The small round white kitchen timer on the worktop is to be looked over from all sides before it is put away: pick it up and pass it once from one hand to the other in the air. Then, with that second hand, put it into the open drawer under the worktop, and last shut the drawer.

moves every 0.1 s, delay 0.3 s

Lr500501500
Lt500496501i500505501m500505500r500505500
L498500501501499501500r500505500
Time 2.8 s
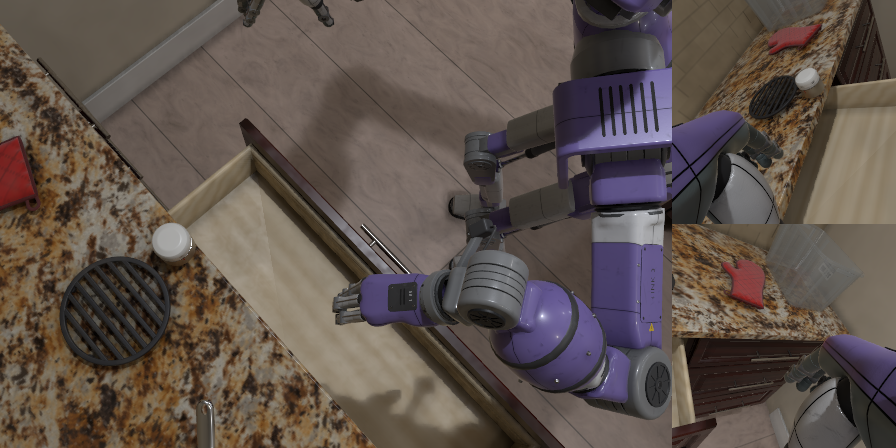C573 R485701391500600500400500505096t515488623i521606624m504606625r487607622e534668461 L519719289500600500600500495096t515512623i521394624m504394625r487393622e598715263

L496500503502498502500t500496501i500505501m500505500r500505500
L495501504503496502500t500495501m500501500
L493502505504495503500t500488502i500506501m500502500
L491503506505493505500t500496501i500502500
L489503508506492506500t500493501i500504501m500503500
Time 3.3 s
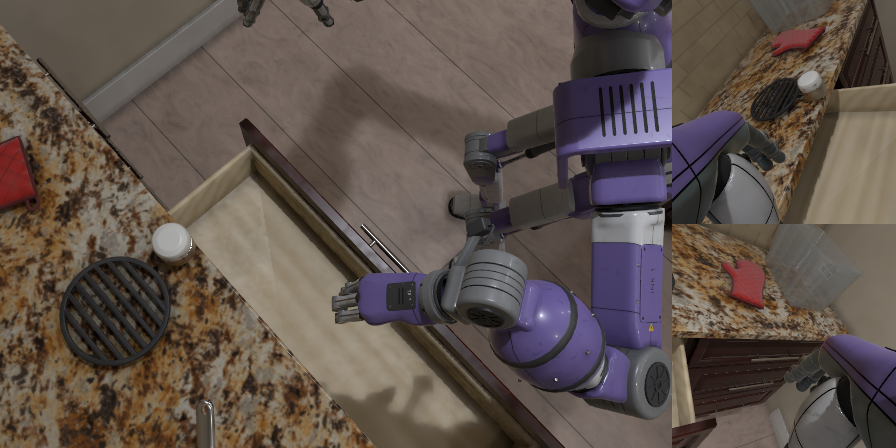C573 R485701391500600500400500505096t515488623i521606624m504606625r487607622e534668461 L518719290498600502600502497093t515508624i521400625m504399625r488399622e598715263

L487503509507491507500t500506499i500497499m500501500
L484504510508489508500
L482506511509488509500m500499500
L481506512510487510500
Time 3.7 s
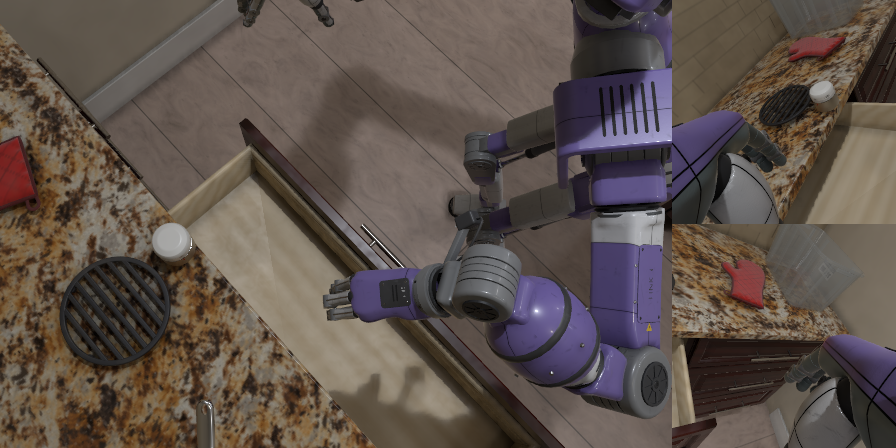C573 R485701391500600500400500505096t515488623i521606624m504606625r487607622e534668461 L514720294491599509599509508082t515500626i521404626m504401625r488400622e598716264

L480506512510486510500
L480507512510486510500
L480507512510487510500
L480508511510487510500
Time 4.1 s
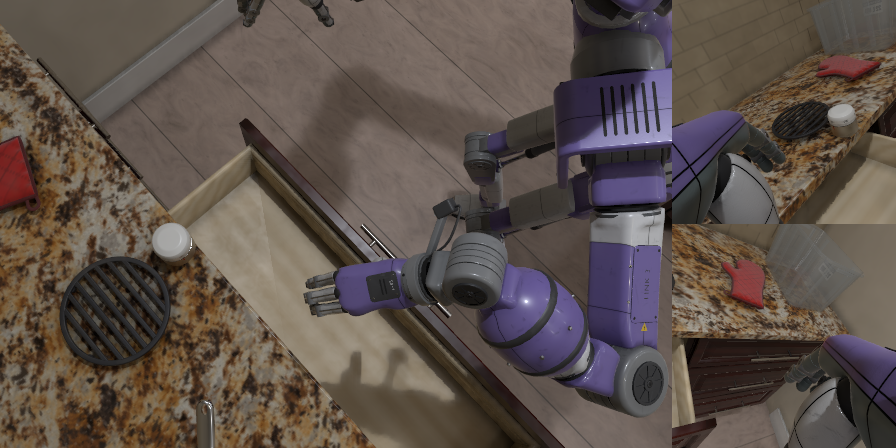C573 R485701391500600500400500505096t515488623i521606624m504606625r487607622e534668461 L505722299475595519594519528090t515506625i521401625m504401625r488400622e598719264

L479508511510486510500
L479508511510487510500
L479509511510487510500
L478511510511486510500
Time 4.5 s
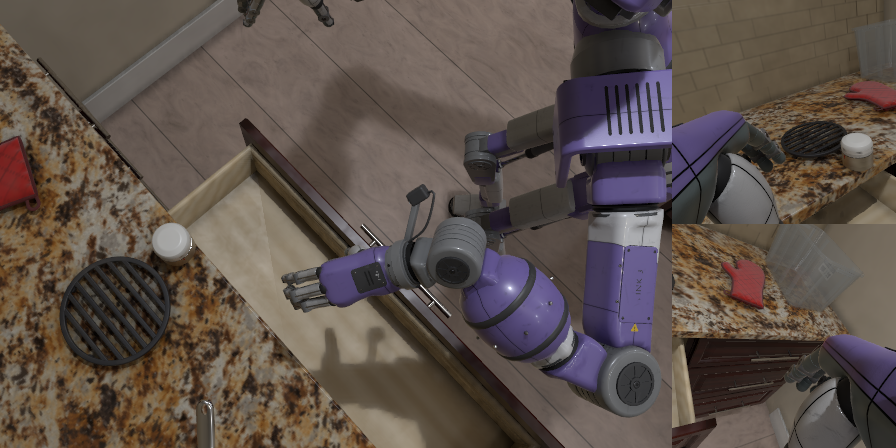C573 R485701391500600500400500505096t515488623i521606624m504606625r487607622e534668461 L496726304458587526583526550090t515506625i521401625m504401625r488400622e596719265

L478511510511486510500
L478511511511486510500
L478511511510486510500
L478512511510486510500
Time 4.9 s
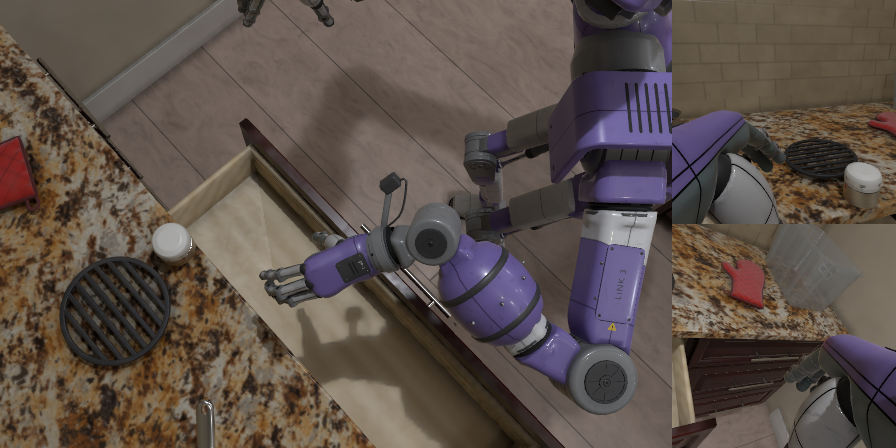C573 R485701391500600500400500505096t515488623i521606624m504606625r487607622e534668461 L486729308440575528567528569090t515506625i521401625m504401625r488400622e589720266

L478513510510487510500e480537533
L477513509510487510500e482532534
L477513509510486510500e482530537
L477512509510486509500e483526538
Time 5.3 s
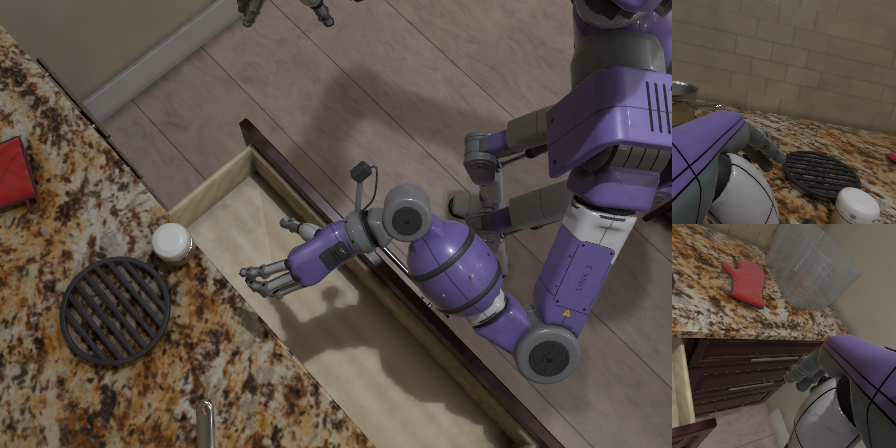C573 R485701391500600500400500505096t515488623i521606624m504606625r487607622e534668461 L476733313425561525548524585090t515506625i521401625m504401625r488400622e579738277

L477514510510487509500e483523539
L478513509509488509500e485518536
L481512507508488508500e486513533
L483510506508489508500e487509529
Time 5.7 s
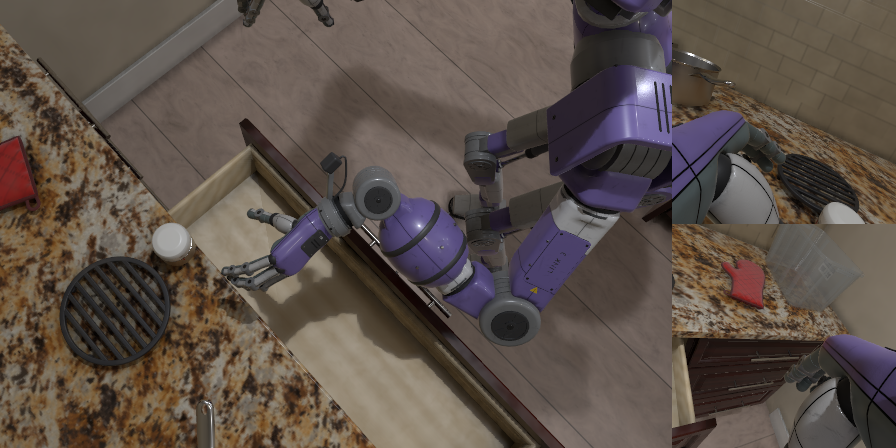C573 R485701391500600500400500505096t515488623i521606624m504606625r487607622e534668461 L465738316413547517527515595090t515506625i521401625m504401625r488400622e571751292

L485510505507491507500e489507524
L487508504505493505500e491505520
L490506502504495503500
L493504502503496503500
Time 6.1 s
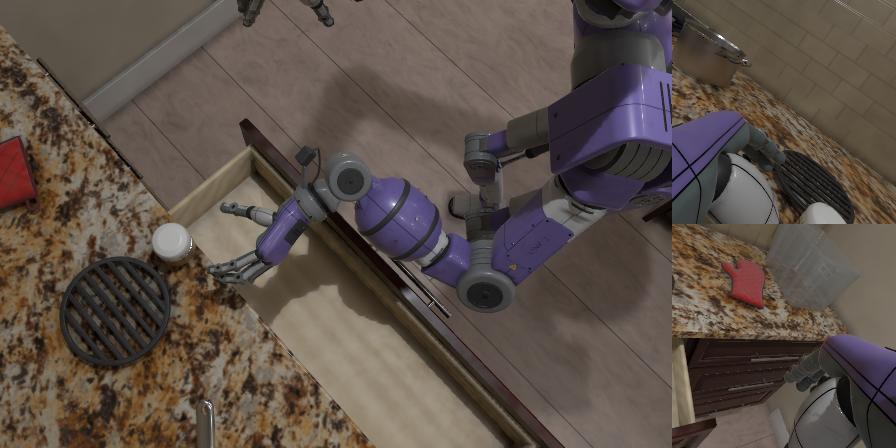C573 R485701391500600500400500505096t515488623i521606624m504606625r487607622e534667461 L457742319406535507509506599090t515506625i521401625m504401625r488400622e565757307

L496503501
L498502501501499501500
hold
L500500500
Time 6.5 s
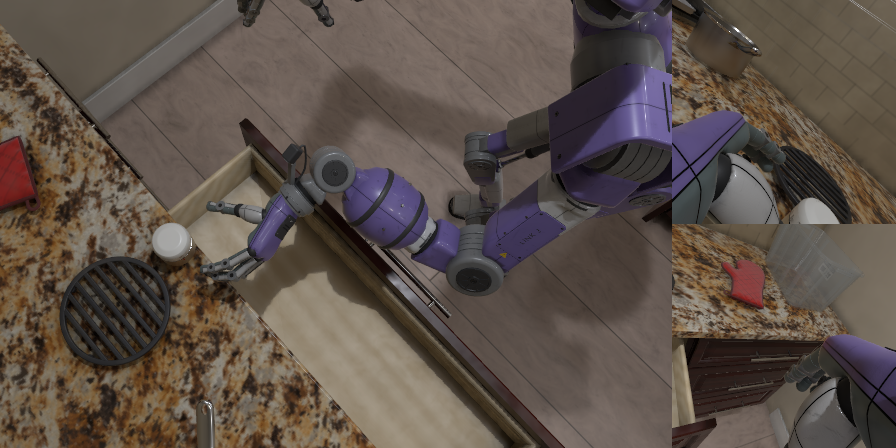C573 R485701391500600500400500505096t515488623i521606624m504606625r487607622e534668461 L453745320404529502502501600090t515506625i521401625m504401625r488400622e561758314

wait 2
L498501500
L496503500
L491505500
L486508500
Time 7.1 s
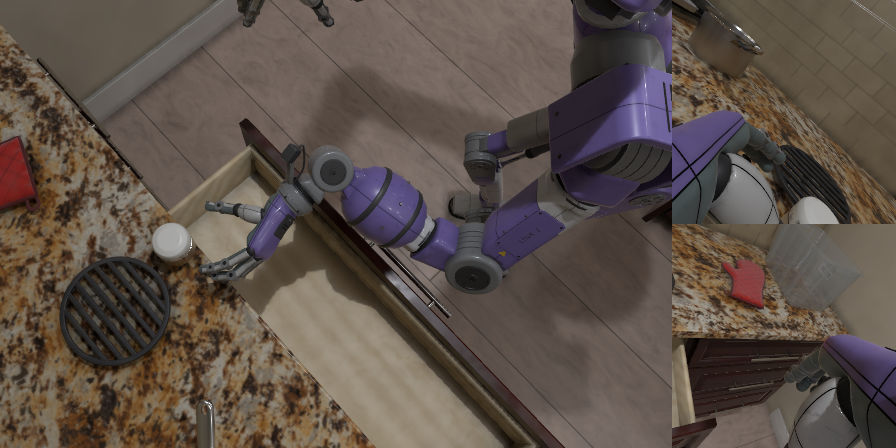C573 R485701391500600500400500505096t515488623i521606624m504606625r487607622e534668461 L452745320404529501501500600090t515506625i521401625m504401625r488400622e561758314

L484509500
L483509500t500501500i500502500m500501500
L483508500t500499500r500502500
L484507500t500494501i500504501m500502500r500504500
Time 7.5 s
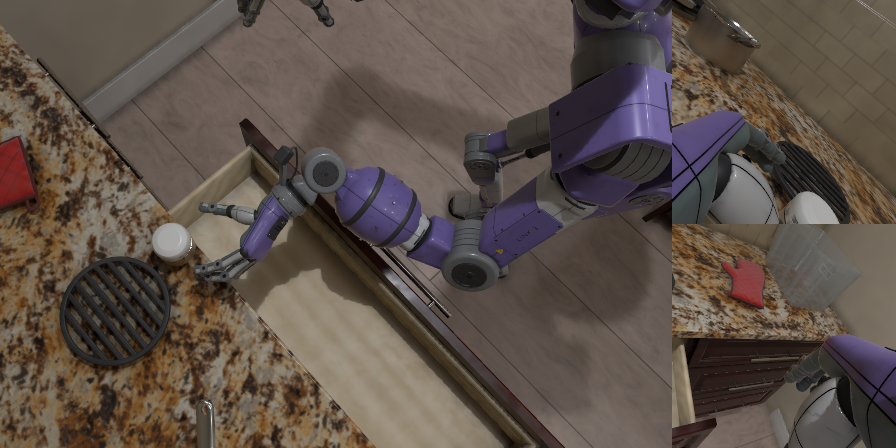C573 R485701391500600500400500505096t515488623i521606624m504606625r487607622e534668461 L449747320404529501501500600090t515506625i521401625m504401625r488400622e559758316

L485507501t500499500i500502500m500503500r500502500e489493504
L486507501t500498499i500502500m500504500r500503500
L488505500t500499499i500502500m500504500r500503500
L492503500t500497499r500503500
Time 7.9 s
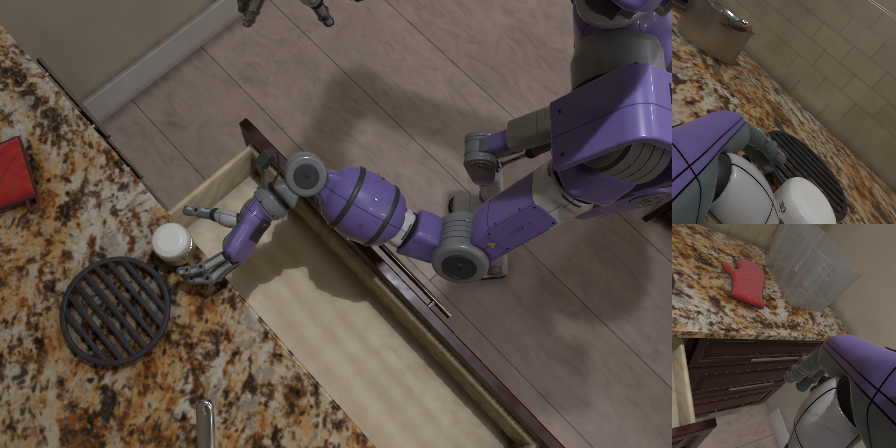C573 R485701391500600500400500505096t515488623i521606624m504606625r487607622e534668461 L441751320404529501501500600087t515504625i521403625m504402625r488402622e555756319

L496500500t500498500i500503500
Lt500492501i500505500m500503500
Lt500499500i500500499m500501500
Lt500497500i500502500m500503500r500503500
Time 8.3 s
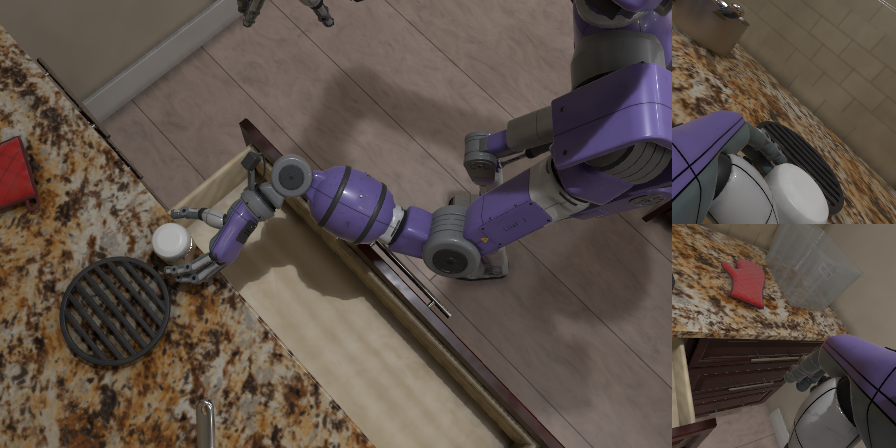C573 R485701391500600500400500505096t515488623i521606624m504606625r487607622e534668461 L436753320404529501502500600080t515502624i521406626m504406625r488405622e551754321

Lt500498499i500505500m500505500r500505500
Lt500496500r500505500
Lt500495500i500505500m500505500r500505500
Lt500495500i500505500m500505500r500505500
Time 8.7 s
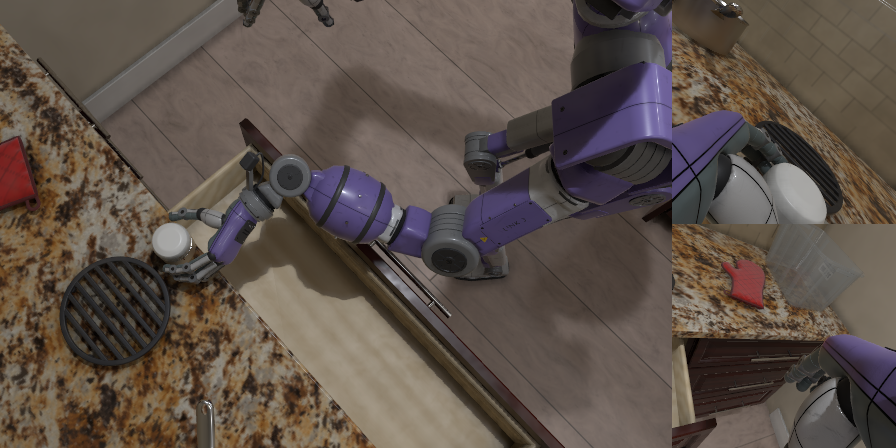C573 R485701391500600500400500505096t515488623i521606624m504606625r487607622e534668461 L436753320404529501502500600073t515497625i521409625m504409625r488407622e551753321

Lt500496500i500505500m500505500r500505500
Lt500496500i500505500m500505500r500505500
Lt499500500i500501500m499500500r500505500
Lt500493500i500503500m500501500r500506500
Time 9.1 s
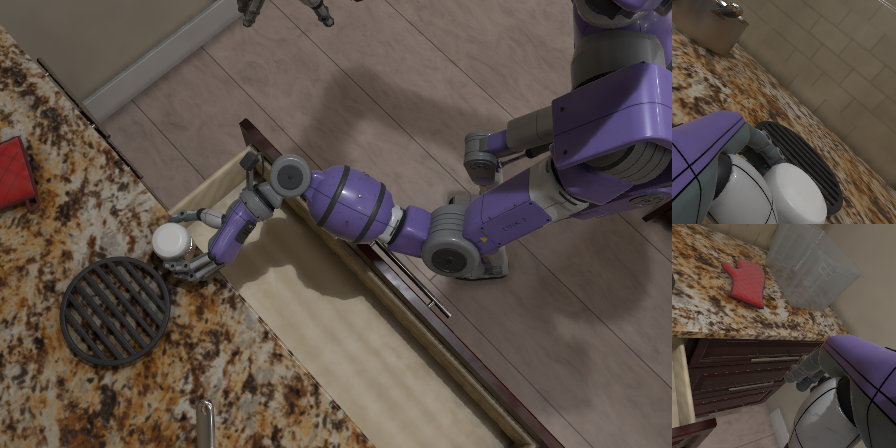C573 R485701391500600500400500505096t515488623i521606624m504606625r487607622e534668461 L436753320404529501501500600061t515492624i521416625m504415625r488414622e551753321

Lt501485499i500506499m500503499r500504500
Lt501481498i500509499m500505499r500502500
Lr500502500
Lt500481498i500511499m500506499r500503500
hold
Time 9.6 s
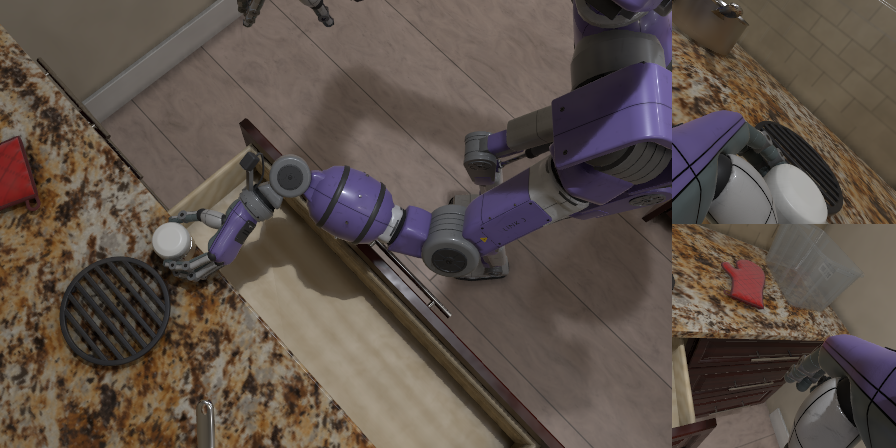C573 R485701391500600500400500505096t515488623i521606624m504606625r487607622e534668461 L436753320404529501502500600057t515490624i521418625m504417625r488419622e551753321

hold
L500498500
L500495500
L500489501
L500485501
L501483501
L502483501
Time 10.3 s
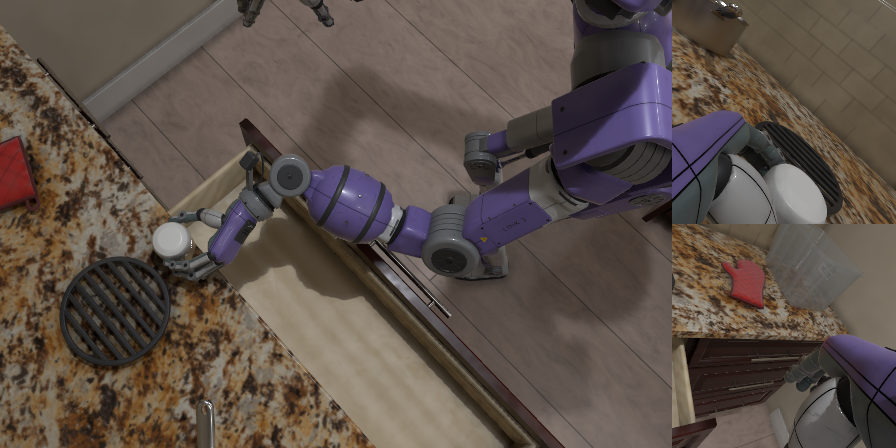C573 R485701391500600500400500505096t515488623i521606624m504606625r487607622e534668461 L436752320404529501501500600056t515489624i521419625m504417625r487419622e551753321

L502484501
L502487502
L501492502
L501495501
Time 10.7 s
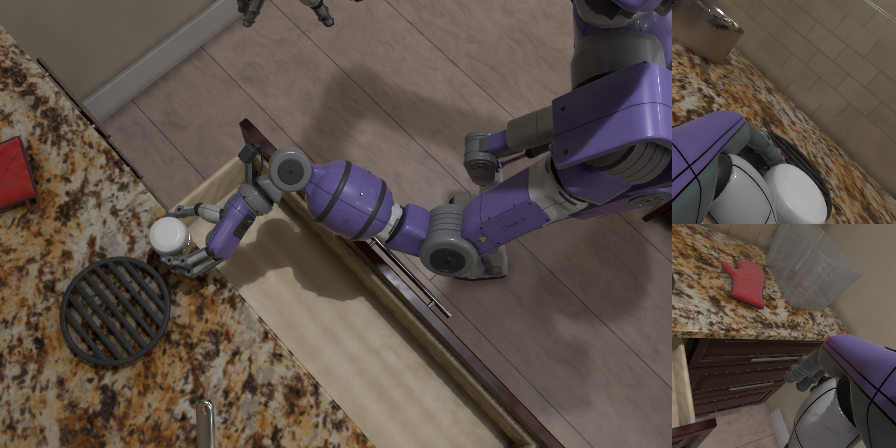C573 R485701391500600500400500505096t515488623i521606624m504606625r487607622e534668461 L436746321404529501501500600056t515489624i521419625m504417625r487419622e550752321

hold
hold
hold
R498500499t500505501i500495501m500494500r500495500 L501499501499500500500
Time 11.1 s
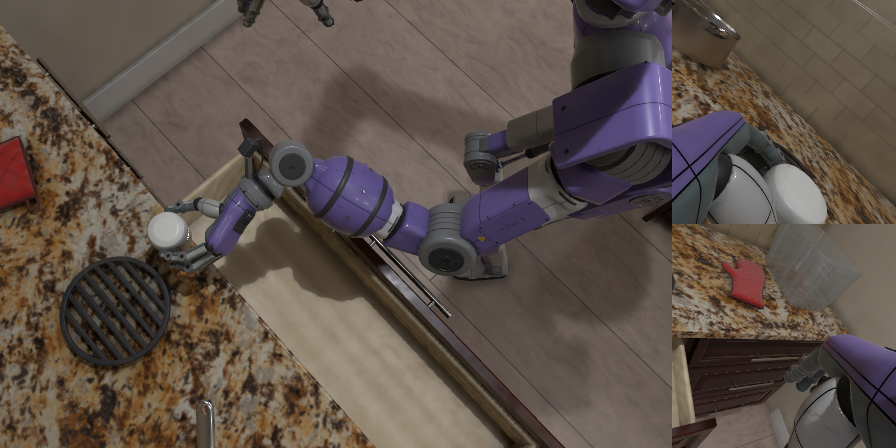C573 R485701391500600500400500505096t515488623i521606624m504606625r487607622e534668461 L437742321404529501502500600056t515489624i521419625m504417625r487419622e549752321

R496499497499501500500t500511501i500489501m500489500r500489500 L501498502498501500500
R492498495497502501500t500507502i500496501m500496500r500493500 L503497504498502500500e501500494
R488498492496502501500t500520503i500490502m500494501r500494500 L505495506497504500500
R485499488495503501500t500503500i500497500m500497500 L507493508495505501500
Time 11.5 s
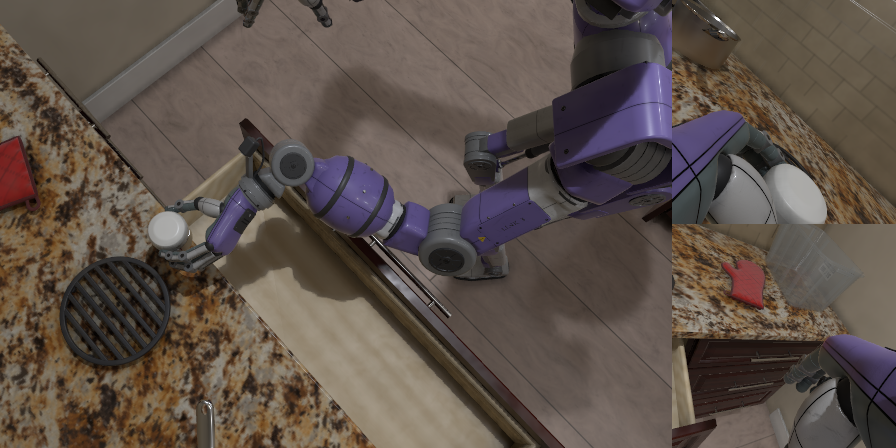C573 R484701391500600500400500505096t515491624i521602625m504603625r488603622e534668461 L437741322404529501502501600056t515489624i521419625m504417625r487419622e549752321

R482499484493504501500t500509501i500494501 L509491510494506501500t502482498i499510499
R480501479491505502500t501520499i500489500m500493499 L512491513493507501500
R480503476491506502500t500495499i500502499m500499500 L514491516492508501500
R482507474491506502500t500502499i500499499m500497500 L516490517491508501500
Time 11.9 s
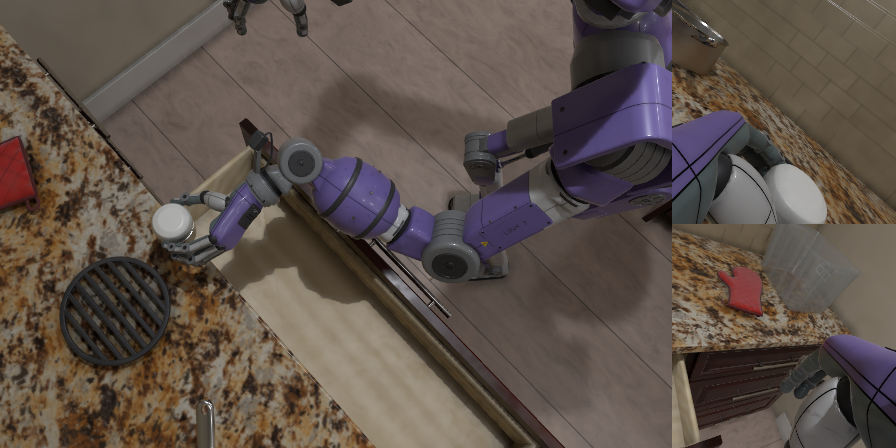C573 R479700387499600493400499509074t515505626i521593626m504595626r488596622e533668458 L440739325404529505508507599056t515489624i521419625m504417625r487419622e551753318

R483510472490506503500t500484498i500508499m500503500 L517490518491509501500
R486513472489507503500m500502500 L518491520491509501500e510501486
R489515473489507502500t500492499 L520492521491509501500
R492517475490506502500 L521493521491509501500
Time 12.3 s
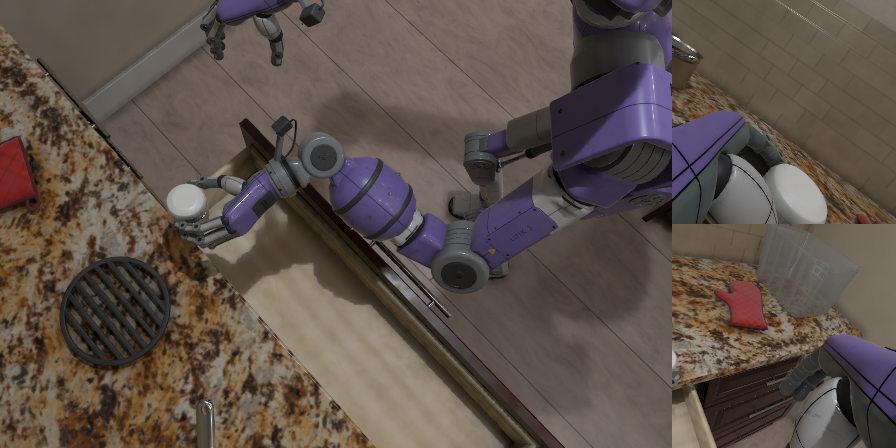C573 R470702376496598480402499517068t515508626i521590626m504592625r488595622e530671449 L446735332405529513519519596056t516490624i520419625m504417625r487419622e555754314

R494518477491506502500 L521494522491509501500
R496518481491505502500 L520494521492508501500
R498516485492505502500 L518495519493507501500
R500513490494504502500 L514496515495505501500t500481498m501505500e504499494
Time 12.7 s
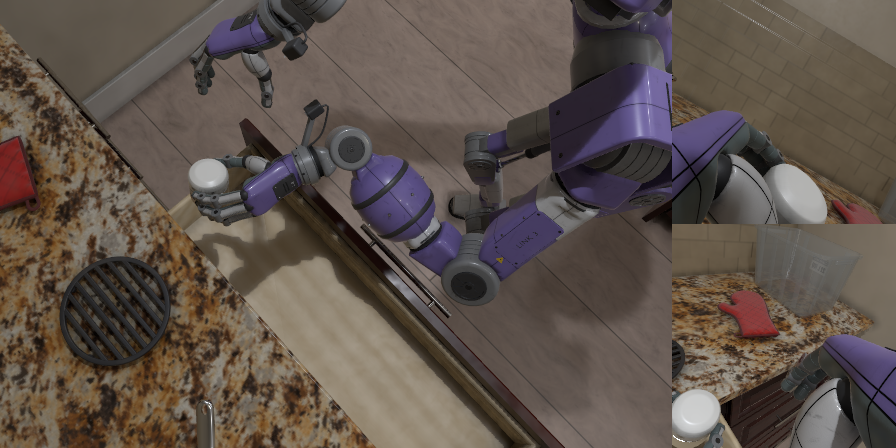C573 R465708364490594466404500527080t515500625i521594626m504594625r488595622e527676442 L455732341407530521531532590056t516490624i520419625m504418625r487419622e559755309

R501511493495503501500 L511497512496504501500
R501507496 L507498508497503500500
R500505498498501500500 L505499505
L502500502
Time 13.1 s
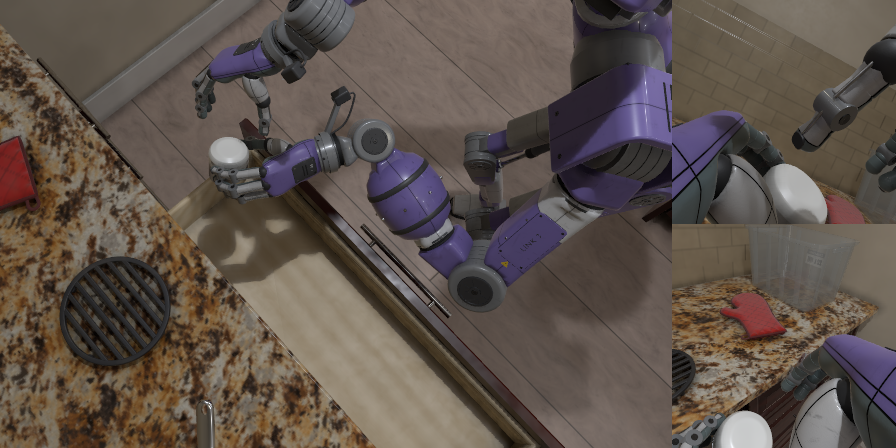C573 R465714358485589458406500533080t515500625i521594626m504594625r488595622e526682439 L462730349409531527538540583056t516490624i520419625m504418625r487419622e562756307

hold
R500500500
hold
Rt500502500i500499500m500498500r500498500
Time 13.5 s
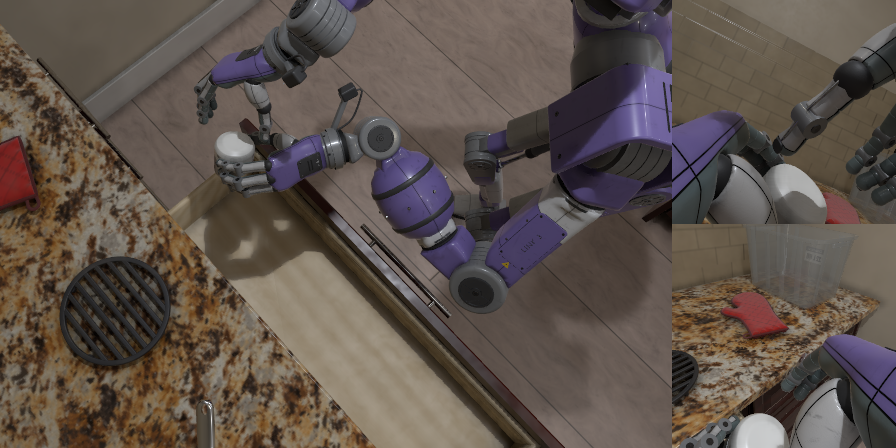C573 R465716357485588455406501535080t515500625i521594626m504594625r488595622e525684439 L464730351409532528540542581056t515490624i520419625m504418625r487419622e563756306

R500501499t500503500m500499500
R500503498501500500500t500513501i500494501m500496500r500498500
R499505497501500499500t499500500i500501500m500499500
R498507496502500499500t500508500i500496500m500497500
R498510494503499498500t500494499i500501499m500501500
R498512493503499498500
R498514493 Lt499481498r501503499
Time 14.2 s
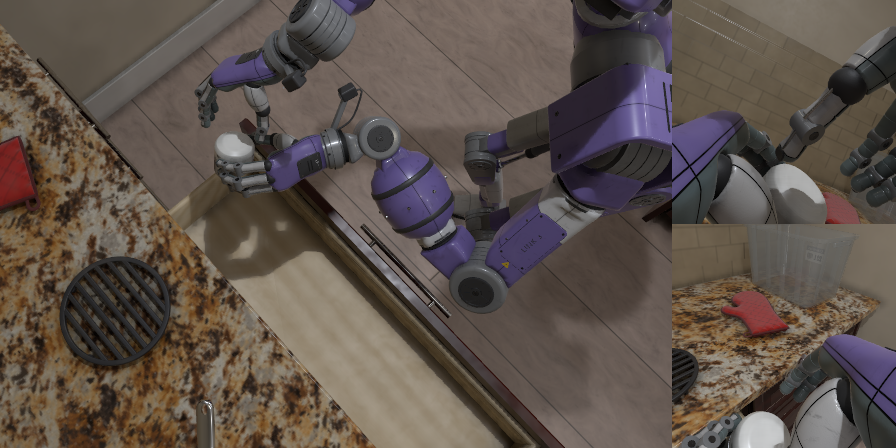C573 R464717356485589456406502534069t515507625i521591626m504591625r488593622e525684437 L463730350409532528540542582056t515490624i520419625m504417625r487419622e563756306

R498515493501500499500
R498514494
R499511495
R499508496
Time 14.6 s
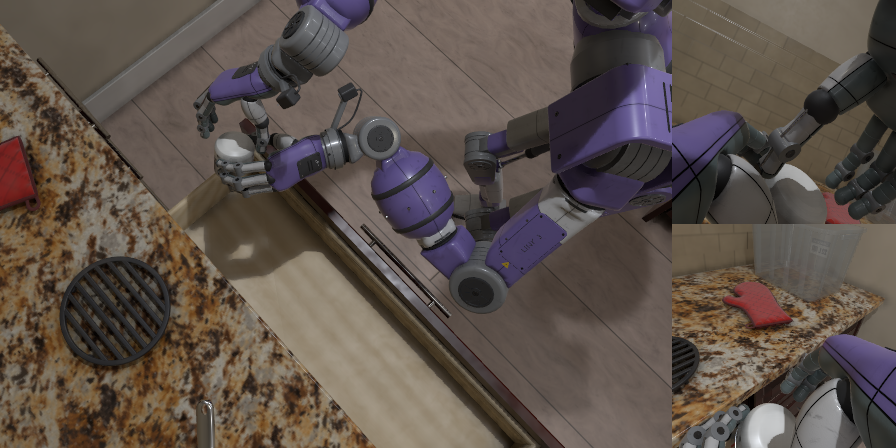C573 R463723353488591459406502534075t515502624i521592625m504592625r488593622e525686433 L463730350409532528540542582056t515490624i520419625m504417625r487419622e563756306

R499505498
R500502499
hold
hold
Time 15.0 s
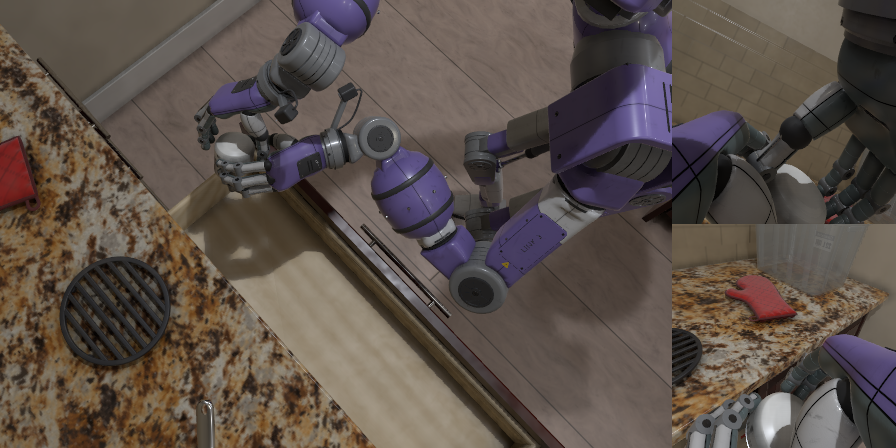C573 R463727351489591460406503534075t515502624i521592625m504592625r488593622e525688430 L463730350409532528540542582056t514490624i520419625m504417626r488419621e563756306

R500500500
Rt500503500i500497500m500497500r500497500 Lt501481498r500503500
Rt500505500i500495500m500495500r500495500
Rt500505500i500495500m500495500r500495500
Rt500505500i500495500m500495500r500495500
Rt500505500i500495500m500495500r500495500
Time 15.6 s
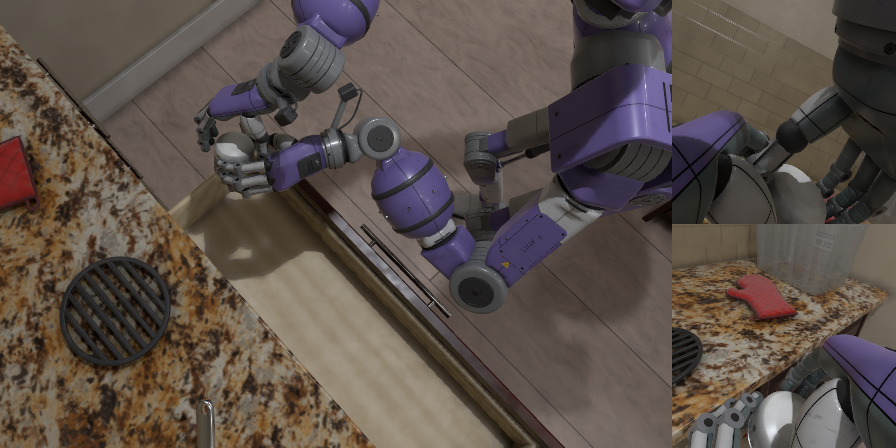C573 R463728351488591460406503534075t515502624i521591625m504592625r488592622e525688430 L463730350409532528540542582056t514490624i520419625m504417626r488419621e563756306

Rt500505500i500495500m500495500r500495500
Rt500505500i500495500m500495500r500495500
Rt500499500i500499500m500500499r500495500
Rt500506500i500497500m500499500r500496500 Lt502481498
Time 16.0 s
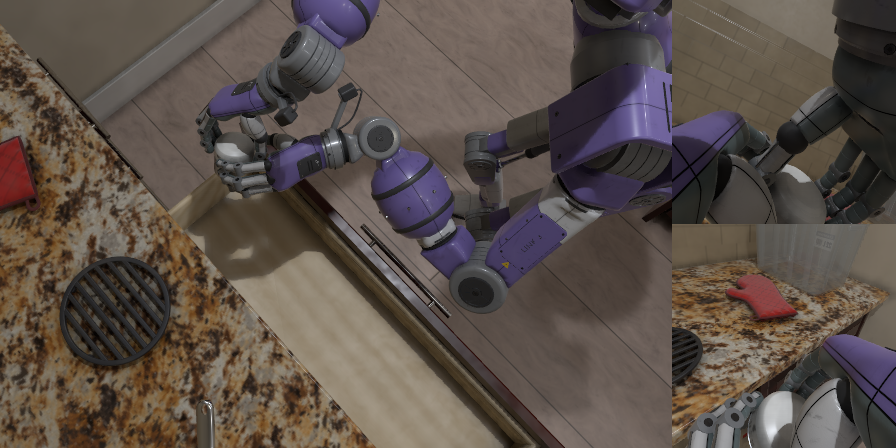C573 R463728351488591460406503534062t515508624i521585625m504585625r488586622e525688430 L463730350409532528540542582056t514490624i520419625m504417626r488419621e563756306

Rt500513499i500494499m500497499r500497500
Rt501519498i500491499m500494499
Rt501517498i500491499
Rt501517498i499489499m500492499r500498500
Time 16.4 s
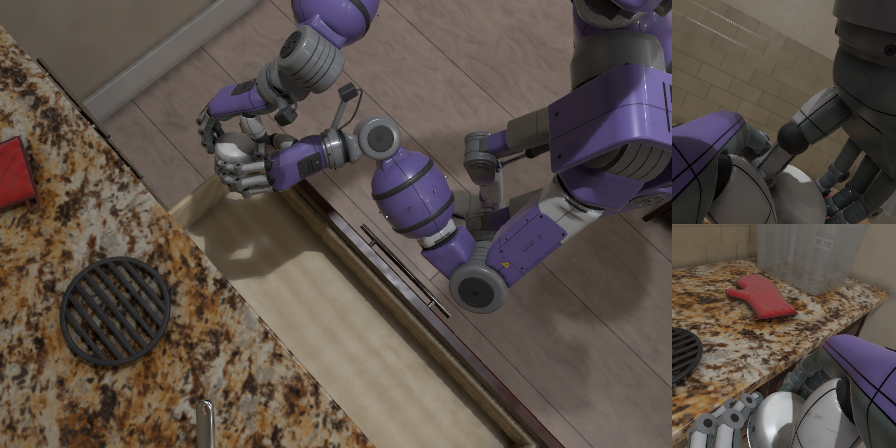C573 R463728351488591460406503534059t515510624i521583625m504584625r488580622e525688430 L464730350409532528540542582056t515490624i520419625m504417626r488419622e563756306

Rt501517498
hold
Lt501486499i500507500m500504499r500502500
Lt500495500i500503500m500501500r500501500
Lt500501500i500499500m500499500r500499500
Lt500501500i500499500m500499500
Lt500501500i500498500m500498500r500498500
Lt500502500i500497500m500497500r500497500
Lt500505500i500494500m500494500r500492500
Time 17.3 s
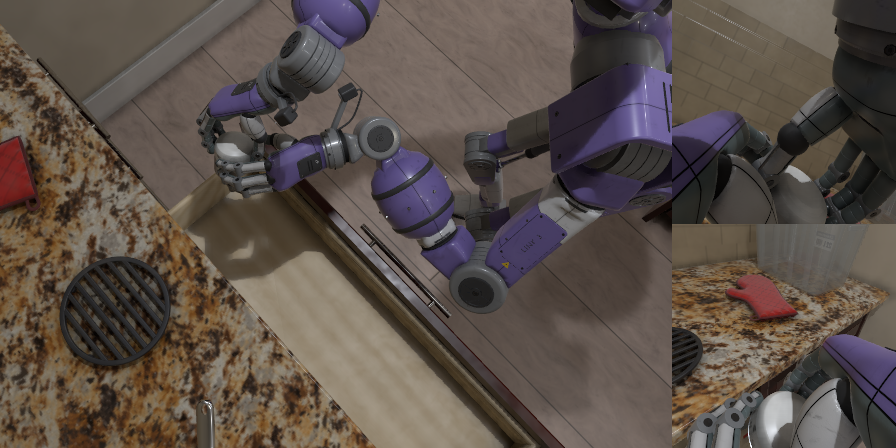C573 R463728351488591460406503534055t515512624i521582625m504583625r488577622e525688430 L463730350409532528540542582058t515491624i520418625m504417626r488419622e563756306

Lt500510500i500489500m500490500r500488500
Lt500510500i500489500m500489500r500487500
Lr500492500
hold
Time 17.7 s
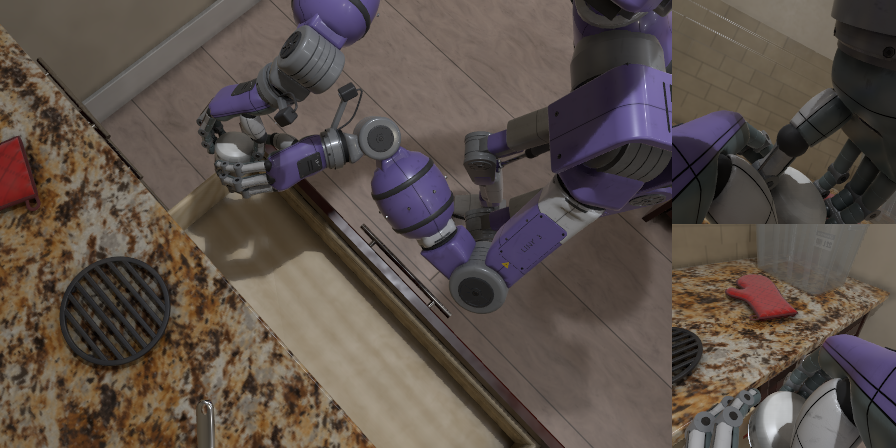C573 R463728351489591460406503534055t515512624i521582625m504583625r488577622e525688430 L463730350409532528540542582063t515493624i520415625m504414626r488416622e563756306

Li501499500
hold
L500500501e506508510
Le512517522
Le516520528
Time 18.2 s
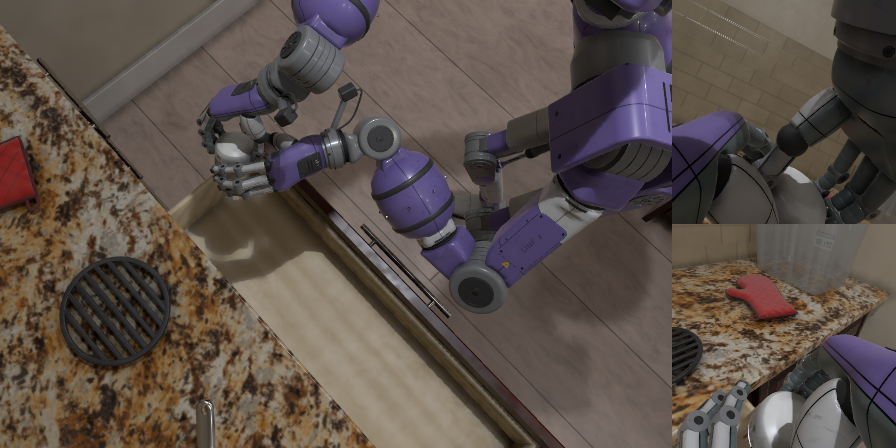C573 R463728351489591460406503534055t515512624i521582625m504583625r488577622e525688430 L463730350409532528540542582086t515504624i521403625m504403626r487402622e563756306

Le516519531
Rt500518497m501493499 Le515517532
L501500499e512512524
L503500498e508506511
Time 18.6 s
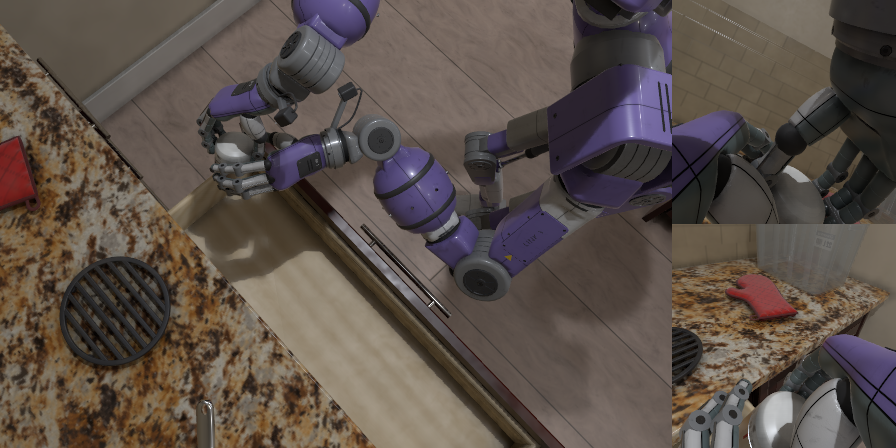C573 R463728351489591460406503534055t515512624i521582625m504583625r488577622e525688430 L463730351410532528540542581086t515504624i521403625m504403626r488402622e567761313

Rt500518498r500497499 L505500497
L507501497
L509500496
L512500495
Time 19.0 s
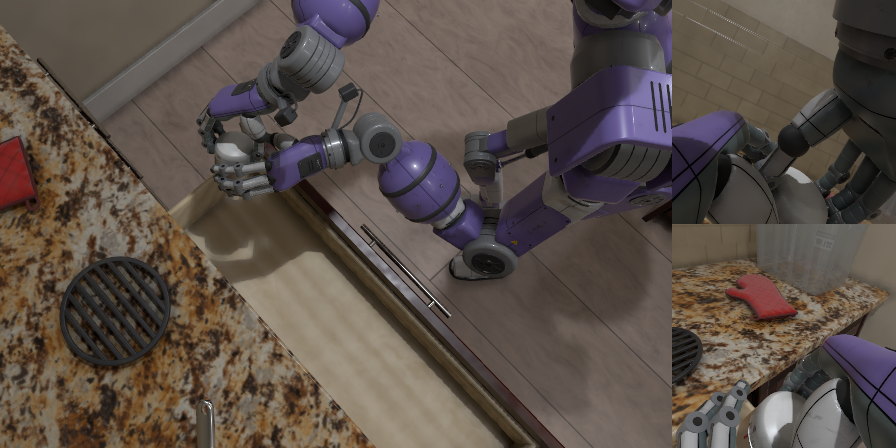C573 R463728351488591460406503534055t515512624i521582625m504583625r488577622e525688430 L464730350409532528540542581086t515504624i521403625m504403626r488402622e571766323

L515500493
L517500491
L518500490
L519500489499501501500e518500483
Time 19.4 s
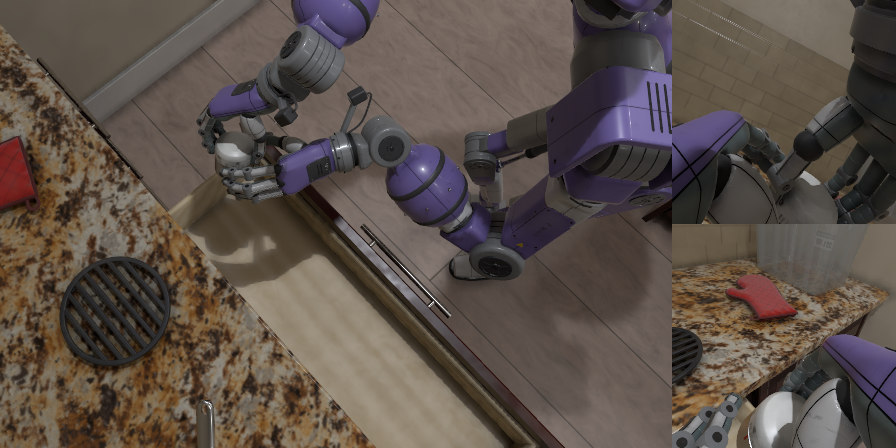C573 R463728351488591460406503534055t514512624i521581625m504583625r488576621e525688430 L468730349409532528540542582086t515504624i521403625m504403626r488402622e575767322

L519500487497503501500e520496475
L518500486494505502500e522493469
L517499485492507502500
L516499484491507502500
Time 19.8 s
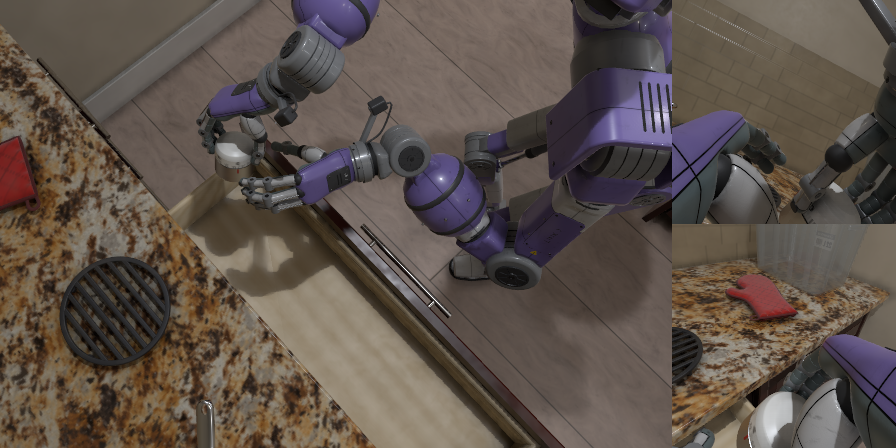C573 R463728351489591460406503534055t514512624i521581625m504583625r488576621e525688430 L476730344409531528540543581086t515504624i521403625m504403626r488402622e582767316

L514497482491507503500
Rt502518498r500499500 L513496480491507503500
L511496478492507502500
L509495477492507502500e521471464
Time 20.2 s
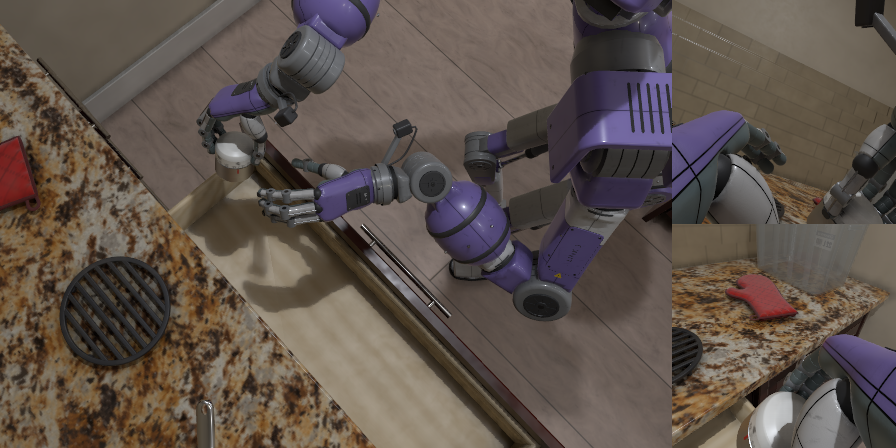C573 R463728351488591460406503534055t514512624i521581625m504583625r488576621e525688430 L483730338411532533546552572086t515504624i521403625m504403626r488402622e591763302

L508495474491507502500
L507494471491507503500
L506493469491507503500
L504492467492507502500
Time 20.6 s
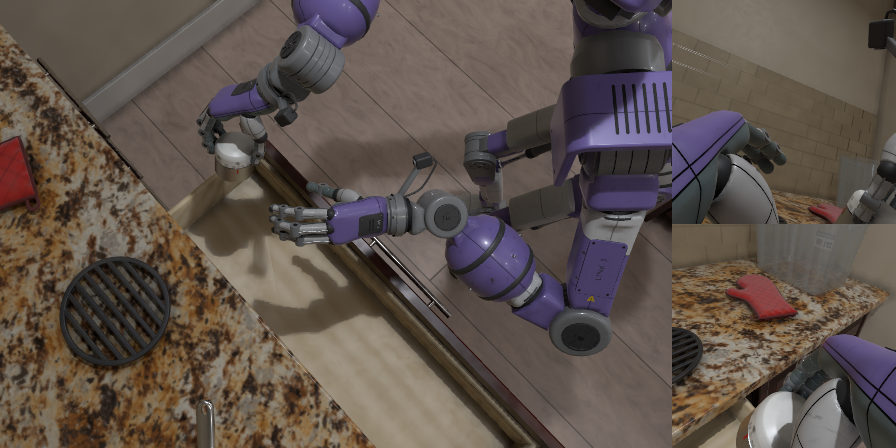C573 R463728351488591460406503534055t515512624i521582625m504583625r487576621e525688430 L488728329414534538551562560086t515504624i521403625m504403626r488402622e601753287

L503491465492507502500
L501492466493506502500
L500492468494505502500
L500492471495504502500
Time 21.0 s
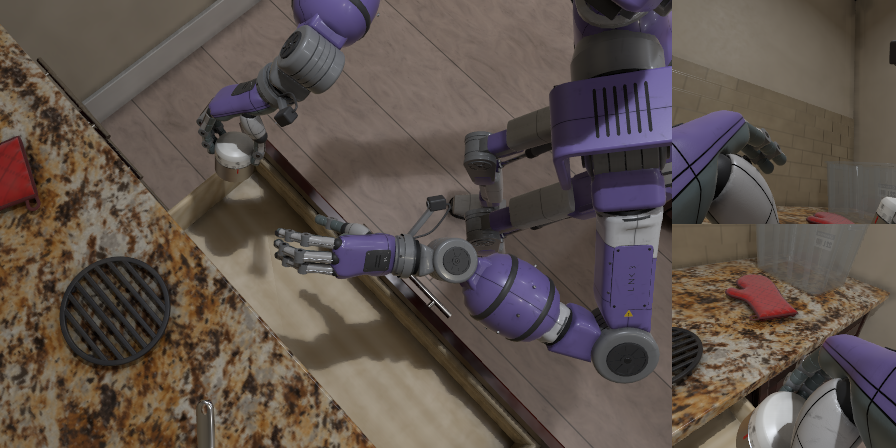C573 R463728351488591460406503534055t515512624i521582625m504583625r487576621e525688430 L491725316417536543554571545086t515504624i521403625m504403626r488402622e610740277

L500494475496503501500
L499495480497502501500
L499496485497502501500
L500497490
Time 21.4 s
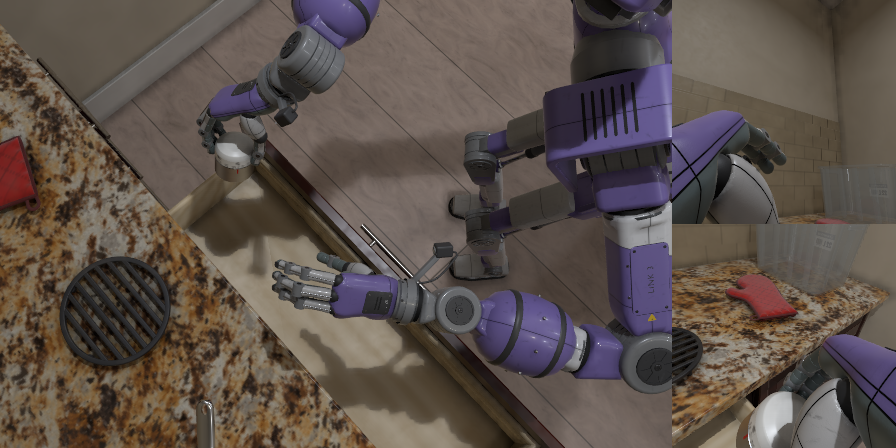C573 R463728351488591460406503534055t515512624i521582625m504583625r487576621e525688430 L491722303420538546555576533086t515504624i521403625m504403626r488402622e614734273

L500499495
L500500498
hold
hold
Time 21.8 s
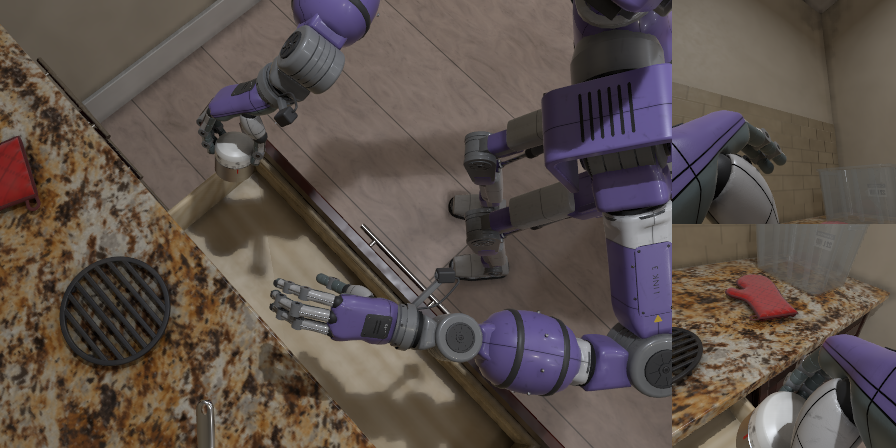C573 R463728351488591460406503534055t515512624i521582625m504583625r487576621e525688430 L491720296421539547556578528086t515504624i521403625m504403626r488402622e615731272

hold
R500499500501499500500
R500499499501498500500
R499500497502495500500
R499500497504493501500
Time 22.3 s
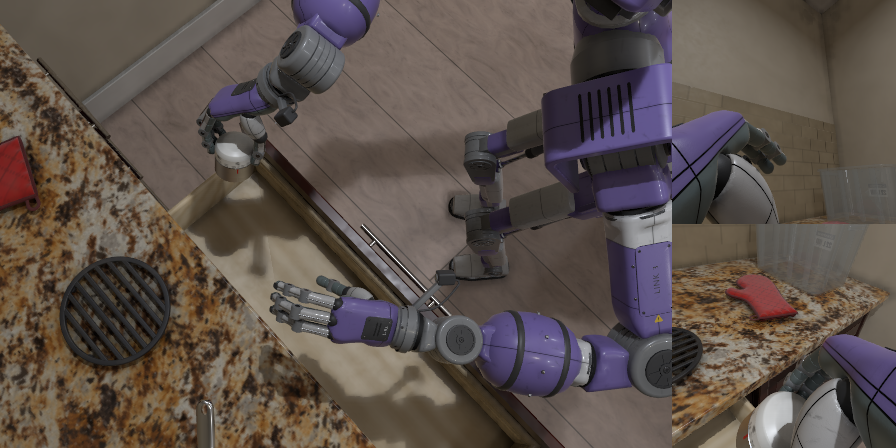C573 R463728351489591460406503533055t515512624i521582625m504583625r487576621e525688430 L491720295421539547555578529086t515504624i521403625m504403626r488402622e615731272

R499500496506490501500
R499499494506488501500
R498499493507486501500
R498500493508485501500
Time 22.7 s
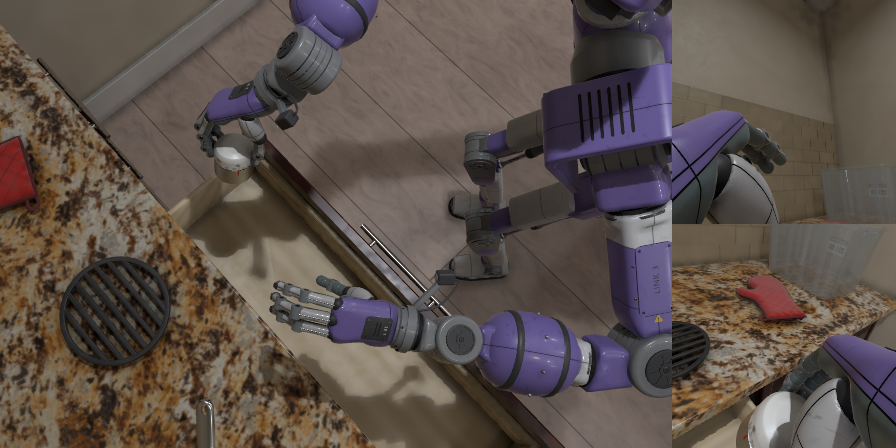C573 R462728350491593463403501526055t515512624i521582625m504583625r487576621e525688429 L491720295421539547555578529086t515504624i521403625m504403626r488402622e615731272

R498500493508485501500
R498499492508484502500
R498499492508484502500
R498500492508485501500
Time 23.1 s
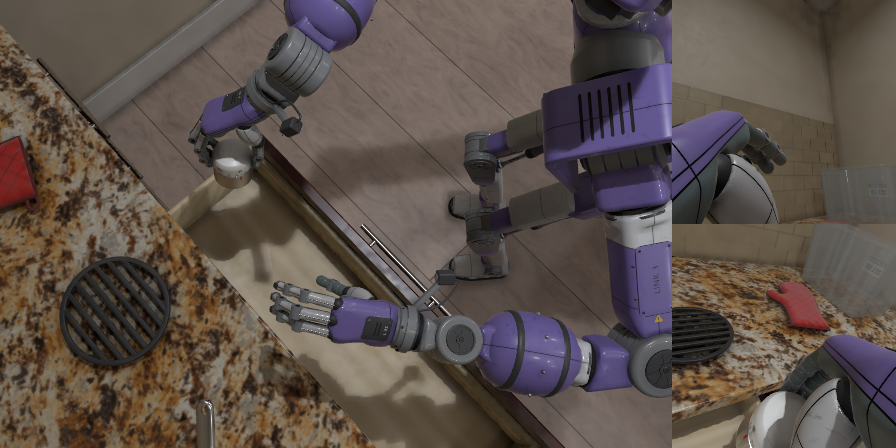C573 R462729347497596473400498505055t515512624i521582625m504583625r487576621e526687426 L491720295421539547555578529086t515504624i521403625m504403626r488402622e615731272

R498500493509485501500
R498500493508485502500
R499500493508485502500
R499500494507487501500t500518497
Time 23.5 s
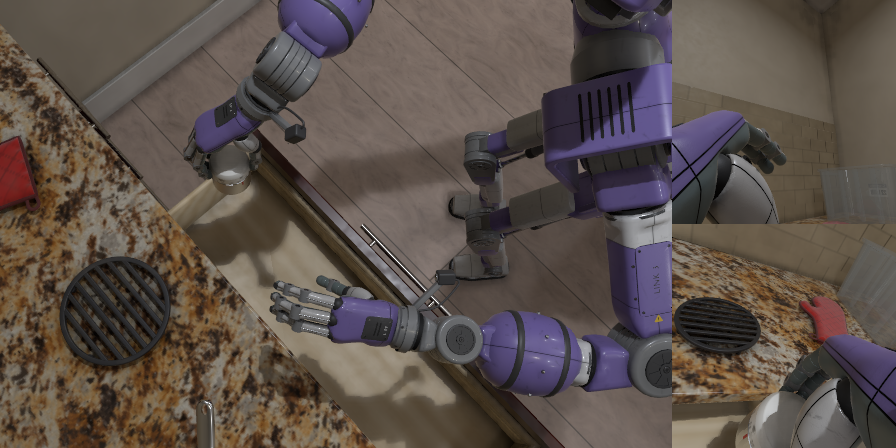C573 R461729344500599485402497481055t515512624i521582625m504583625r487576621e526687421 L491720295421539547555578529086t515504624i521403625m504403626r488402622e615731272

R499500495506489501500
R499500496504492501500
R500500497503494500500
R500500498502497500500
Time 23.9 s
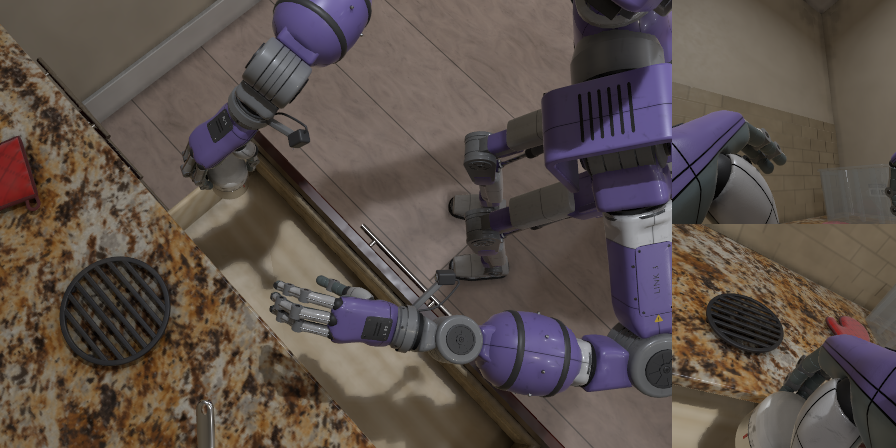C573 R460729342500600496408499461055t515512624i521582625m504583625r487576621e528687415 L491720295421539547555578529086t515504624i521403625m504403626r488402622e615731272

hold
hold
hold
hold
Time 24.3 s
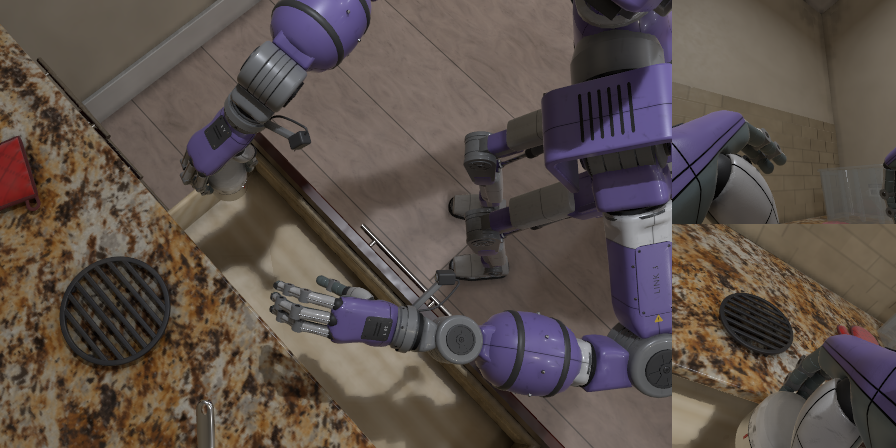C573 R461730341500600500411500454055t515512624i521582625m504583625r487576621e529687411 L491720295421539547555578529086t515504624i521403625m504403626r488402622e615731272

L500499500
R500502500
R500506500e498505502 L500499500e499500497
R500510500e497509503 L500499500e499501495
R500513500e496512503 Le499502494
R500514500500499500500e496514503 Le499501494
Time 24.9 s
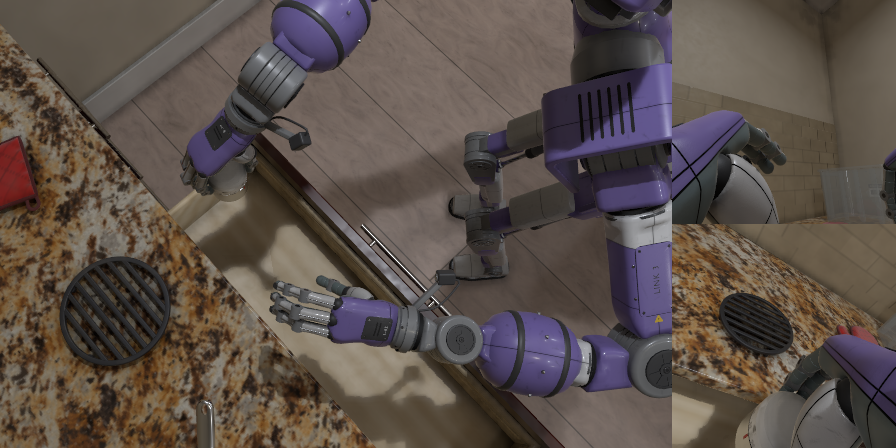C573 R460730341500600500411500455055t515512624i521582625m504583625r487576621e529687411 L491720295421539547555578529086t515504624i521403625m504403626r488402622e615731272

R500516501e496516503 Le499502494
R500518500500500500500e496517503 Le499502494
R500519500e496517503 Le499502494
R500519500e496517503 Le499502494
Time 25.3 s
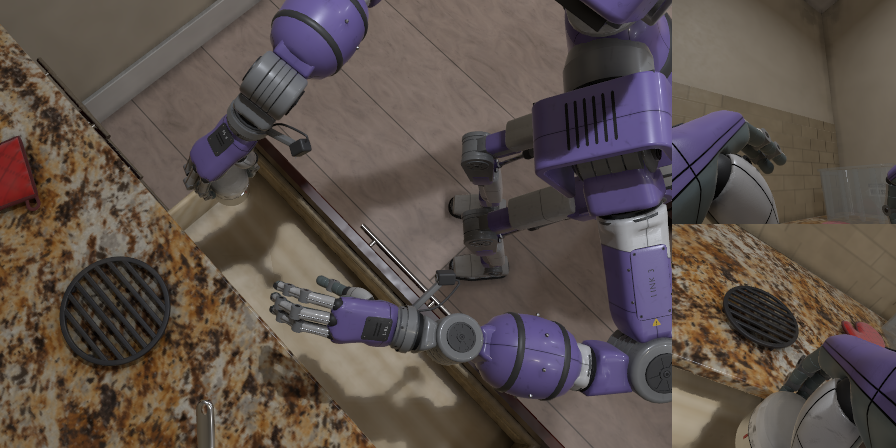C573 R460736341500600500411500454055t515512624i521582625m504583625r487576621e527692412 L491720295421539547556578529086t515504624i521403625m504403626r488402622e614731269

R500518500e496517503 Le499502495
R500517500e496517503 L500500500e499502496
R500513500e497514503 L500500500e499502496
R500511500e497512502 L500501500e499502497
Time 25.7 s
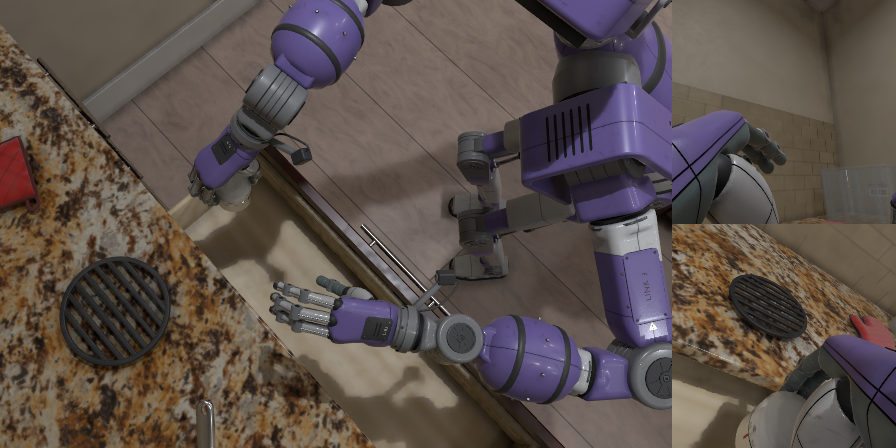C573 R460744341500600500411500454055t515512624i521582625m504583625r487576621e525700414 L491720295421539547556578529086t515504624i521403625m504403626r488402622e614732267

R500508500e499508502
R500504500e499504500
hold
hold
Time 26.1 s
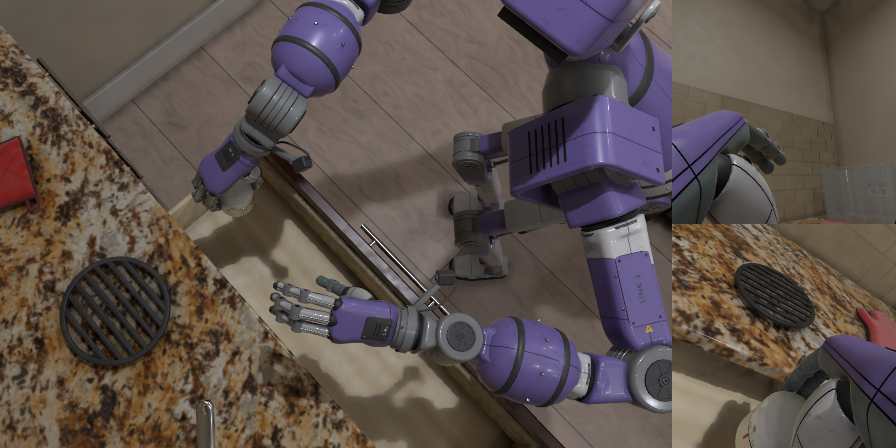C573 R460750341500600500411500454055t515512624i521582625m504583625r487576621e524706415 L491720295421539547556578529086t515504624i521403625m504403626r488402622e614733265

hold
hold
R500501500
R500502500
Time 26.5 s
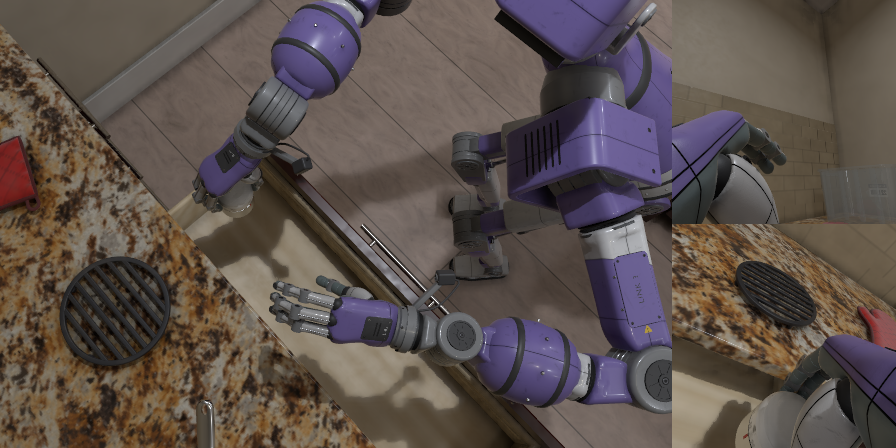C573 R460752341500600500411500454055t515512624i521582625m504583625r487576621e524707415 L491720295421539547555578529086t515504624i521403625m504403626r488402622e614733265

R500503500e499503501 Le499501500
R501504500
R500505500e499504502 Le500500499
R500505500e499505501
R500506500e499507501
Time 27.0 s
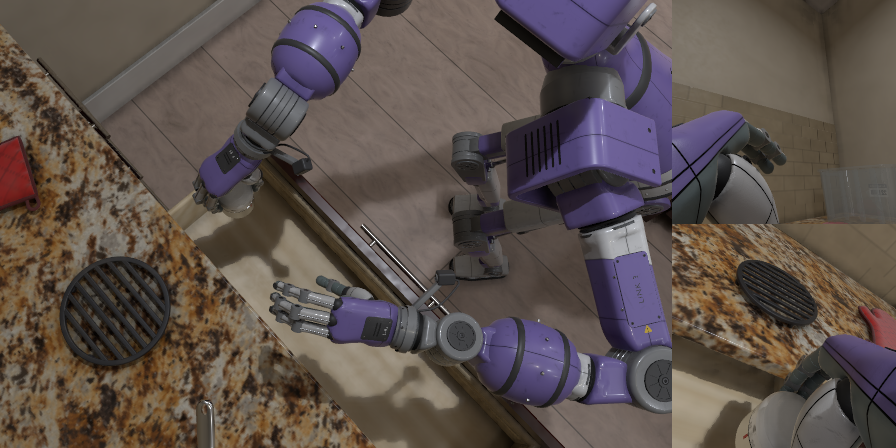C573 R460753341500600500411500454055t515512624i521582625m504583625r487576621e524708415 L491720295421539547555578529086t515504624i521403625m504403626r488402622e614733265

R500506500e499506502 Le500500499
R500508501e498508502 Le500501499
R500509500e498509502 Le499502500
R500509500e498509501 L500499500e500501499
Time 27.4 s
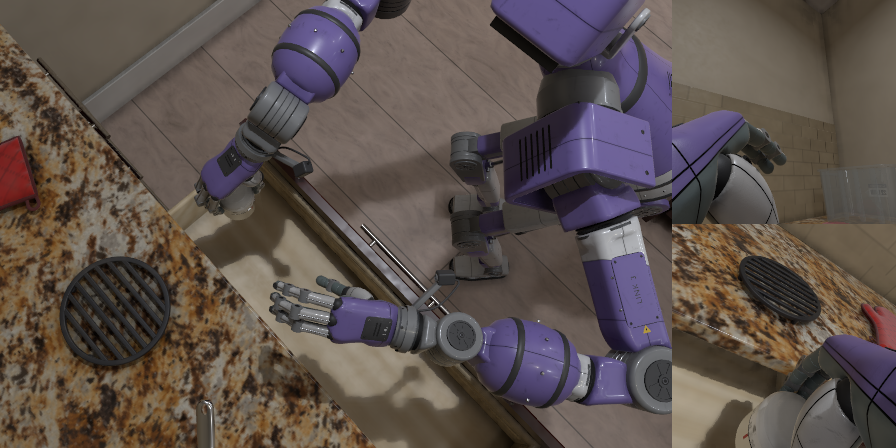C573 R460755341500600500411500454055t515512624i521582625m504583625r487576621e523710415 L491720295421539547556578529086t515504624i521403625m504403626r488402622e613733264

R500510500e498509501 Le500500499
R500510500t499518498e498510502 Le500501499
R500510500e498510502
R500512500e498511502 Le500501500
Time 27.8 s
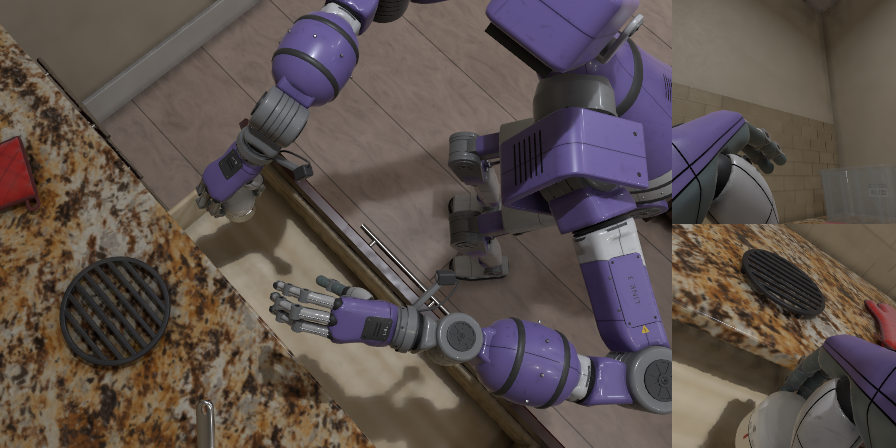C573 R460759341500600500411500454055t515512624i521582625m504583625r487576621e523714416 L491720295421539547555578529086t515504624i521403625m504403626r488402622e613733264

R500512500e498511502 Le500502499
R500513500e497513502 Le500502500
R500512500e497513502 Le500501500
R500512500e497512502 Le500501500
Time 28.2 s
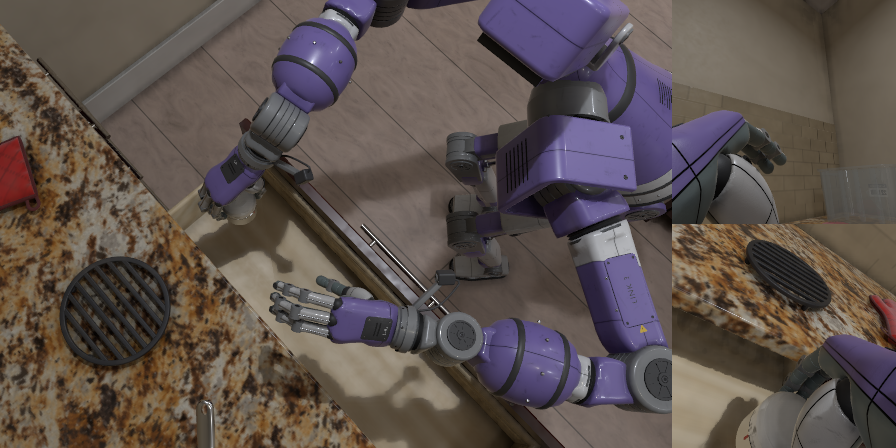C573 R460764341500600500411500454055t514512624i521581625m504583625r487576621e522718417 L491720295421539547555578529086t515504624i521403625m504403626r488402622e613733264

R500511500e497511502 Le500501501
R501513500e497513503
R500512500t501518498e497512502 Le500502501
R500512500e497511502 Le500502501
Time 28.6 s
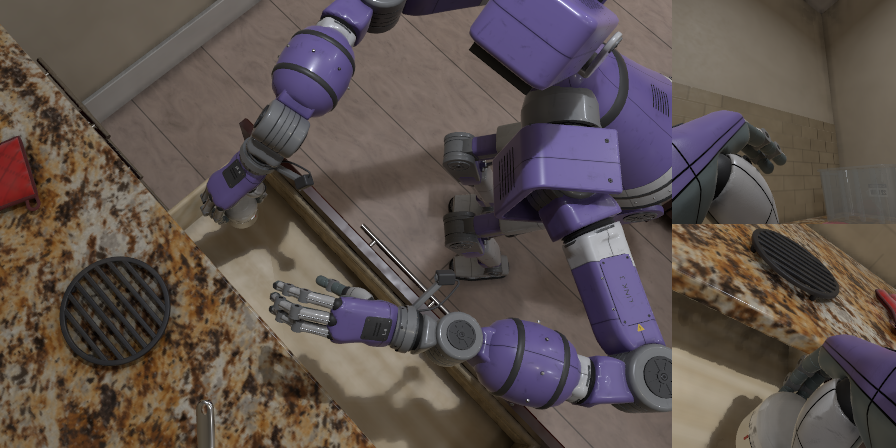C573 R460770341500600500411500454055t514512624i521581625m504583625r487576621e520724418 L491720295421539547556578529086t515504624i521403625m504403626r488402622e613734264

R500512500e497512502 Le500502502
R500510500e497511502 Le500502502
R500511500e497511502 Le500502502
R500510500e497511501
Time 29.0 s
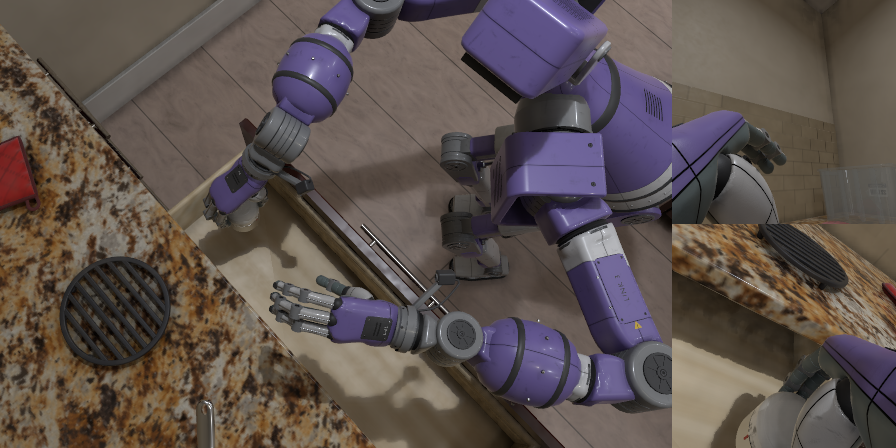C573 R460776341500600500411500454055t514512624i521581625m504583625r487576621e519729418 L491720295421539547556578529086t515504624i521403625m504403626r488402622e613735264

R500510500e497510502 Le500502502
R500509500t502518498e498509503
R500508500e498508502 Le500502502
R500507500e498507501
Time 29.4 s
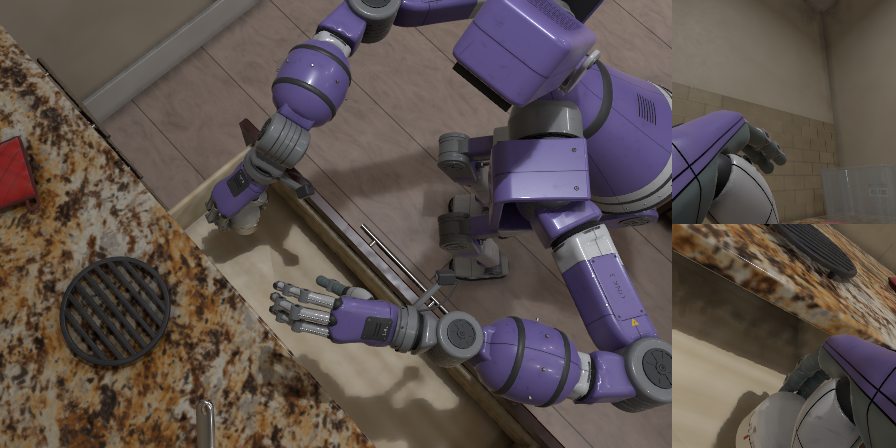C573 R460780341500600500411500454055t514512624i521581625m504583625r487576621e518734419 L491720295421539547556578529086t515504624i521403625m504403626r488402622e613735265

R501507500e498508501 Le500503501
R500506500e498506501 Le500504501
R500505500e498505500 L500501500
R500504500e499504502
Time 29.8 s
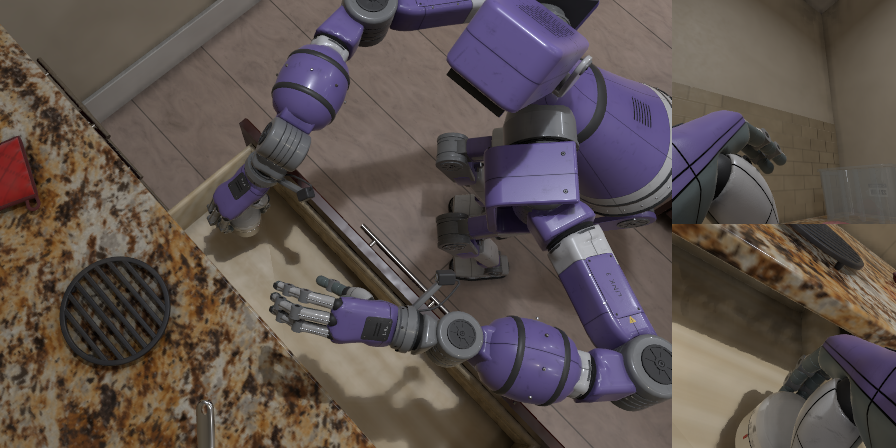C573 R460784341500600500411500454055t515512624i521581625m504583625r487576621e516738420 L491720295421539547556578529086t515504624i521403625m504403626r488402622e613736266

R500502500e499503501
R500502500
R500501500 Le499505499
hold
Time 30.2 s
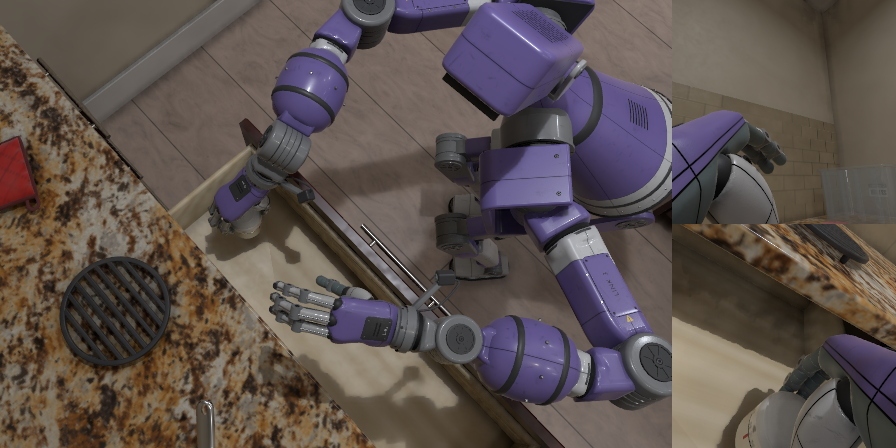C573 R460786341500600500411500454055t515512624i521581625m504583625r487576621e516740420 L491720295421539547556578529086t515504624i521403625m504403626r488402622e613737266

hold
hold
hold
R500502499
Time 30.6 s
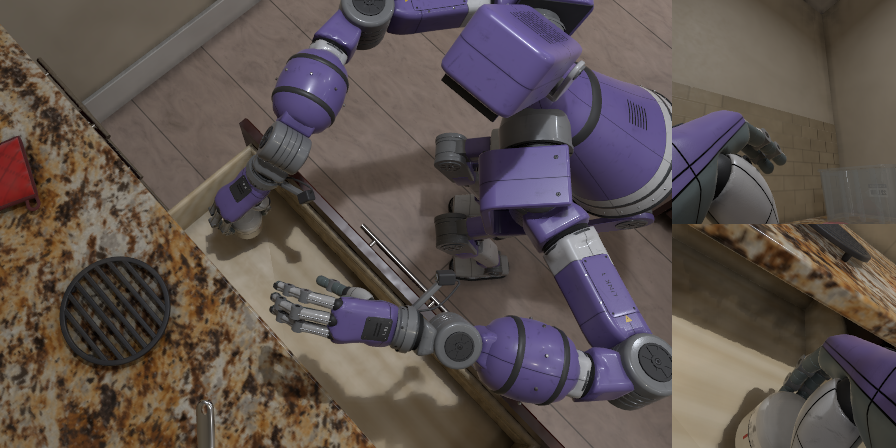C573 R460787341500600500411500454055t515512624i521581625m504583625r487576621e516741420 L491720295421539547555578529086t515504624i521403625m504403626r488402622e613738266

R499504499
R498508498
R497512497
R498514497
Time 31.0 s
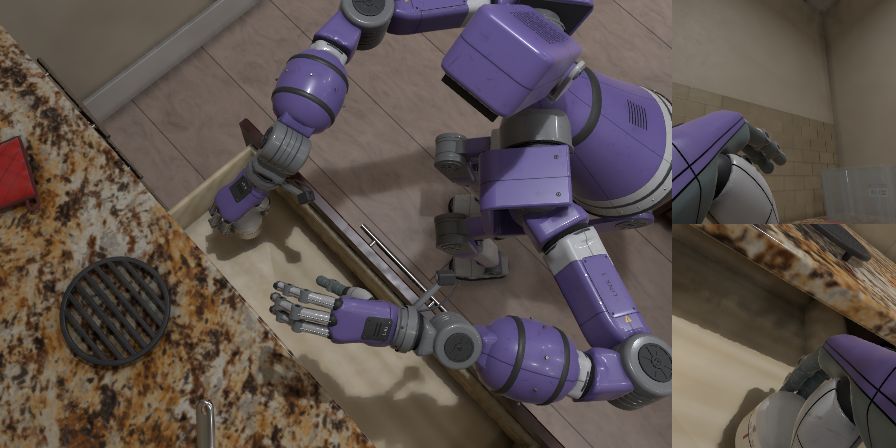C573 R460788341500600500411500454055t515512624i521581625m504583625r487576621e516741420 L491720295421539547555578529086t515504624i521403625m504403626r488402622e613738266

R498514498500500501500
R498512499
R499510499
R499507499
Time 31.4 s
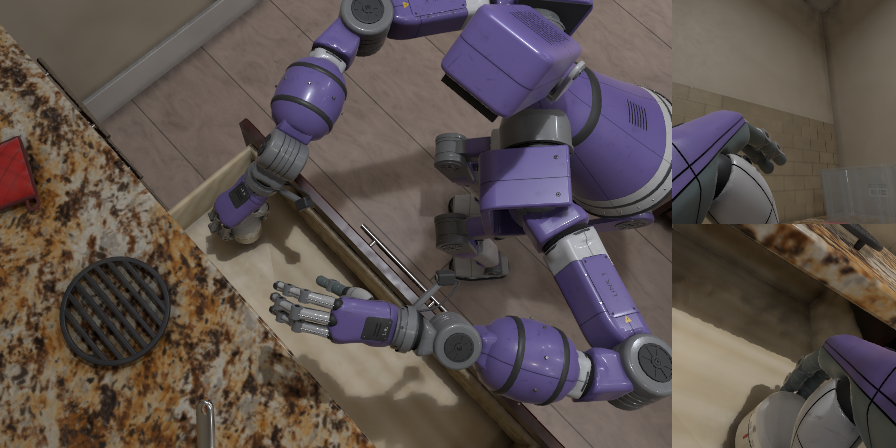C573 R459793340500600500411500454055t515512624i521581625m504583625r487576621e516744419 L491720295421539547555578529086t515504624i521403625m504403626r488402622e613738266

R499506500
R500504500
R500502500
hold
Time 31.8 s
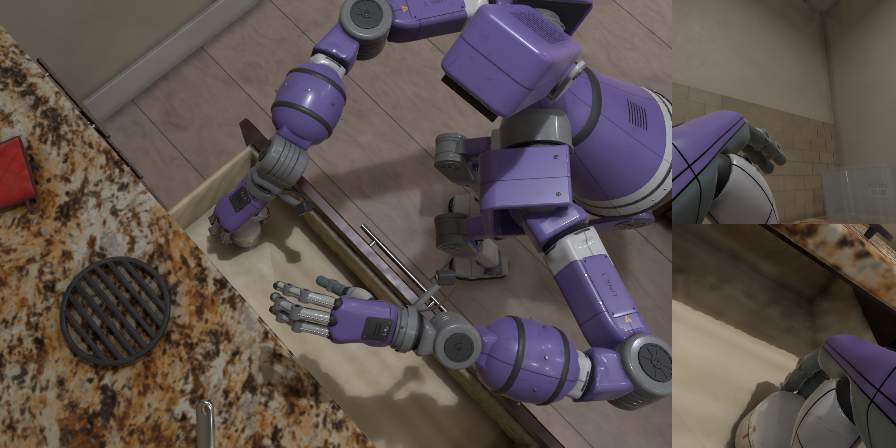C573 R459797339500600500411500454055t515512624i521581625m504583625r487576621e516746418 L491720295421539547555578529086t515504624i521403625m504403626r488402622e613738266

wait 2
Rt500514499i499492500m500495500r501499500
Rt500505500i500497500m500498500r500499500
Rt500499500i500501500m500501500r500501500
Rt500498500r500501500
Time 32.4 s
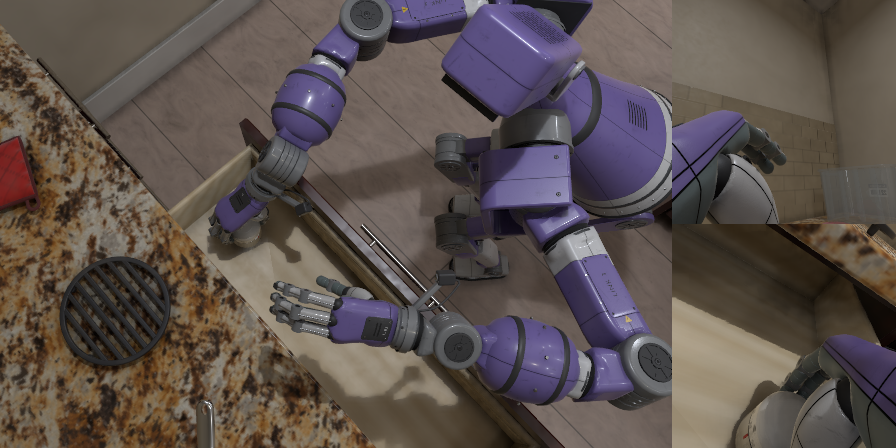C573 R459797339500600500411500454055t515512624i521582625m504583625r487576621e516747418 L491720295421539547555578529086t515504624i521403625m504403626r488402622e613738266

Rt500498500i500502500m500502500r500502500
Rt500498500i500502500m500502500r500503500
Rt500494500i500505500m500505500r500508500
Rt500490500i500510500m500510500r500516500
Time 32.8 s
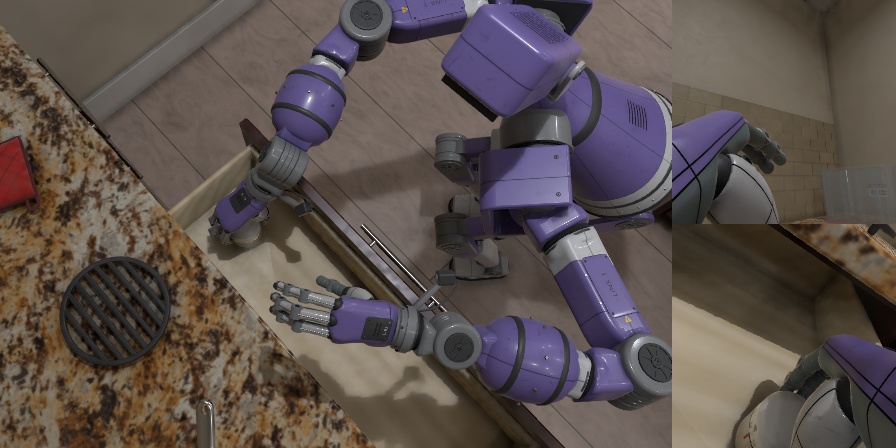C573 R459798339500600500411500454059t515510624i521583625m504584625r487577621e516747418 L491720295421539547555578529086t515504624i521403625m504403626r488402622e613738266

Rt500488500i500512500m500512500r500516500
Ri500508500m500507500r500512500
Rt500496500r500505500
hold
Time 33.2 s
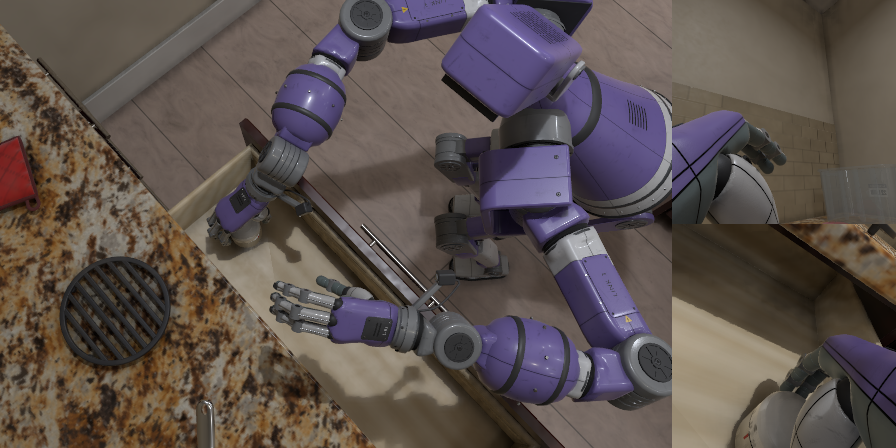C573 R459798339500600500411500454075t515502624i521592625m504592626r487590622e516747418 L491720295421539547555578529086t515504624i521403625m504403626r488402622e613738266

R500499500
R500495500
R500490501
R500481501
R501473501
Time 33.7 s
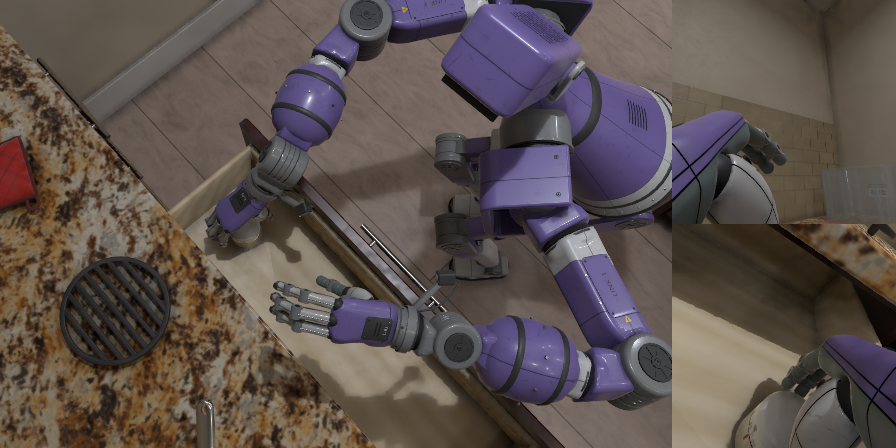C573 R459798339500600500411500454086t515496624i521597625m504597626r487598622e516747418 L491720295421539547555578529086t515504624i521403625m504403626r488402622e613738266

R502469501
R502468502
R503470502
R503471503
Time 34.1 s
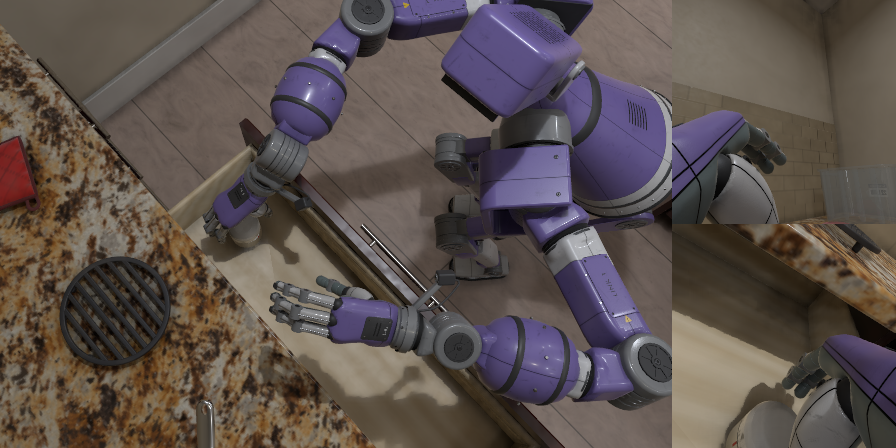C573 R459790339500600500411500454086t515496624i521597625m504597626r487598622e516743418 L491720295421539547555578529086t515504624i521403625m504403626r488402622e613738266

R504475503
R504480504
R504487503
R502492502
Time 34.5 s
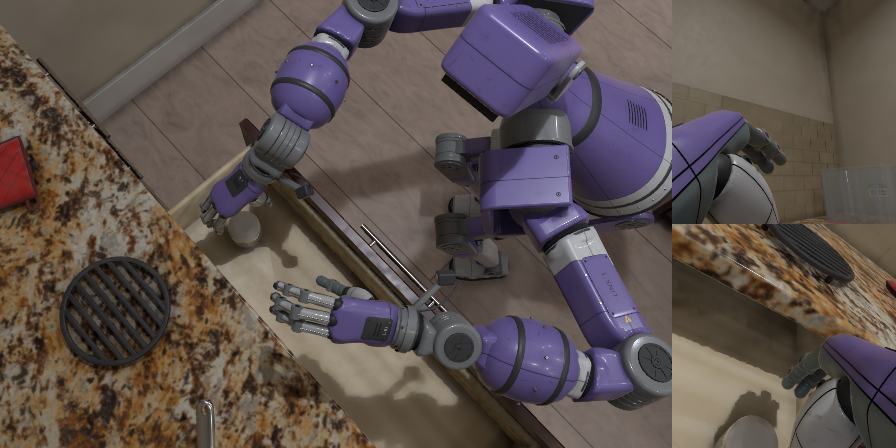C573 R460777340499600500411499454086t515496624i521597625m504597626r487598622e517736419 L491720295421539547555578529086t515504624i521403625m504403626r488402622e613738266

hold
hold
hold
R501498501
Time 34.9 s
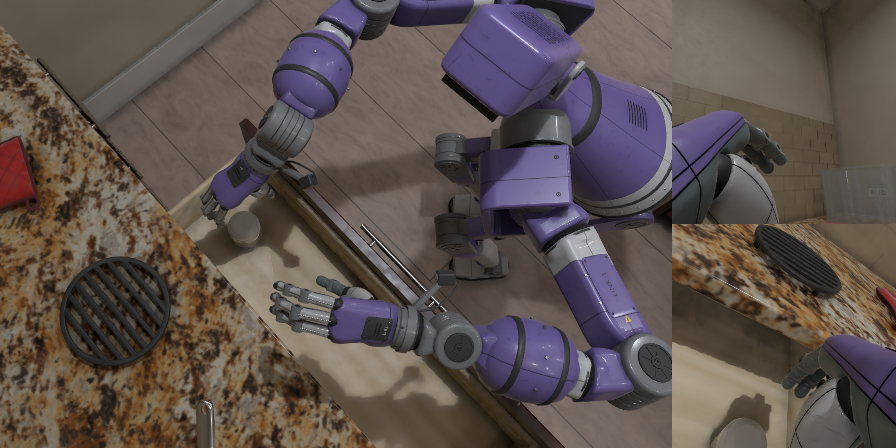C573 R461771342500600500411499454086t515496624i521597625m504597626r487598622e517732420 L491720295421539547555578529086t515504624i521403625m504403626r488402622e613738266

R502496501
R502491503
R503487504
R506482506496500499500
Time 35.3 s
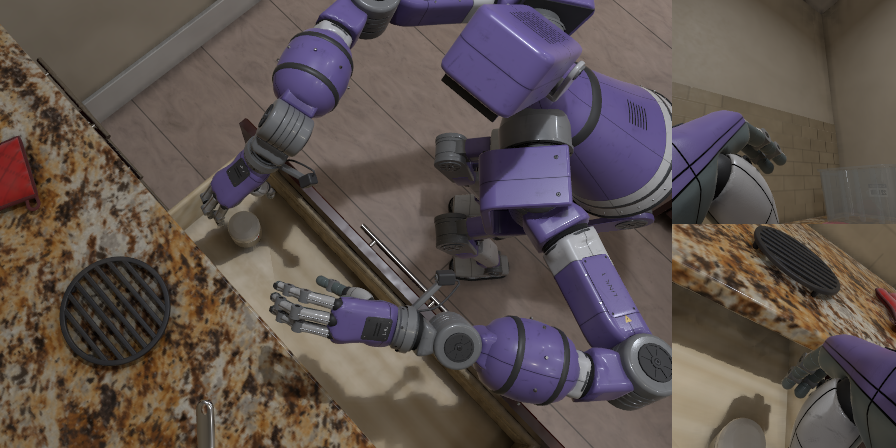C573 R462770342500600500411500454086t515496624i521597625m504597626r487598622e517732420 L491720295421539547555578529086t515504624i521403625m504403626r488402622e613738266

R509479508491500498500
R514480513488501498500e499493536
R520485516487501498500
R525490518487500497500
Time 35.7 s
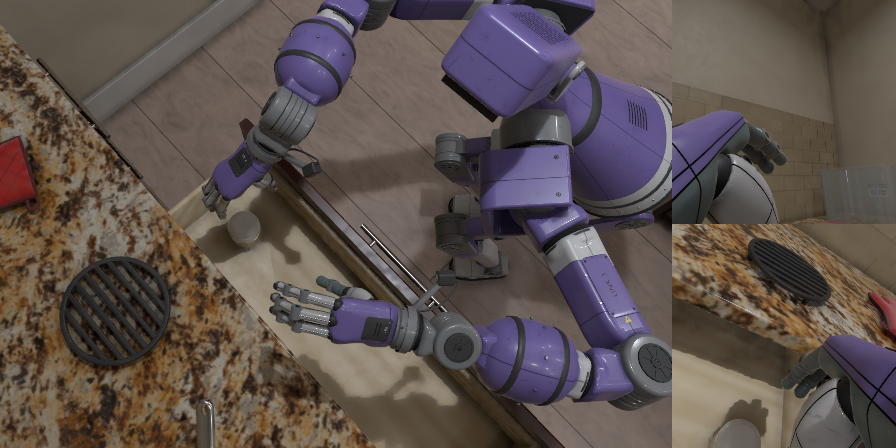C573 R464764344500600496411498454086t515496624i521597625m504597626r487598622e517730423 L491720295421539547555578529086t515504624i521403625m504403626r488402622e613738266

R526493518486500497500
R526498519486501497500
R527500519487501497500
R528501520487500497500
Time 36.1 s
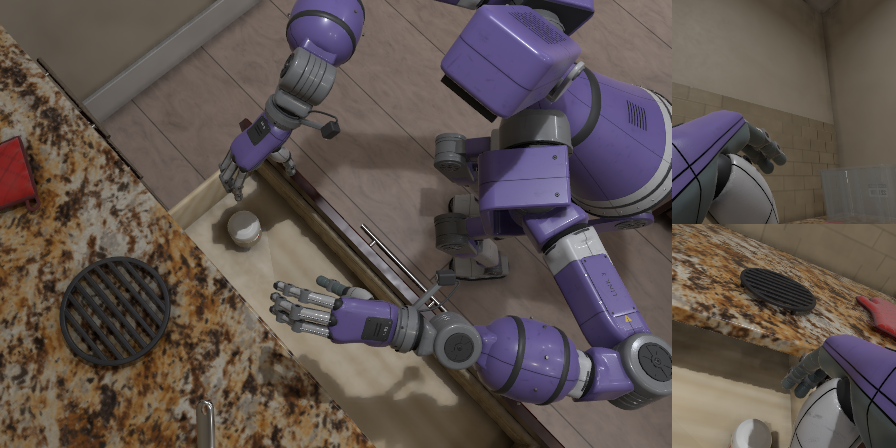C573 R473757350503597476411492456086t515496624i521597625m504597626r487598622e517728440 L491720295421539547555578529086t515504624i521403625m504403626r488402622e613738266

R528502520486500497500
R528502519486500497500
R528502519486500497500
R527505518486500497500
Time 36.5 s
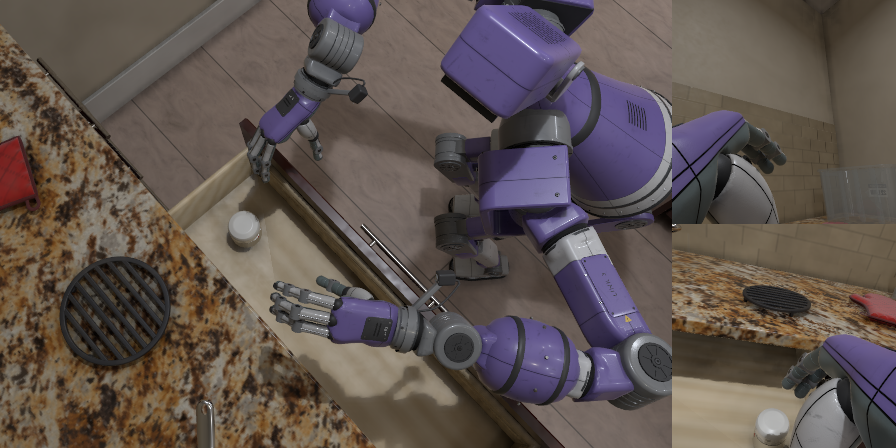C573 R485757358505590457410486459086t515496624i521597625m504597626r487598622e519734459 L491720295421539547555578529086t515504624i521403625m504403626r488402622e613738266

R525509518487500497500
R524516517487501497500
R521522515486501497500
R515528511486500497500
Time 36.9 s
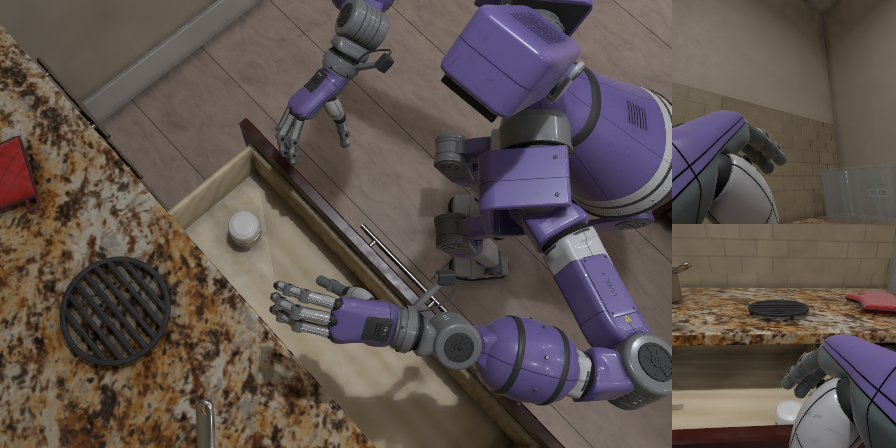C573 R496758365508579440409481463086t515496624i521597625m504597626r487598622e524742474 L491720295421539547555578529086t515504624i521403625m504403626r488402622e613738266

R509531507486500498500e520539518
R504533504487500498500
R502535502487500497500
R500536500486500497500
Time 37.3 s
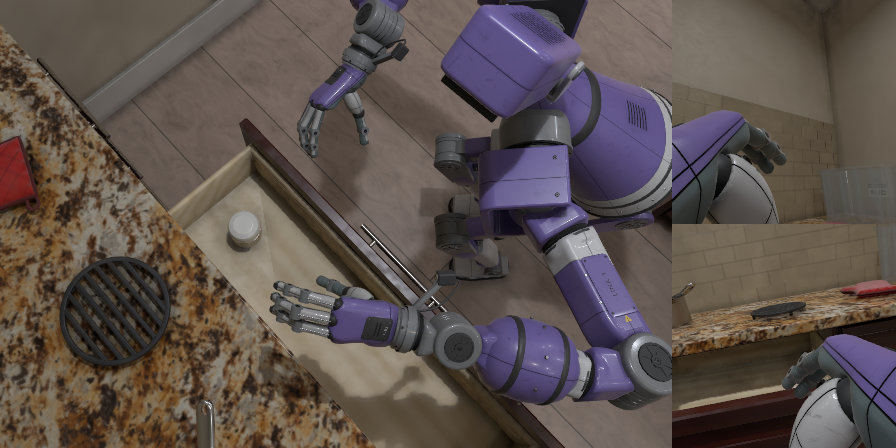C573 R504767370510565424408477469086t515496624i521597625m504597626r487598622e532757486 L491720295421539547555578529086t515504624i521403625m504403626r488402622e613738266

R498534499487501498500
R497532499491501499500e521541495
R497527497e516532493
R496521496e509524491
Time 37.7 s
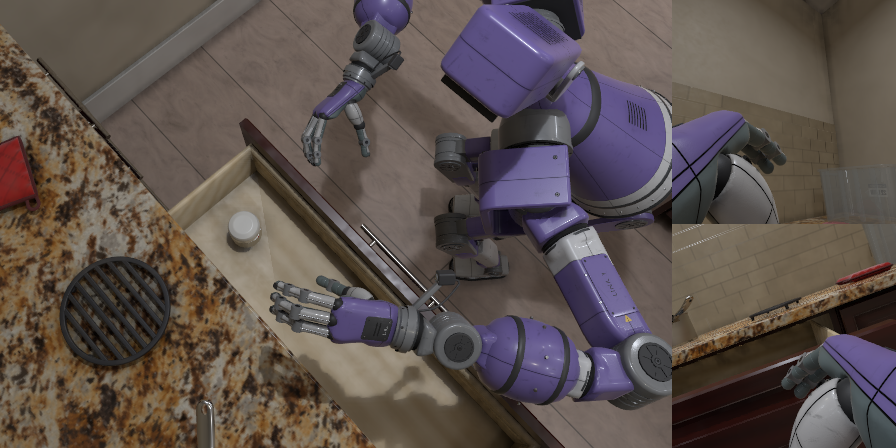C573 R505781370511548413407475474086t515496624i521597625m504597626r487598622e541775490 L491720295421539547555578529086t515504624i521403625m504403626r488402622e613738266

R495515496e504517492
R496510496e503512493
R497505498e502507495
hold
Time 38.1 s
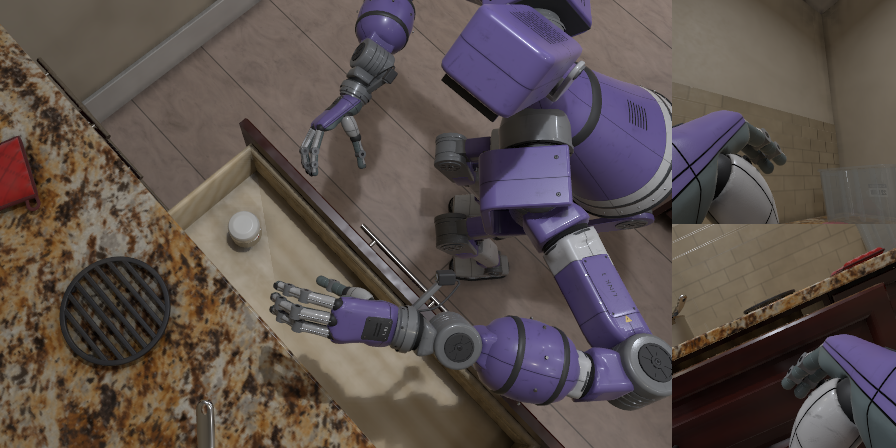C573 R504792369511543411407474476086t515496624i521597625m504597626r487598622e548789487 L491720295421539547555578529086t515504624i521403625m504403626r488402622e613738266

R499501500
hold
hold
R500500499
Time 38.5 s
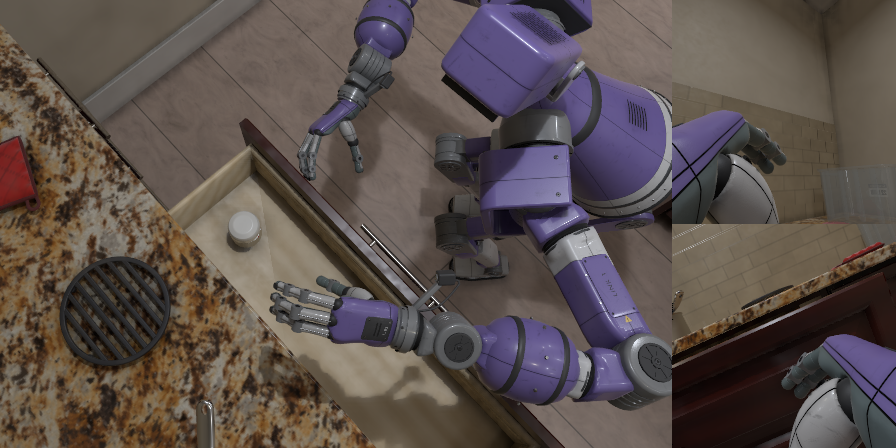C573 R502794368511543411407474476086t515496624i521597625m504597626r487598622e549793485 L491720295421539547555578529086t515504624i521403625m504403626r488402622e613738266

R499500499499500500500
R498501498
R497501497
R495502495500501500500
R494502494e499508491
R493502493e499510490
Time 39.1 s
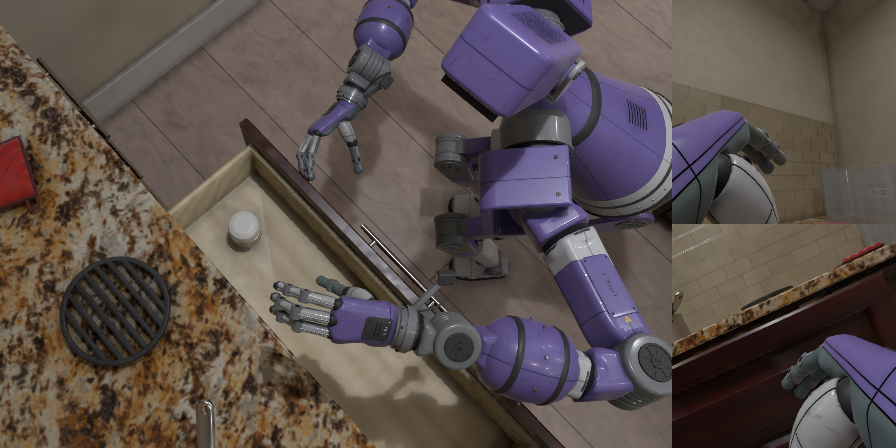C573 R502794368511543410407474476086t515496624i521597625m504597626r487598622e548793485 L491720295421539547555578529086t515504624i521403625m504403626r488402622e613738266

R492502492500501500500
R490501491499502501500
R489501489m500502500
R487501487500501501500m500504499
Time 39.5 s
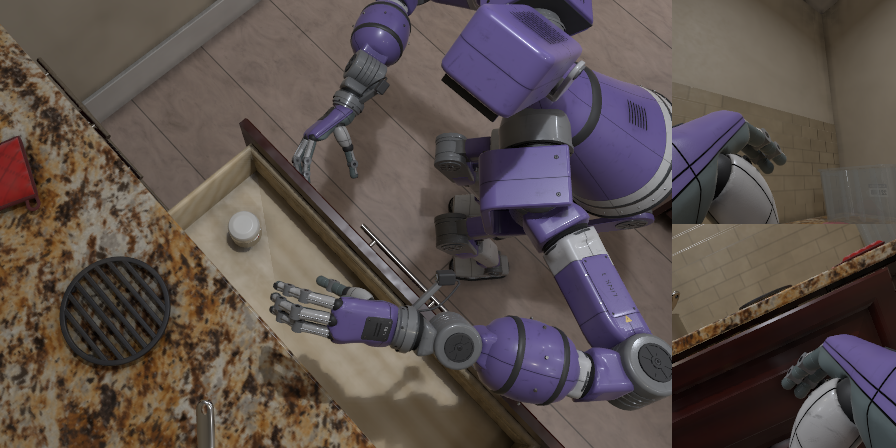C573 R499795365510542410406474477086t515496624i521597625m504597626r487598622e548796481 L491720295421539547555578529086t515504624i521403625m504403626r488402622e613738266

R486501486500501500500i500503499
R485500485500502500500m500505499
R484500484499502501500i500504499
R484500484m500506500
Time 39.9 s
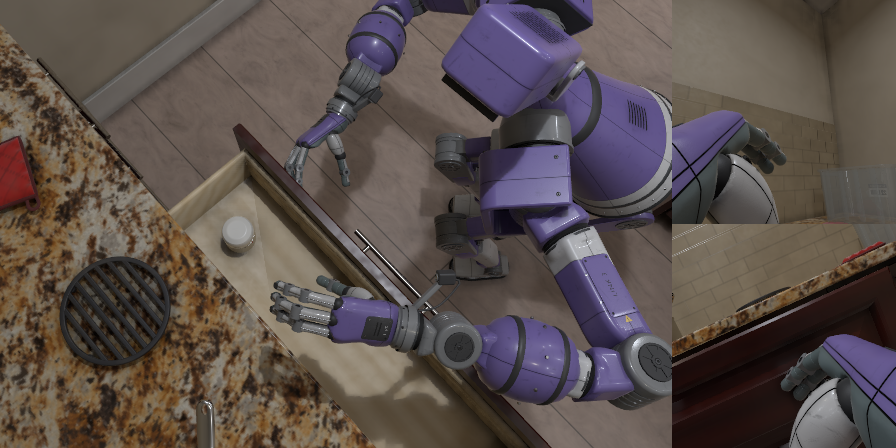C573 R495795361508542409406472479084t515496624i521595626m504595626r487598622e545799476 L491720295421539547555578529086t515504624i521403625m504403626r488402622e613738266

R484500485500502501500i500504500
R484500484500502501500i500504500
R483500484499502501500
R484500484499502501500i500505499m500504500e496507477
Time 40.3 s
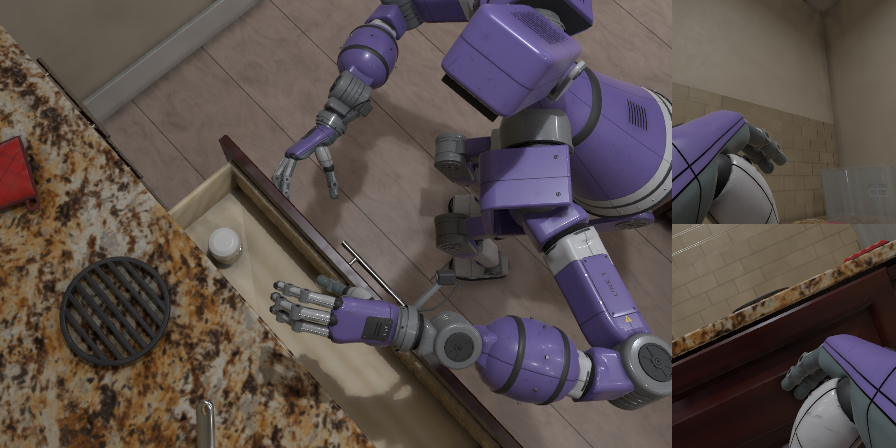C573 R489795355506541409406471481085t515496624i521596625m504596625r487598622e542801469 L491720295421539547555578529086t515504624i521403625m504403626r488402622e613738266

R484500485e497507477
R484500485499502501500e494504479
R484500485499502501500e493501481
R483500485500502501500e493499480
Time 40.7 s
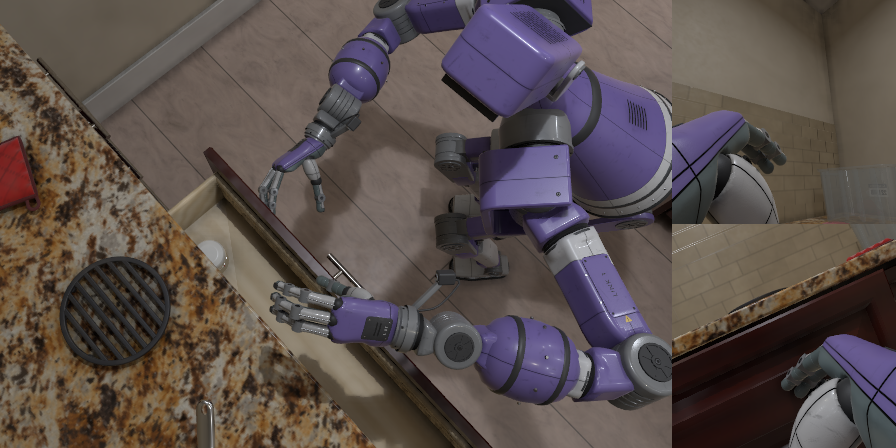C573 R482795348503540408406470484086t515496624i521596626m504598625r487598622e539803460 L491720295421539547555578529086t515504624i521403625m504403626r488402622e613738266

R483500485500502501500m500503499e493498481
R483500485499502501500i500505498e493498481
R484500485499502501500e494498480
R484500485499503501500e494497480
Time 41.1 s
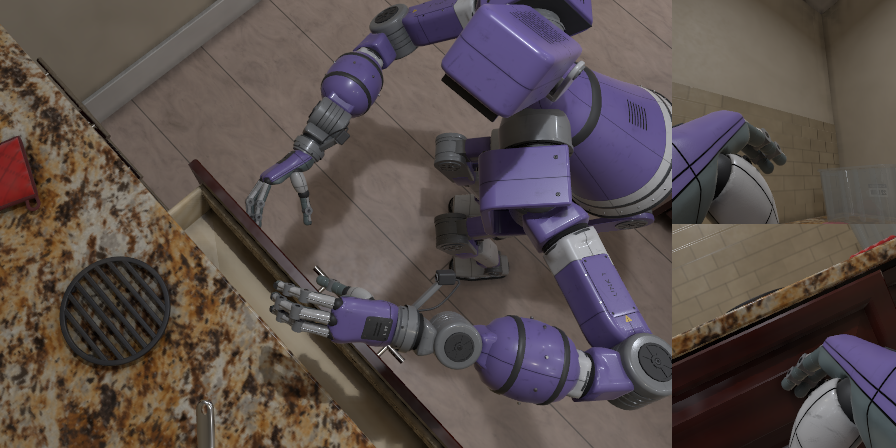C573 R476795342500539408406469486086t515496624i521597626m504598626r487598622e536804452 L491720295421539547555578529086t515504624i521403625m504403626r488402622e613738266

R484501484i500506499m500503500e494496480
R484501485500502501500
R484501486500502501500m500502500
R485500487499502500500
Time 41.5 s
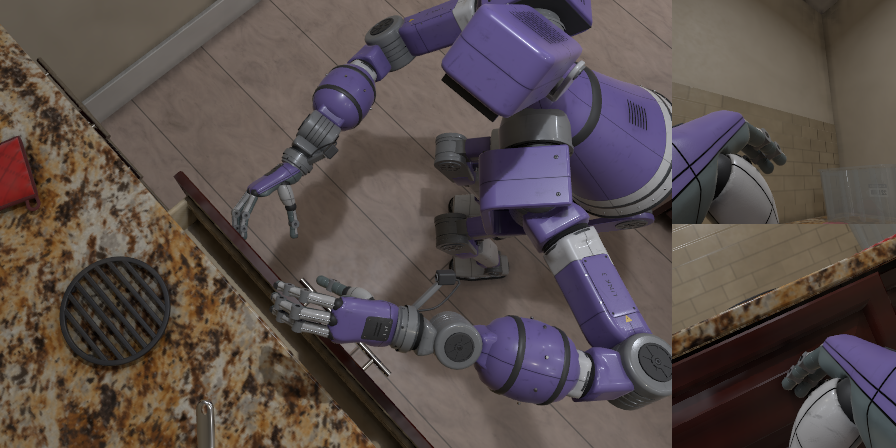C573 R469795336497538408406468490086t515496624i521596625m504598625r487598622e534803444 L491720295421539547555578529086t515504624i521403625m504403626r488402622e613738266

R486500488499502500500
R488500490m500501500
R490500491500501501500m500500501
R491500492500501501500
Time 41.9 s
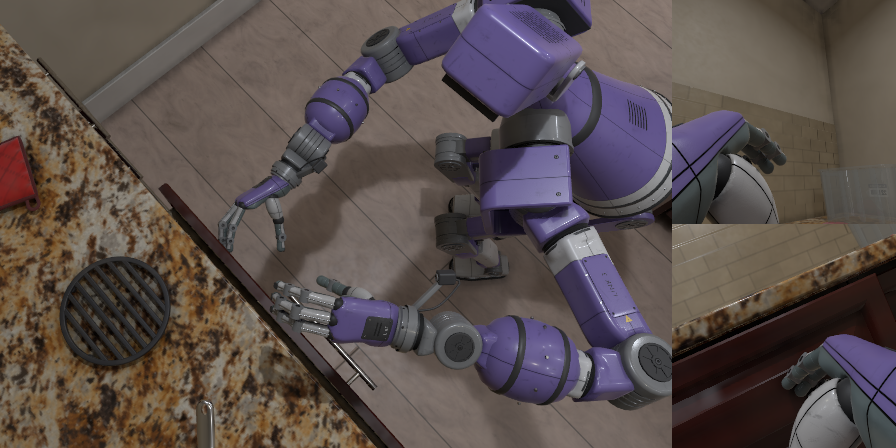C573 R464796330495538407406467492087t515496624i521597625m504599625r487598622e531801436 L491720295421539547555578529086t515504624i521403625m504403626r488402622e613738266

R492500493
R494500495500501500500e497495494
R495500496e497495496
R497500497500501500500m500500499e497496498
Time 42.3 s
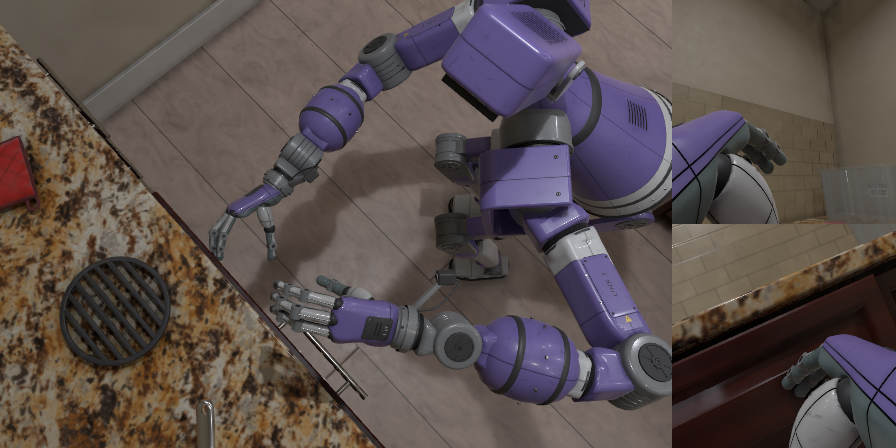C573 R459796326493537407406466494087t515496624i521597625m504598626r487598622e530798431 L491720295421539547555578529086t515504624i521403625m504403626r488402622e613738266

R498500498
Rm500499500
hold
hold
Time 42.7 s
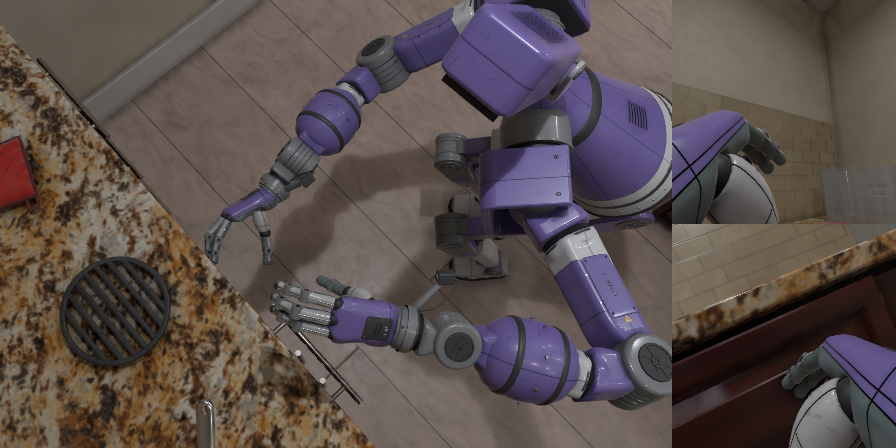C573 R457796324492537407406466495087t515496624i521597625m504598626r487598622e529797429 L491720295421539547555578529086t515504624i521403625m504403626r488402622e613738266

R498500498
R497500497
R494500495e494491497
R492500494e492488495
R492500494
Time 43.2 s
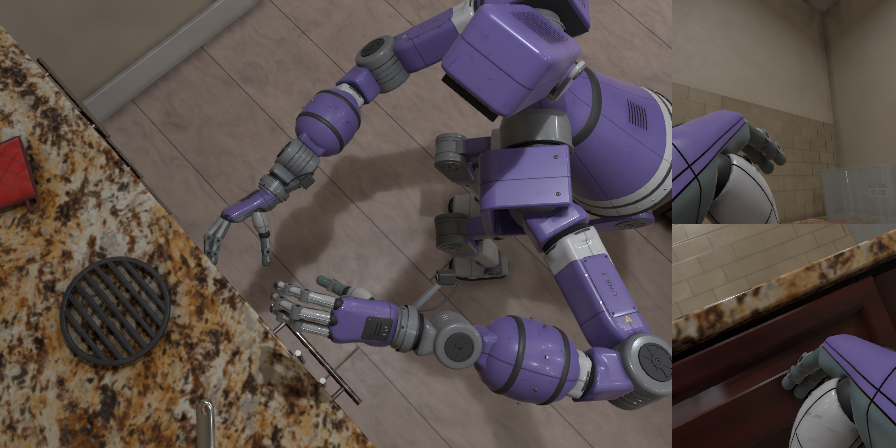C573 R457796324491536407406465495086t515496624i521597625m504597626r487598622e528796429 L491720295421539547555578529086t515504624i521403625m504403626r488402622e613738266

R493500494i501500500
R495500495i500496501
R497501495
Ri500499500
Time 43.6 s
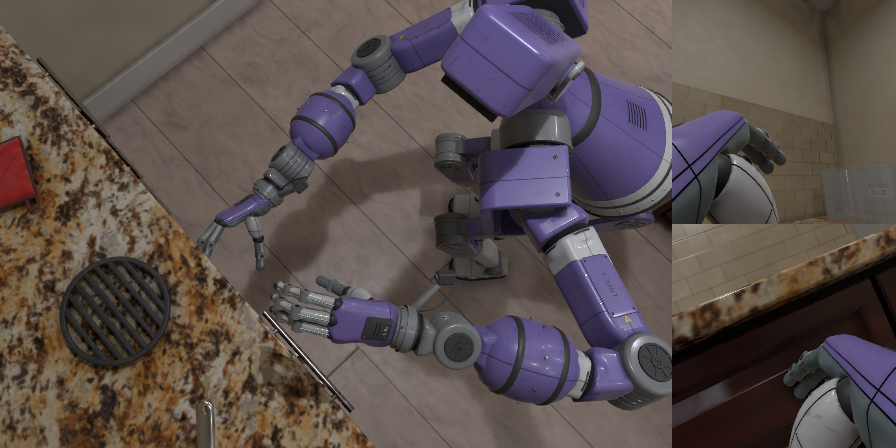C573 R454796321492537407406466495088t515496624i521602624m504597626r487598622e526793426 L491720295421539547555578529086t515504624i521403625m504403626r488402622e613738266

Ri500502500
hold
Ri500504500m500502500
Rt500498500i500507499m500505499r500503500
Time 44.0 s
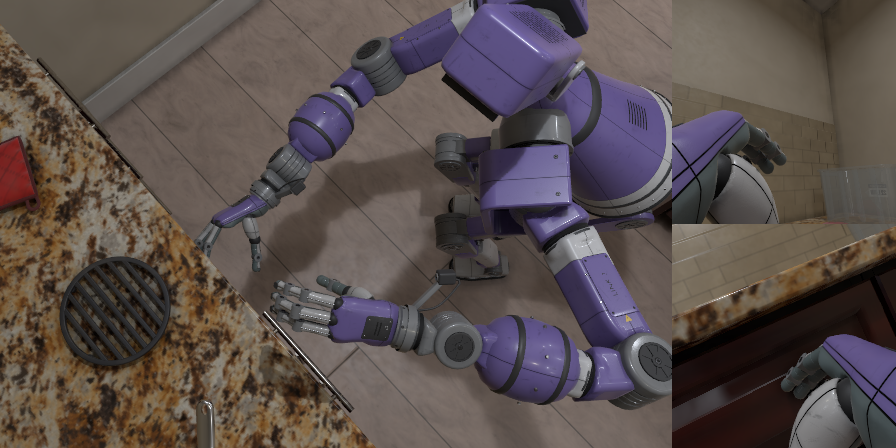C573 R452795321490536407406465496084t515496624i521595626m504596626r487598622e526792425 L491720295421539547555578529086t515504624i521403625m504403626r488402622e613738266

R502502498t500492499i500514497m500512499r500508500
R505501500i500516496m500514499
R508501505t500495499i500516495m500514499r500506500
R511499511i501514495m500511499
R516498518i500503498m500505499
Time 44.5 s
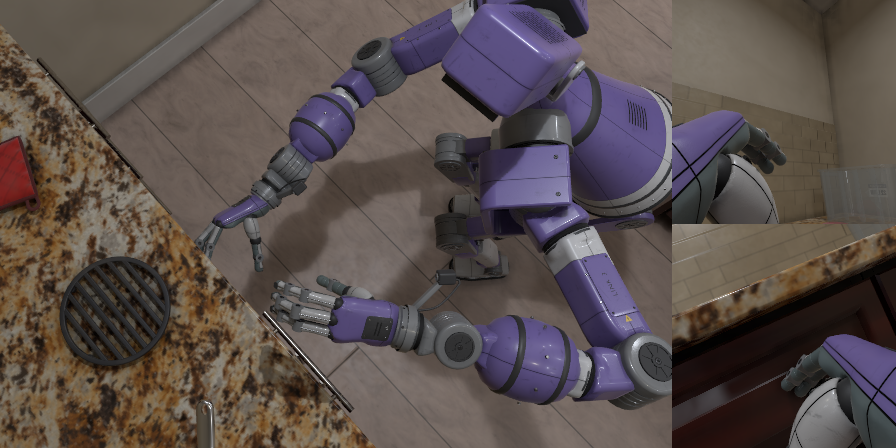C573 R453796321491536407406465496093t515491624i521598626m504600625r487602622e526792425 L491720295421539547555578529086t515504624i521403625m504403626r488402622e613738266

R521497523i500496502m500496501e514521524
R523497526i500494503m500494501e519524524
R522496526
R523494528
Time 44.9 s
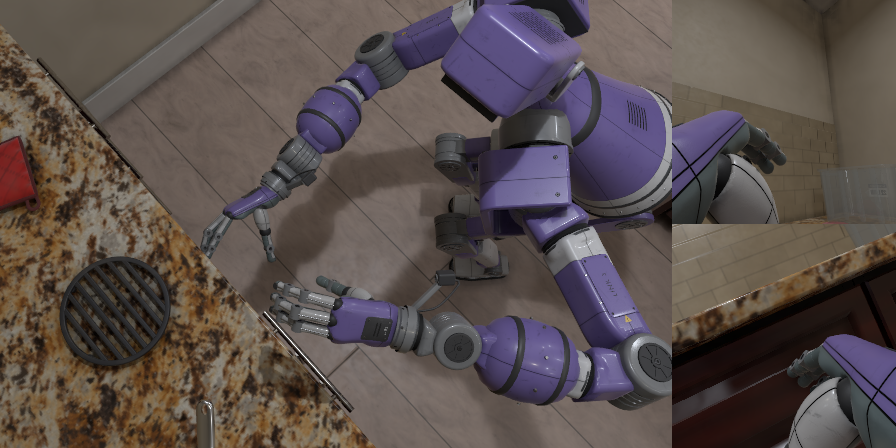C573 R459795327491537407406465495096t515488623i521611622m504613624r487607622e528796431 L491720295421539547555578529086t515504624i521403625m504403626r488402622e613738266

R522494528
R519494526i500499500
R516494521e511506521
R511496515e510506512
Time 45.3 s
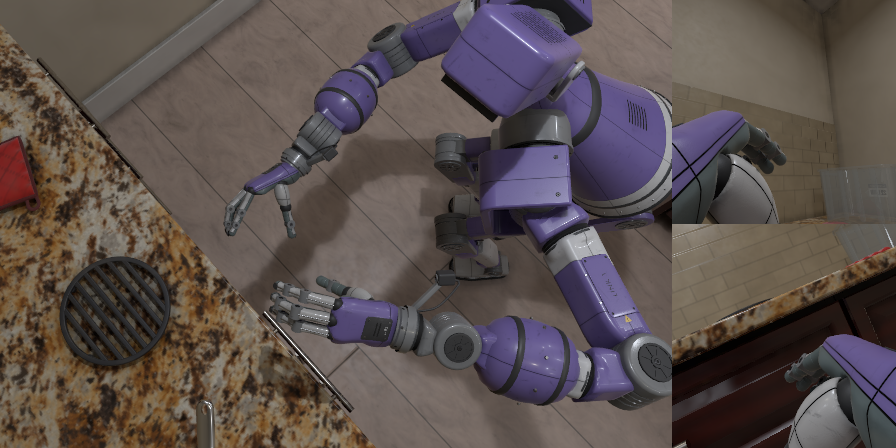C573 R469793338491537407406466495096t515488623i521607624m504607625r487607622e536805442 L491720295421539547555578529086t515504624i521403625m504403626r488402622e613738266

R506497509e507505506
R503500504
hold
hold
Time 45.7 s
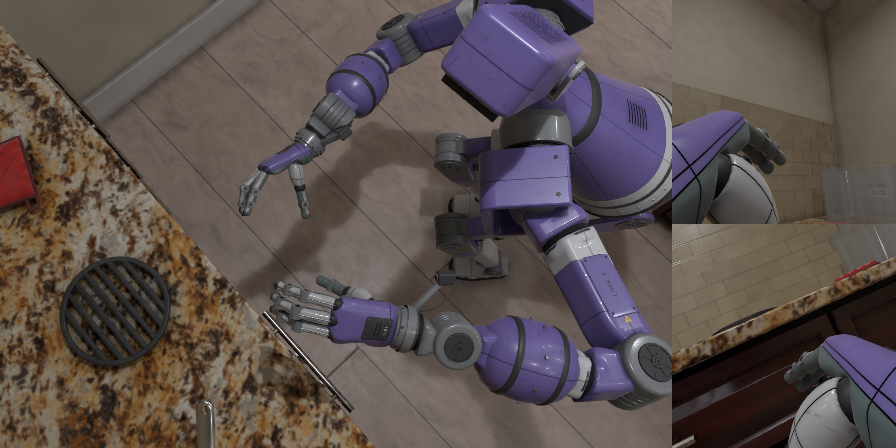C573 R475791347491537407406466495096t515488623i521605624m504607625r487607622e541808451 L491720295421539547555578529086t515504624i521403625m504403626r488402622e613738266

hold
hold
hold
hold
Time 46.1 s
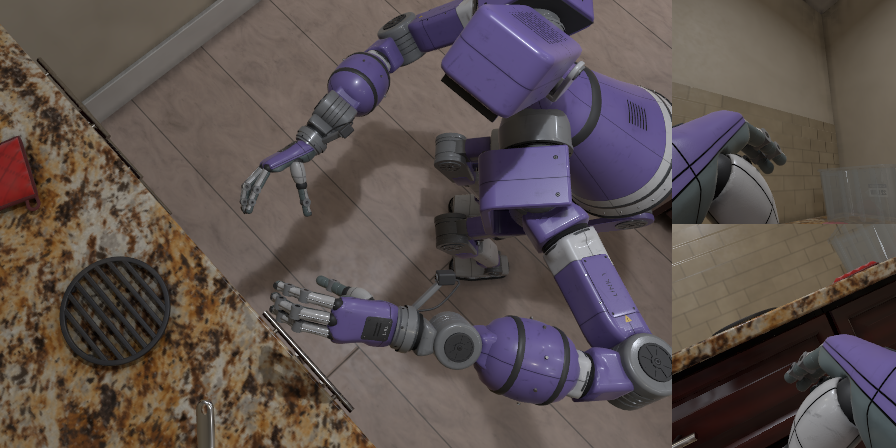C573 R475791347492537407406466495096t515488623i521606624m504607625r487607622e542809451 L491720295421539547555578529086t515504624i521403625m504403626r488402622e613738266

hold
hold
hold
hold
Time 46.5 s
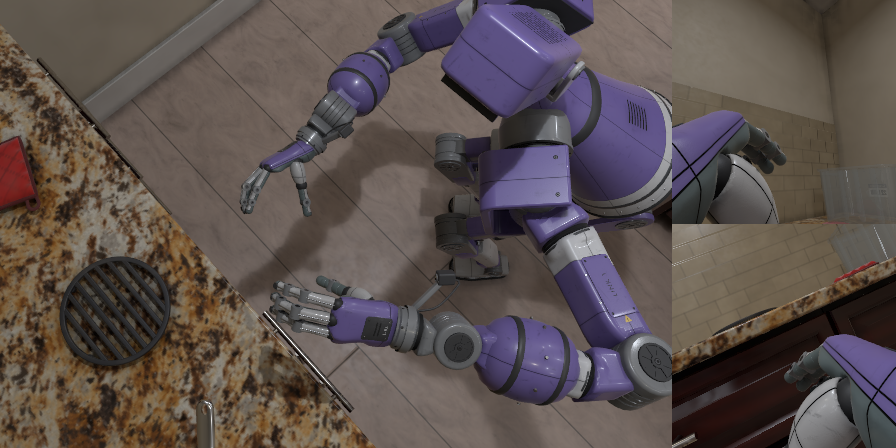C573 R475791347492537407406466495096t515488623i521606624m504607625r487607622e541809451 L491720295421539547555578529086t515504624i521403625m504403626r488402622e613738266

done
